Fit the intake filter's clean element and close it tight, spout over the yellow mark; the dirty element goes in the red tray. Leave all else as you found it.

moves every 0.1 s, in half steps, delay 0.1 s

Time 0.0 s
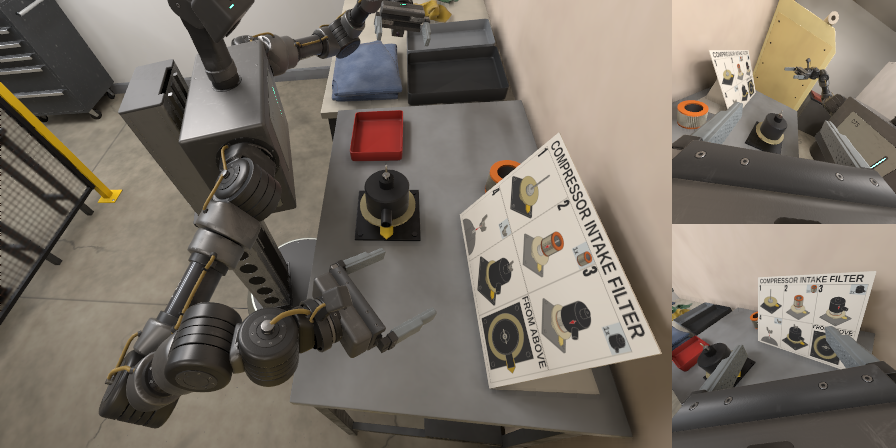C553 R505621307582529549551499414110e397640277 L522611465495507400403475503110e480647555

hold
B498500496
B492500484
B483500468
R491498495 B475501454
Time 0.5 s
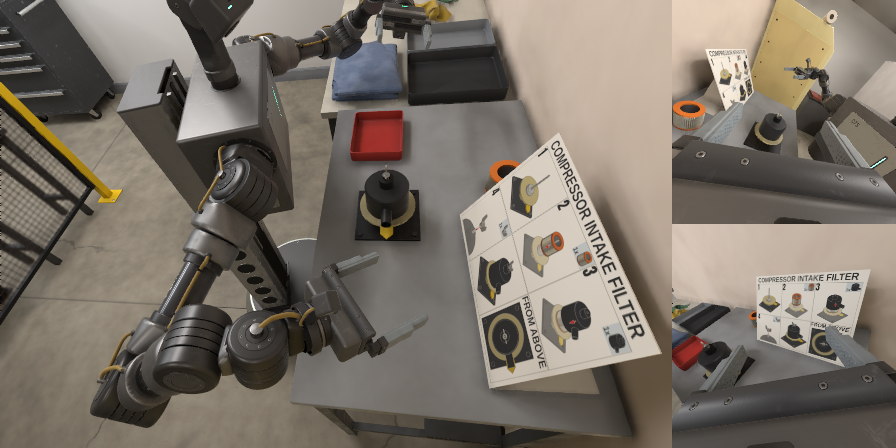C553 R500621304584529546549499413110e393640277 L522611462492507401403475506110e481647553

L491496495 B469502442
R492500498 B465502434
L498498499 B463502432
R501498503 L502500501 B462502430
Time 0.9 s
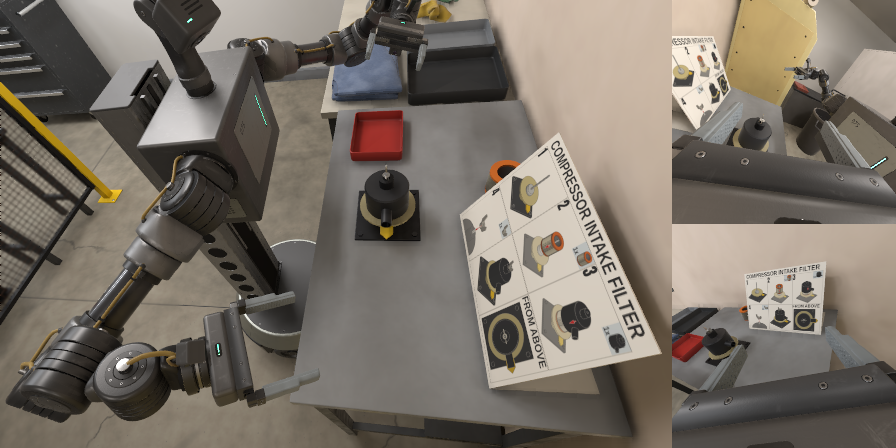C553 R461622288591529531532500405110e355640280 L512611439474507404406475524110e489647538

B464502432
B467502438
B472502449
L505502503 B479501462
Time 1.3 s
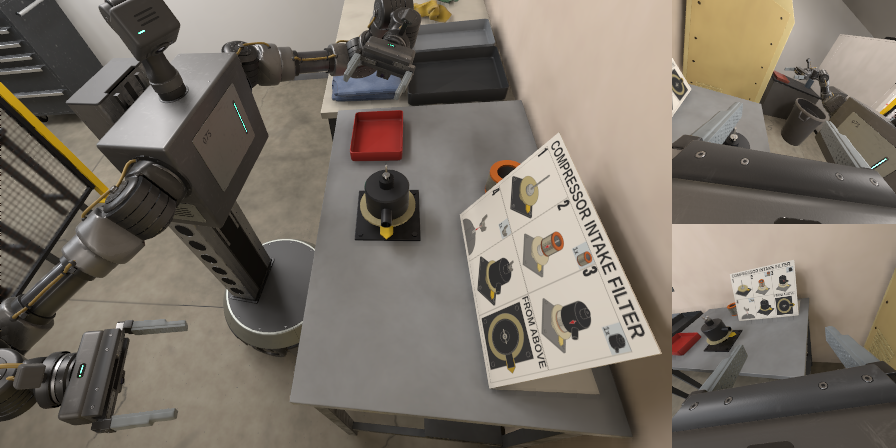C553 R422621280595529514515500401110e311640293 L499610419457507410412476540110e495647518

R505500503 B488501479
R511500502 B495500492
L508504502
hold
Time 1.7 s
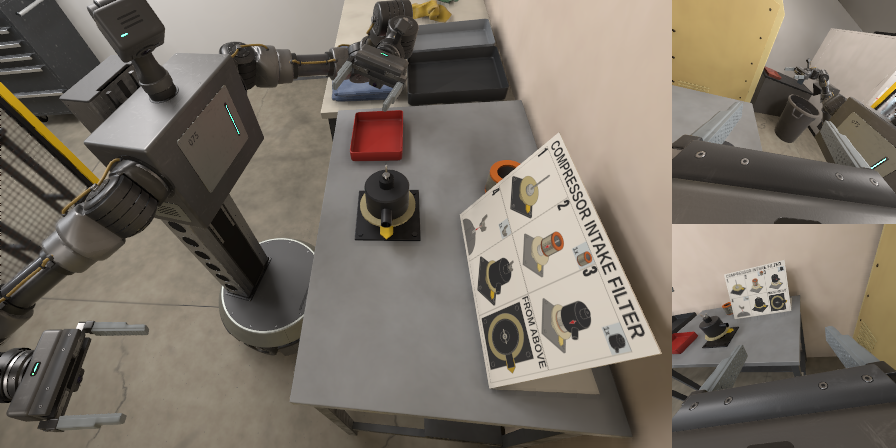C553 R405621279596529506507499400110e295640301 L492610412450507414415475547110e496647510

R500500500
hold
R499500502
L500500500
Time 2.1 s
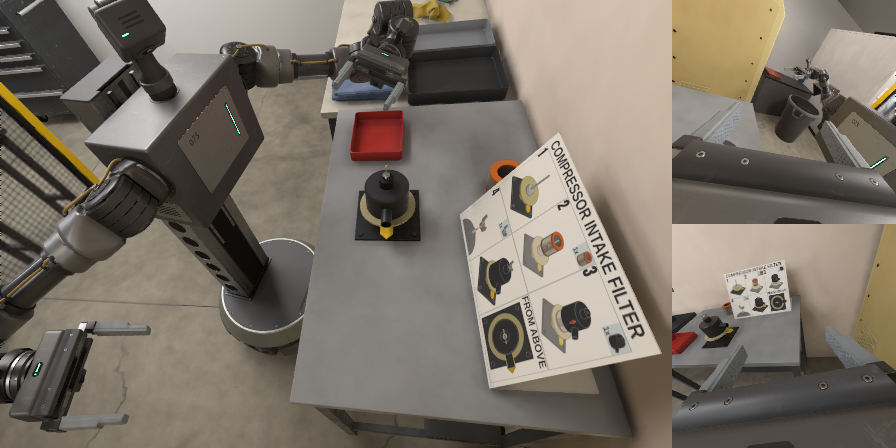C553 R406621279595529506507500400110e296640300 L493611412450507414415475547110e496647511

hold
hold
hold
L501502498504498500500
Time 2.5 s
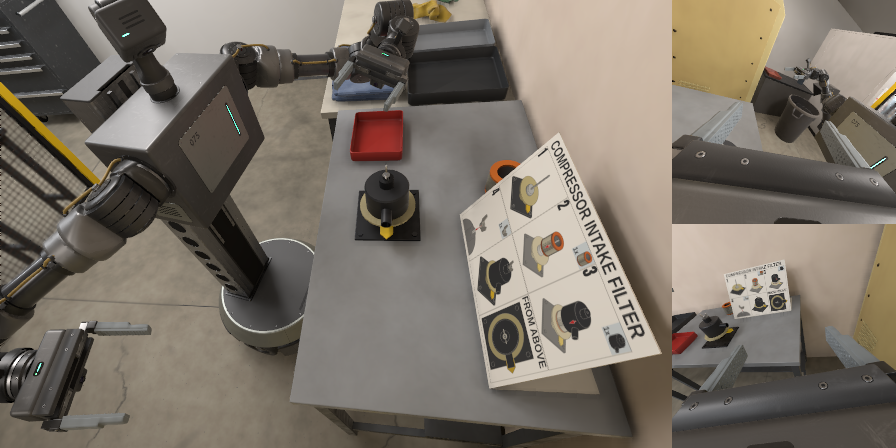C553 R406621279595529506507499400110e296640300 L493611412450507414415475547110e496647510

L503504495509494501500
L505508491515490502500
L505512487521486503500
L508514484527482502500
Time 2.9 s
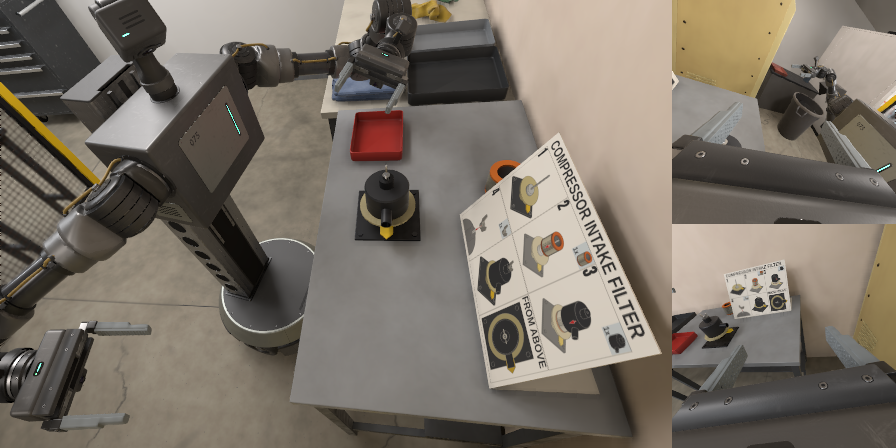C553 R406621279595529506507499400110e296640300 L494612410455514412413470540110e496645511

L509514482531480502500
L509516482531480502500e510444503
L508516484531480502500e507442504
L508514486531480502500e507434500
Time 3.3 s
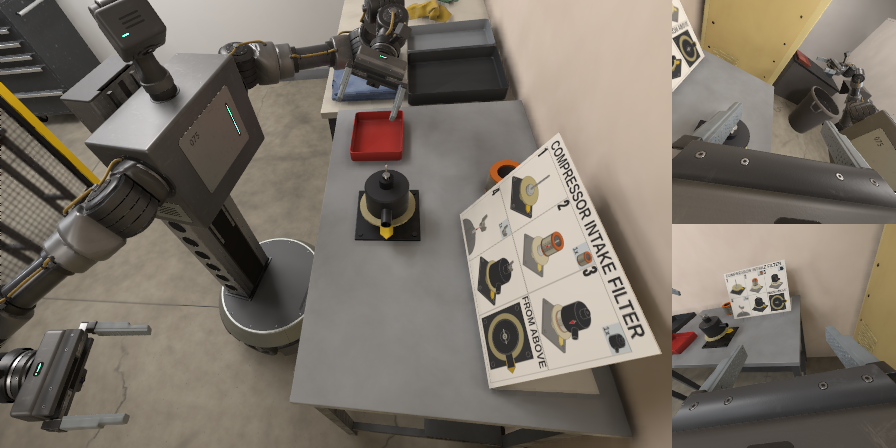C553 R406621279595529506507500400110e296640300 L495616406467533411410462519110e498636510

L508514486530480504500e505426503
L509516485530480504500e502424497
L508516486531480502500e504428486
L508514486531480502500e501424482
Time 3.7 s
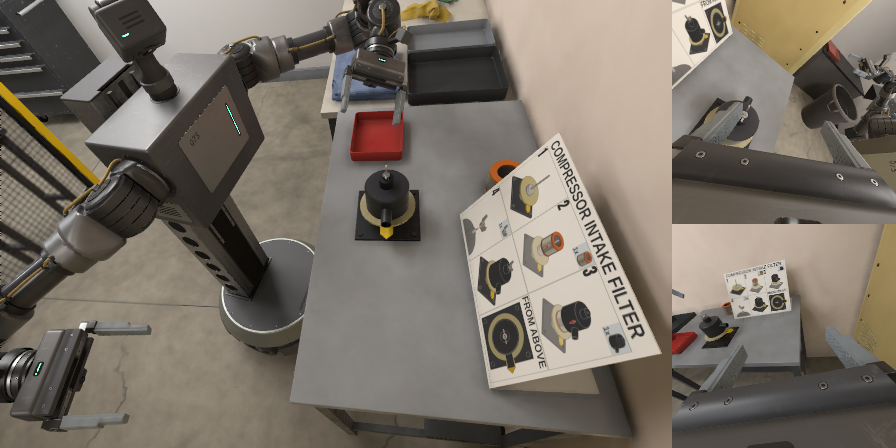C553 R406621279595529506507499400110e296640300 L497619403479552417410457496110e500621510

L508516486531478502500e497420477
L507514488531480502500e493414473
L507516488531480502500e490416466
L507516488531480502500e486416461
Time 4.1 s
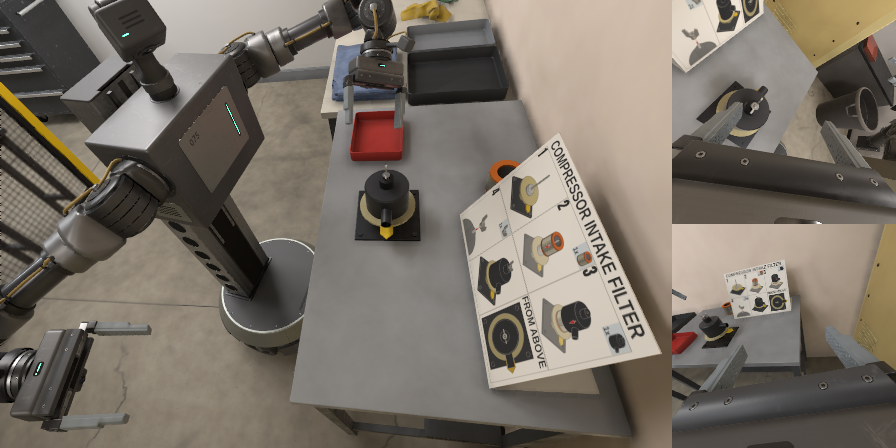C553 R406621279595529506507499400110e296640300 L499622400489570429413458472110e499603505

L507514488530480504500e482416456
L506514490532480505500e479418450
L506514490531480502500e476424443
L506514490531480502500e470424438
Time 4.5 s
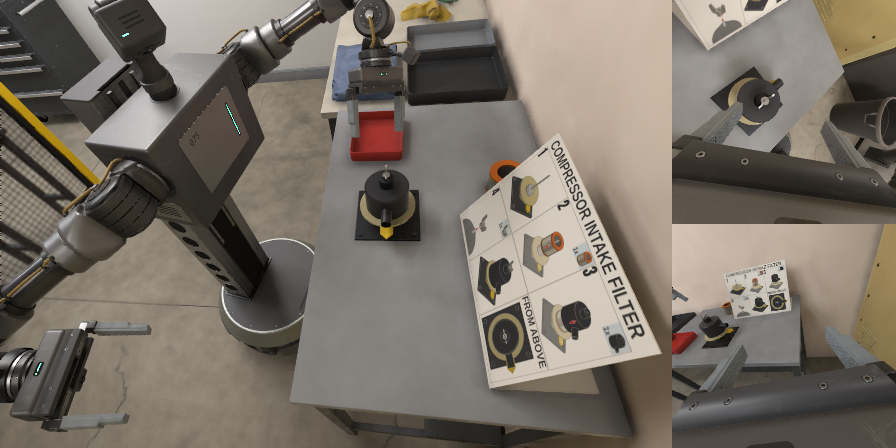C553 R406621279595529506507499400110e296640300 L500625398495583444420464453110e496586495

L506514490531480502500e464426432
L506514490531480502500e460432427
L506516490531480502500e457440420
L503516490531480502500e454448417
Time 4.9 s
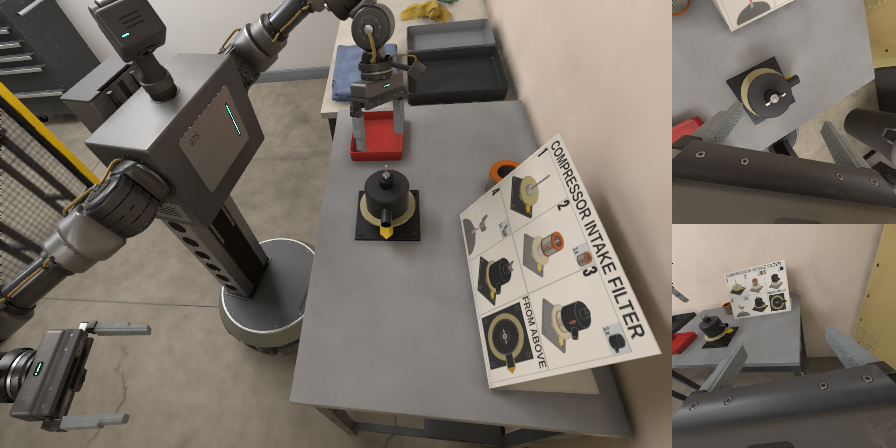C553 R406621279595529506507499400110e296640300 L502629395500595468431477432110e488570481

L503516490531480502500e451458410
L505516491528480503500e457474409
L505518491528482503500e460488411
L504518493522486502500e467494427
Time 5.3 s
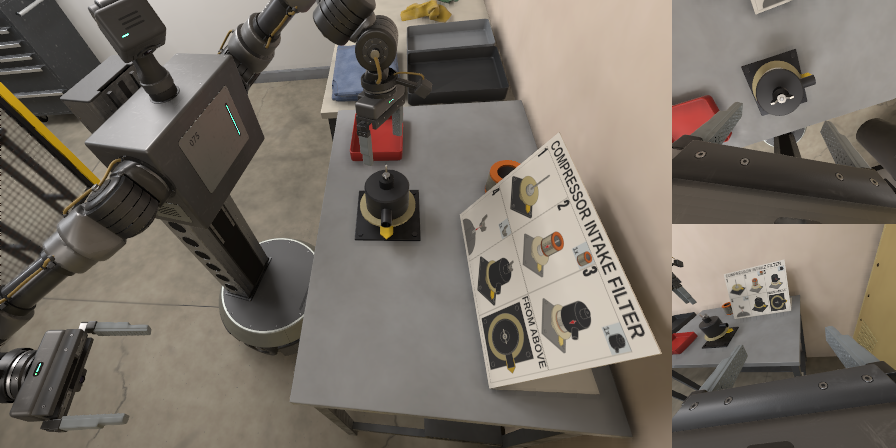C553 R406621279595529506507500400110e296640300 L503633393500600490442492419110e479561462

L502516497516490500500e477500449
L500512500e489502472
L500508500
L501504503500500500500
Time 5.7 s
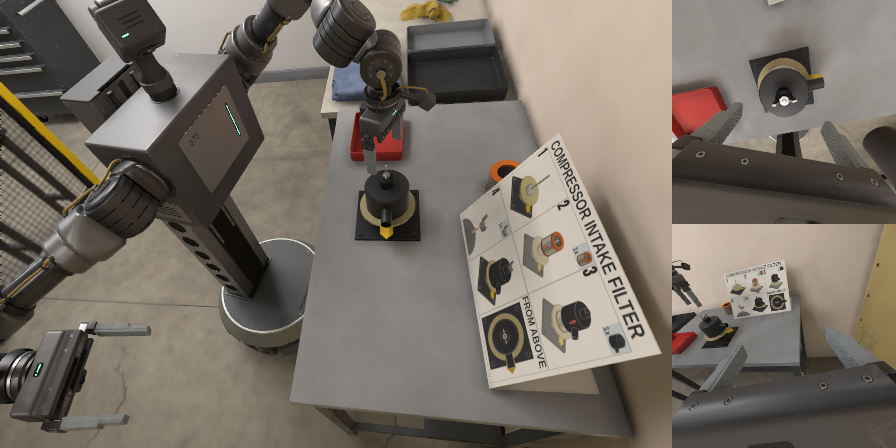C553 R406621279595529506507500400110e296640300 L503636392500600500448500415110e474561450

hold
L500500500
hold
hold
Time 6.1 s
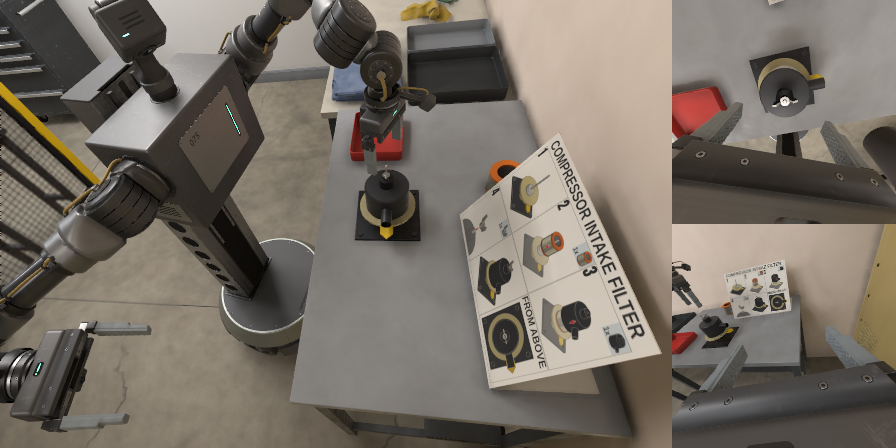C553 R406621279595529506507500400110e296640300 L503636392500600500448500415110e474561450

hold
L492506498500500500460
L483512494500500500460
L469524489500500500460
L458534484500500500460
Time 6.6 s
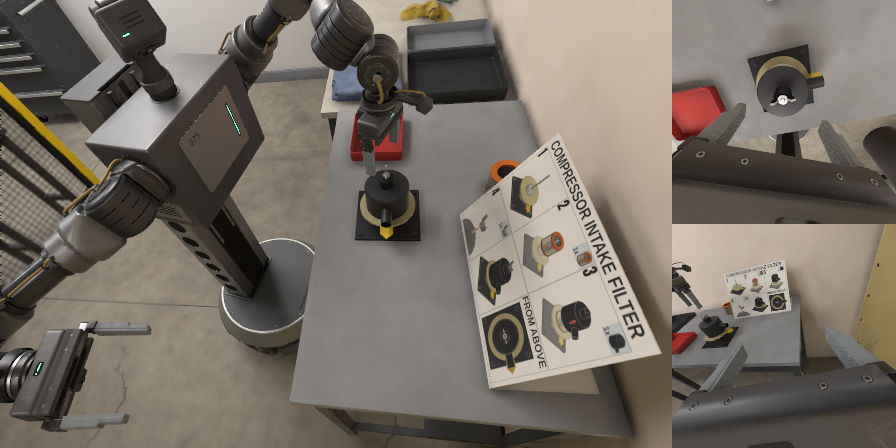C553 R406621279595529506507500400110e296640300 L502638392500600500448500415095e474561450

L460542485500500500470
L469544489
L483538494
L494528499
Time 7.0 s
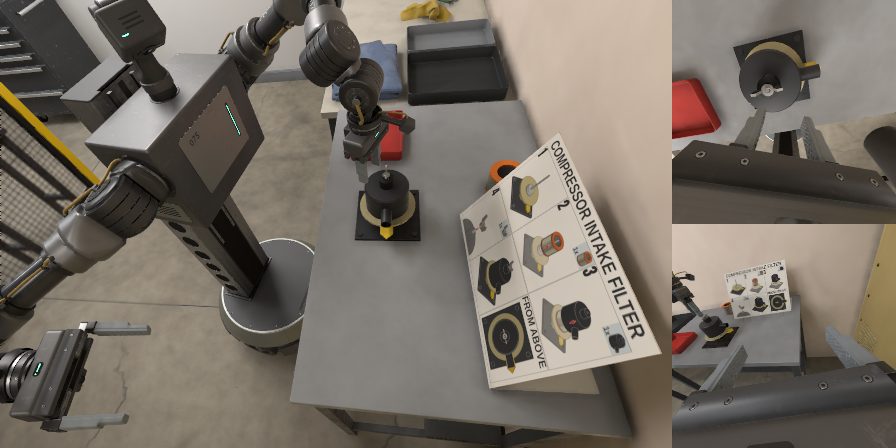C553 R406621279595529506507500400110e296640300 L494646389500600500448500415050e477565449

L499518502
L502508501
L500504500
hold
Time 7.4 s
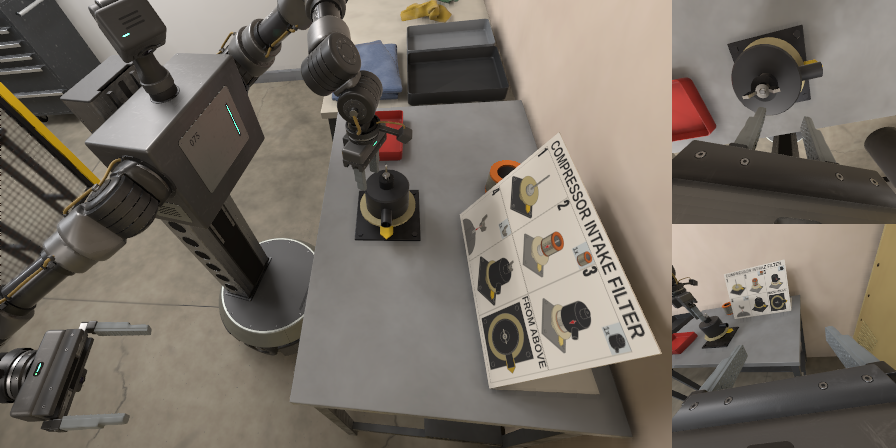C553 R406621279595529506507500400110e296640300 L493651388500600500448500415050e479568449

hold
hold
L501498482
L508498463
L525500459
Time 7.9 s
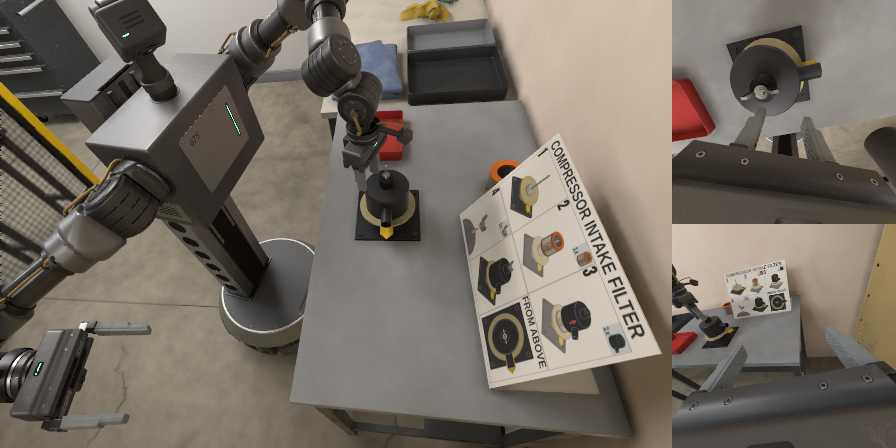C553 R406621279595529506507499400110e296640300 L493651387500600500448500415050e479568447

L542500469
L552500487
L554500504
L539500524
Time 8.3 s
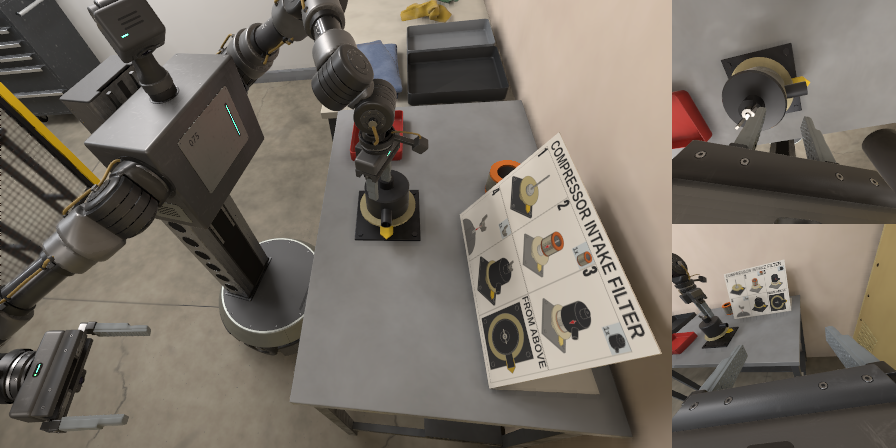C553 R406621278595529506507500400110e296640300 L501651380500600500448500415050e476571439

L520500537
L494498545
L472498544
L454498531
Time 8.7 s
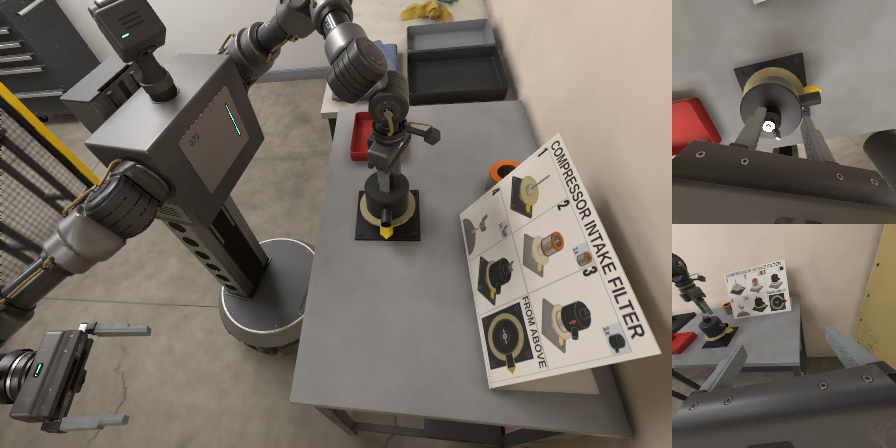C553 R406621278595529506507500400110e296640300 L506651385500600500448500415050e479570445

L444498511
L449498488
L465498472
L490500462
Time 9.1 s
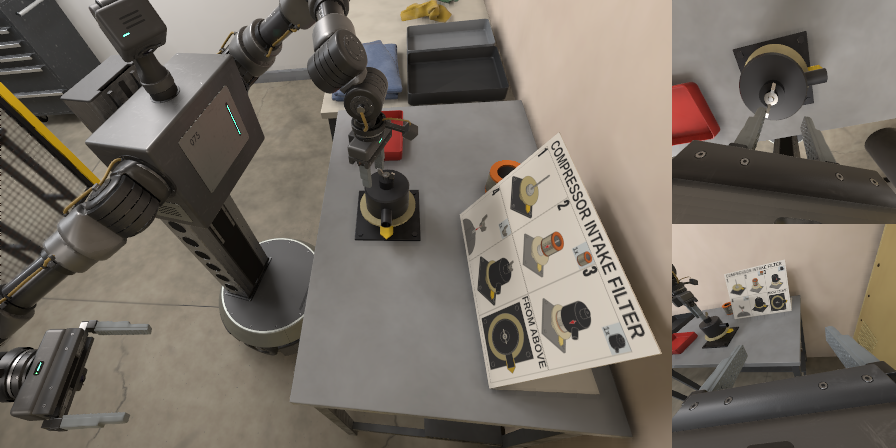C553 R406621279595529506507499400110e296640300 L496650390500600500448500415050e480568450

L512500456
L535500465
L551500477
L553500497
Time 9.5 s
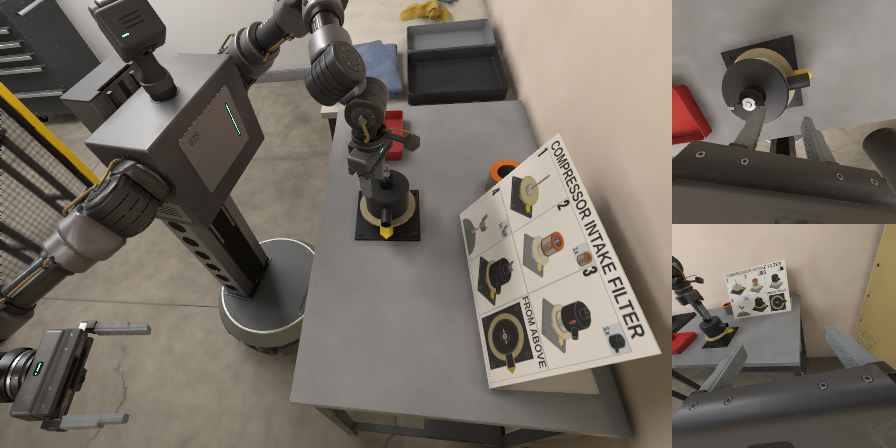C553 R406621279595529506507499400110e296640300 L497650382500600501448500415050e476570441

L546500516
L526500534
L506500545
L480500544e515478553
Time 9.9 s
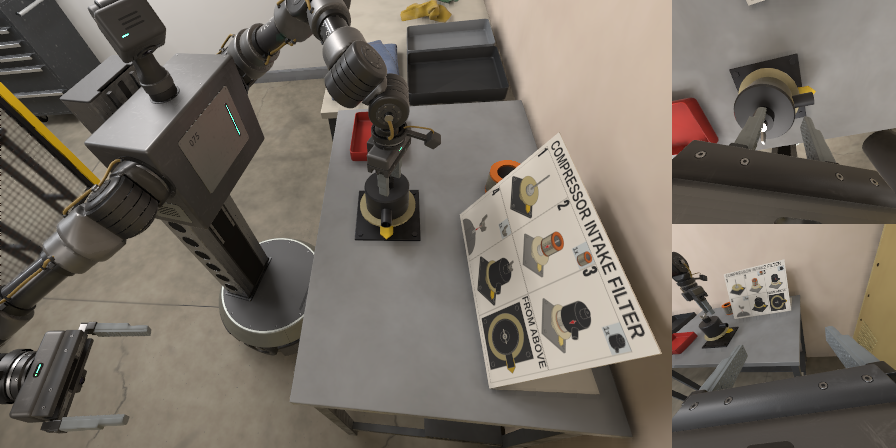C553 R406621278595529506507500400110e296640300 L505650383500600500448500415050e477571441

L460500536
L446498516
L445498498
L460498478
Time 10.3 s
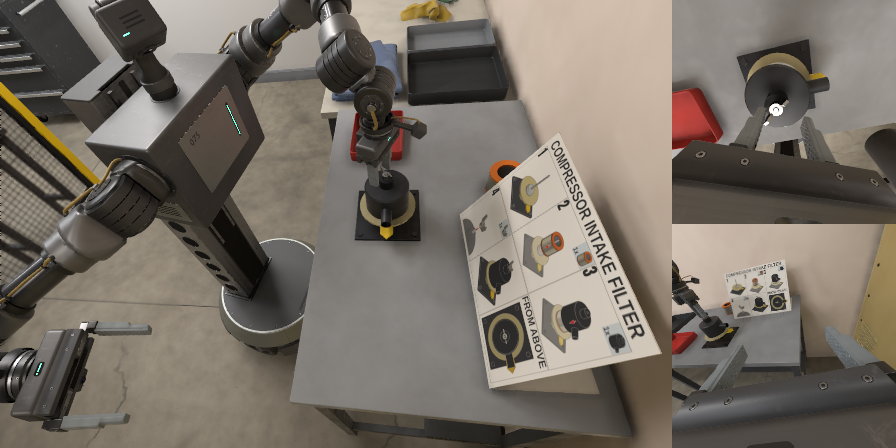C553 R406621279595529506507499400110e296640300 L499650390500600500448500415050e480568450

L479498464
L505500456
L527500458
L545500471
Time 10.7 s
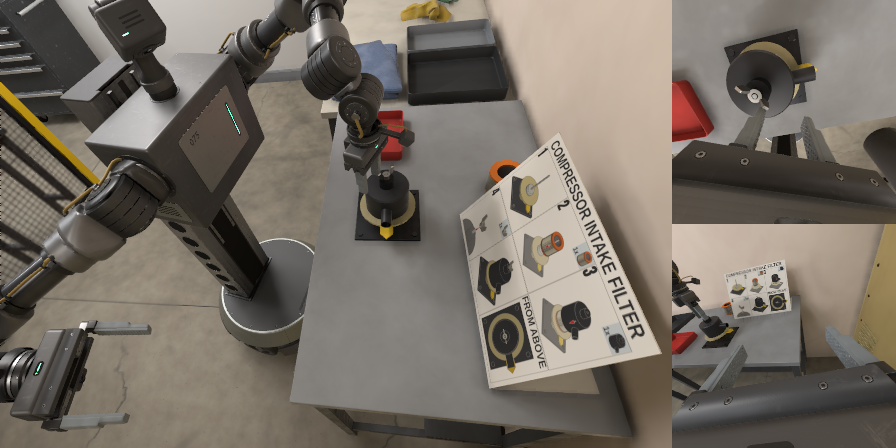C553 R406621279595529506507499400110e296640300 L494650384500600500448501415050e477568444

L556500489
L549500511
L535500531
L510500541
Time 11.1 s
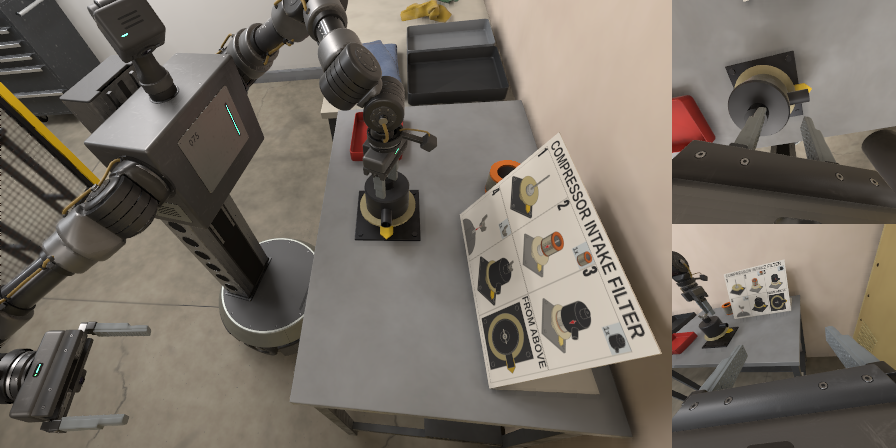C553 R406621278595529506507500400110e295640300 L504650381500600500448500415050e476571439

L488498544
L464498537
L451498524
L446498505
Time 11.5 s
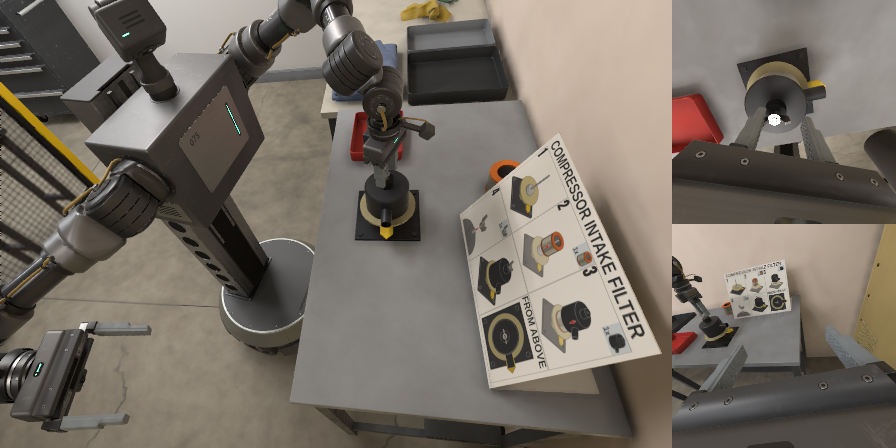C553 R406621279595529506507500400110e296640300 L504650388500600500448500415050e480569448

L453498486
L473500467
L496500456
L521500457
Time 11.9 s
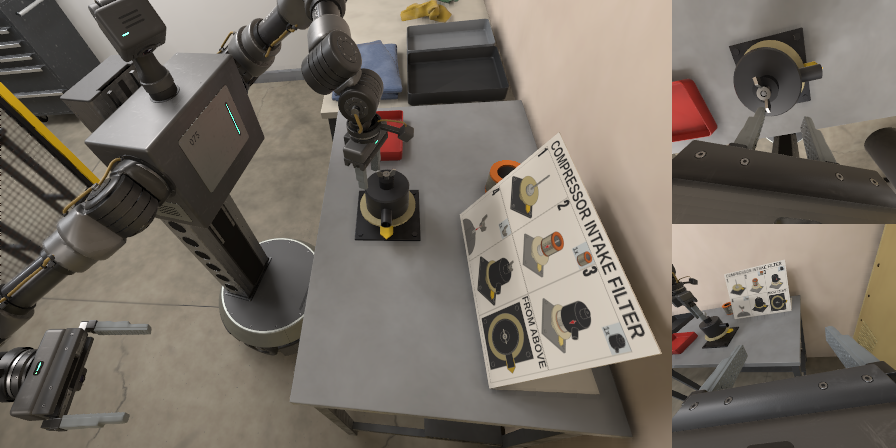C553 R406621279595529506507499400110e296640300 L494650387501600500448501415051e479568448

L541500466
L553500485
L554500504
L539500524
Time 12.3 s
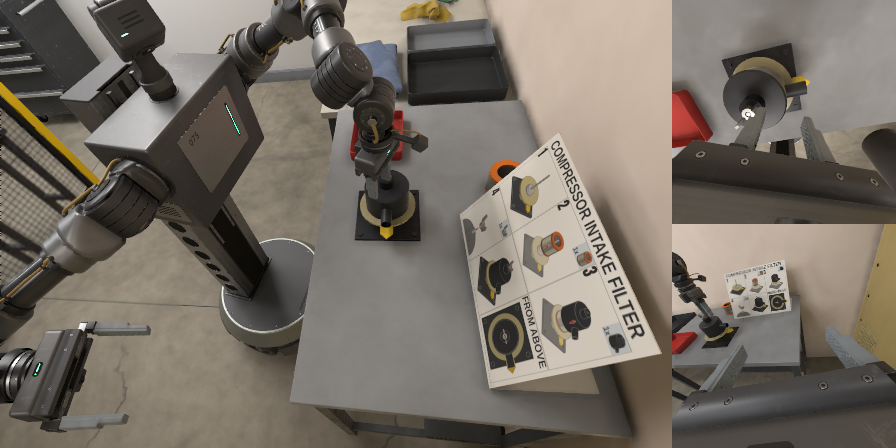C553 R406621279595529506507500400110e296640300 L501650380500600500448500415050e476571439

L520500537
L495500544
L473498542e513480552
L455498529e506480541
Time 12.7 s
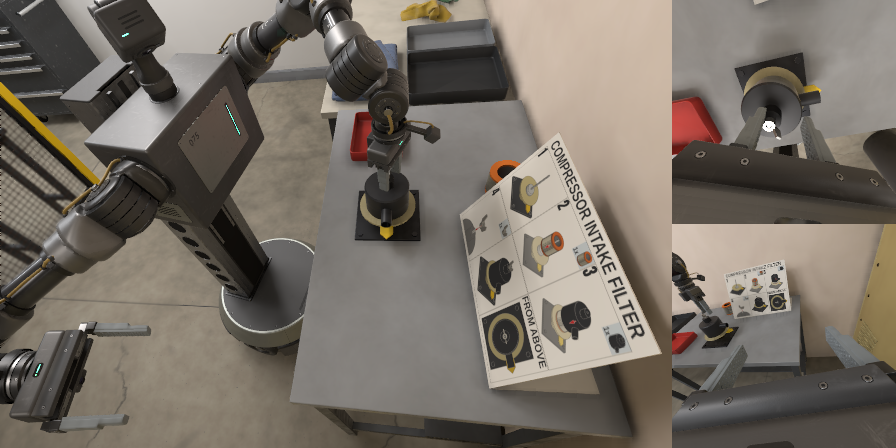C553 R406621278595529506507500400110e295640300 L505650387500600500448500415050e479570445

L444498511e500486523
L450500491
L465500472
L490498459
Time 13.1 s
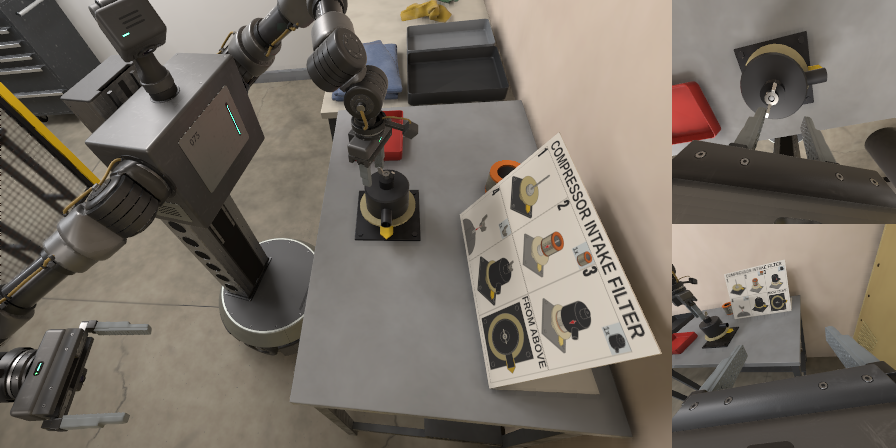C553 R406621279595529506507499400110e296640300 L495650390500600500448500415051e479567450

L512498456
L535500465
L551500477
L556502496
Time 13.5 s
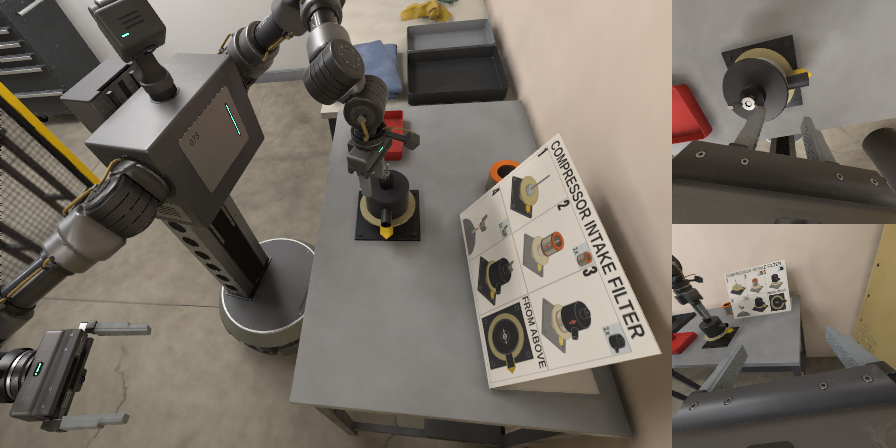C553 R406621279595529506507500400110e296640300 L497649382500600501448500415050e476569441

L545502518
L522500534
L500498542
L476498539
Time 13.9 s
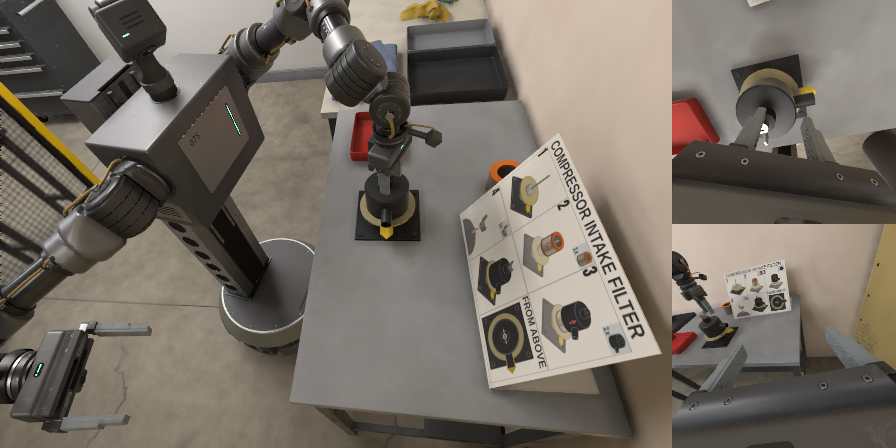C553 R406621278595529506507500400110e296640300 L506650384500600500448500415050e477570441

L460498532
L449500516
L452500502
L481498505
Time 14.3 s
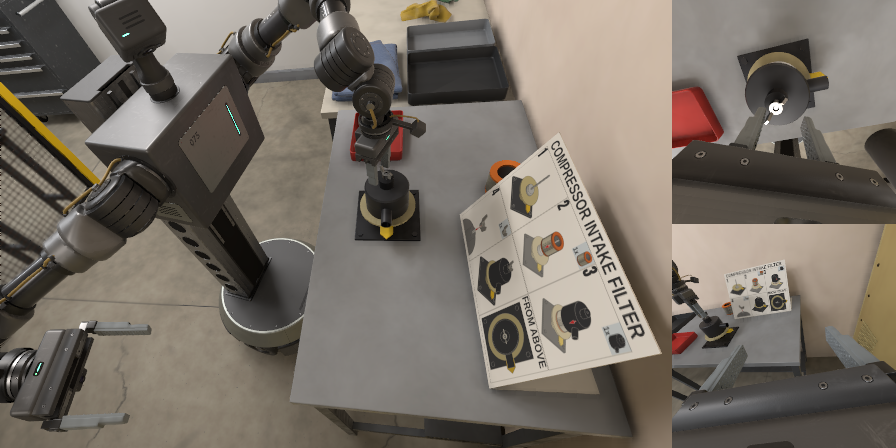C553 R406621279595529506507499400110e296640300 L498649390500600500448500415050e480568450

L512500514
L534506513
L543510507
L532512498
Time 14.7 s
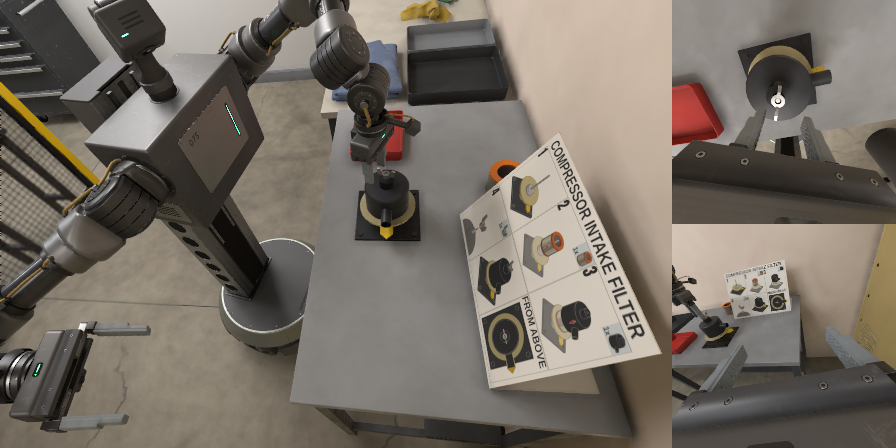C553 R406621279595529506507500400110e296640300 L499650392500600500448500415050e480568452

L517514494
L507510497
hold
hold
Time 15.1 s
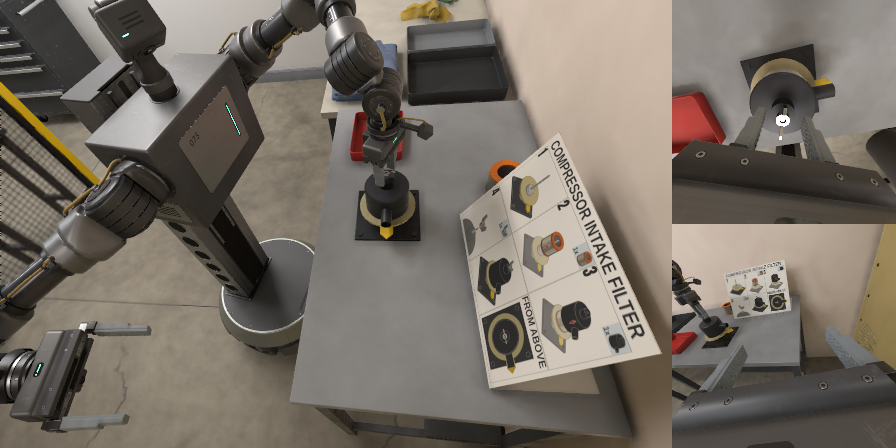C553 R406621278595529506507500400110e296640300 L503652392500600500448500415050e481570450

hold
L500498500500500500460
L500498500500500500460
L500500500500500500460
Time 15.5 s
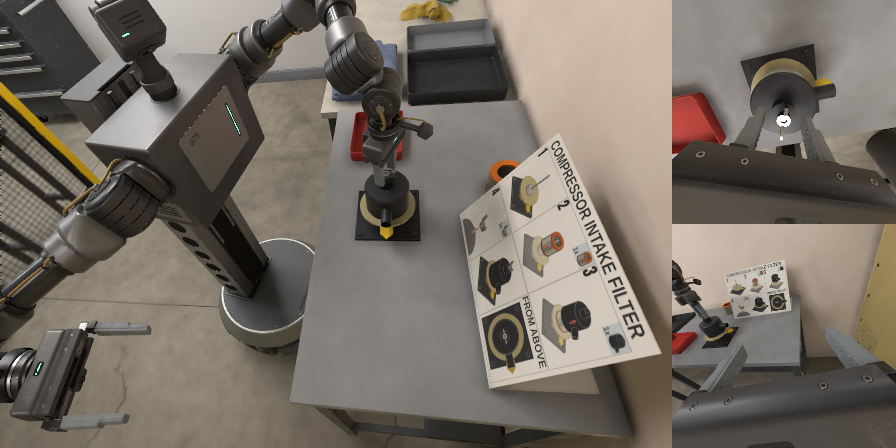C553 R406621279595529506507499400110e296640300 L503652392500600500448500415050e481570450

L502500501500500500460
L502500501500500500471
hold
hold
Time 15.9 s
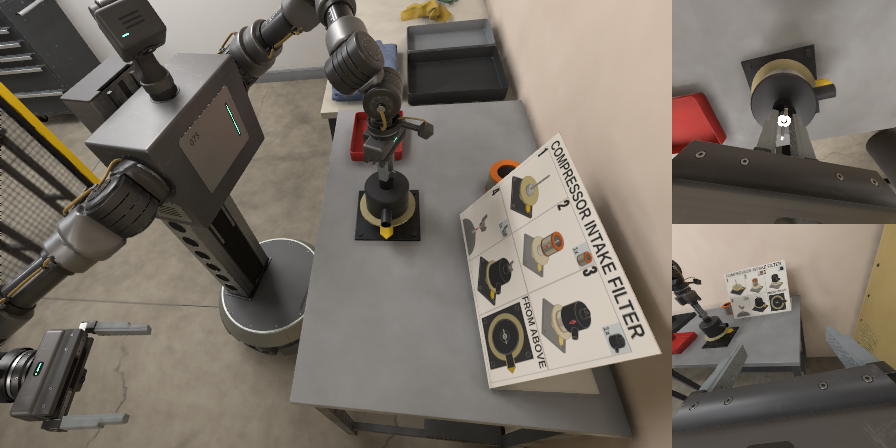C553 R406621279595529506507499400110e296640300 L504652392500600500448500415017e481570450

hold
L501488503
L507478509
L526476530
L550484556
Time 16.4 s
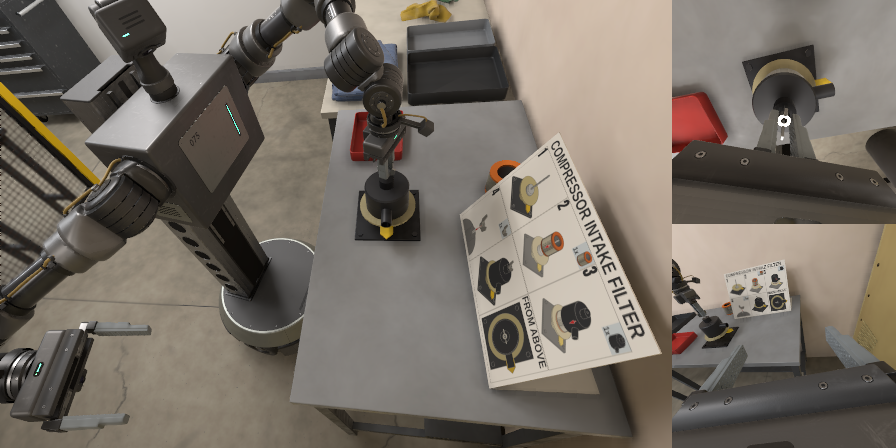C553 R406621279595529506507500400110e296640300 L504650392500600500447500415017e481569451

L565498571e513494548
L570512577
L570522577
L569530576
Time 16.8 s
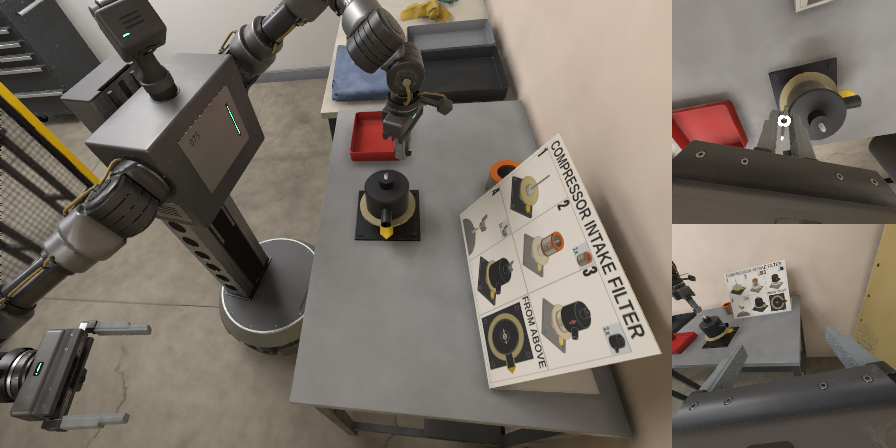C553 R406621279595529506507499400110e296640300 L517649406500600500448500415017e484568460

L563544570
L558558563
L544576547e538556530
L528590531
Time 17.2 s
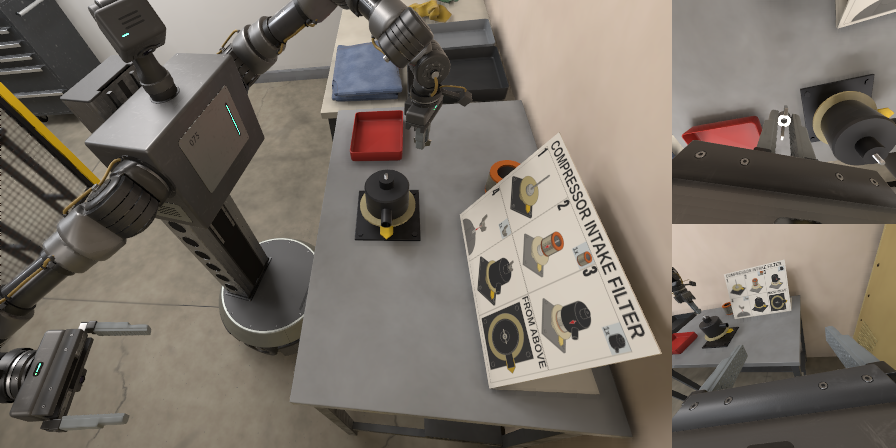C553 R406621279595529506507499400110e296640300 L531659422500600500447500415017e490574469

L514602515e535572516
L502600504e531574511
L500582500
L500562500
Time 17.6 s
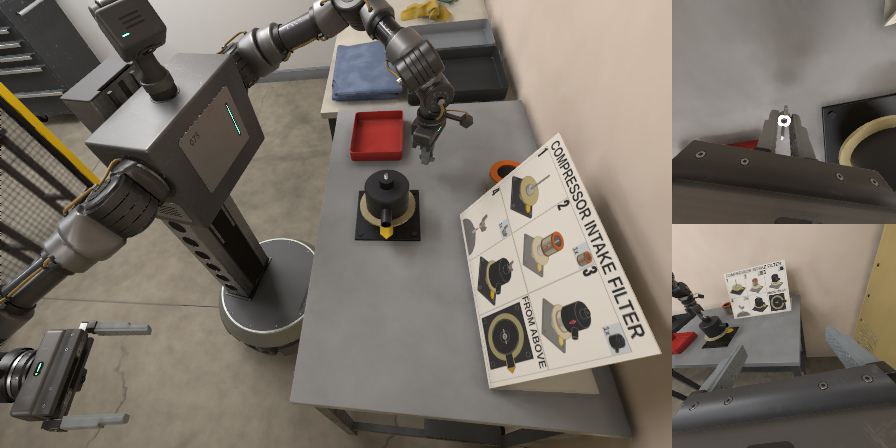C553 R406621279595529506507500400110e296640300 L534680426500600500448500415017e497590473

L500542500
L497526501
L497512501
hold
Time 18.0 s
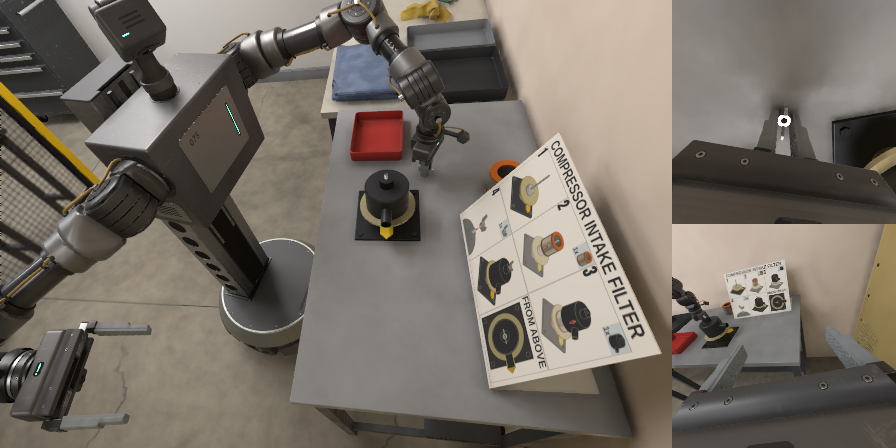C553 R406621279595529506507500400110e296640300 L534690426500600500448500415017e500597472

hold
L500502500500500500529
hold
hold
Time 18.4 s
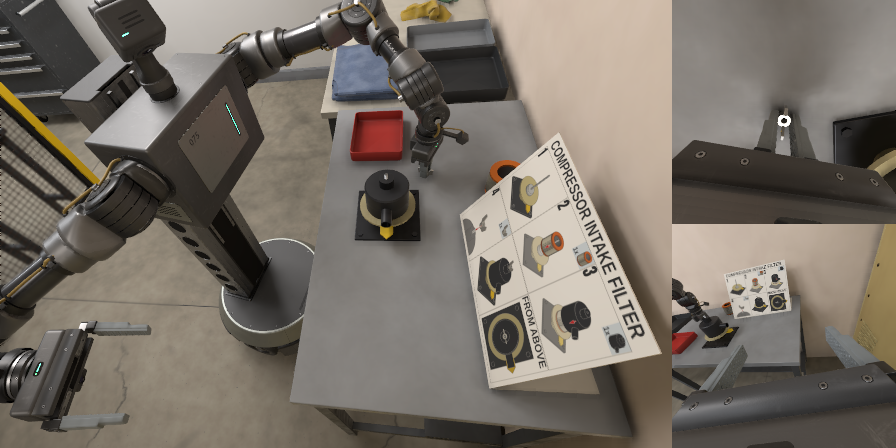C553 R406621279595529506507499400110e296640300 L534690426500600500448500415017e500597473

hold
hold
L500498500
hold
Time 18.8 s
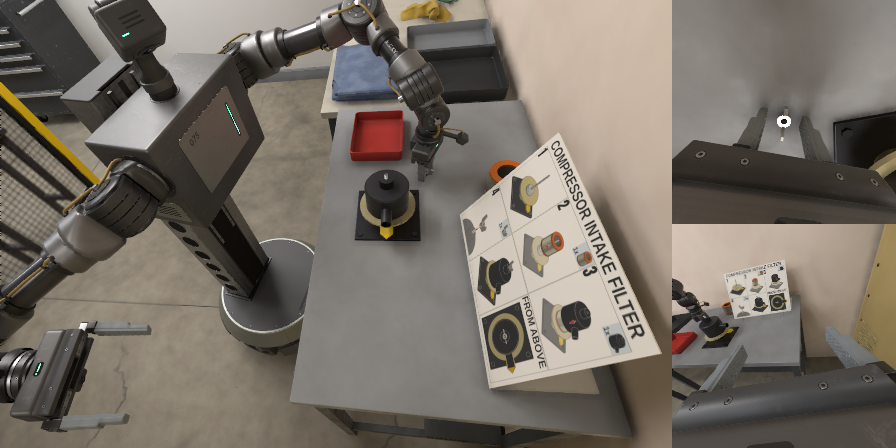C553 R406621279595529506507500400110e296640300 L534691426500600500448500415046e500597473

hold
hold
L500488500
L500470500500500500516
L500444500
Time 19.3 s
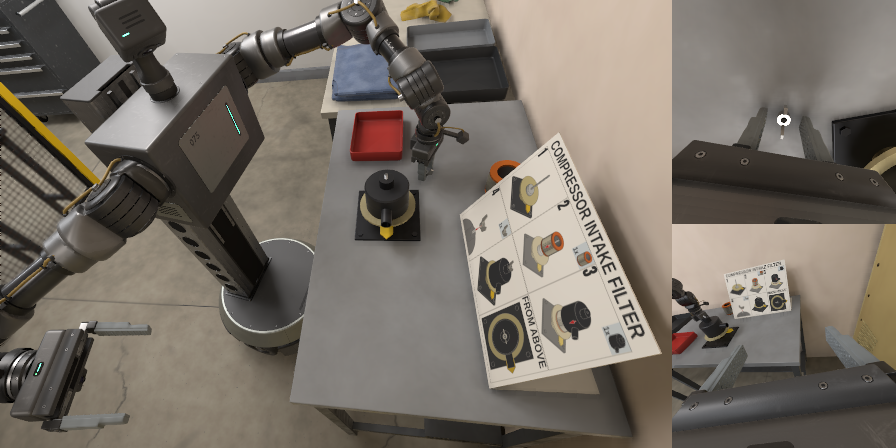C553 R406621279595529506507500400110e296640300 L534689426500600500447500415046e500596473

L500420500
L497404498
L491398492498502499500
L482398480494504494500
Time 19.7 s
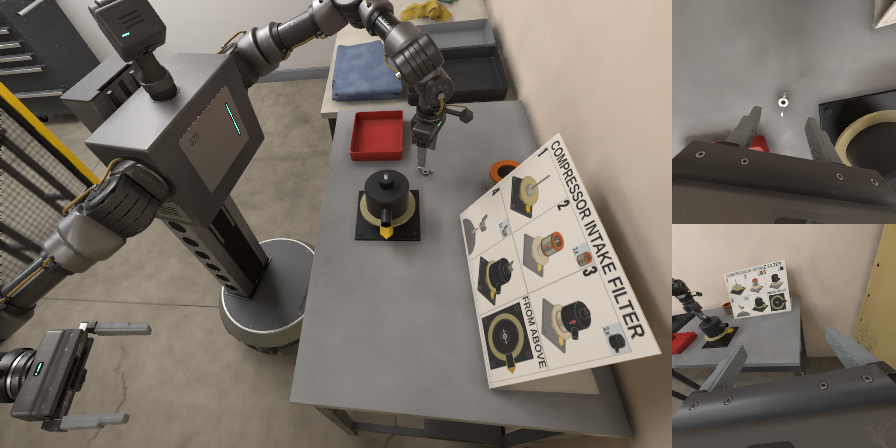C553 R406621279595529506507500400110e296640300 L534671426500600500447500415062e496587473

L471406466492506490500
L459418452491508488500
L447428440489510484500
L441442432485512482500e474458508
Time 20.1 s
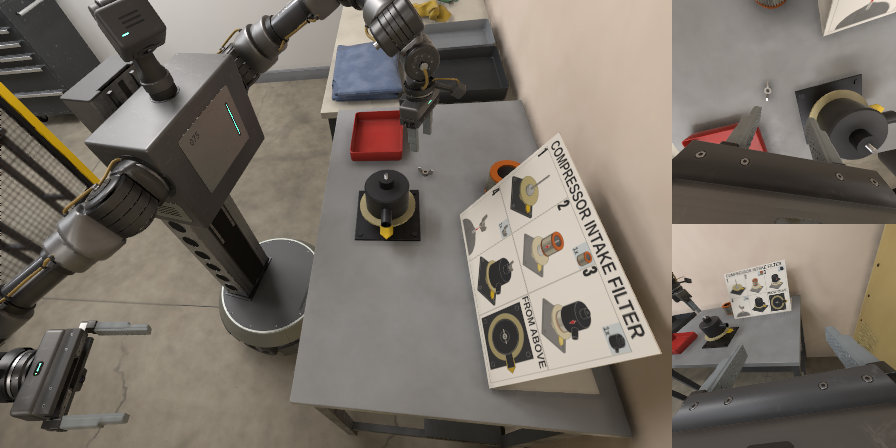C553 R406621279595529506507499400110e296640300 L526651417509599493443499418062e491574475

L436454427484512481500
L434462423482514480500
L434474423482514480500
L441508432484512481500
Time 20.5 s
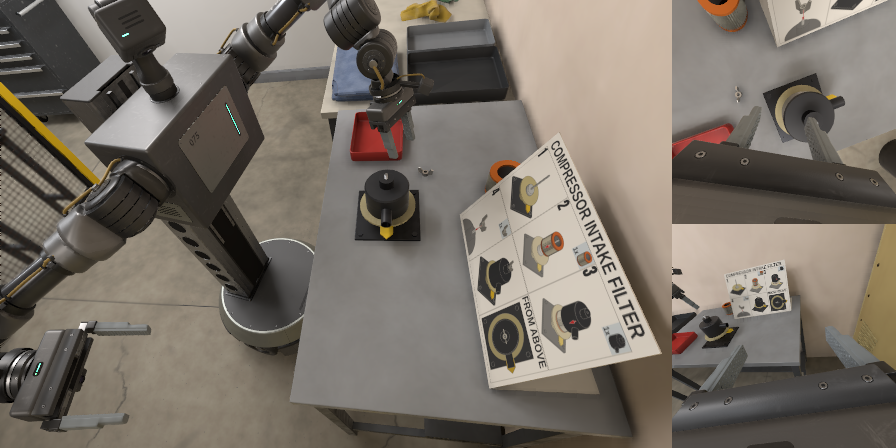C553 R406621279595529506507500400110e296640300 L513641401523595480435499424062e486567476

L453542446488510486500
L474566470492506493500
L493572491
L500558500e515528490
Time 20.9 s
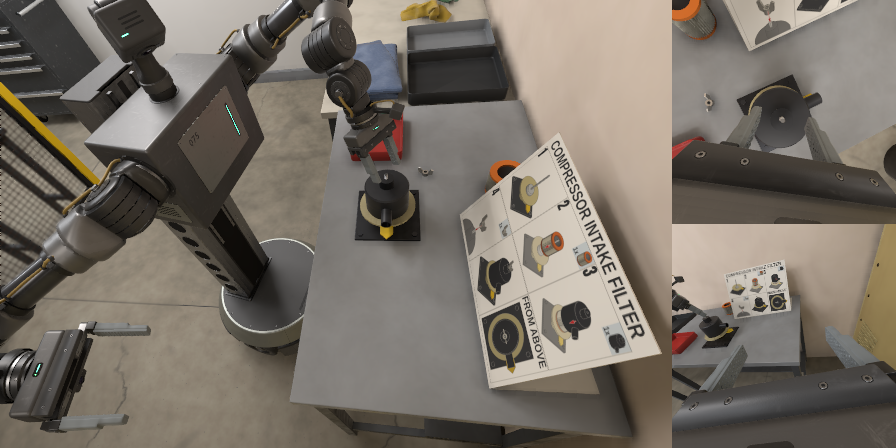C553 R406621278595529506507500400110e296640300 L504649391530591472431500428062e487570470

L501536503
L499516502
hold
hold
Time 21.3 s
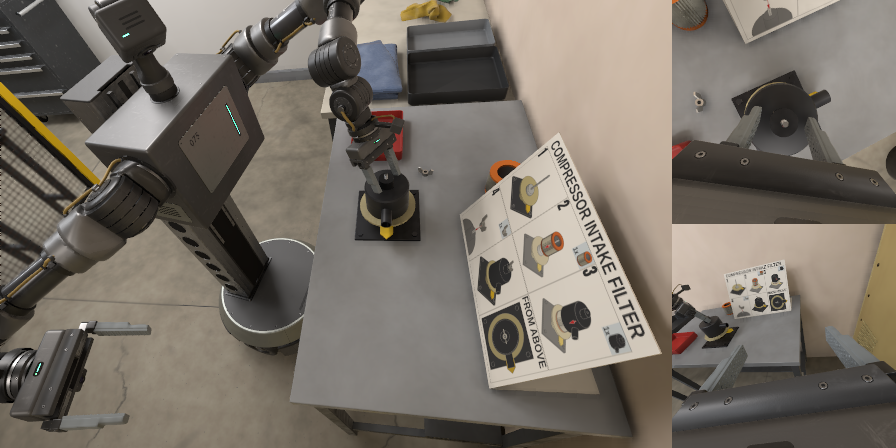C553 R406621279595529506507500400110e296640300 L504658391530591471431500428062e490574469

L502500501500500500460
L500500500500500500460
L499500502500500500460
L499500502500500500460
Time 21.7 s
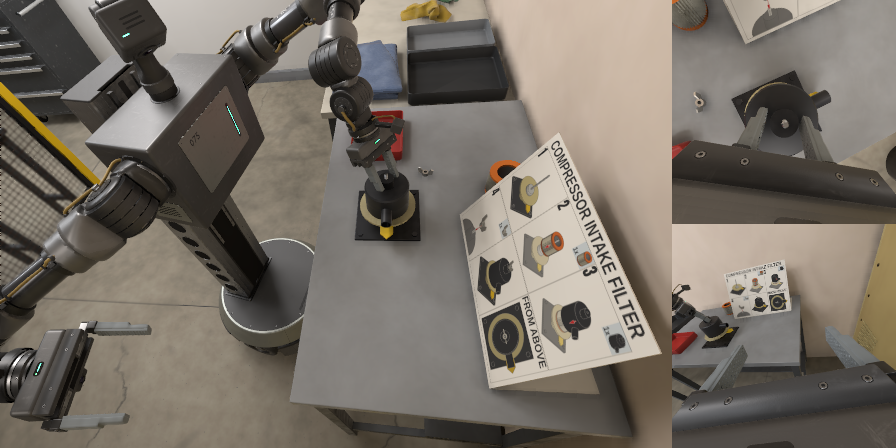C553 R406621279595529506507500400110e296640300 L505658391530591471431500428039e490574469

L500500500500500500464
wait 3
L500486500
L500468500
L500438500
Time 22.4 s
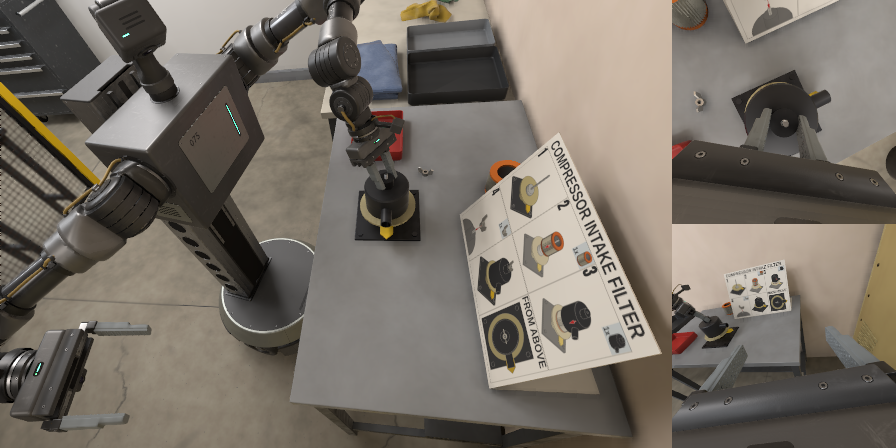C553 R406621279595529506507500400110e296640300 L504657391530591471431500428036e489574469

L499414502
L502396504
L507394509498498499500
L520396521500496500500e463448527
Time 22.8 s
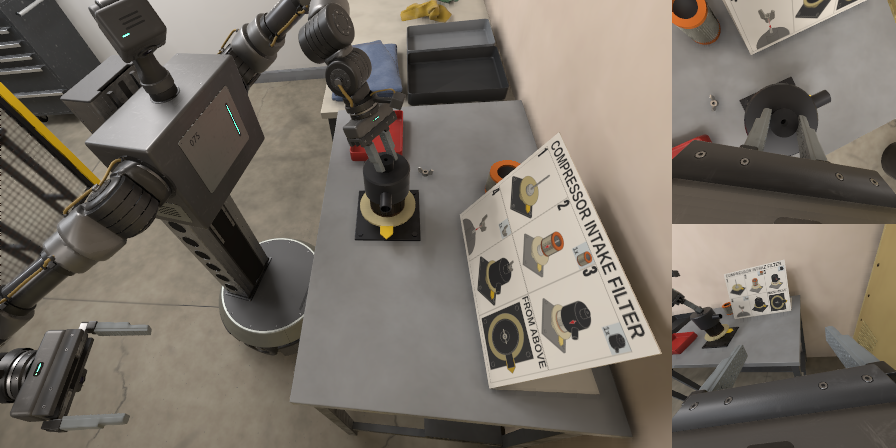C553 R406621279595529506507500400110e296640300 L505640392530591471431500428036e484565472

L536408538500494500500e468456534
L553440560498490499500
L567476575498488499500
L574506582500488500500
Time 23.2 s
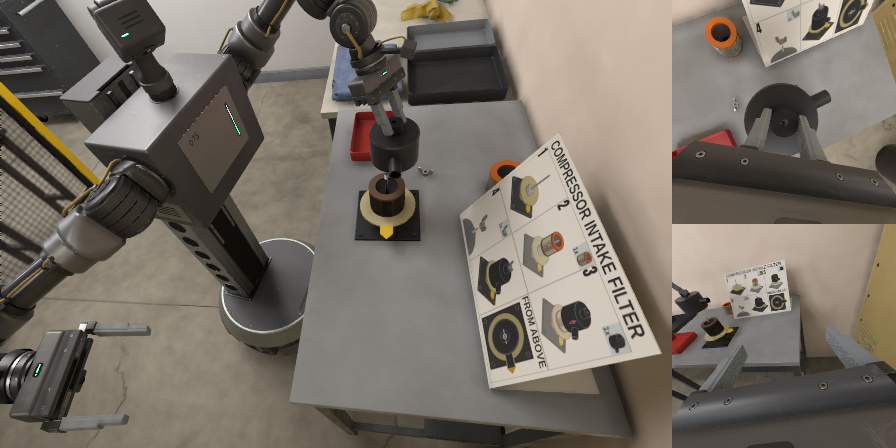C553 R406621278596529506507500400110e296640300 L512622399531591472434500425036e478557480

L574528582500488500500
L569544576500488500500
L563552570500488500500
L559558568501490498500e521536543
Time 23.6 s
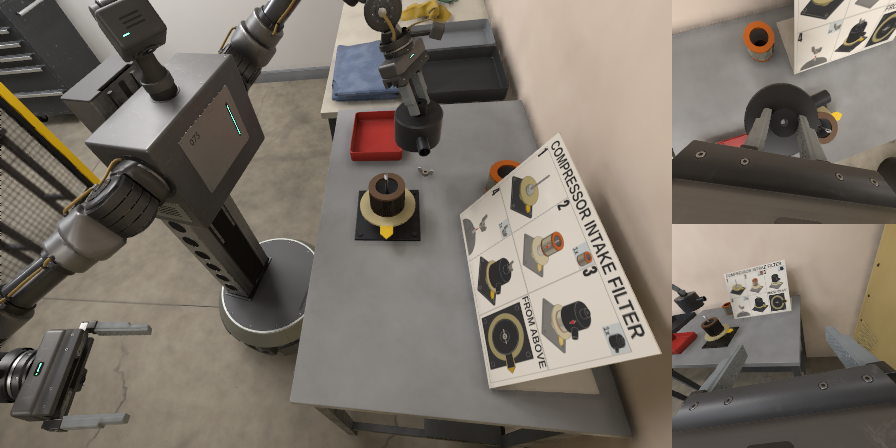C553 R406621279595529506507499400110e296640300 L528627417533591475441499419036e483563492

L559566568501490498500e519538542
L557566564500490500500
L558568567500490500500
L557566564498490499500
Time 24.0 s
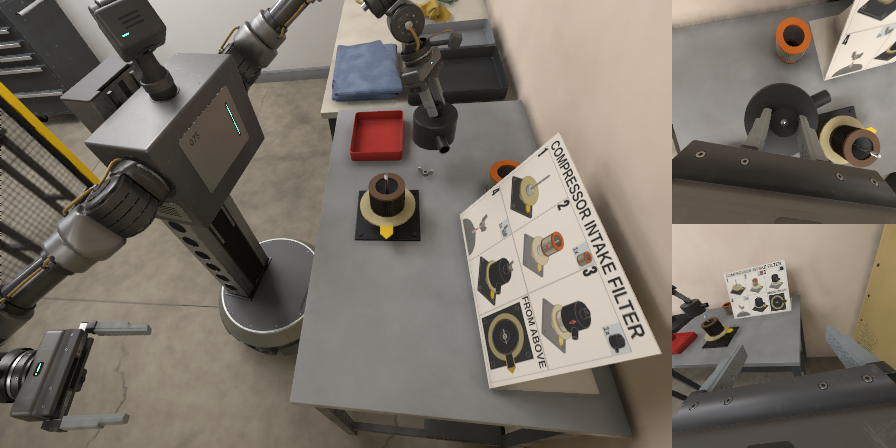C553 R406621279595529506507500400110e296640300 L541641432535591478448500415036e488572501

L555566563498490499500
L555568563500490500500
L549568558500492500500
L535564539500494500500
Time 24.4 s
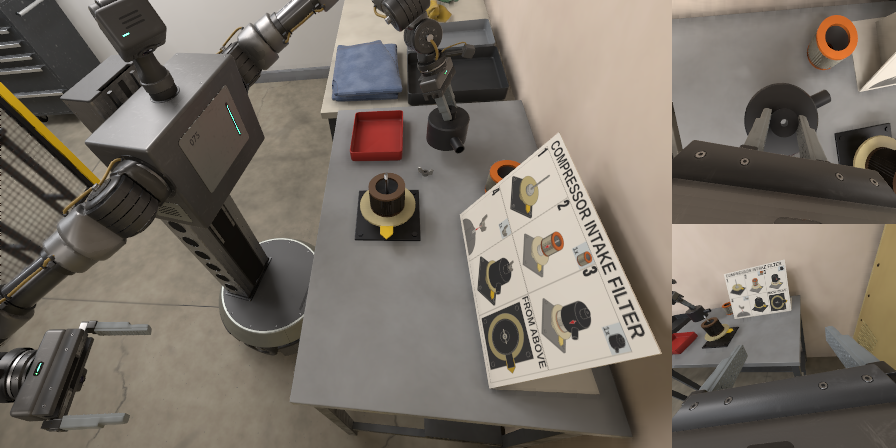C553 R406621279595529506507499400110e296640300 L553657446536591481454499411036e492583508

L516554519e509526505
L506540506501498498500
L498524499
L497510498
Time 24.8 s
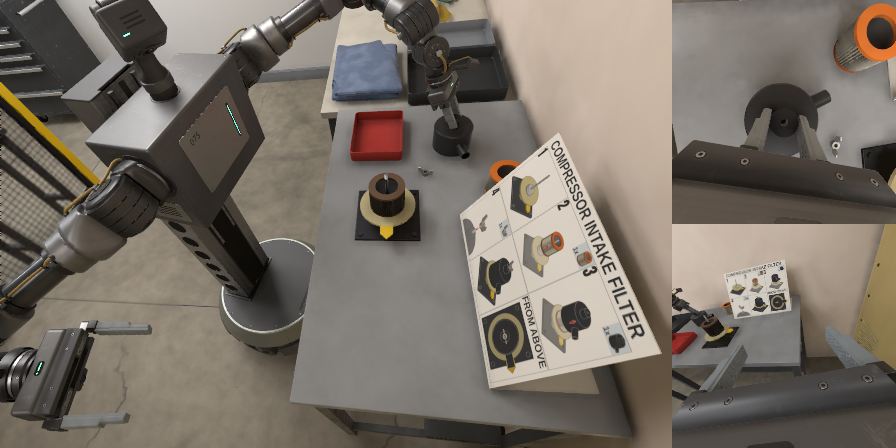C553 R406621279595529506507499400110e296640300 L558669452537591482457500410036e494590510

hold
hold
L500500500500500500527
hold
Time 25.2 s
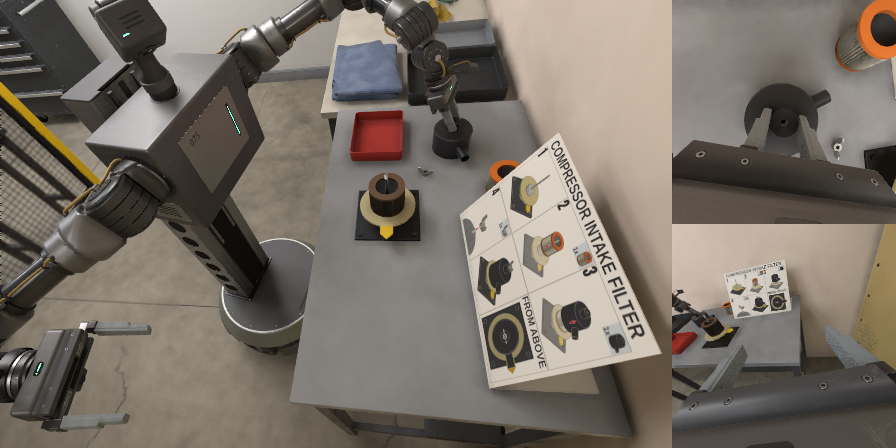C553 R406621279595529506507499400110e296640300 L558671452537591482457500410036e494591510

hold
hold
L499500502
hold
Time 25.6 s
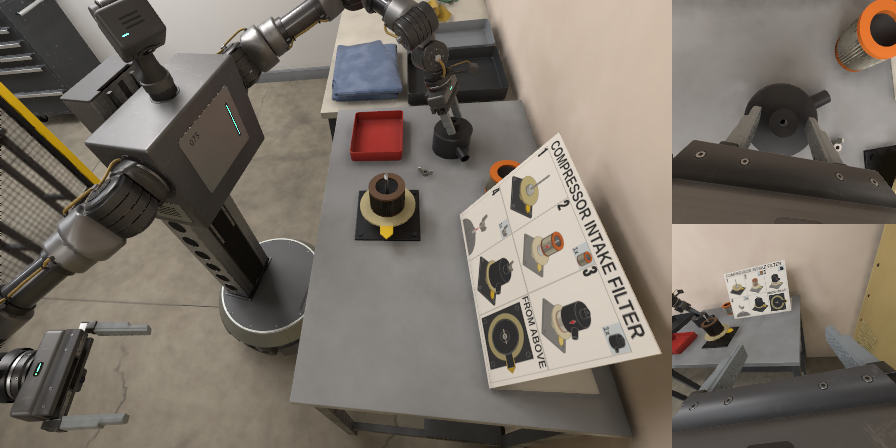C553 R406621279595529506507499400110e296640300 L558671452537591482457500410063e494591510

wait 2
L500486500
L498470499500500500540
L495442492500502500540
L486422485499502502540
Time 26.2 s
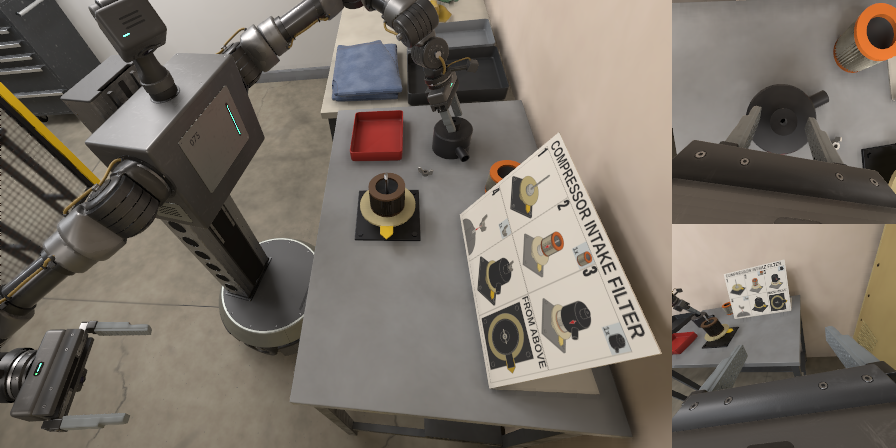C553 R406621279595529506507499400110e296640300 L558669452537591482457500410063e494589510

L471414466501504503535
L455424450502508504500
L441444435504510505500
L431464424504512505500e490460454
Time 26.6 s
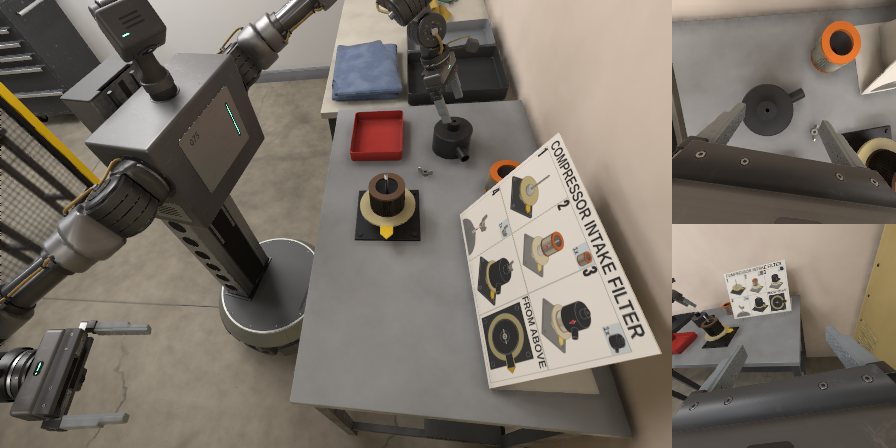C553 R406621279595529506507499400110e296640300 L552651445535592481454499411104e490579507

L427480419504512505500e491466448
L427486419504512505500
L426490418504512505500
L426490418503514507500
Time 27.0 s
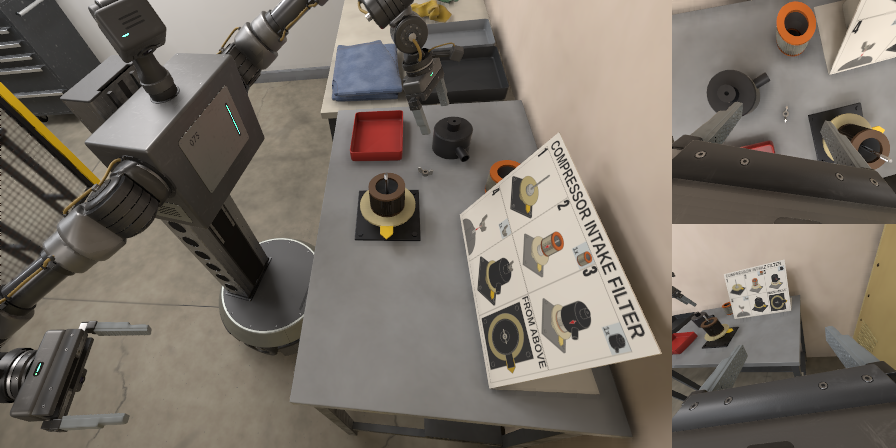C553 R406621279595529506507499400110e296640300 L537645427531593481446501416110e489572496

L427490416503514507500
L427492416503512507500
L424496417504512505500e487482429
L428506422502512504500e486488431
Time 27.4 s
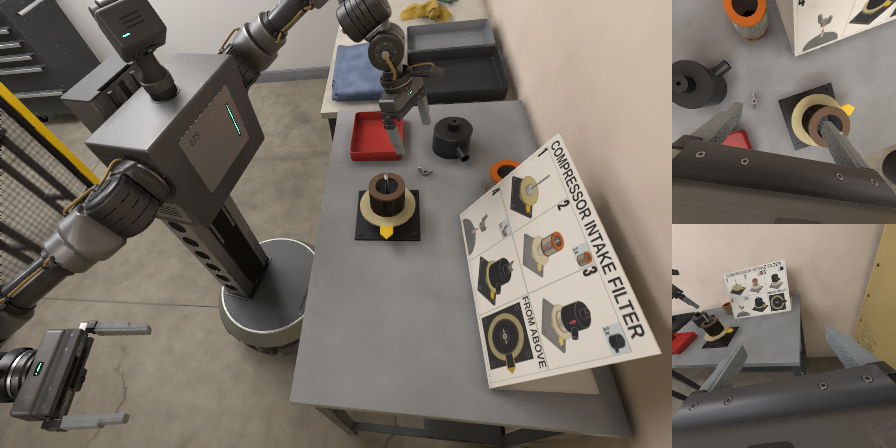C553 R406621279595529506507499400110e296640300 L520643409525595481438500421110e487568481

L435526426501512505500
L445548439501510505500
L468554464501506503500
L488548486
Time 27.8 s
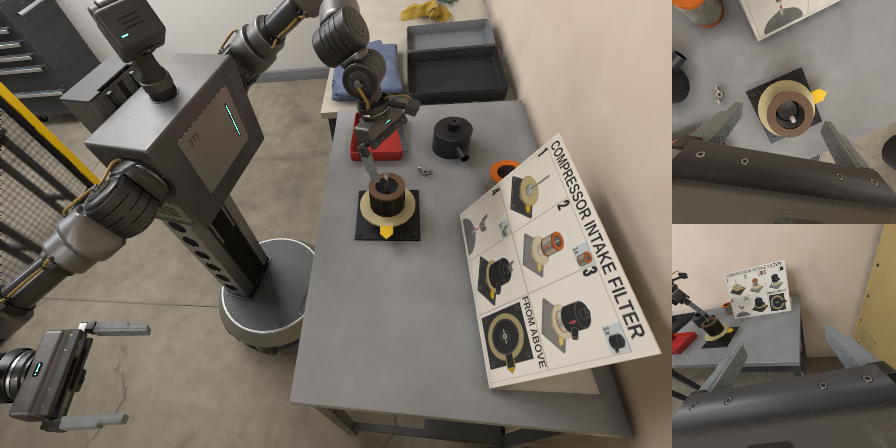C553 R406621279595529506507500400110e296640300 L506648393520596481432500427110e486569467

L497532498
L499514502
hold
hold
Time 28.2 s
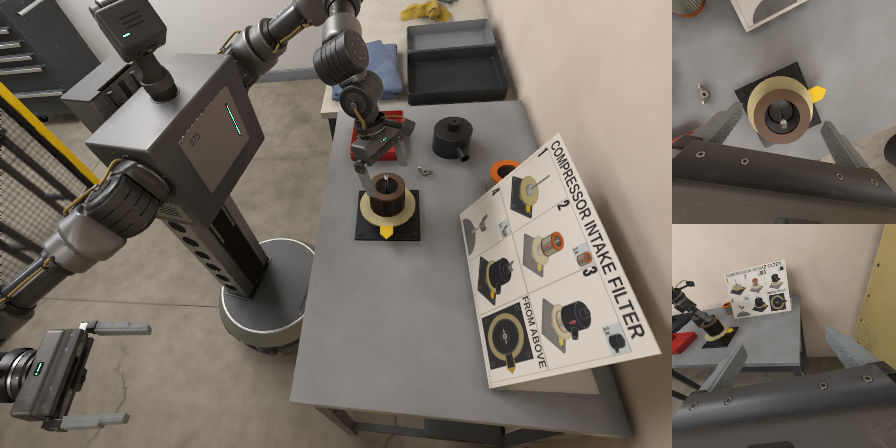C553 R406621279595529506507499400110e296640300 L505656391520596481431500428110e488573464

hold
hold
L500510500
L500524500
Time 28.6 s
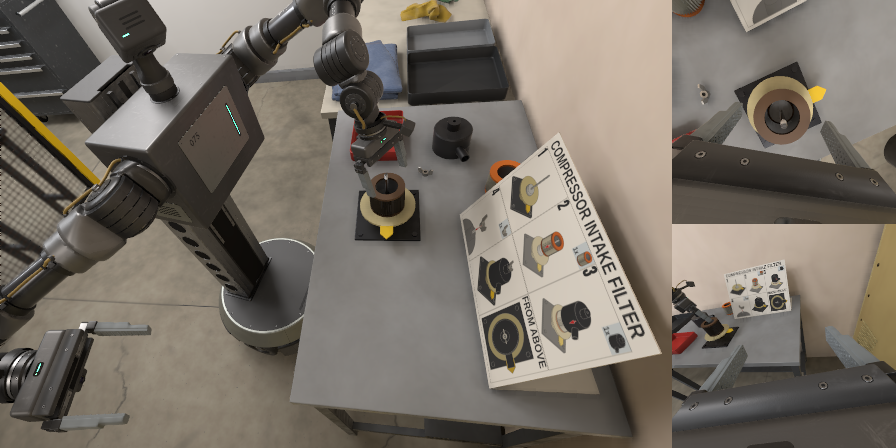C553 R406621279595529506507500400110e296640300 L505656391520596481431500428110e488573464

L500544500
L500554500
L499546502
L499530502
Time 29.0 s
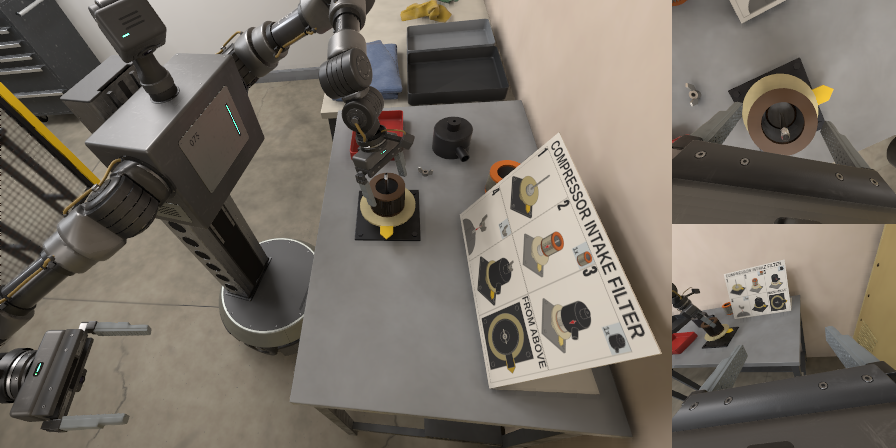C553 R406621279595529506507500400110e296640300 L504665391520596481431500427110e491578463

L500514500
hold
hold
L500500500500502500460
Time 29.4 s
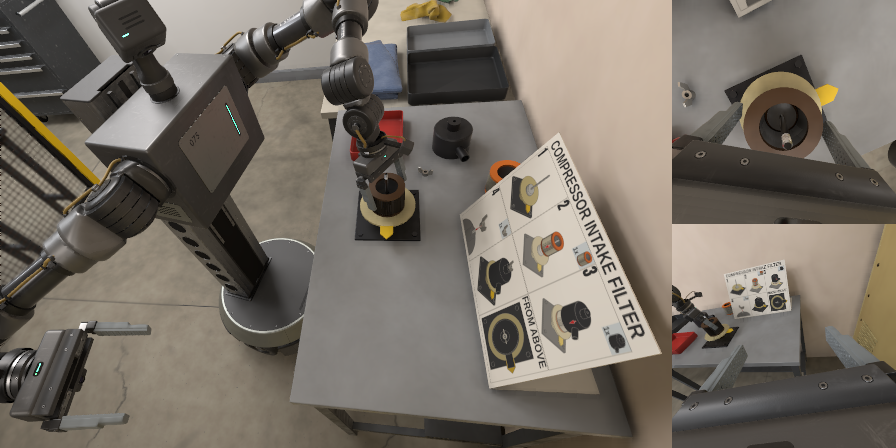C553 R406621279595529506507500400110e296640300 L504668391520596481431500428110e492581462

L499500502500502500460
L499498502500500500460
hold
L500500500500500500460
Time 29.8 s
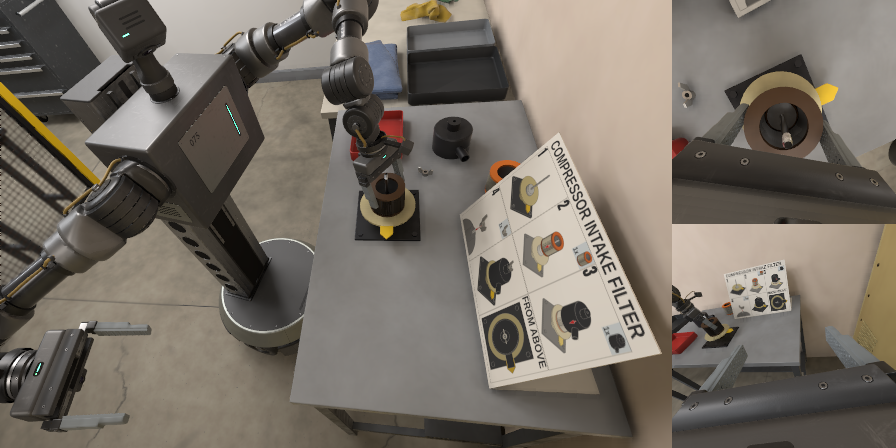C553 R406621279595529506507500400110e296640300 L504668391520596481431500428089e492581463

L500500500500500500490
L500500500500500500490
L500500500500500500490
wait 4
L502488501
L502472501e488476500
L500444500
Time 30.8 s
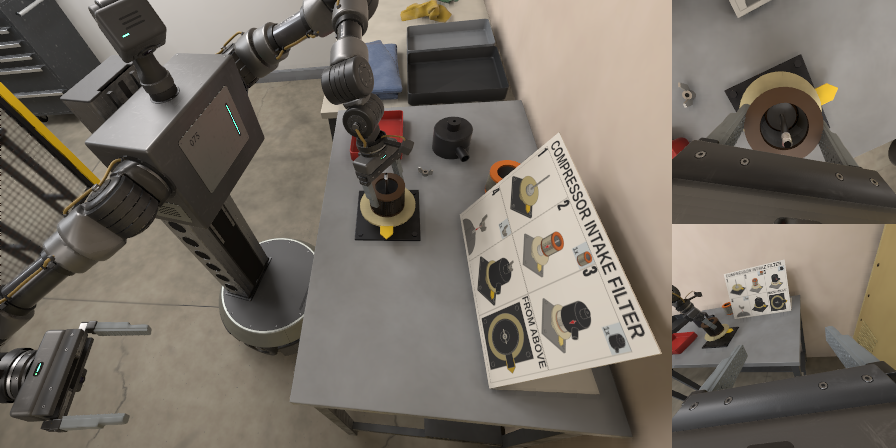C553 R406621279595529506507500400110e296640300 L504668391519596481431500428089e492581463

L497418501
L499402502
L501396503
L500394507502498501500
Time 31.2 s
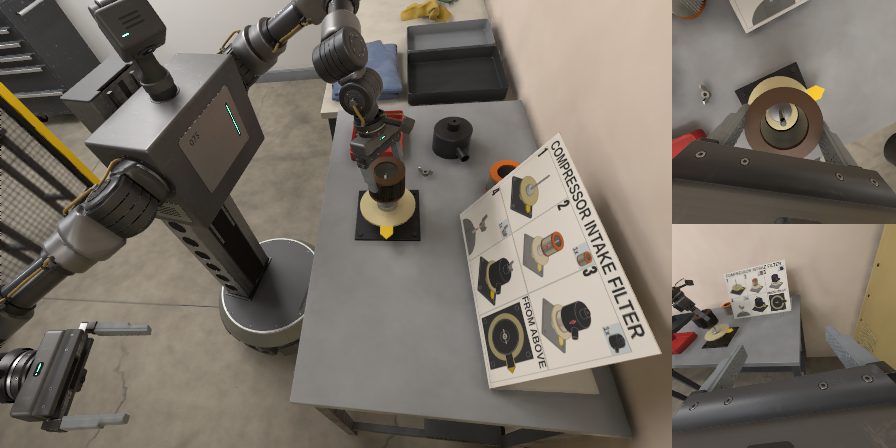C553 R406621279595529506507499400110e296640300 L504651391520596481431500428089e487571465

L499400521502494501500
L500424551500488500500
L501456580500482500500e477462570
L502498597500478500500e484472581
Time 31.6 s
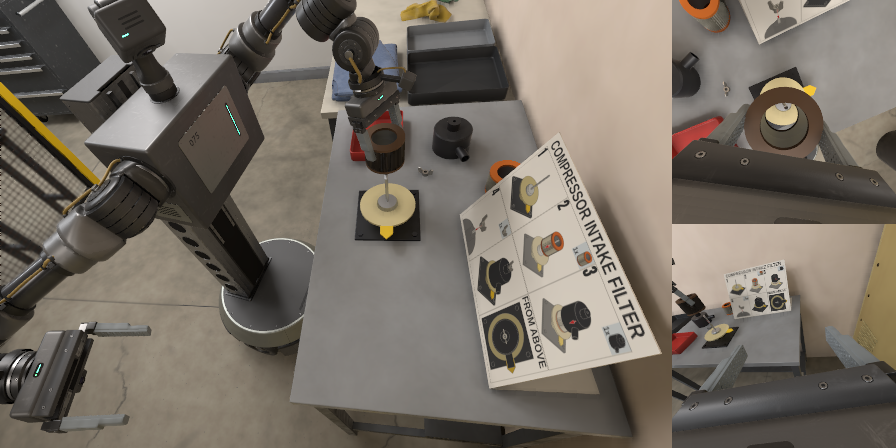C553 R406622278596529506507500400110e296640300 L504631397520596482434500425089e480560471

L500530600500478500500e502498583
L501546599500478500500e513516583
L502550597502478501500
L501550596502478501500
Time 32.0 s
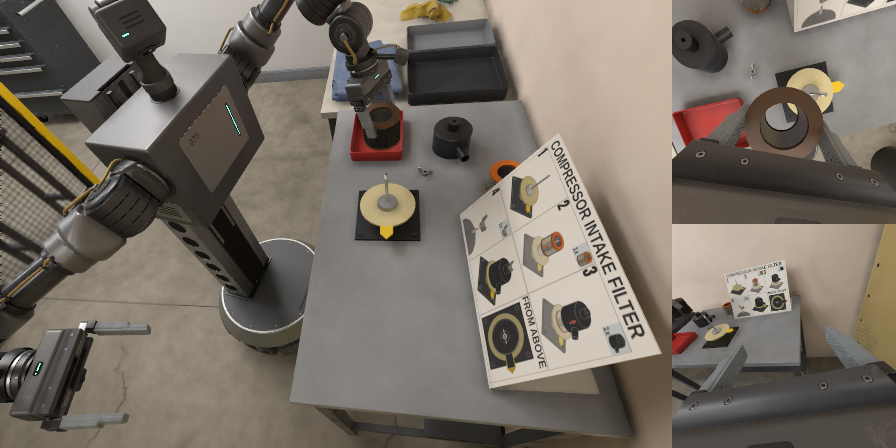C553 R406621279595529506507500400110e296640300 L504635418524596485448500415089e479558489

L498550597500478500500
L498550597500478500500
L501550596500478500500e501530573
L501550596502478501500e496532572
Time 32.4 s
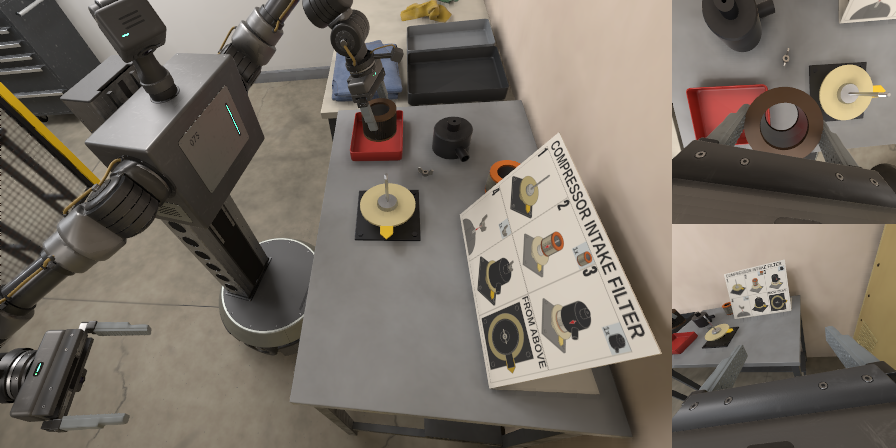C553 R406621279595529506507500400110e296640300 L504646439526596489463500407089e481565506

L499550595502478501500e495536571
L499552591500480500500e494540569
L499550583500482500500
L498544562500486500500
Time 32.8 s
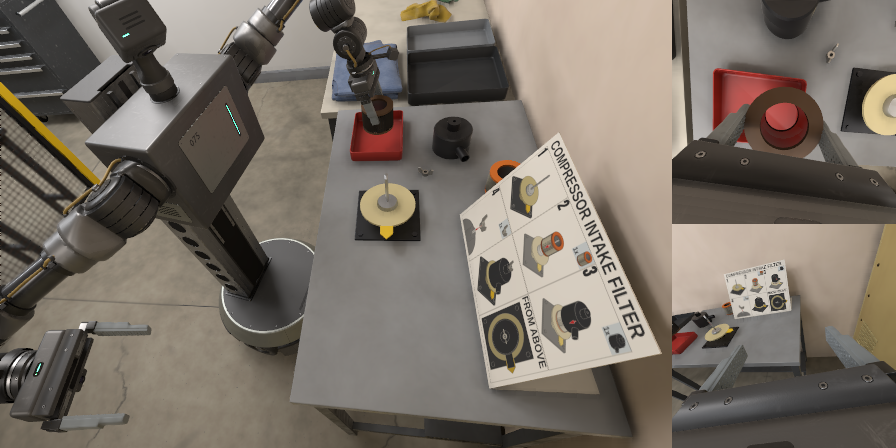C553 R406621279595529506507500400110e296640300 L504656457527596493476500403089e480573522

L498534538500490500500
L501520517
L500510504
hold
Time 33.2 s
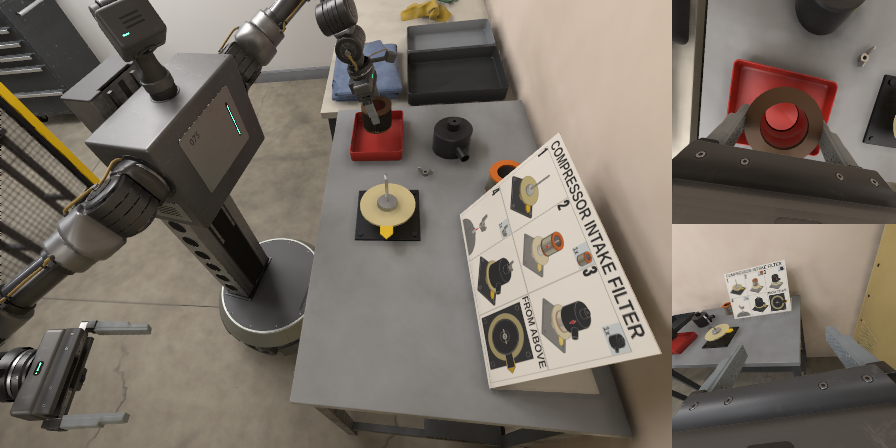C553 R406621279595529506507499400110e296640300 L504665469527596495486499401089e480580530

L500500500
hold
hold
L500506500
L498518499
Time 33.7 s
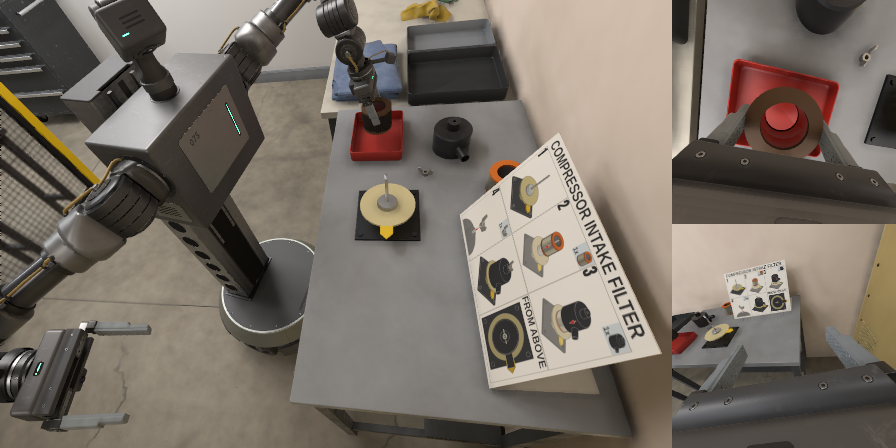C553 R406621279595529506507499400110e296640300 L504666469527596495486499401089e480580530

L498534499
L500546500
L500544500
L500538500
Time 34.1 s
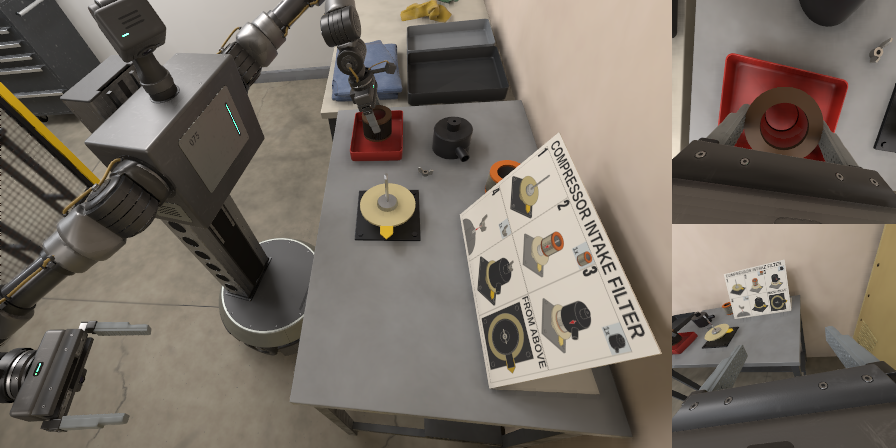C553 R406621279595529506507499400110e296640300 L504674469527596496486499401089e483584529

L499528502
L499518502
L500508500
hold
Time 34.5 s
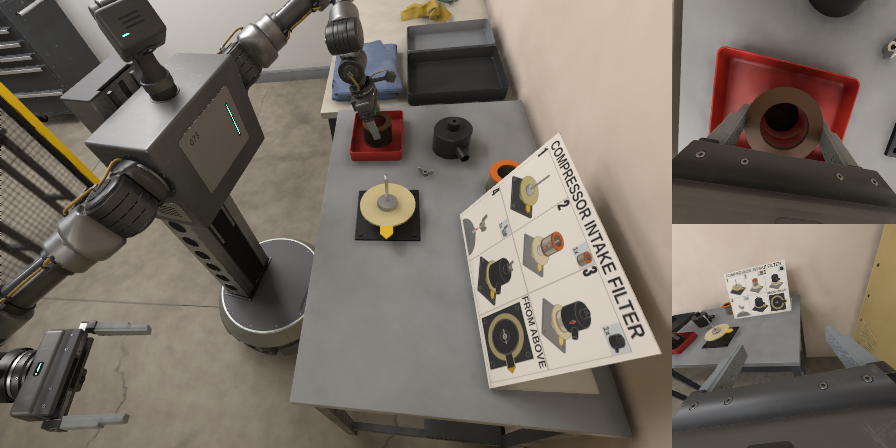C553 R406621279595529506507499400110e296640300 L504679469527596495486499401089e485589528

hold
hold
L498500499500500500521
hold
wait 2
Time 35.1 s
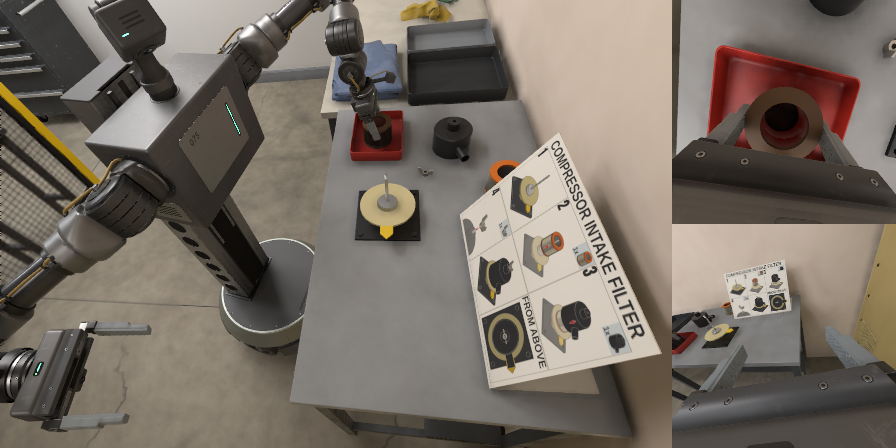C553 R406621279595529506507499400110e296640300 L504680469527596495486499401097e486589528

hold
hold
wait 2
L500488500e493484500
L502472501
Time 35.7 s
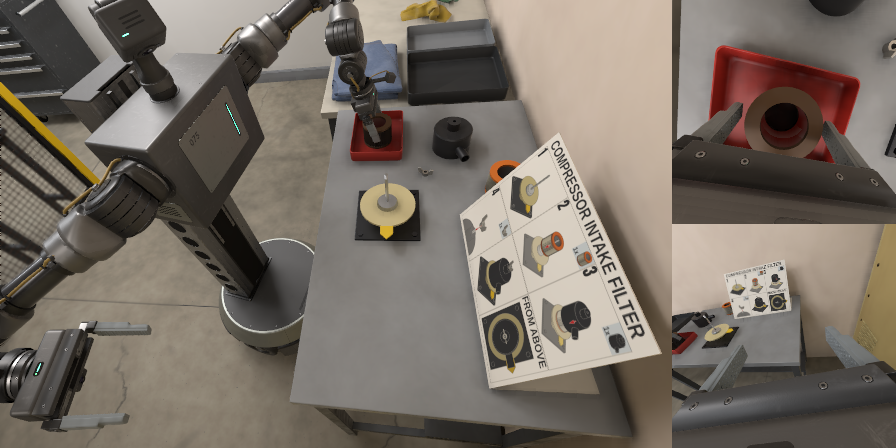C553 R406621279595529506507499400110e296640300 L504679469527596495486499401110e486589528

L504446498
L510426492500502500500
L525418478499506497500
L542422465498510496500
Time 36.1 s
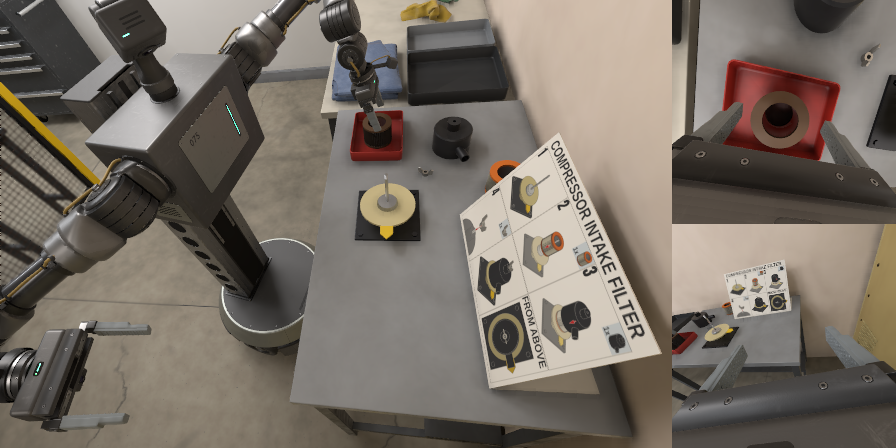C553 R406621279595529506507499400110e296640300 L506666468528596495484499401110e482582529

L563442449497514493500e503472467
L576470439497518493500e518486455
L582492433496520491500e528502449
L586506430496520491500e532514447
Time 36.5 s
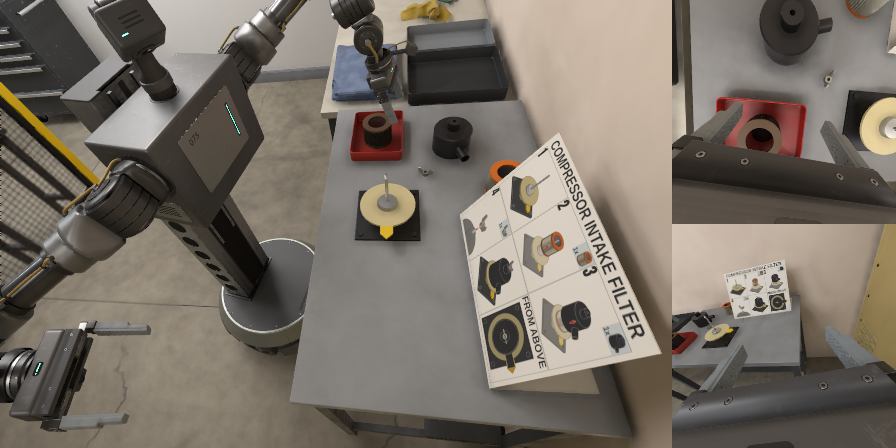C553 R406621279595529506507499400110e296640300 L520656456531595489473498404110e482576522

L585512432496518491500e532518447
L583512431495518490500e530520446
L582512430495520490500e530522446
L583512431495520490500e528524442
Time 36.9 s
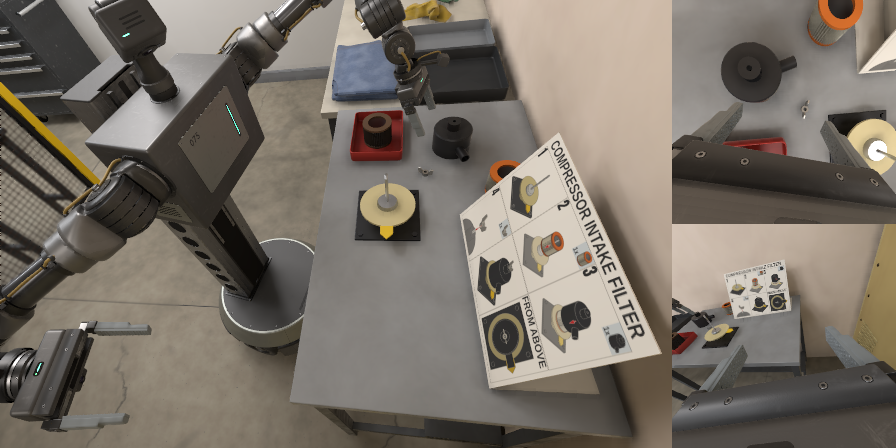C553 R406621279595529506507500400110e296640300 L538658441535592482459497409110e489579510

L586512430495520490500
L584512429495520490500
L583512431495518490500
L582512433495518490500
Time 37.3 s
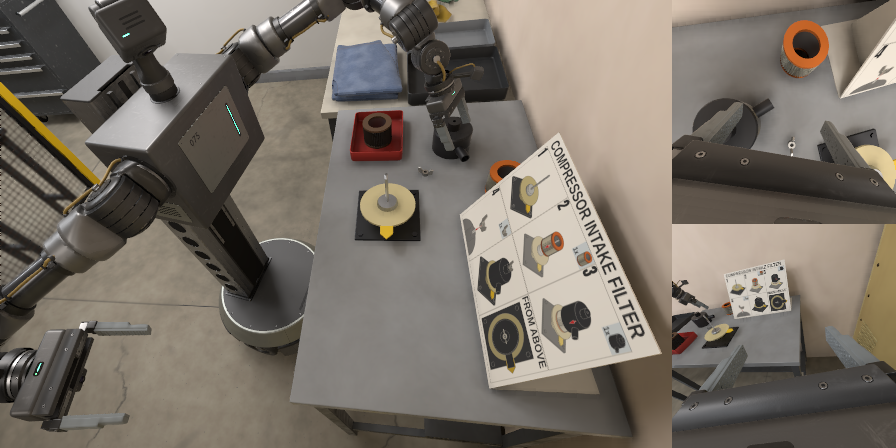C553 R406621279595529506507499400110e296640300 L556660426537589473446497416110e495585496

L583514431495520490500
L582514430495520490500
L580518433496518491500
L573520441496516491500
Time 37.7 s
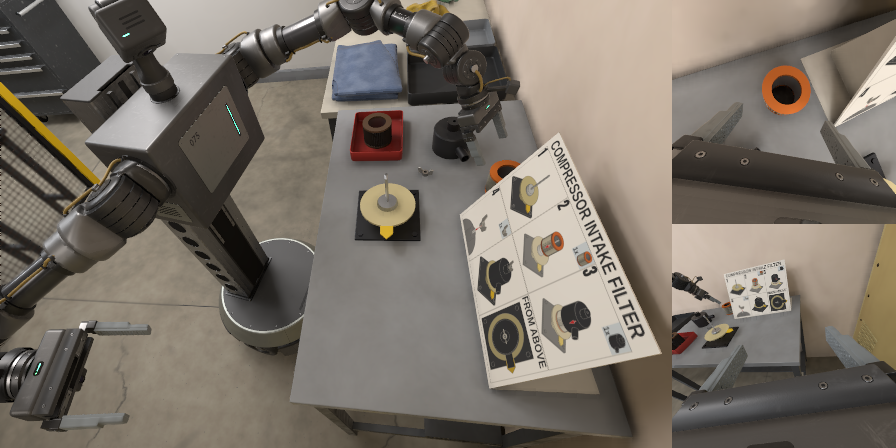C553 R406621279595529506507499400110e296640300 L574662411538586465434498425110e499593478

L556522454497512493500
L536522470499508495500
L520518486
hold
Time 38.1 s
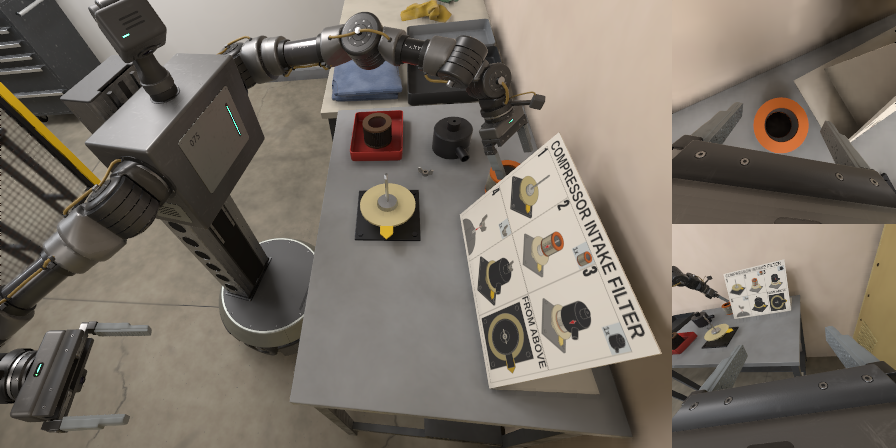C553 R406621278595529506507500400110e296640300 L585667403538584461428500431110e499605458

L502504501498500499500
hold
hold
hold
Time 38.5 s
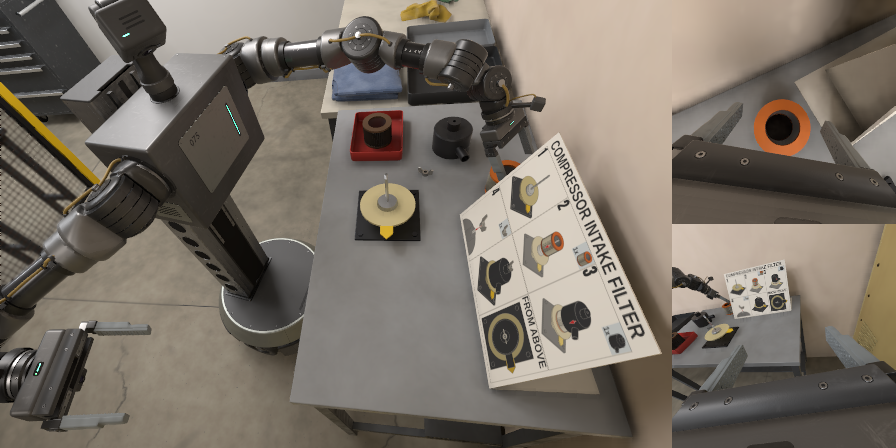C553 R406621279595529506507499400110e296640300 L585668403538583460428500431110e499607457

L498512499
L497528501
L496546500
L495558501
L496550500
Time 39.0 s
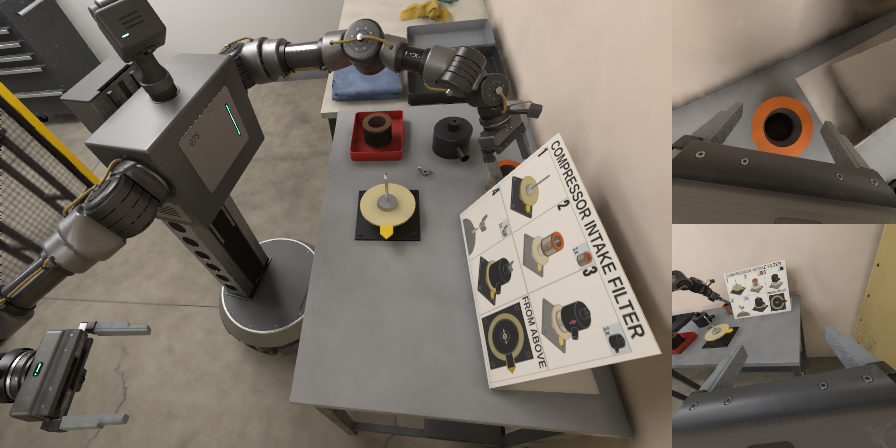C553 R406621279595529506507500400110e296640300 L584673402538583460428500431110e499610458

L498534499
L500516500
hold
hold
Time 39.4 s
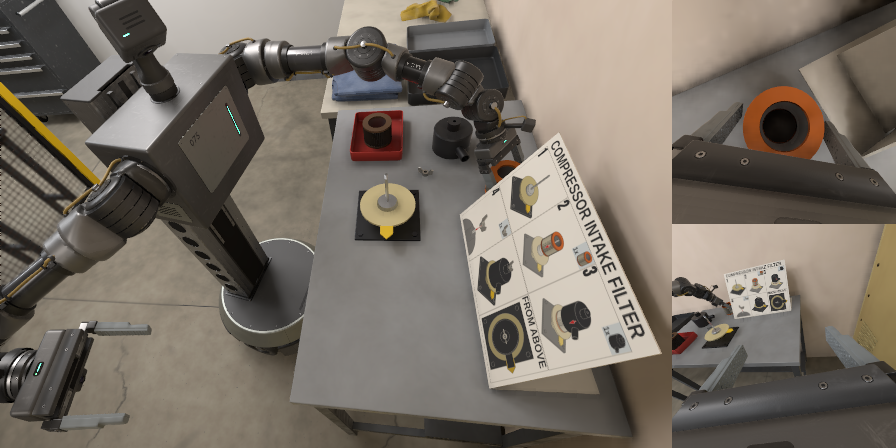C553 R406621279595529506507500400110e296640300 L584681402538583460428500431110e500614459

L500500500500500500460
L500500500500500500460
L500500500500500500460
L500500500500500500460
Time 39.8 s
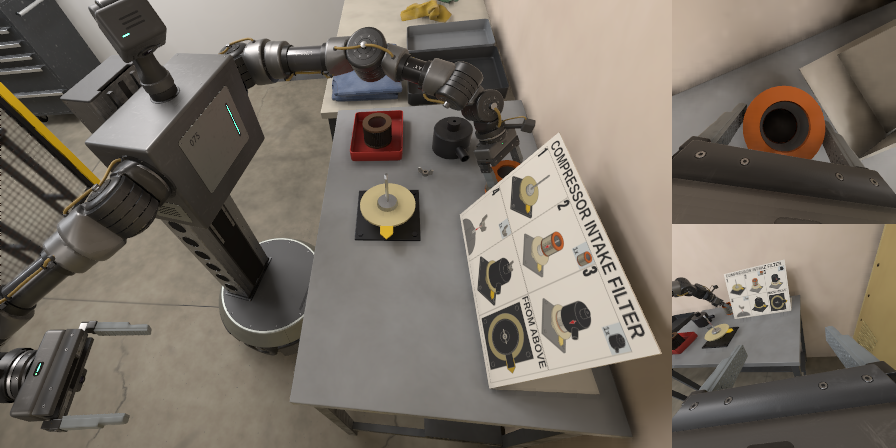C553 R406621279595529506507500400110e296640300 L584681402538583460428500431093e500614459

L499500502500500500490
L499500502500500500490
L500500500500500500490
hold
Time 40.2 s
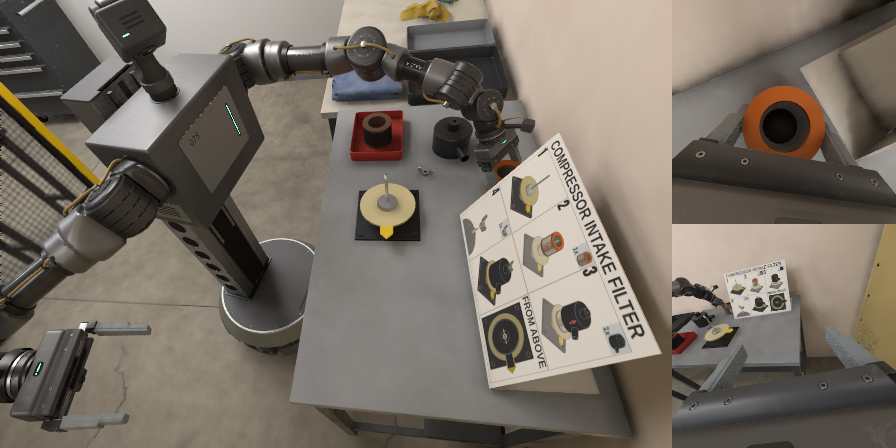C553 R406621279595529506507499400110e296640300 L584681402538583460428500431090e500614459

hold
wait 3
L500486500
L500468500
L493440500
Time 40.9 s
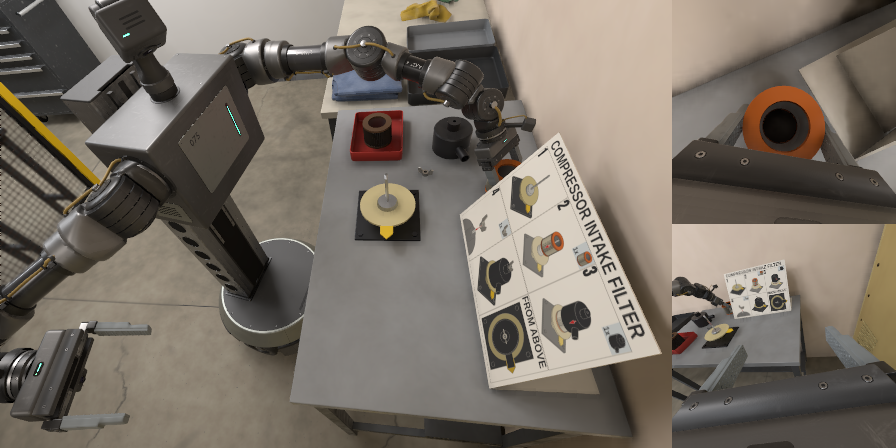C553 R406621279595529506507500400110e296640300 L584681402538583460428500431090e500614459

L485418498
L469404498500498500500
L452406495
L435412491e486414547
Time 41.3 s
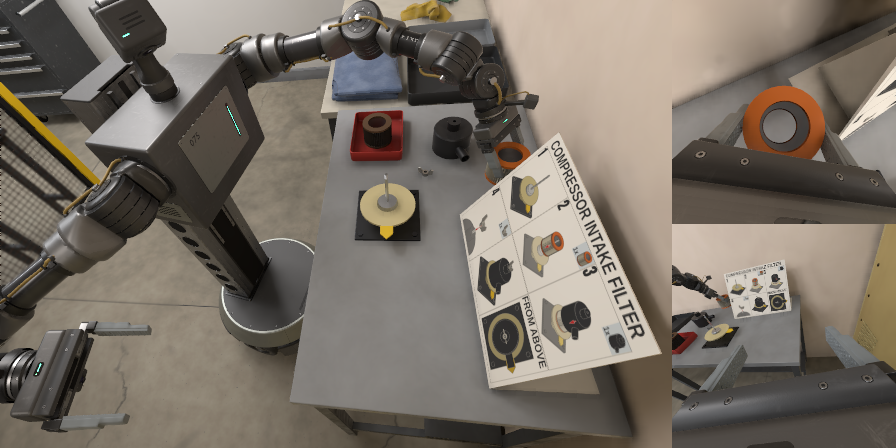C553 R406621279595529506507500400110e296640300 L581665402539583460428500430090e499601463

L421424488
L410436486
L405446487500498500500
L403450486
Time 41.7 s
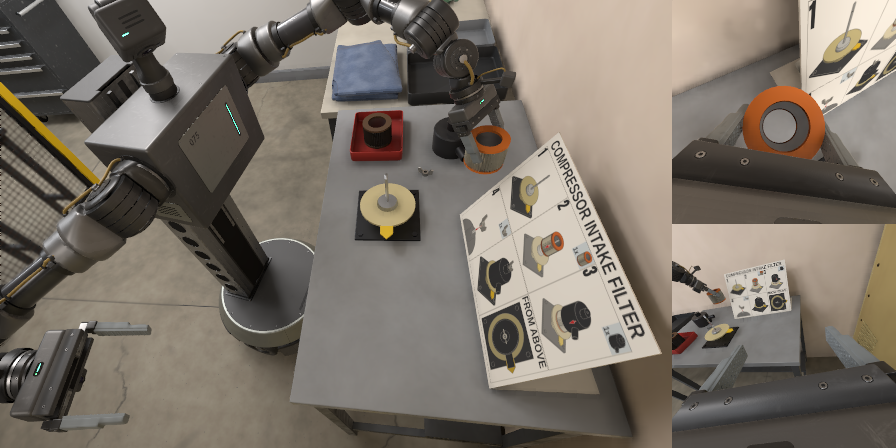C553 R406621279595529506507499400110e296640300 L564648399539583460428500430090e496585474

L402450485
L402450485501498503500
L402450485e471450506
L401450483e467448501
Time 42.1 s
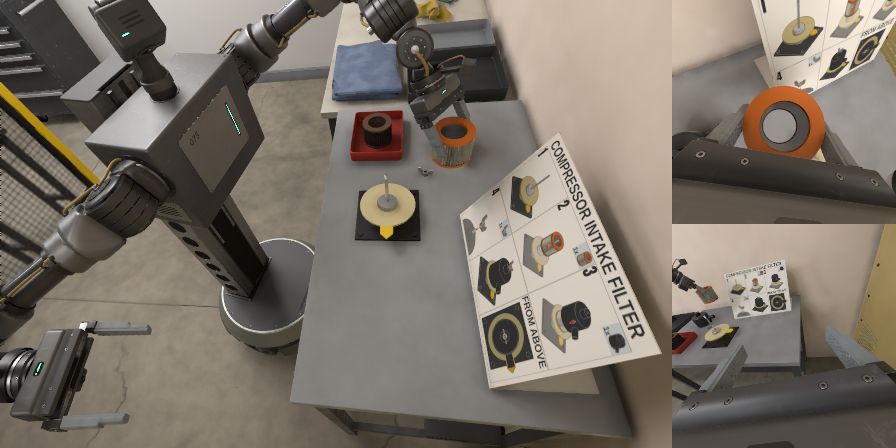C553 R406621279595529506507500400110e296640300 L541635396540583461430500429090e491574480

L401454483e466452498
L398462483501498503500
L397478485
L410518486
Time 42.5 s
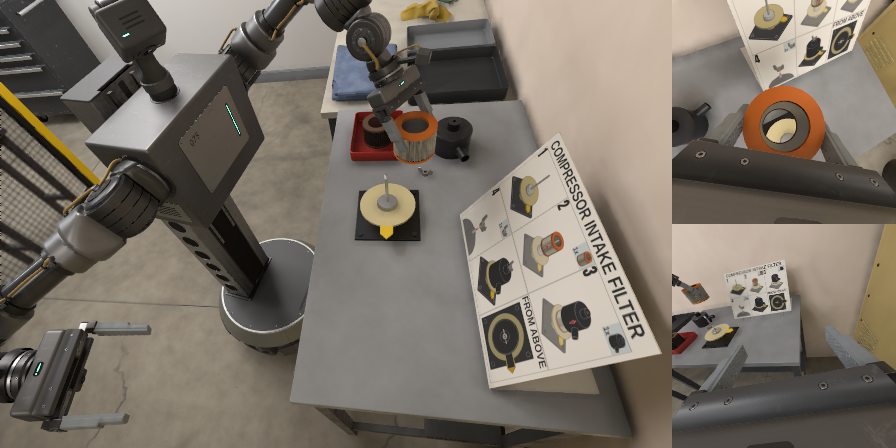C553 R406621279595529506507500400110e296640300 L519626392540583462431500428090e484563480

L428560487500500500500
L460592492
L485606498e531544476
L496608500
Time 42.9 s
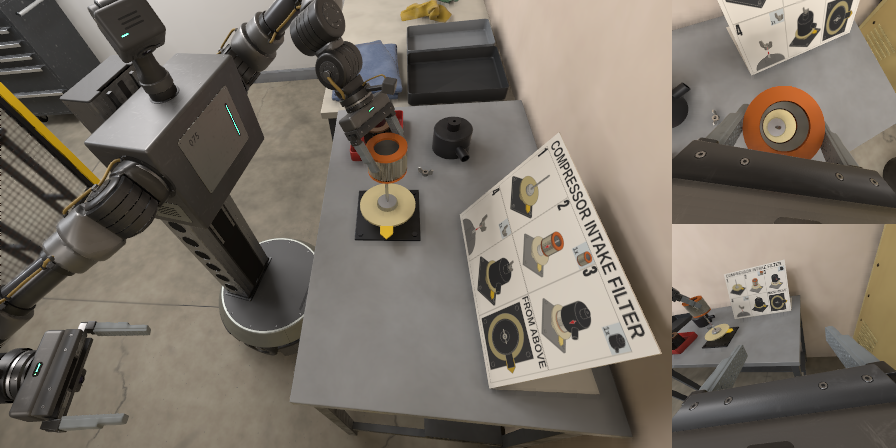C553 R406621279595529506507500400110e296640300 L506640390540583462431500428090e484565476

L497598501
L497578501
L499556502
L499532502
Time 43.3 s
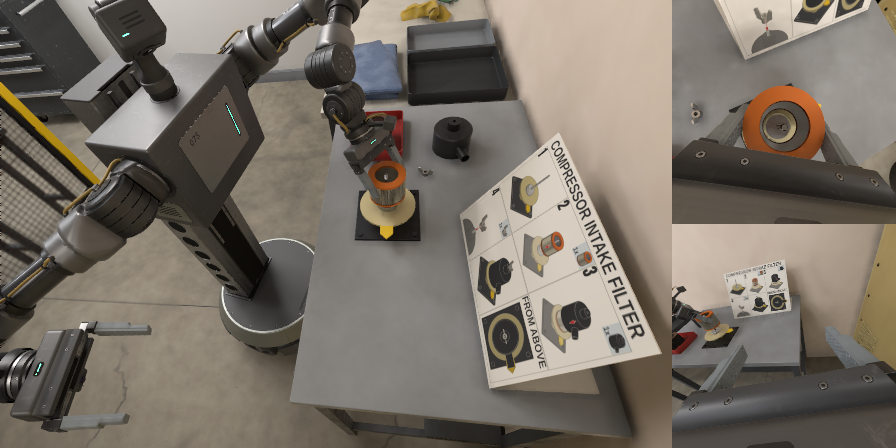C553 R406621279595529506507500400110e296640300 L506660390540583462431500428090e491576471

L499514502
hold
hold
hold
L502506501
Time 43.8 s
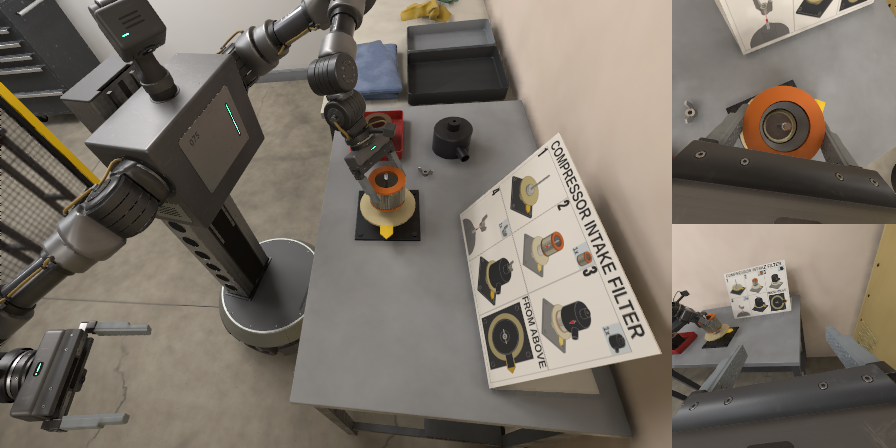C553 R406621279595529506507500400110e296640300 L506663390540583462431500428090e493579470

L502514501
L500516500
L500514500
L499514502
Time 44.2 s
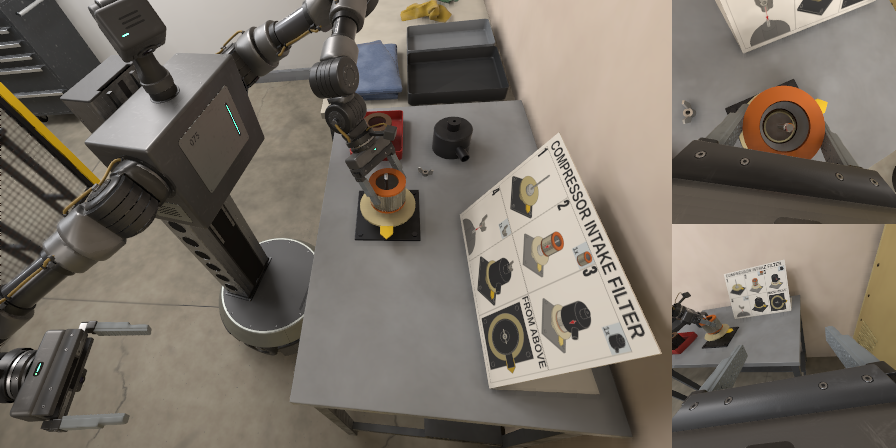C553 R406621279595529506507500400110e296640300 L506665390540583462431500428090e494581470

L499512502
L500510500
L500510500e498500492
L500506500
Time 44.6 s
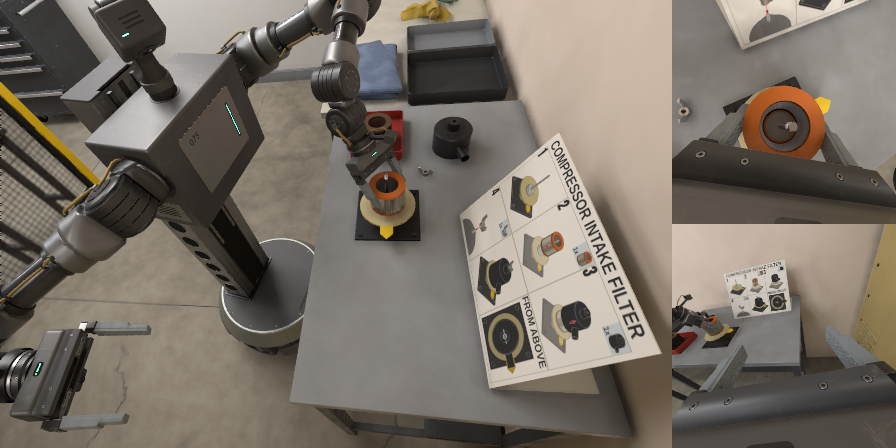C553 R406621279595529506507499400110e296640300 L506668390540583462431500428090e494583469

L500502500
hold
hold
L500500500500498500521
hold
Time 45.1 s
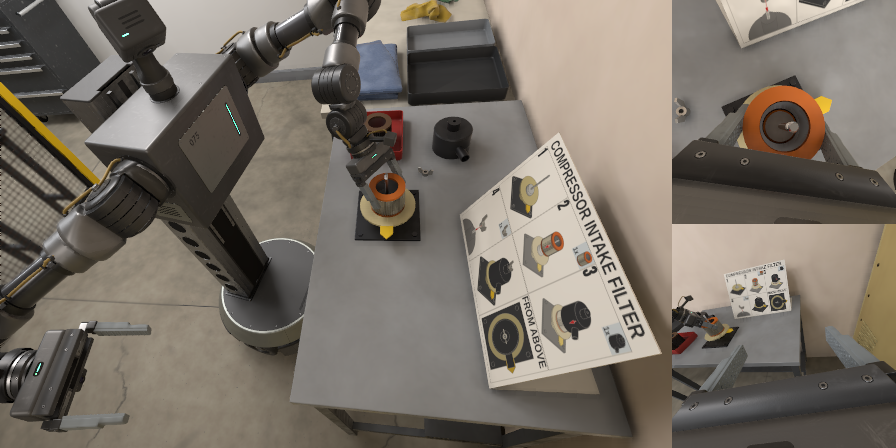C553 R406621279595529506507499400110e296640300 L506669390540583462431500428090e494583469

hold
hold
hold
hold
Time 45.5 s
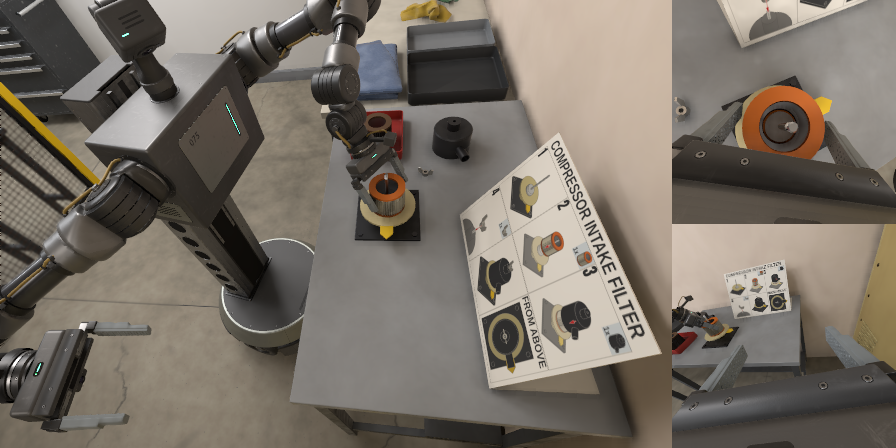C553 R406621279595529506507500400110e296640300 L506669390540583462431500427110e494583468

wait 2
L500488500
L500474500
L499450502
L501428503
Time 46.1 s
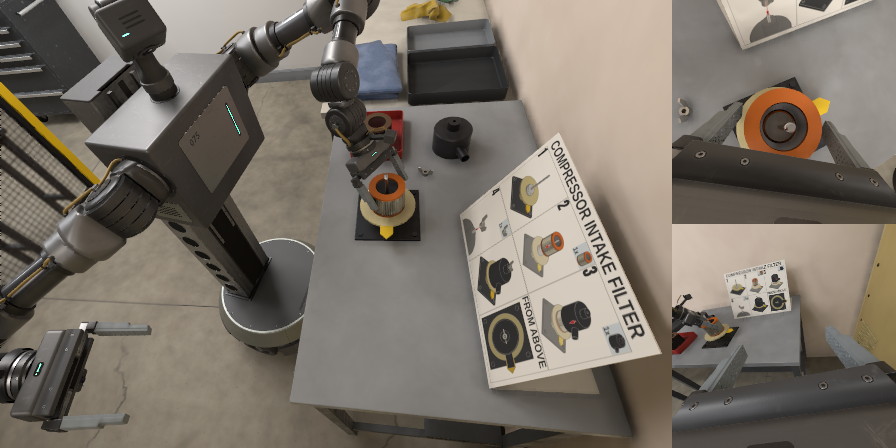C553 R406621279595529506507500400110e296640300 L506666390540583462431500427110e493581469

L508410510
L518408520502498501500
L535422539502494504500
L549446558502490504500e487476560
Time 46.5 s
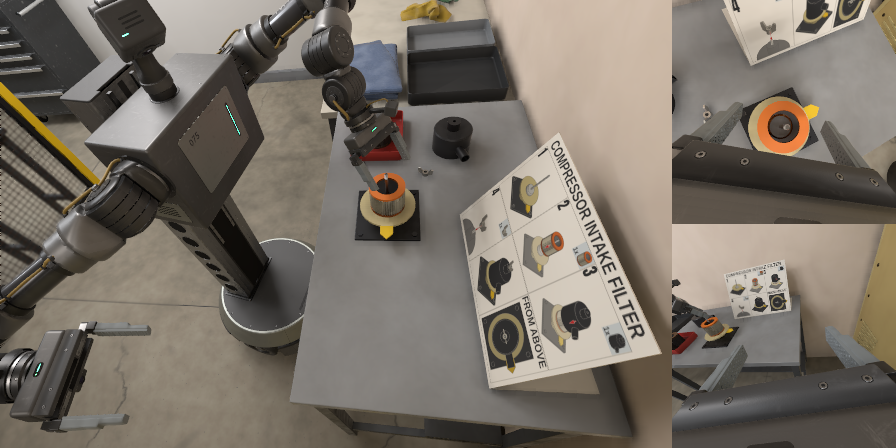C553 R406621279595529506507500400110e296640300 L507648392540583462432500427110e489571475

L561476569502490504500e495494562
L568502578504490505500e505510561
L568518578504488505500
L568522578502488504460
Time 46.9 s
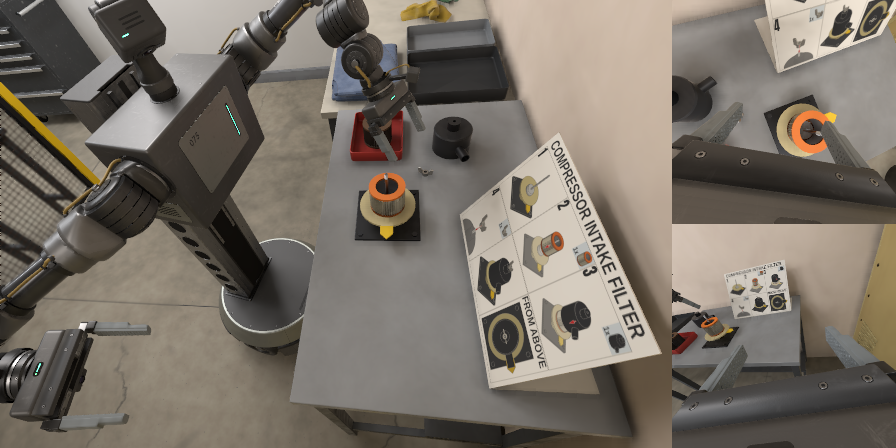C553 R406621279595529506507500400110e296640300 L520642407540586467437500422110e488569489

L566524577502488504460
L566526577504488505460
L566524577504488505460
L568524578504488505473e502520536
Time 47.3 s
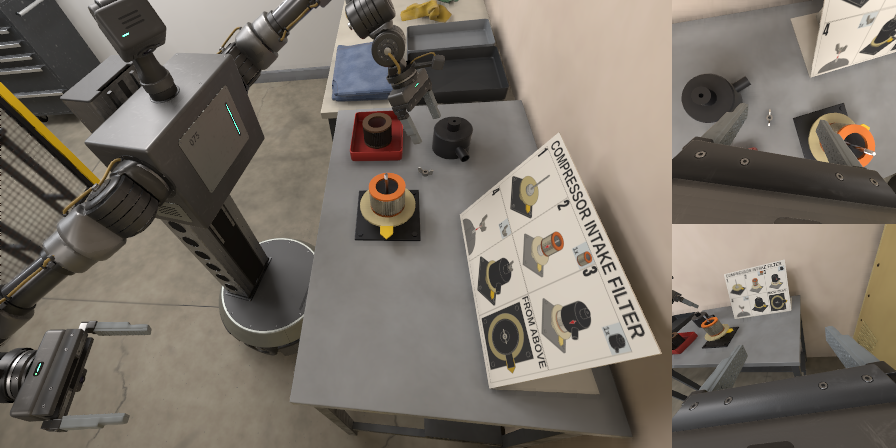C553 R406621279595529506507499400110e296640300 L534647423539588473444499417089e490575500

L566524577502488504500e500516531
L564524576502488504500e504522528
L562528572503488502500e507524520
L556530566503490502500
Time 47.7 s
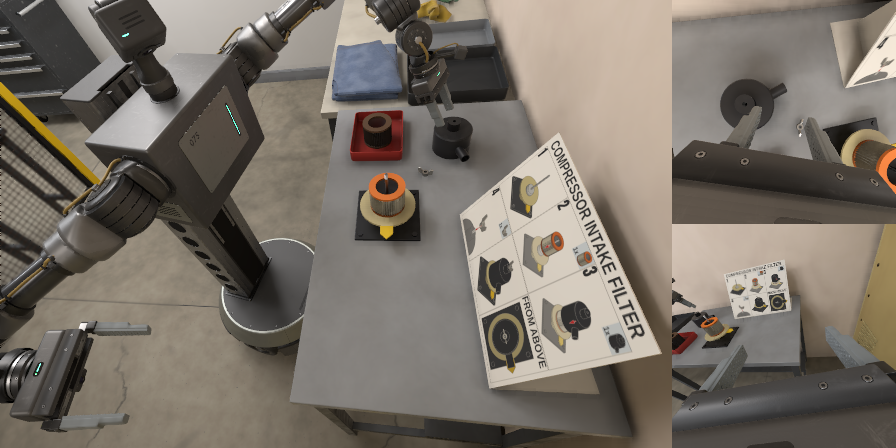C553 R406621279595529506507500400110e296640300 L548652440538590478452499412062e490580508

L539528547503492502500
L525524529
L512514512500498500500
L504508505
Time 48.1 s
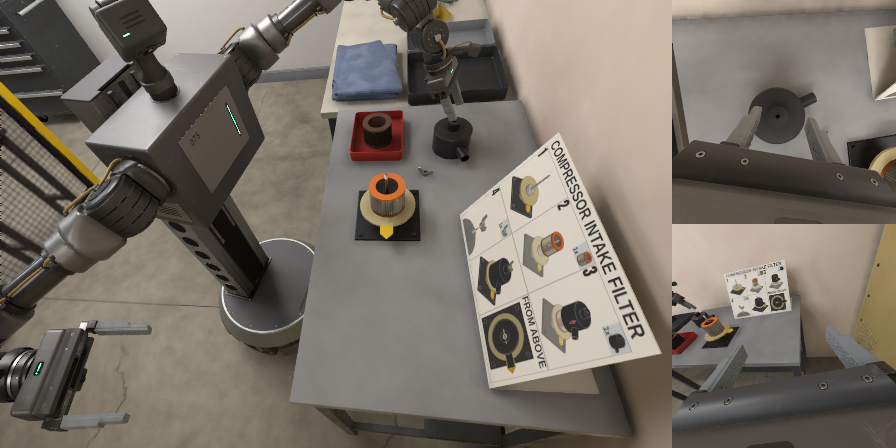C553 R406621279595529506507499400110e296640300 L558659451538591482457500410062e492585510

hold
hold
hold
L500510500
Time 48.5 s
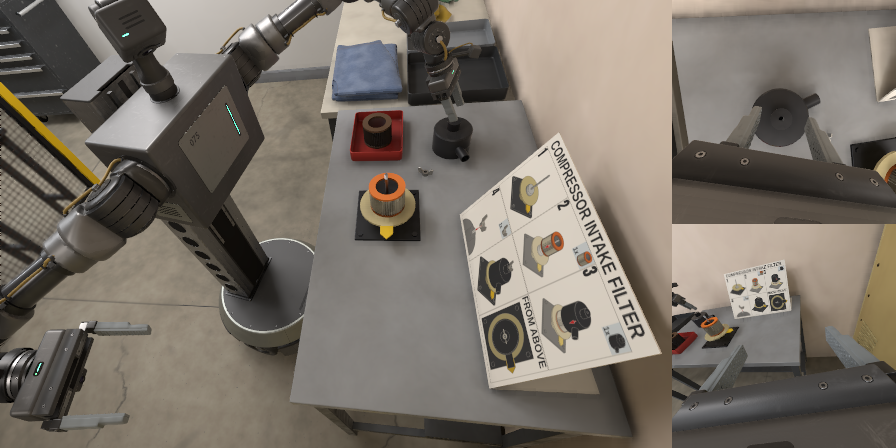C553 R406621279595529506507499400110e296640300 L558660452538591482457500410062e492586510

L500522500
L499538502
L501548503
L501540503
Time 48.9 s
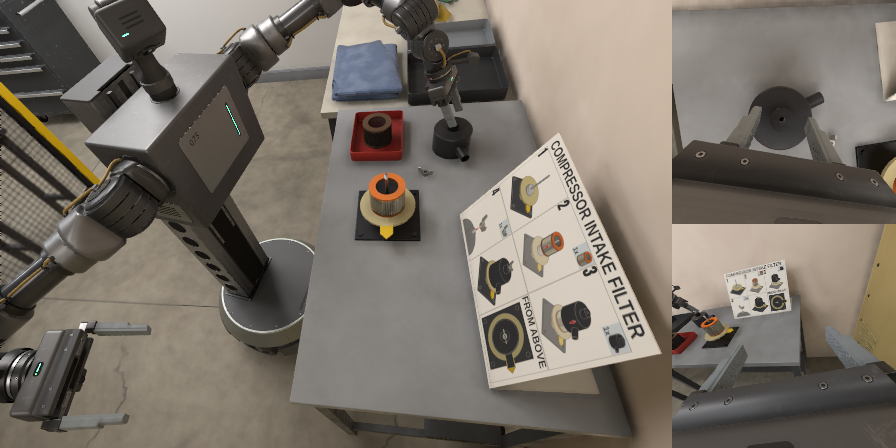C553 R406621279595529506507500400110e296640300 L558666452538591482457500410062e493588510

L500528500
hold
L498504499
hold
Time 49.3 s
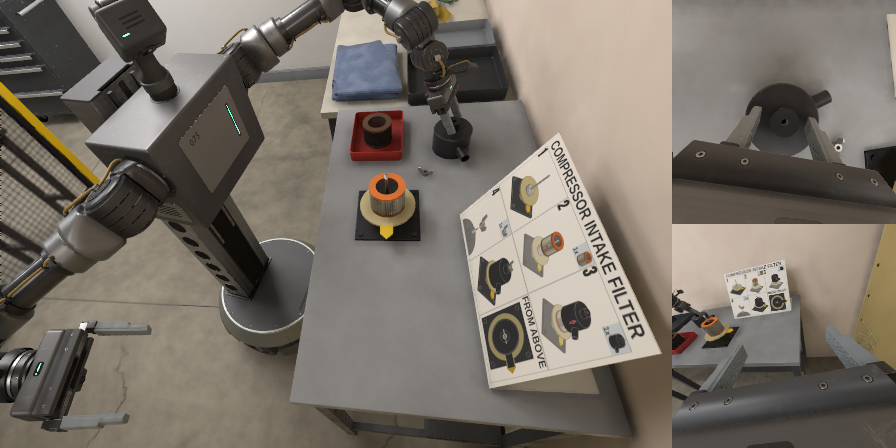C553 R406621279595529506507500400110e296640300 L558671452538591482457500410062e494592511

L500500500500500500460
L502500501500500500460
L500500500500500500460
L499500502500500500460
L499498502500500500460
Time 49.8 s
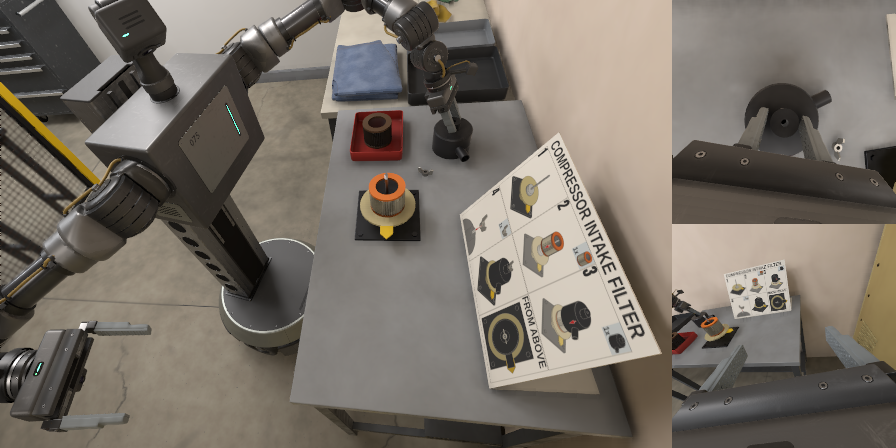C553 R406621279595529506507499400110e296640300 L558671452538591482457500410038e494592511

L500498500500500500490
L500498500500500500490
L500498500500500500490
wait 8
L498486499
L494470494
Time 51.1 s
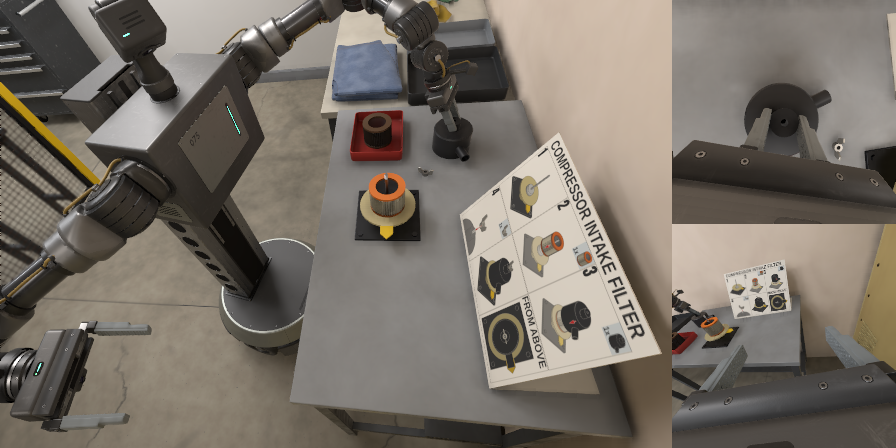C553 R406621279595529506507499400110e296640300 L558671452538591482457500410036e494592511

L482450483500502500500
L470434468500506500500
L459428455500508500500e485450482
L451428445500508500500
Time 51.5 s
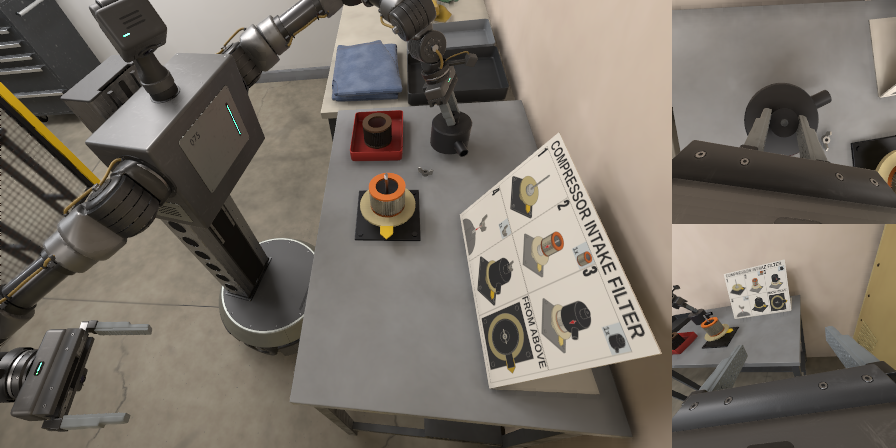C553 R406621279595529506507499400110e296640300 L555661448537591481455500411036e493586509

L445430439500508500500
L444434438500508500500
L445434437500510500500
L445436437500510500500
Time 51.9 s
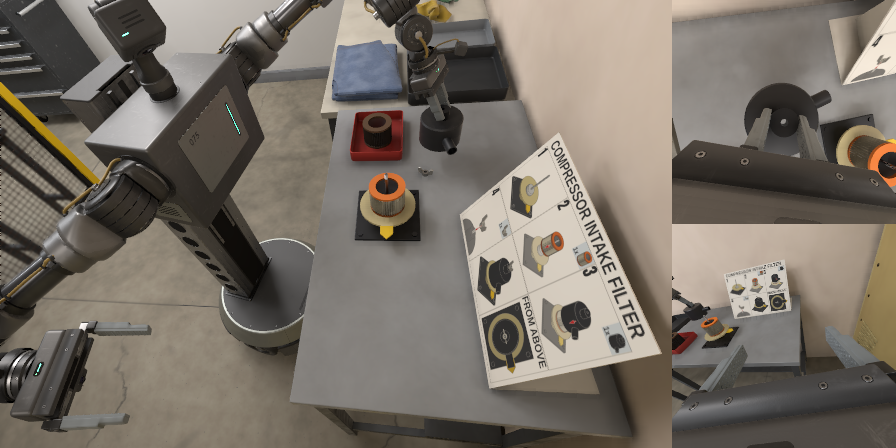C553 R406621279595529506507499400110e296640300 L543646435536591479450500413036e489576503

L442438437500510500500
L443438436500510500500e475456460
L441442435499510502500e473456456
L437448430497510501500
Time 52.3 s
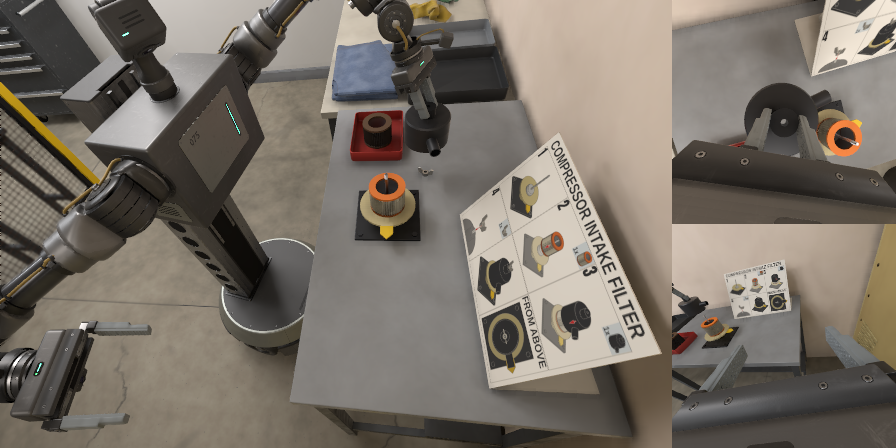C553 R406621279595529506507499400110e296640300 L531633421534591477444501417036e485566495

L434458428498512499500
L433470425500512500500
L433490425500512500500
L433510425500512500500
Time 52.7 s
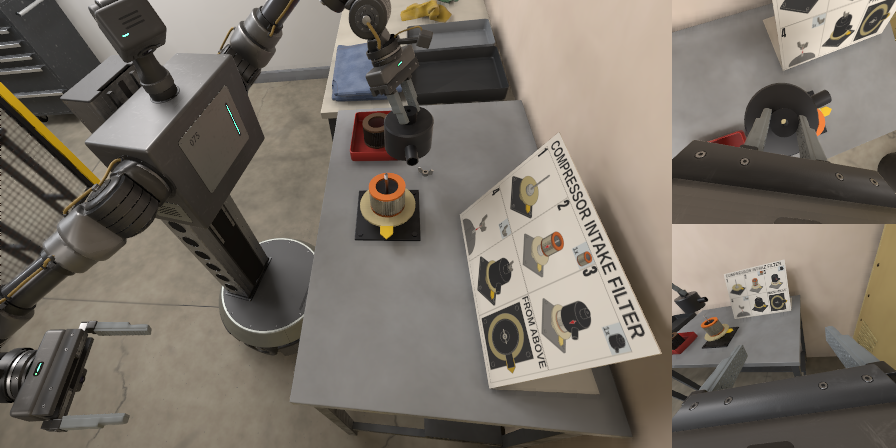C553 R406621279595529506507499400110e296640300 L517624406532591474437500422036e481560484

L444538438500510500500
L461558456e511518462
L480558479499504502500e515522479
L491546495e517520491
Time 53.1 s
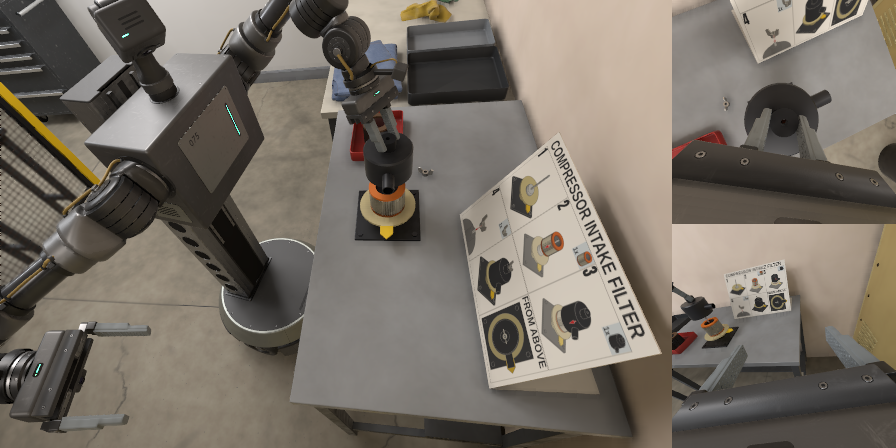C553 R406621278595529506507500400110e296640300 L506631392531591472432501427036e481561473

L499524502e510512499
L499510502
hold
hold
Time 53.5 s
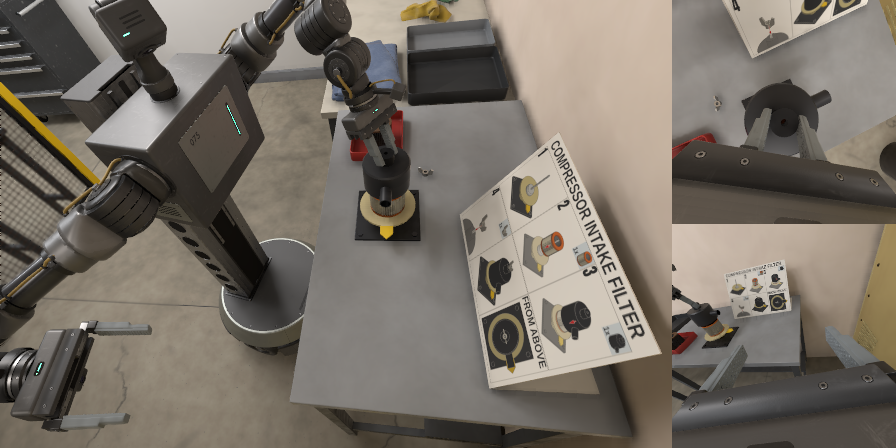C553 R406621279595529506507499400110e296640300 L505638391530591472431500428036e483564471

hold
hold
hold
L499514502
L499530502
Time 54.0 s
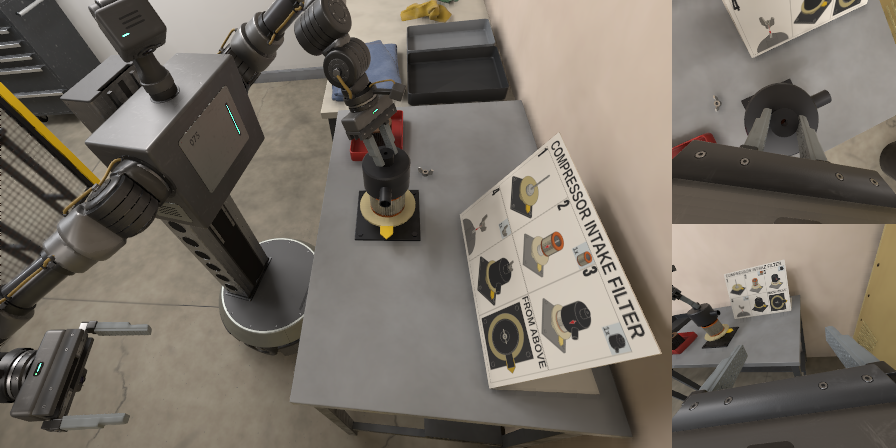C553 R406621279595529506507500400110e296640300 L505638391530591472431500428036e483564471

L502532501
L502526501
L499520502
L497516501
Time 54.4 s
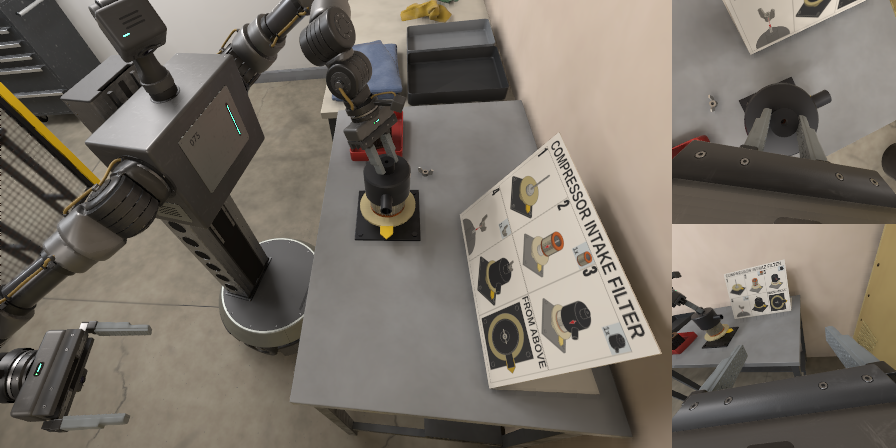C553 R406621279595529506507500400110e296640300 L505645391530591472431500428036e486567471

L497510501
L499510502
L500512500
L500514500
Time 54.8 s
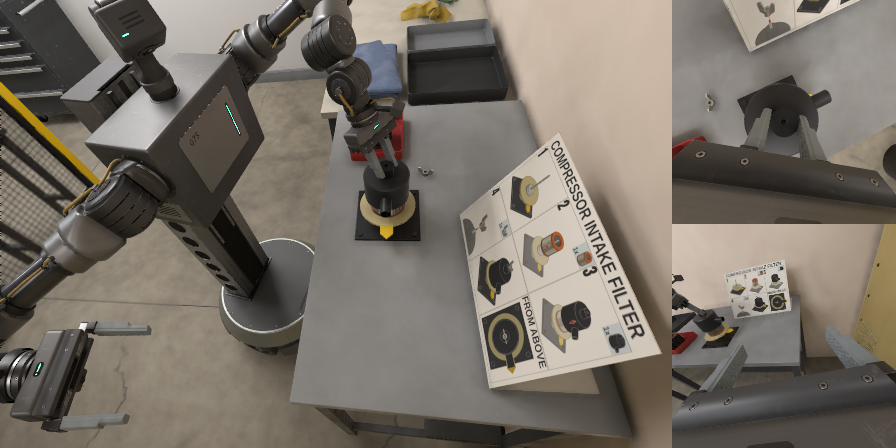C553 R406621279595529506507500400110e296640300 L505648391530591472431500428036e487569470

L499520502
L500528500
L500528500
L500526500
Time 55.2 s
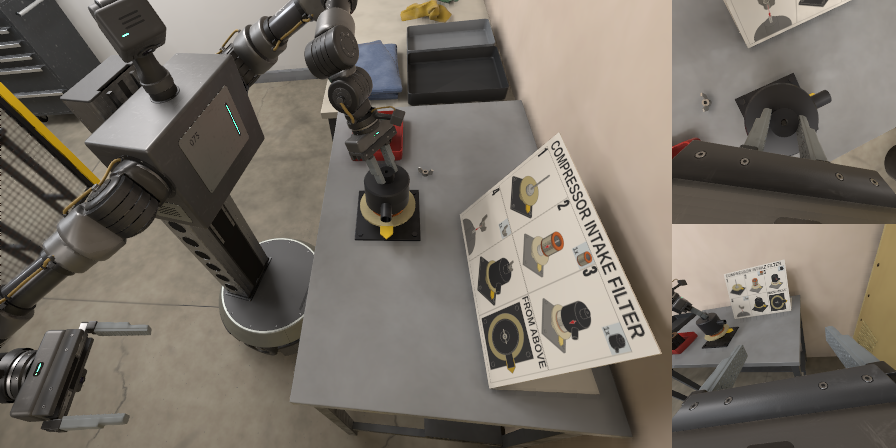C553 R406621279595529506507500400110e296640300 L505654391530591472431500428036e489572469

L500522500
L500514500
L500508500
hold
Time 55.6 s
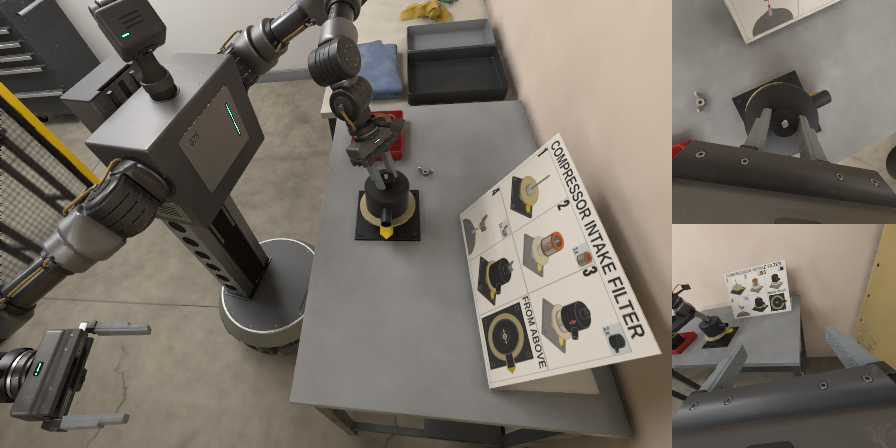C553 R406621279595529506507499400110e296640300 L505658391530591472431500428036e490575469

hold
hold
L500500500500498500527
hold
L500500500500500500500
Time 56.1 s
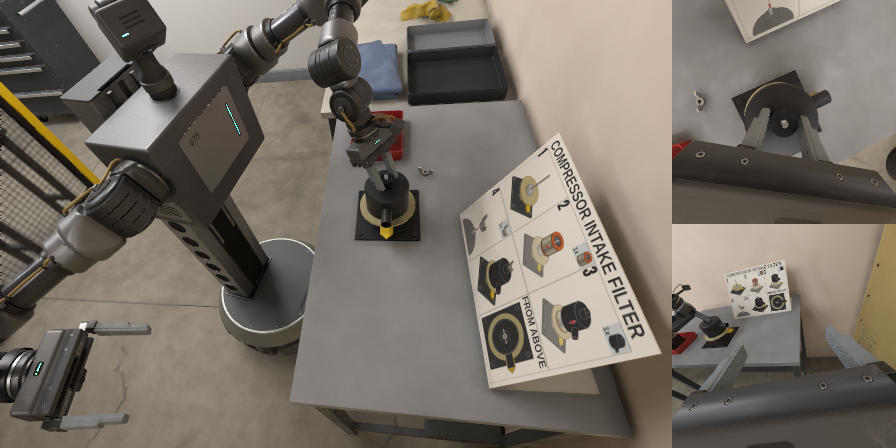C553 R406621279595529506507499400110e296640300 L505658391530591472431500427047e490575468

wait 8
L502500501
hold
hold
L499500502
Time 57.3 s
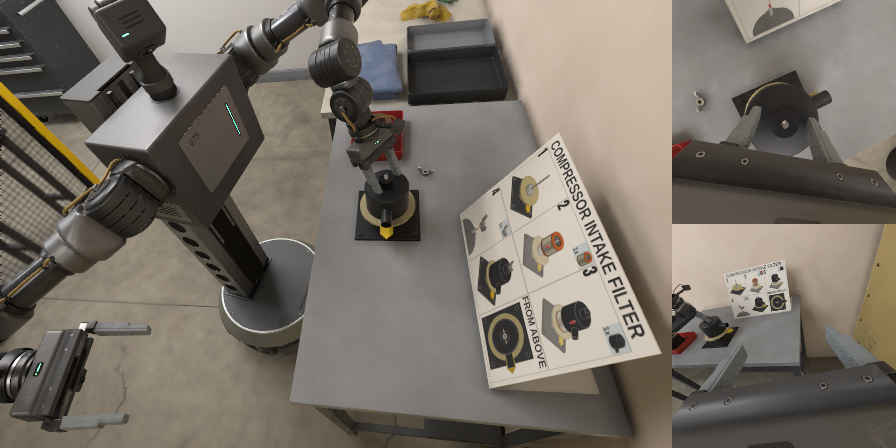C553 R406621279595529506507500400110e296640300 L505658391530591472431500427063e490576468

L499498502
L500488500
L500474500
L501448503e480466509
L504426505502498501500e473454514
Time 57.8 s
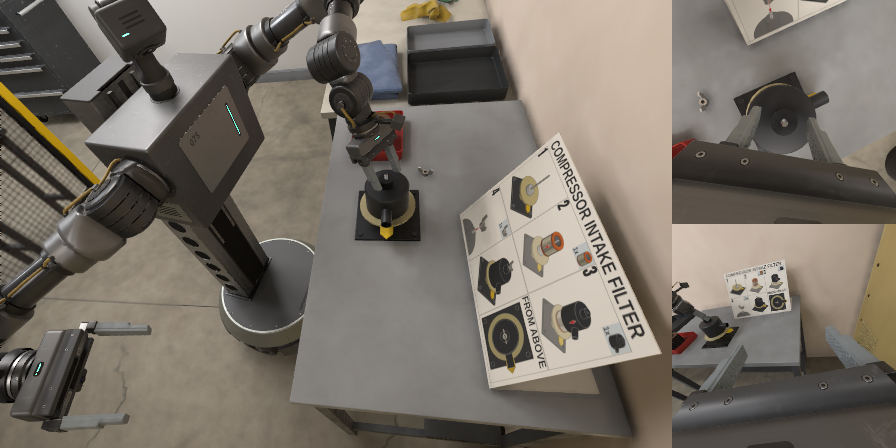C553 R406621279595529506507500400110e296640300 L505654391530591472431500427063e490574469

L513416517504496505500e472454520
L525420532505492510500e477460523
L545462550510488515500
L559508565512484519500
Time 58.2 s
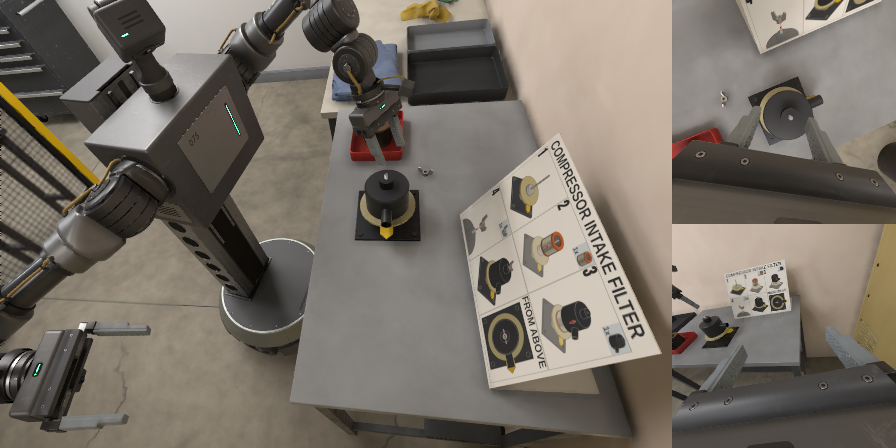C553 R406621279596529506507500400110e296640300 L509637396526593476435499424063e484565473

L559546565514484520500
L555568561513484517484
L547576554512486514500
L544578552511486513500
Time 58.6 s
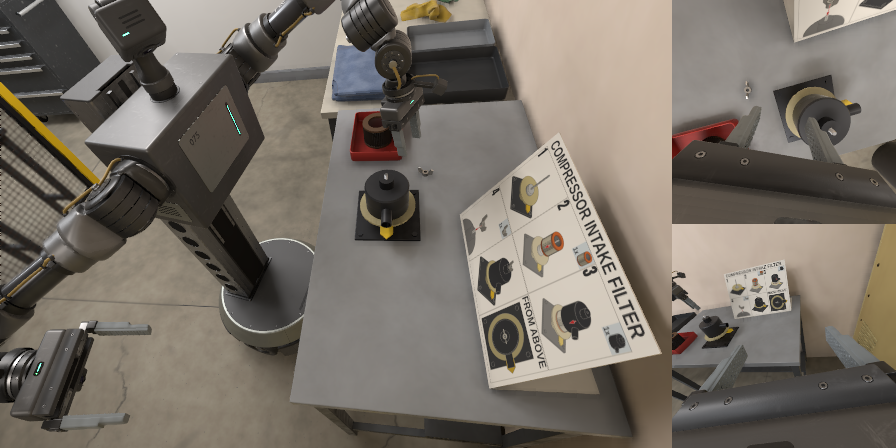C553 R406621279595529506507499400110e296640300 L521648410515598488444498417060e488570476

L542582551511486513500
L539582547509488512500
L537582543509490512500
L533576538508490510500
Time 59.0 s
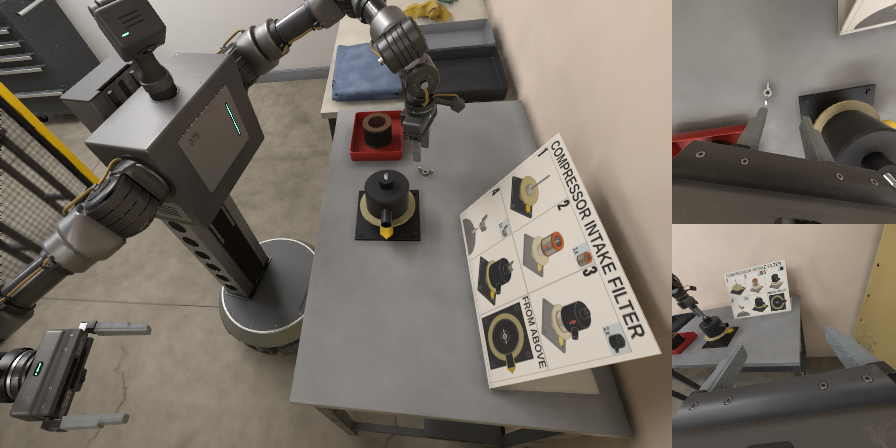C553 R406621279595529506507499400110e296640300 L529664420506600495452499412047e494581476

L523558528506492506500
L513540517502496504500
L507522509502498501500
L502512504
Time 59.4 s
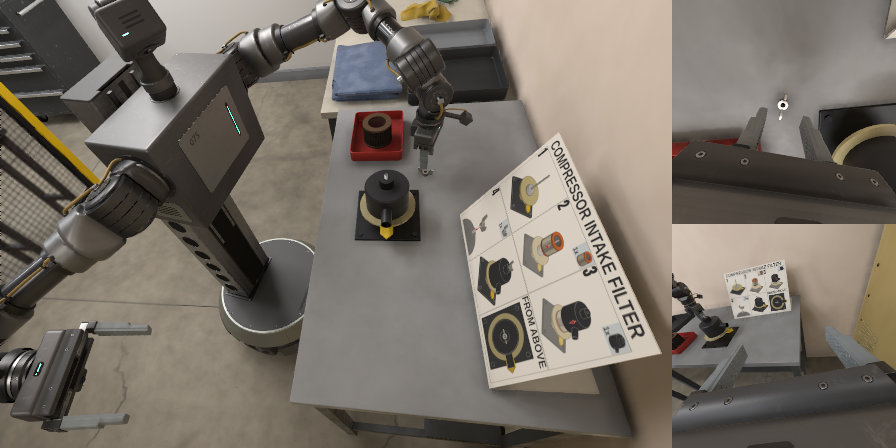C553 R406621279595529506507500400110e296640300 L534678426500600499457499410047e498590474

hold
hold
hold
L500510500e499498495
L500522500e501506494
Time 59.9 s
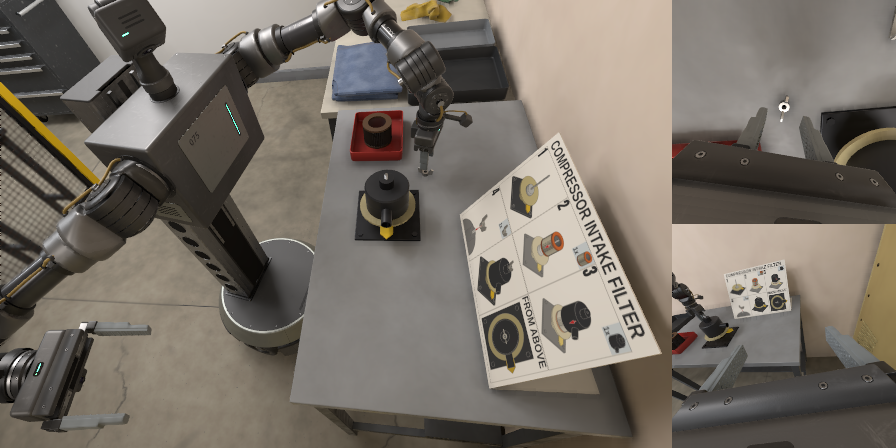C553 R406621279595529506507500400110e296640300 L534679426500600500457500410047e498591474

L501538498
L503550499
L502546501
L499530502
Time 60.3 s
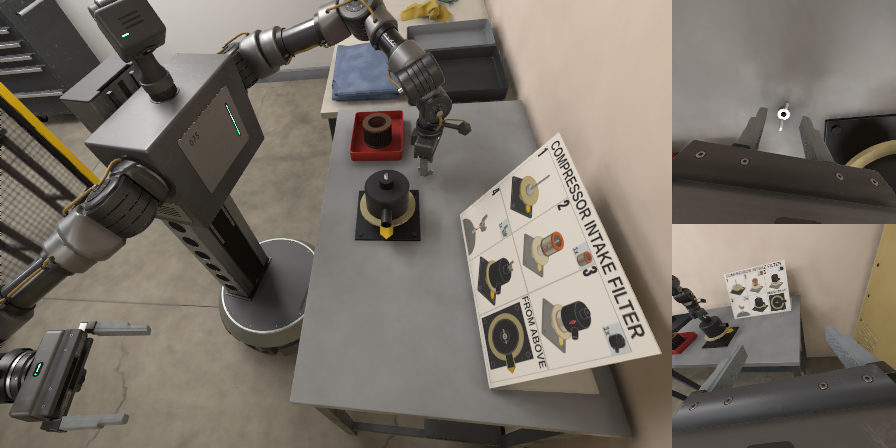C553 R406621279595529506507500400110e296640300 L535686426500600500457500410047e499595473

L499514502
hold
hold
L500500500500500500460
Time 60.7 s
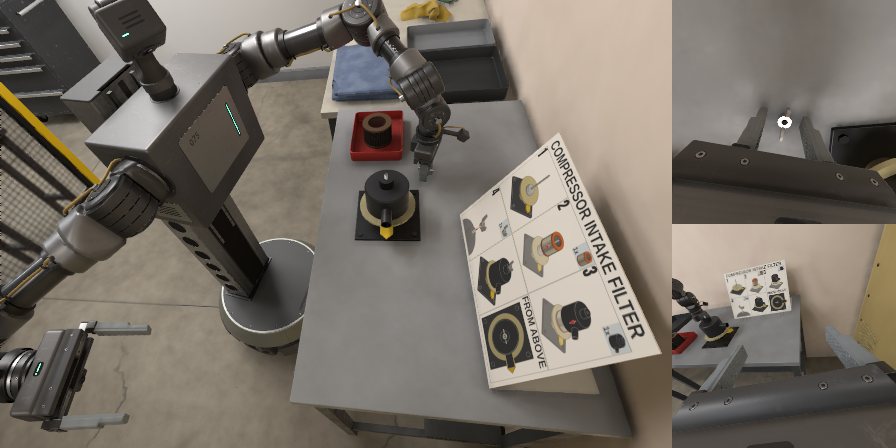C553 R406621279595529506507500400110e296640300 L535691426500600500457500410047e500598473

L500500500500500500460
L500500500500500500460
L500500500500500500466
hold
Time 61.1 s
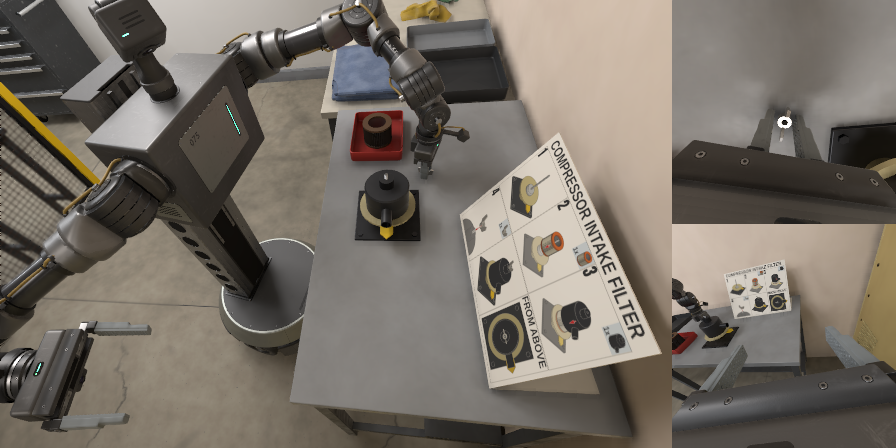C553 R406621279595529506507500400110e296640300 L535691426500600500457500410020e500598473

hold
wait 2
L500486500
L500468500
L500442500
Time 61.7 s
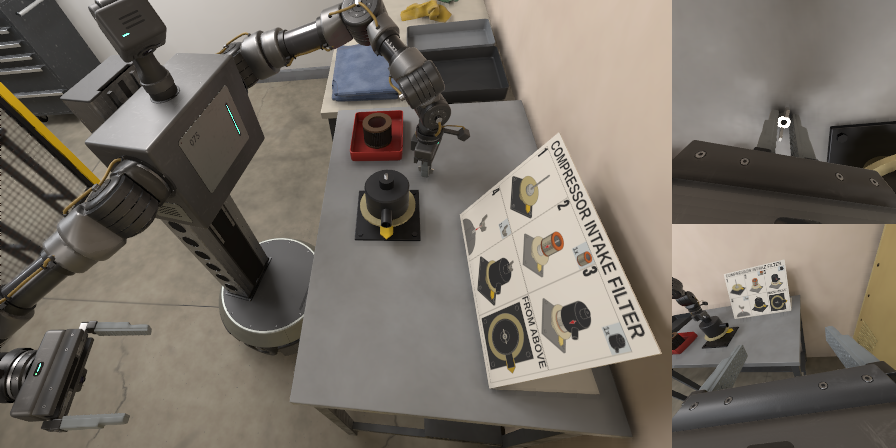C553 R406621279595529506507500400110e296640300 L535690426500600500457500410017e500597473

L498420499
L496400495
L491396492
L478398478502502501500
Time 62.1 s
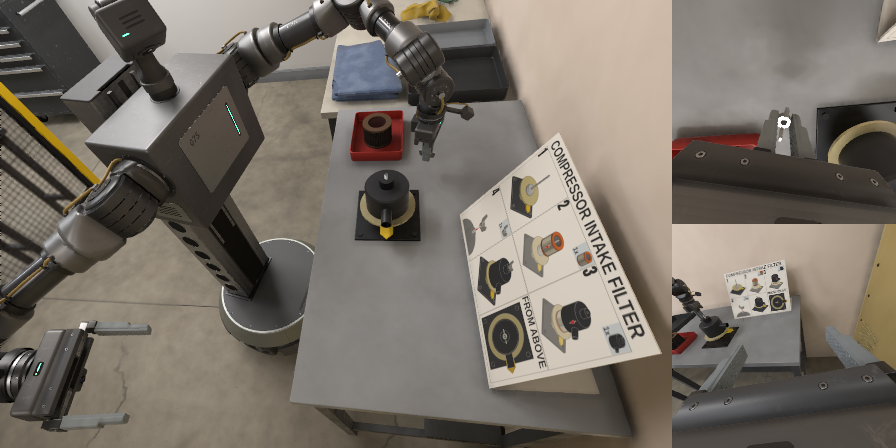C553 R406621279595529506507499400110e296640300 L534670426501600500457500410017e497587473

L464408462502504501500e463434468
L451424445500506500500e458436461
L441442432500506500500e463452457
L431462424500508500500
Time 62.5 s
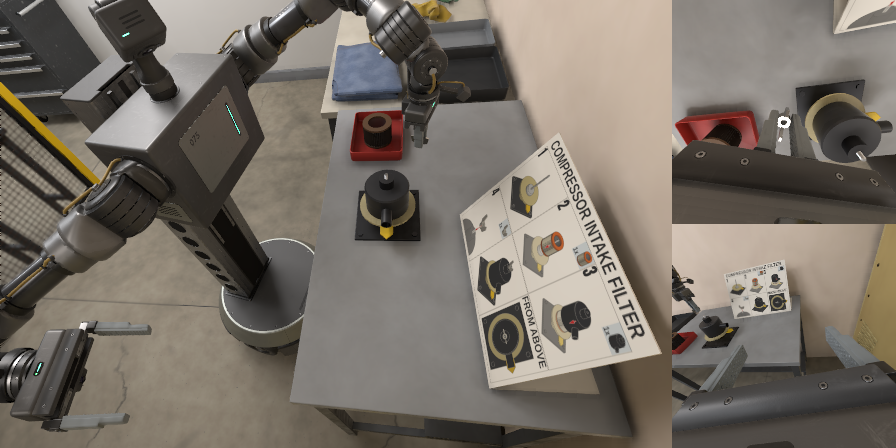C553 R406621279595529506507499400110e296640300 L526652416501600500454500411017e489574468

L431476421499508502500e470476449
L431488424499506502500e466478447
L434490428500506500500
L448498443500506500500
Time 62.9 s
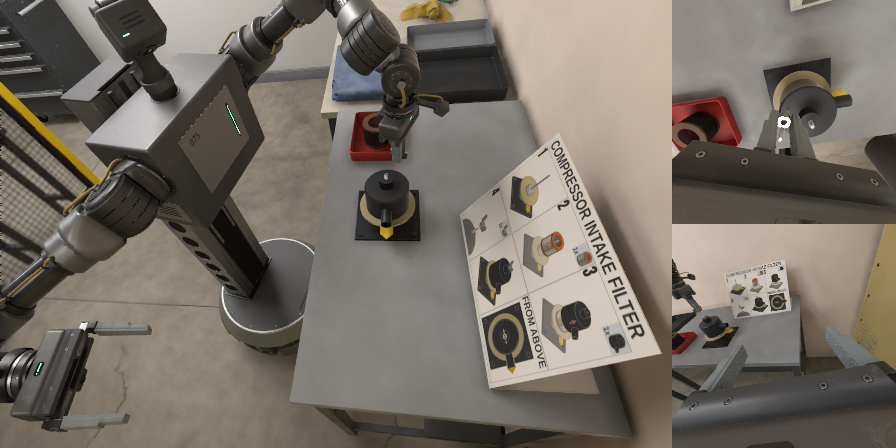C553 R406621279595529506507500400110e296640300 L511647399500600500450500413017e482567456

L464506462
L484510481499502502500
L496508495
L500504500
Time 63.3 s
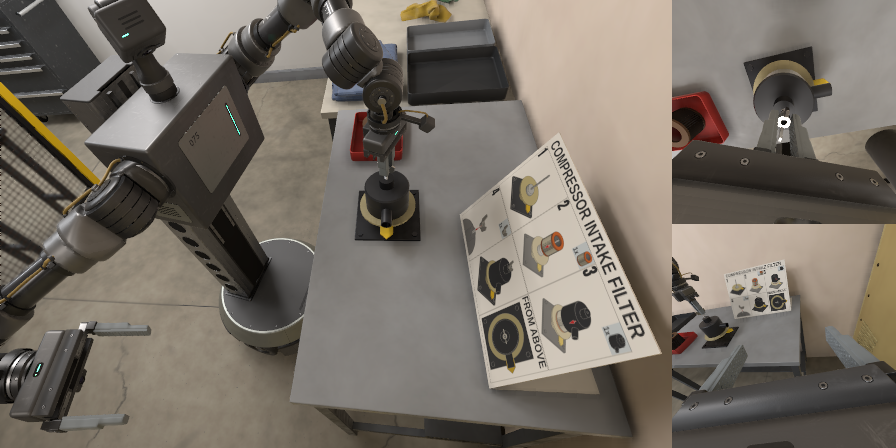C553 R406621279595529506507500400110e296640300 L504648392500600500448500415017e479568450

hold
hold
L499502502
L499506502
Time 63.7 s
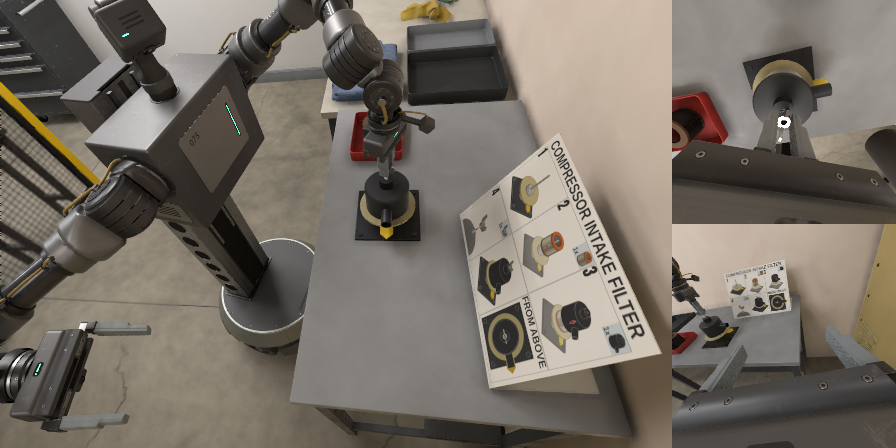C553 R406621279595529506507500400110e296640300 L504649391500600500448500415017e480568450

L499508502
L500508500
L500508500
L502510501
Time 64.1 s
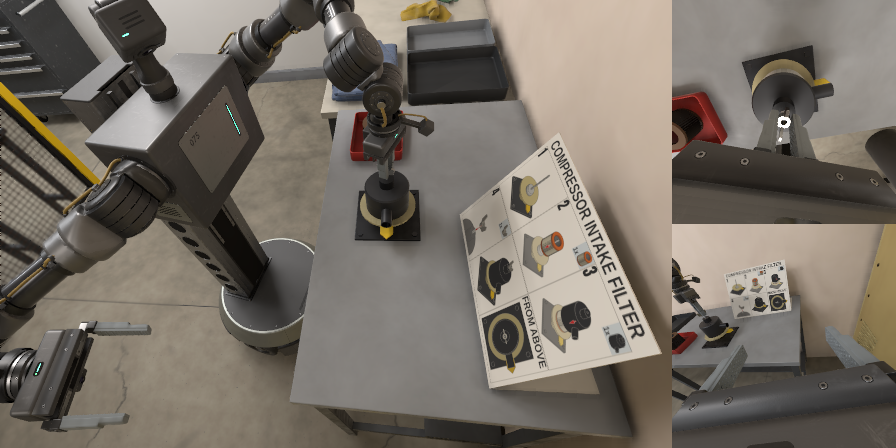C553 R406621279595529506507499400110e296640300 L504650392500600500448500415017e480569450

L500510500
L500508500
L500506500
hold
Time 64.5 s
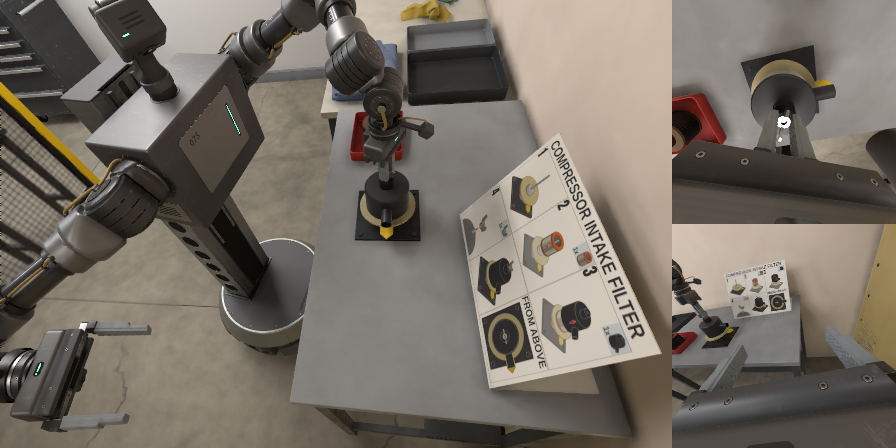C553 R406621279595529506507500400110e296640300 L504652392500600500448500415017e481570450

hold
L500500500500500500533
hold
hold
hold
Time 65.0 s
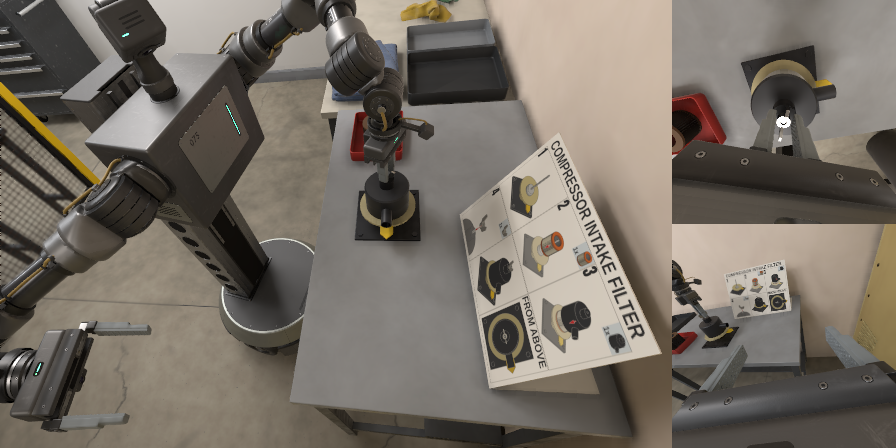C553 R406621279595529506507500400110e296640300 L504652392500600500448500415030e481570450

hold
hold
L500498500
L496490500
L491482499
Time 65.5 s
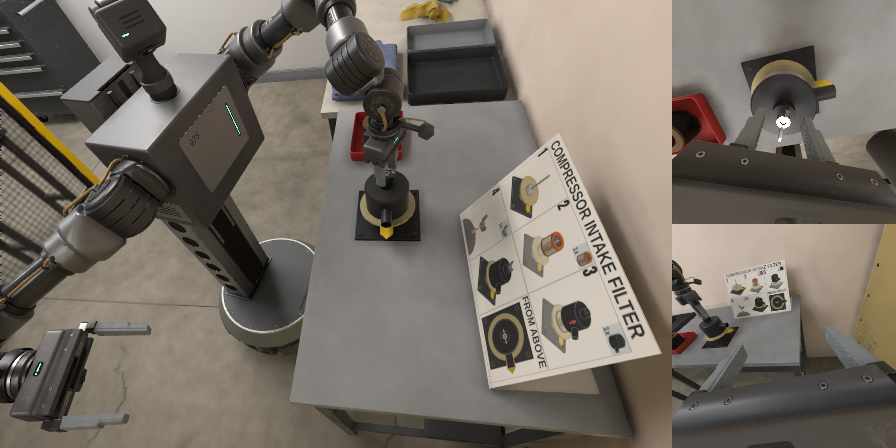C553 R406621279595529506507500400110e296640300 L504652392500600500448500415050e481570450

L484484500
L483492497
L505498484
L527500470
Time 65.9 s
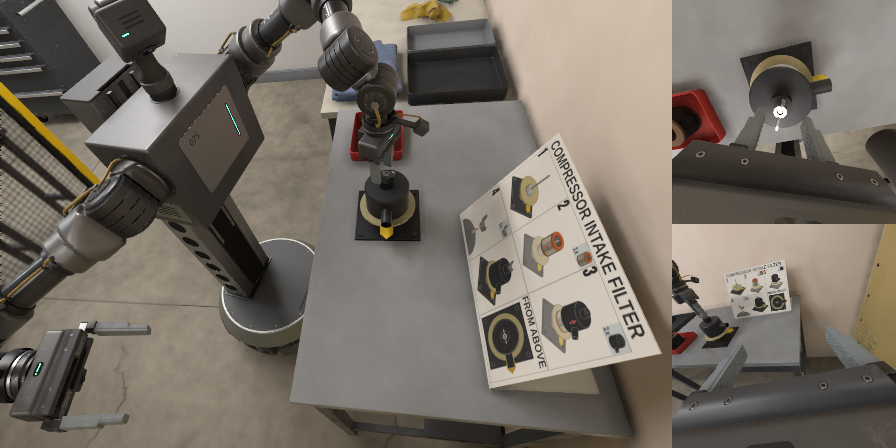C553 R406621279595529506507499400110e296640300 L501650391500600500448500415050e480568450

L526502457
L512500453
L490500462
L474500473
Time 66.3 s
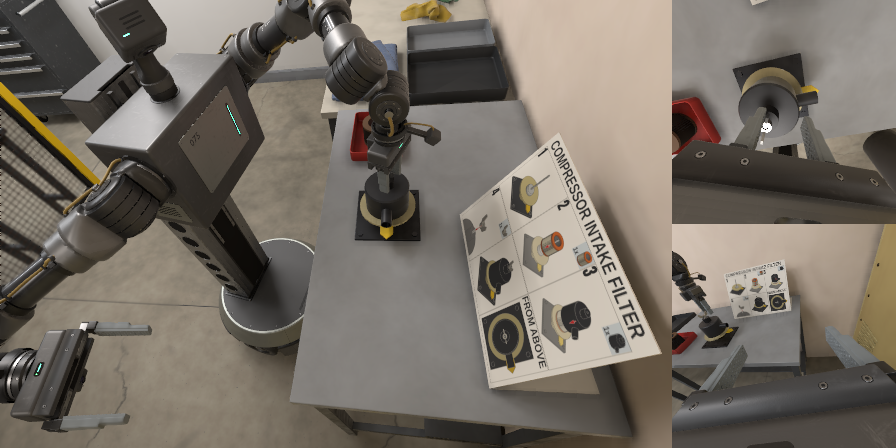C553 R406621279595529506507500400110e296640300 L506650384500600500448500415050e477571440

L460500492
L453500512
L459498529
L467498543
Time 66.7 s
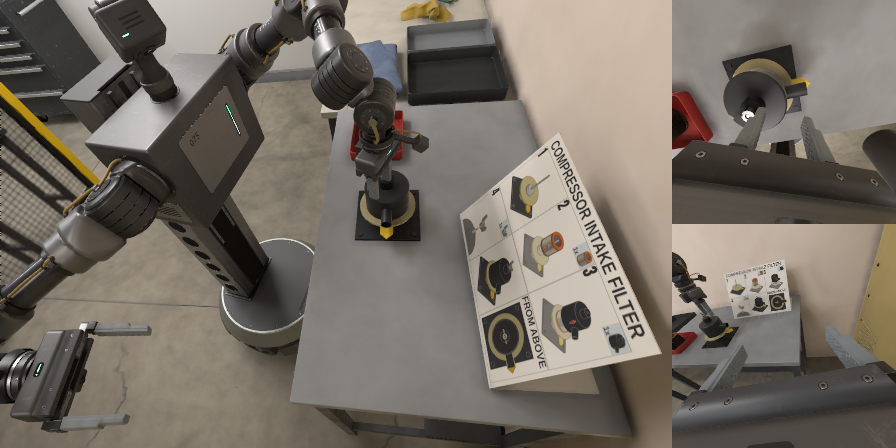C553 R406621278595529506507500400110e296640300 L498650381500600501447501415050e476570440

L486500547
L507500544
L527500528
L542500511
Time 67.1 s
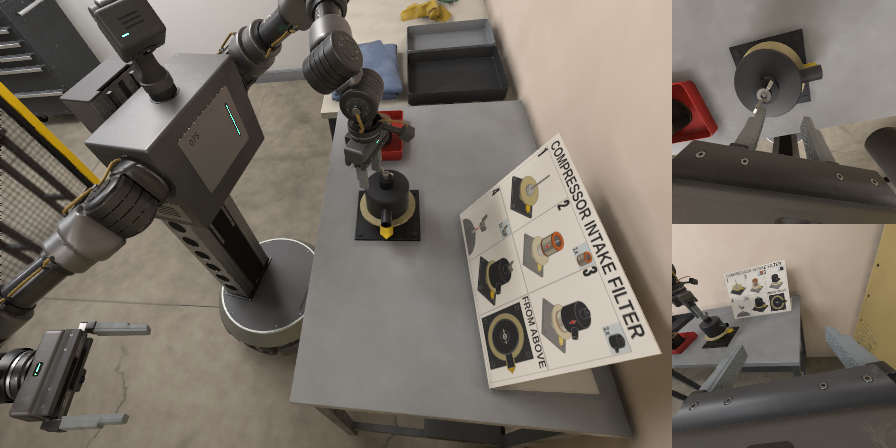C553 R406621279595529506507500400110e296640300 L494650388501600500447500415050e480568450

L547500491
L544500473
L532502458
L515502451
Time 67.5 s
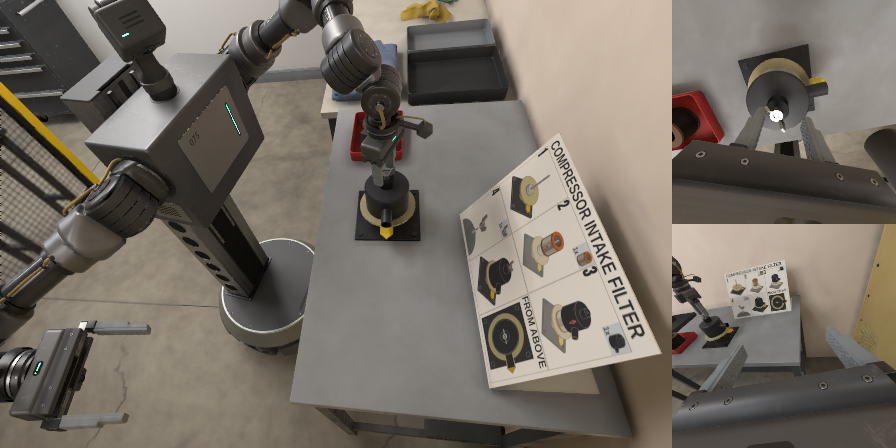C553 R406621279595529506507499400110e296640300 L504650389499600500448500415050e480570446

L492502458
L474500470
L460500490
L454500510
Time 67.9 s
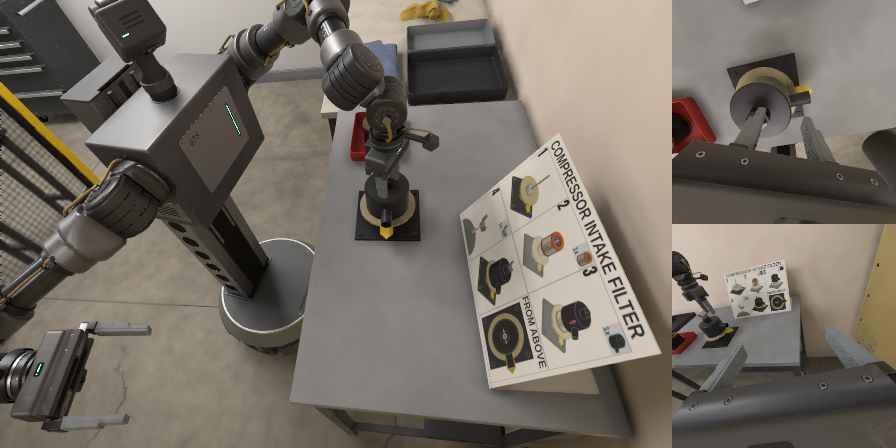C553 R406621279595529506507500400110e296640300 L503650380500600500448500415050e476572437

L457498528
L465498542e518482552
L486500547e516486551
L506500545
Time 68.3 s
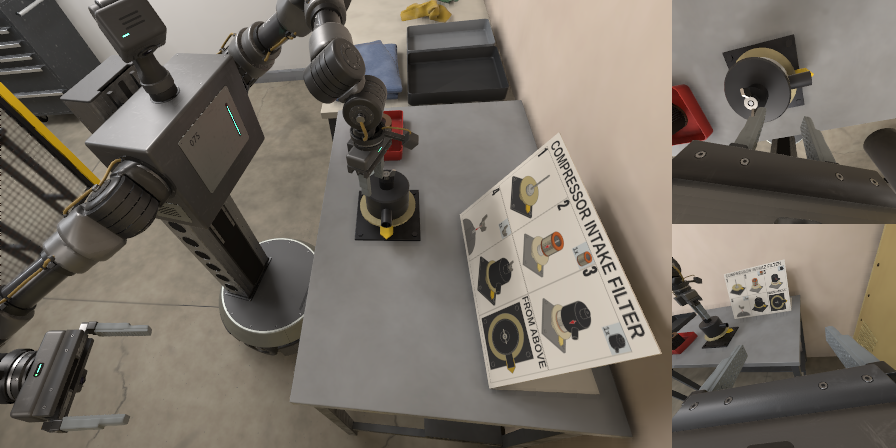C553 R406621278595529506507500400110e296640300 L495650385501600500447500415050e479569445

L526500530
L541500513
L547500491
L544500473
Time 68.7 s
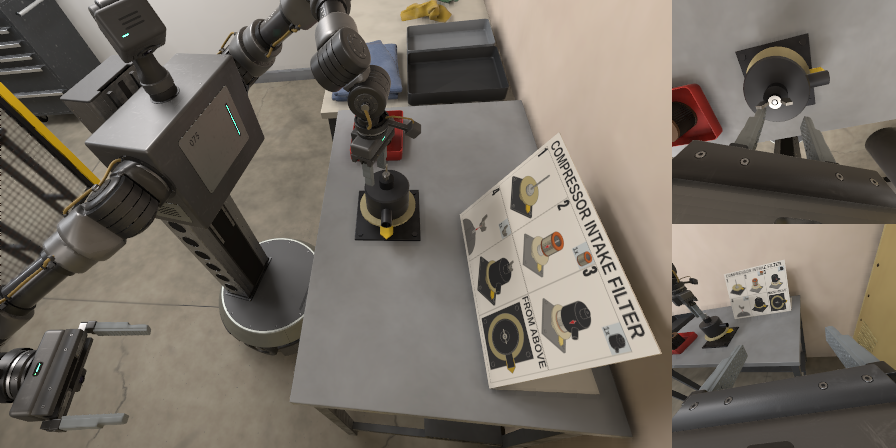C553 R406621279595529506507500400110e296640300 L498650391500600500447500415050e481569451

L532500458
L514502453
L493502456
L476500469
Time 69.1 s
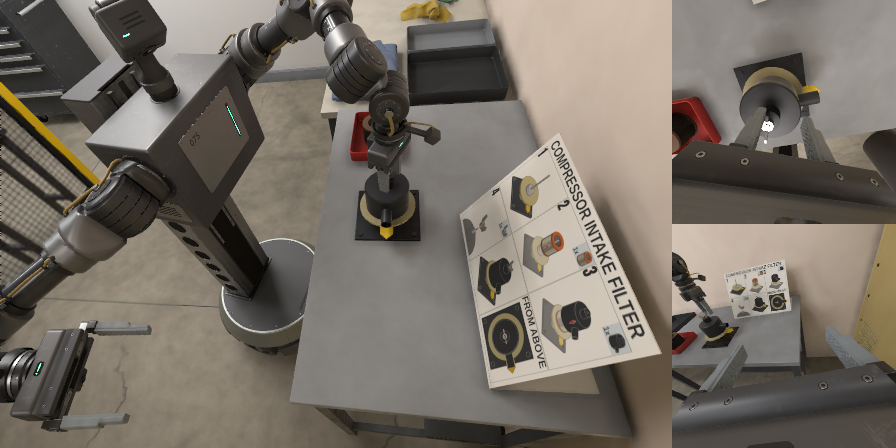C553 R406621279595529506507499400110e296640300 L506650385500600500448500415050e477572440

L462500489
L454500507
L455500529
L465500542
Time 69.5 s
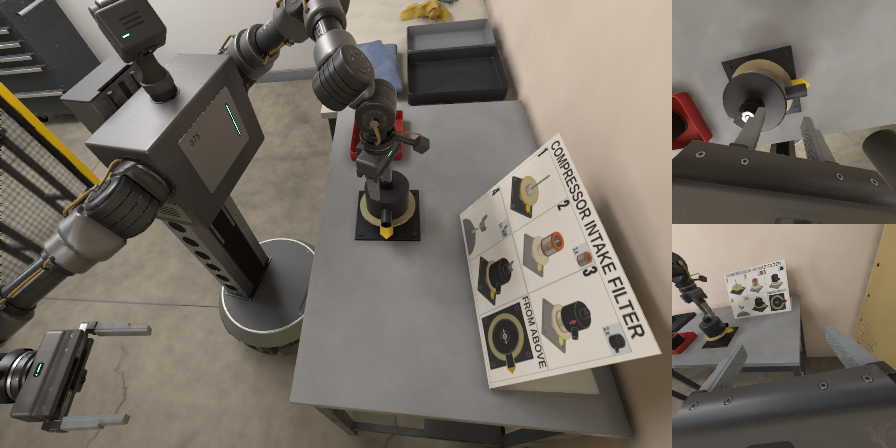C553 R406621278595529506507500400110e296640300 L499650380501600500448501415050e476571440

L483500548
L504498544
L526500530
L541500513
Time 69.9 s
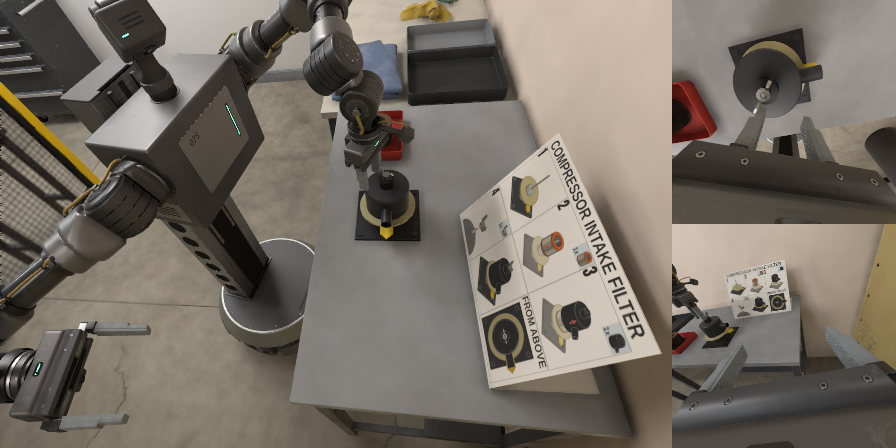C553 R406621279595529506507500400110e296640300 L495650389501600500447500415050e481569450

L546500493
L546500474
L534502460
L517502452
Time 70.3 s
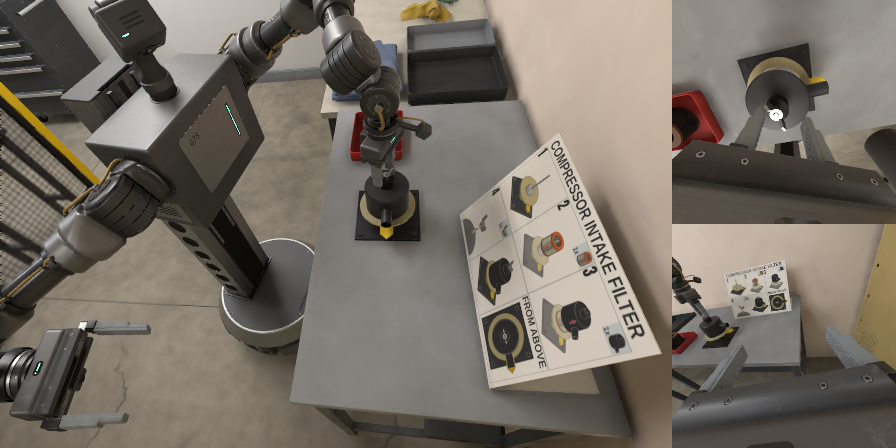C553 R406621279595529506507499400110e296640300 L502650390500600500448500415050e480571447

L495500457
L476500469
L461500488
L452498506
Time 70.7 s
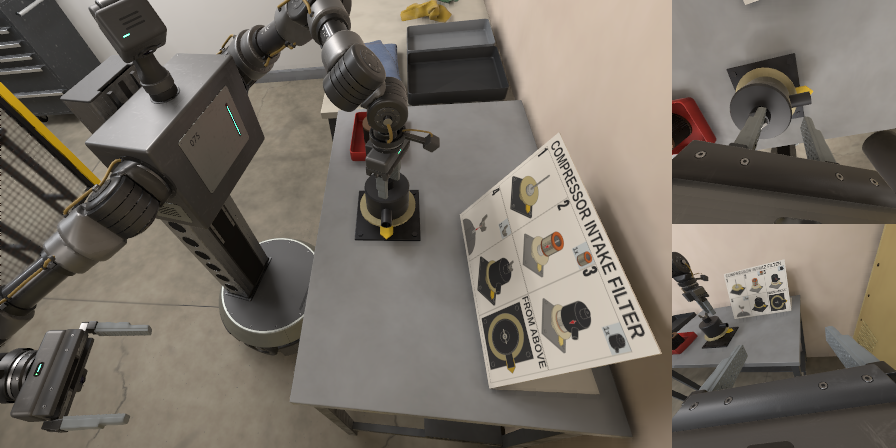C553 R406621279595529506507500400110e296640300 L504651380500600501448501415050e476573437

L456498527e511476544
L465498542e509468552
L483500548e511478551
L503500546
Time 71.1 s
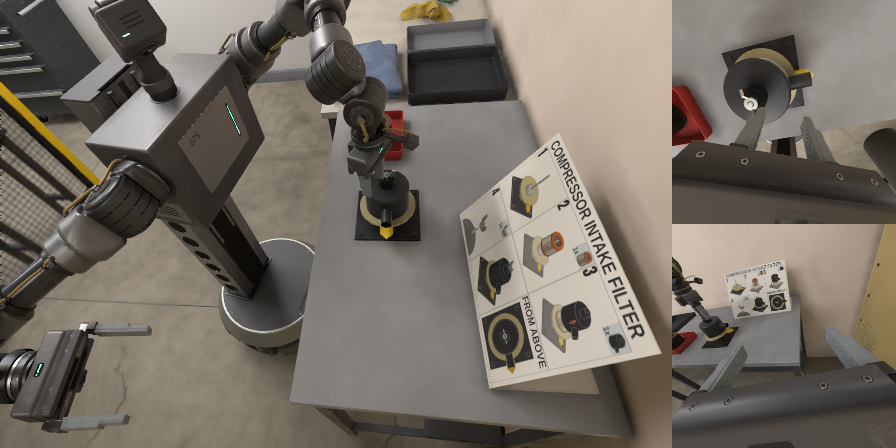C553 R406621278595529506507500400110e296640300 L495651384501600500447500415050e478569445

L524502531
L540502515
L547500496
L545500476
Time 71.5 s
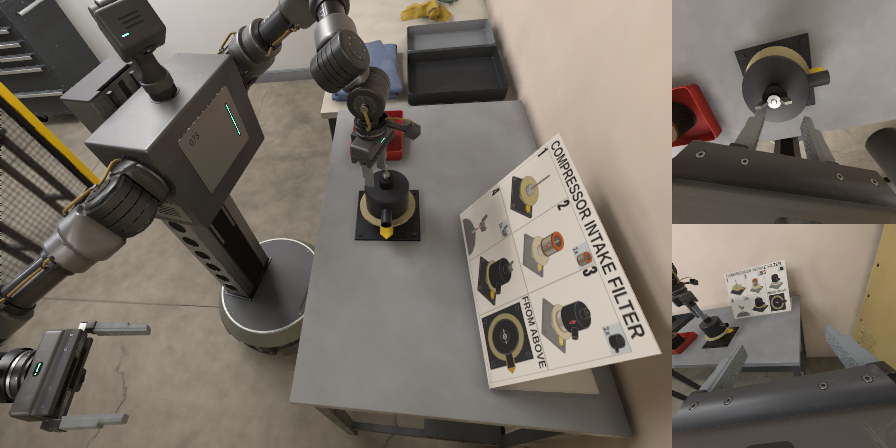C553 R406621279595529506507499400110e296640300 L499651391500600500447500415050e480568451

L534500460
L522500455
L512500484
L509500517
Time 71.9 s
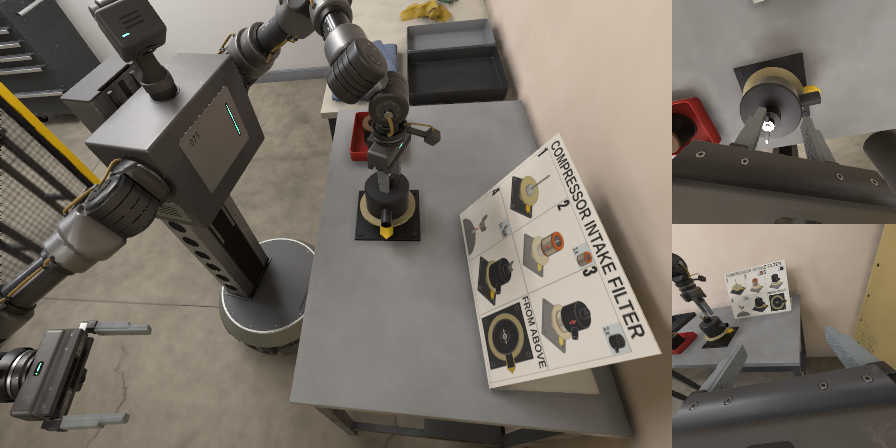C553 R406621279595529506507500400110e296640300 L506651384500600500448500415050e477571441

L498504538
L486508543
L484512530
L489514514
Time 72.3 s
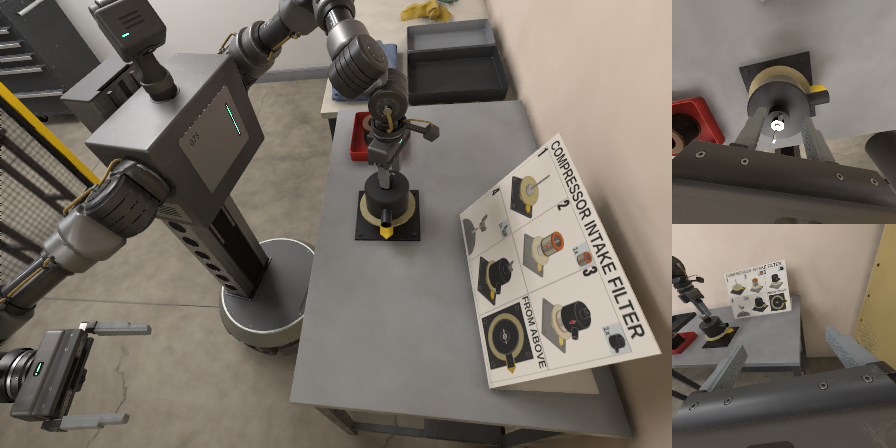C553 R406621279595529506507499400110e296640300 L505652390500600500448500415050e480570447

L493510503
hold
hold
hold
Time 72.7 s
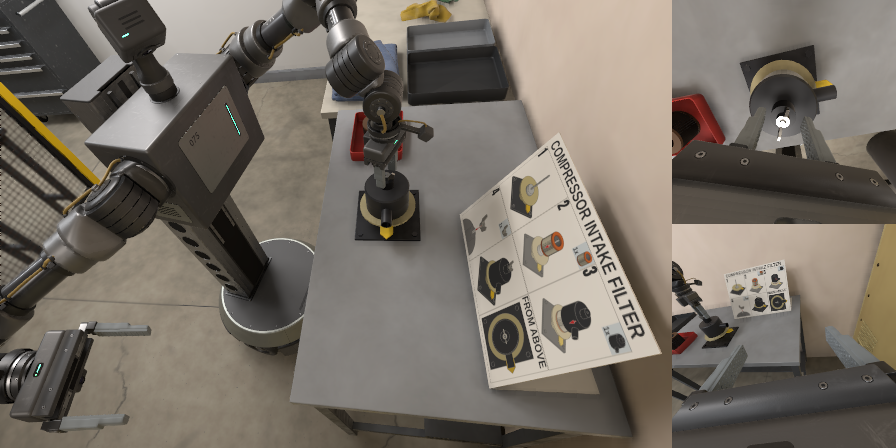C553 R406621278595529506507500400110e296640300 L504654392500600500448500415050e482571450

hold
L500500500500500500460
L500500500500500500460
L499500502500500500460
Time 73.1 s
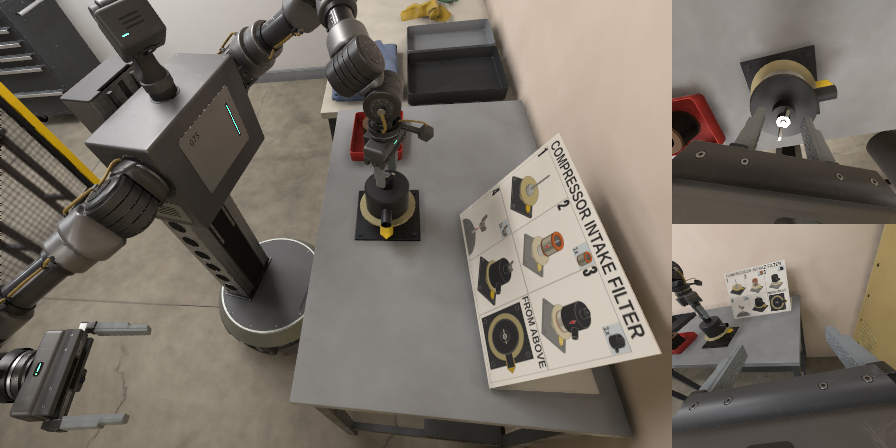C553 R406621279595529506507500400110e296640300 L504654392500600500448500415050e482571450

L499500502500500500460
L500500500500500500472
hold
L500500500500506500500
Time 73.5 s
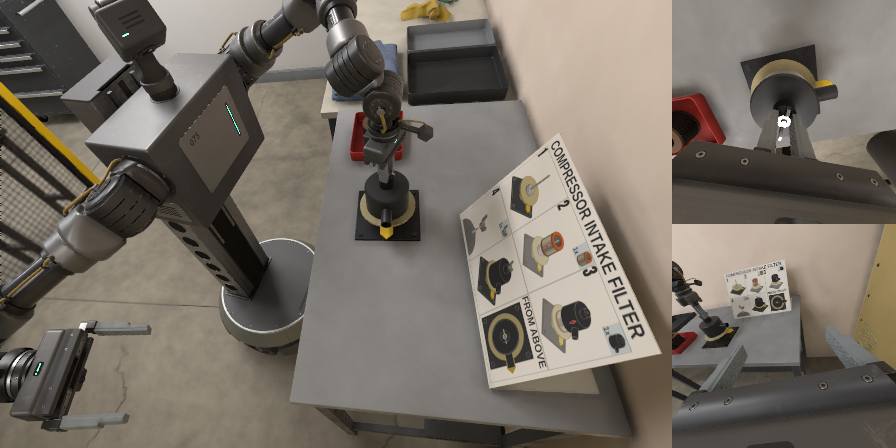C553 R406621279595529506507499400110e296640300 L504654392500600500448500415017e482571450

L500500500500532500500
L500500500500562500500
L500500500500576500500
L500500500500578500500
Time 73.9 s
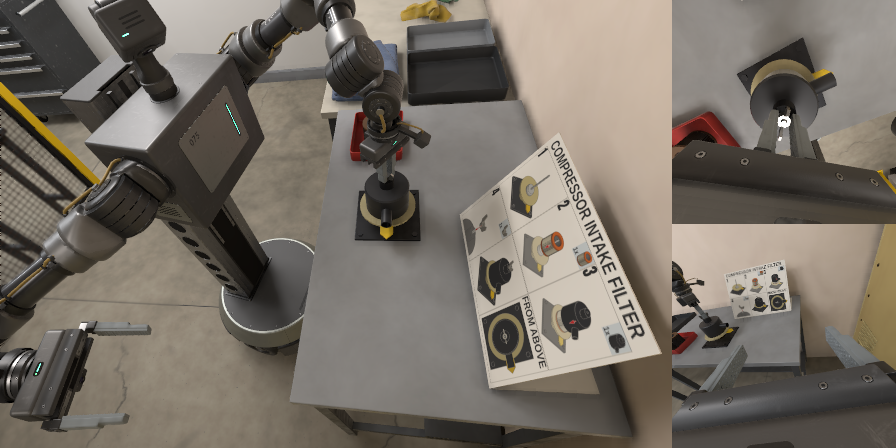C553 R406621279595529506507499400110e296640300 L504654392500600500424500435017e481569450

L500500500500580500500e483480497
L500500500500580500500
L500500500500578500500
L502500501500578500500
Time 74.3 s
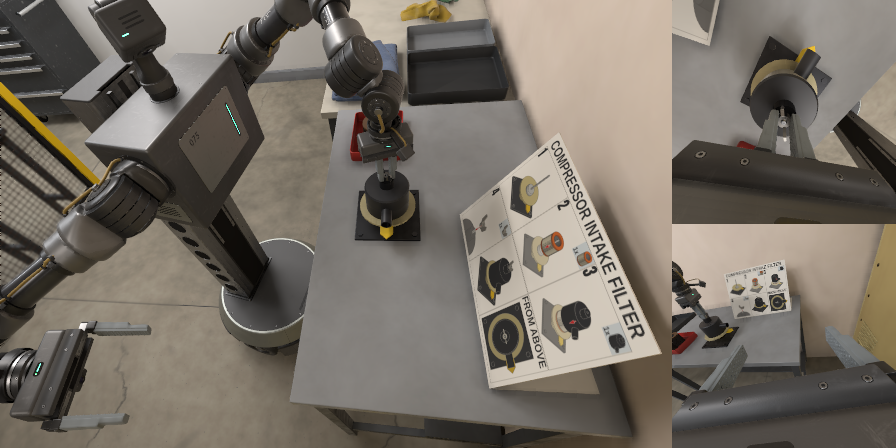C553 R406621279595529506507500400110e296640300 L504654392500600500401500488016e478566449

L502500501500580500500
L502500501500576500500e494494499
L502498501500558500500
L502498501500540500500
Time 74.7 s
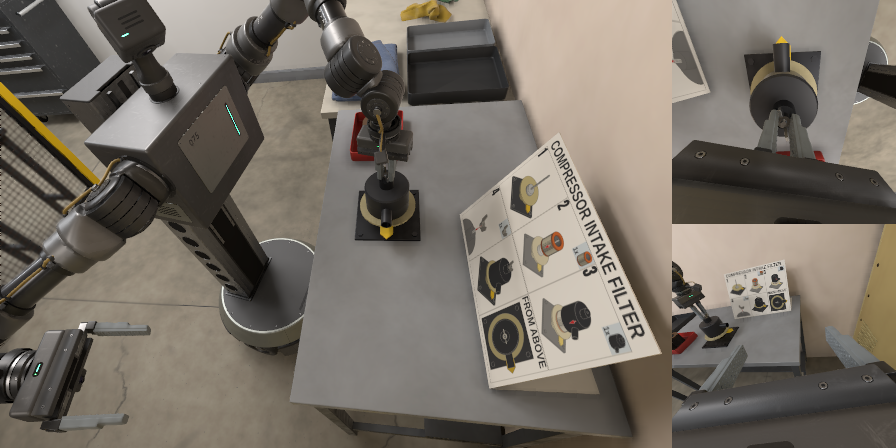C553 R406621279596529506507500400110e296640300 L504654392500600500407500537016e476564448

L502500501498530499500
L503500499498528499500
L503500499500530500500e502502501
L503500499501530498500
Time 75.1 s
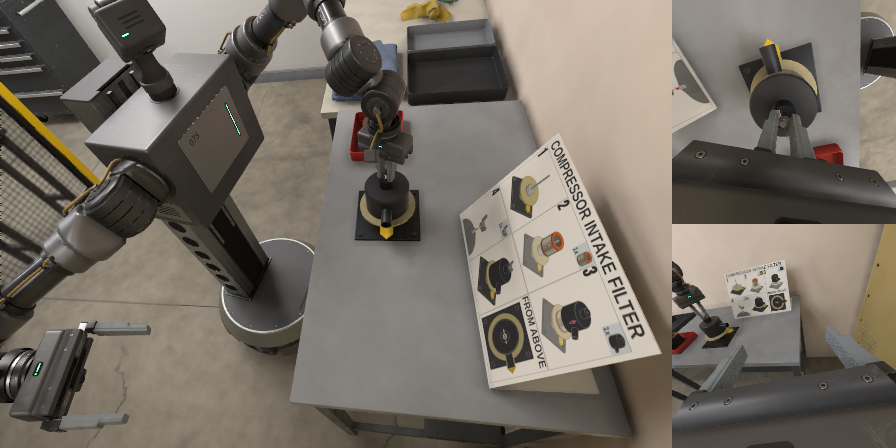C553 R406621279595529506507499400110e296640300 L504654392500600500420500560017e475563448

L503500499501528498500e502502501
L503500499500528500500
L503498499500530500500
L503500499499530497500
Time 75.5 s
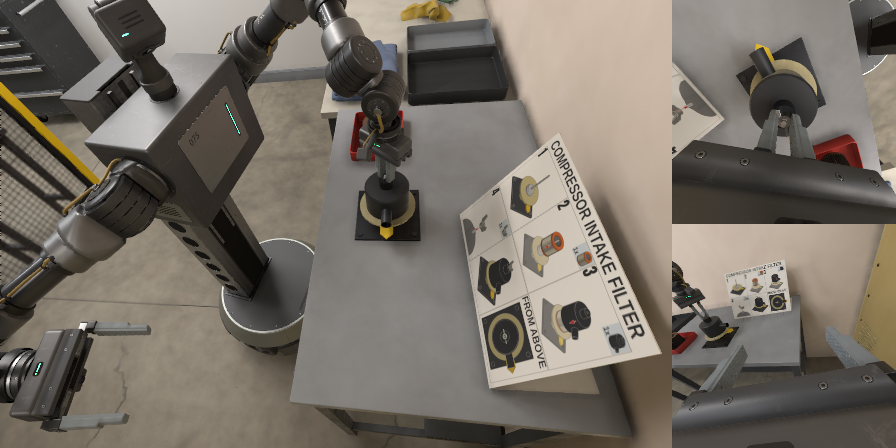C553 R406621279595529506507499400110e296640300 L504654392499600500431500573017e476564448

L503500499499530497500e499498502
L503498499498530499500
L503498499500530500500e502502501
L502500501500490500500e500500500
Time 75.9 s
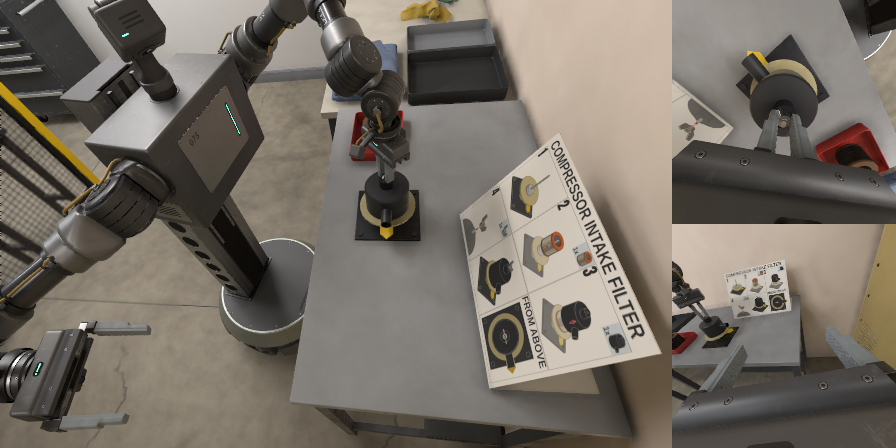C553 R406621279595529506507500400110e296640300 L504654392500600500449500586017e475563448

hold
hold
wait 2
L500500500500500500540
L500500500500500500540
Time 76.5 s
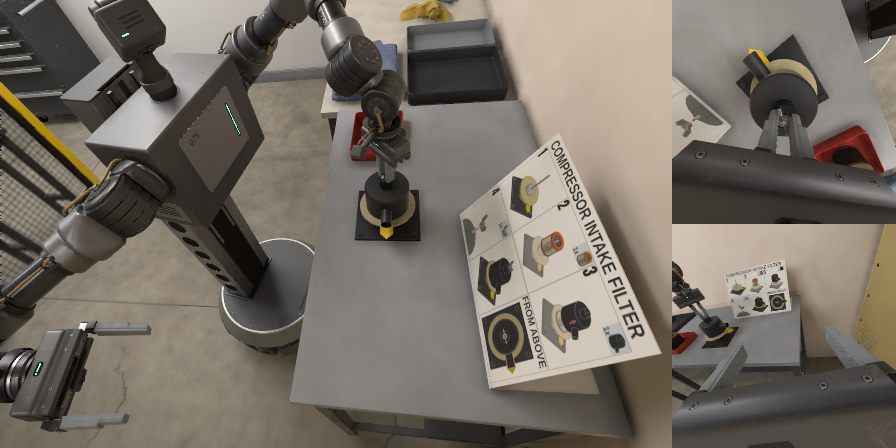C553 R406621279595529506507499400110e296640300 L504654392500600500443500582016e475563448

L500500500500500500540
L500500500500500500540
L500500500500500500528
hold
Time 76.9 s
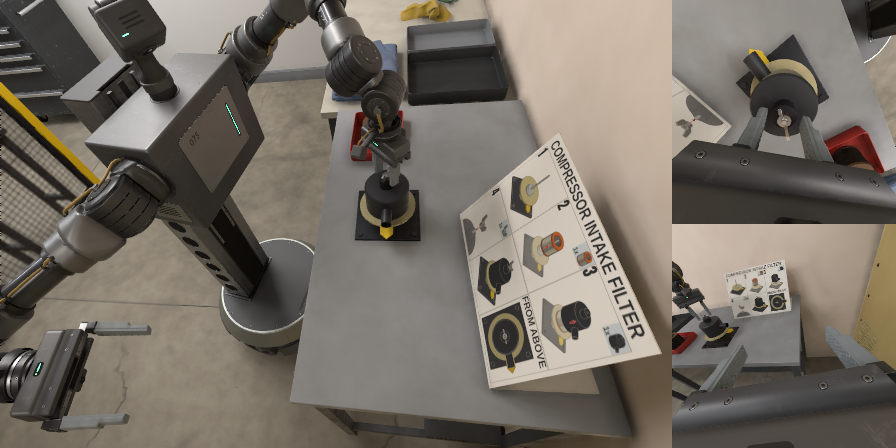C553 R406621279595529506507500400110e296640300 L504654392500600500443500582053e475563448

hold
hold
L500494500
L500482500
L496460502498498499500
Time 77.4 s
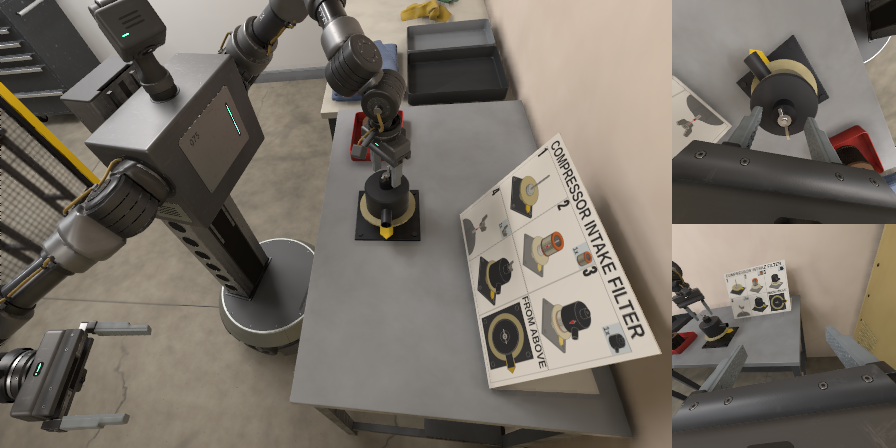C553 R406621279595529506507500400110e296640300 L504653392500600500443500582060e475563448

L491436507497494498500
L484430516491486495500
L473442526486478492500
L468460534483472490500
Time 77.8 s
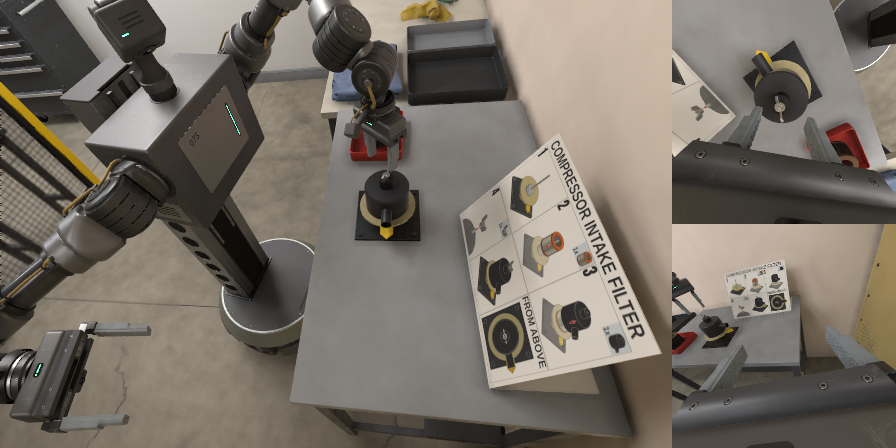C553 R406621278595529506507500400110e296640300 L501640394503600495437505578060e471556454

L467474536481470489500
L466480533481472489500
L464484532481472489500
L464484532482472491500
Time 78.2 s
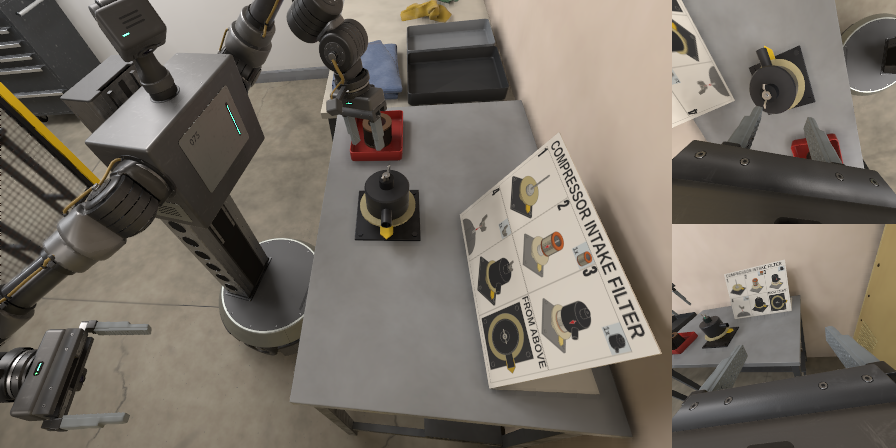C553 R406621279595529506507499400110e296640300 L494634401514598483423522560060e471551472

L469484533482472491500
L474488528486476492500
L480492521490484494500
L488494512493490496500
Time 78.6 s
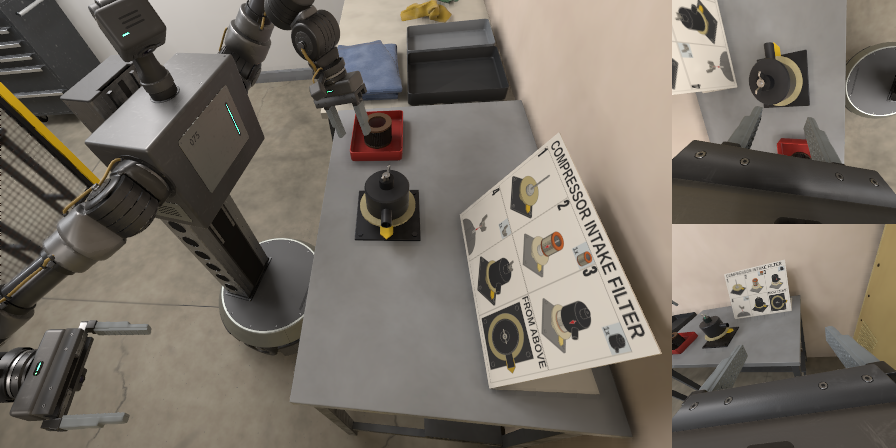C553 R406621279595529506507499400110e296640300 L487631408525594475415534541060e468548484

L494496506498494499500
L498498503500498500500
hold
hold
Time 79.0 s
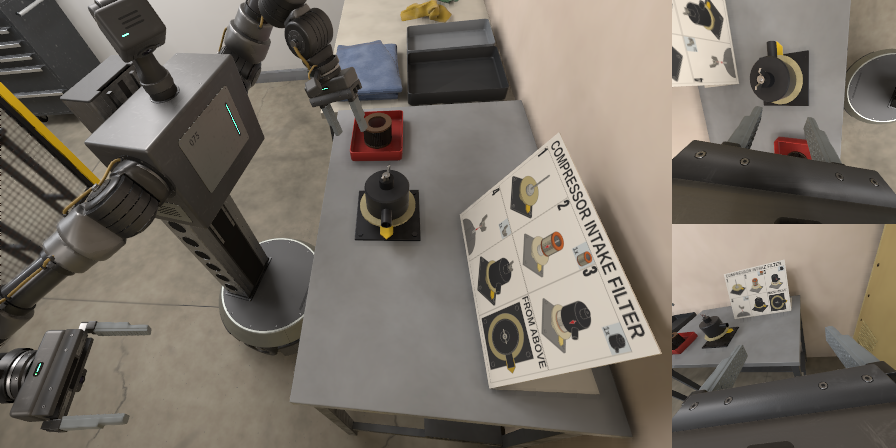C553 R406621279595529506507500400110e296640300 L486631409527593474414536537060e467547487

hold
hold
hold
hold
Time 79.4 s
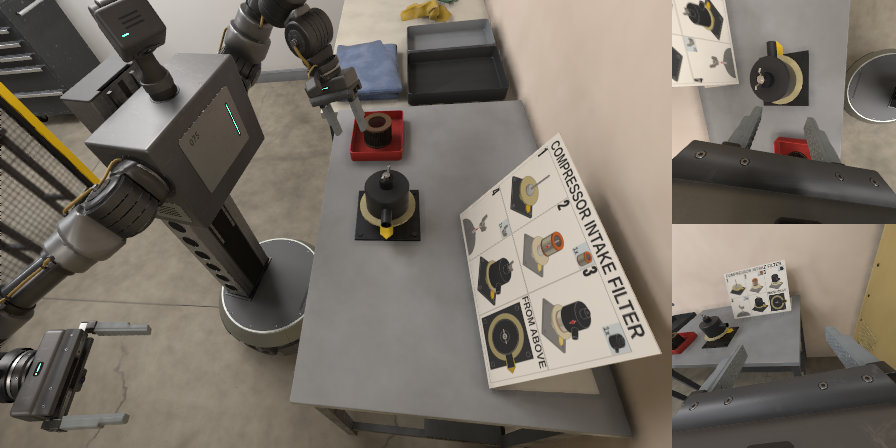C553 R406621279595529506507500400110e296640300 L486631409527593474414536537060e467547487

hold
hold
hold
hold
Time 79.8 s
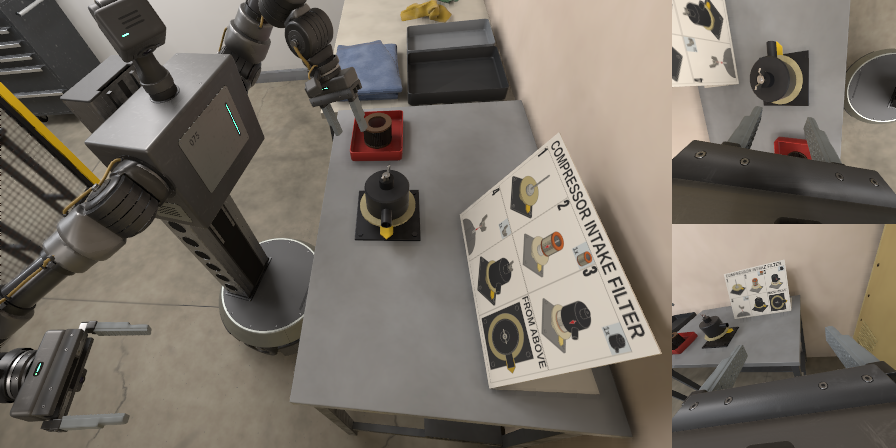C553 R406621279595529506507500400110e296640300 L486631409527593474414536537060e467547487

done
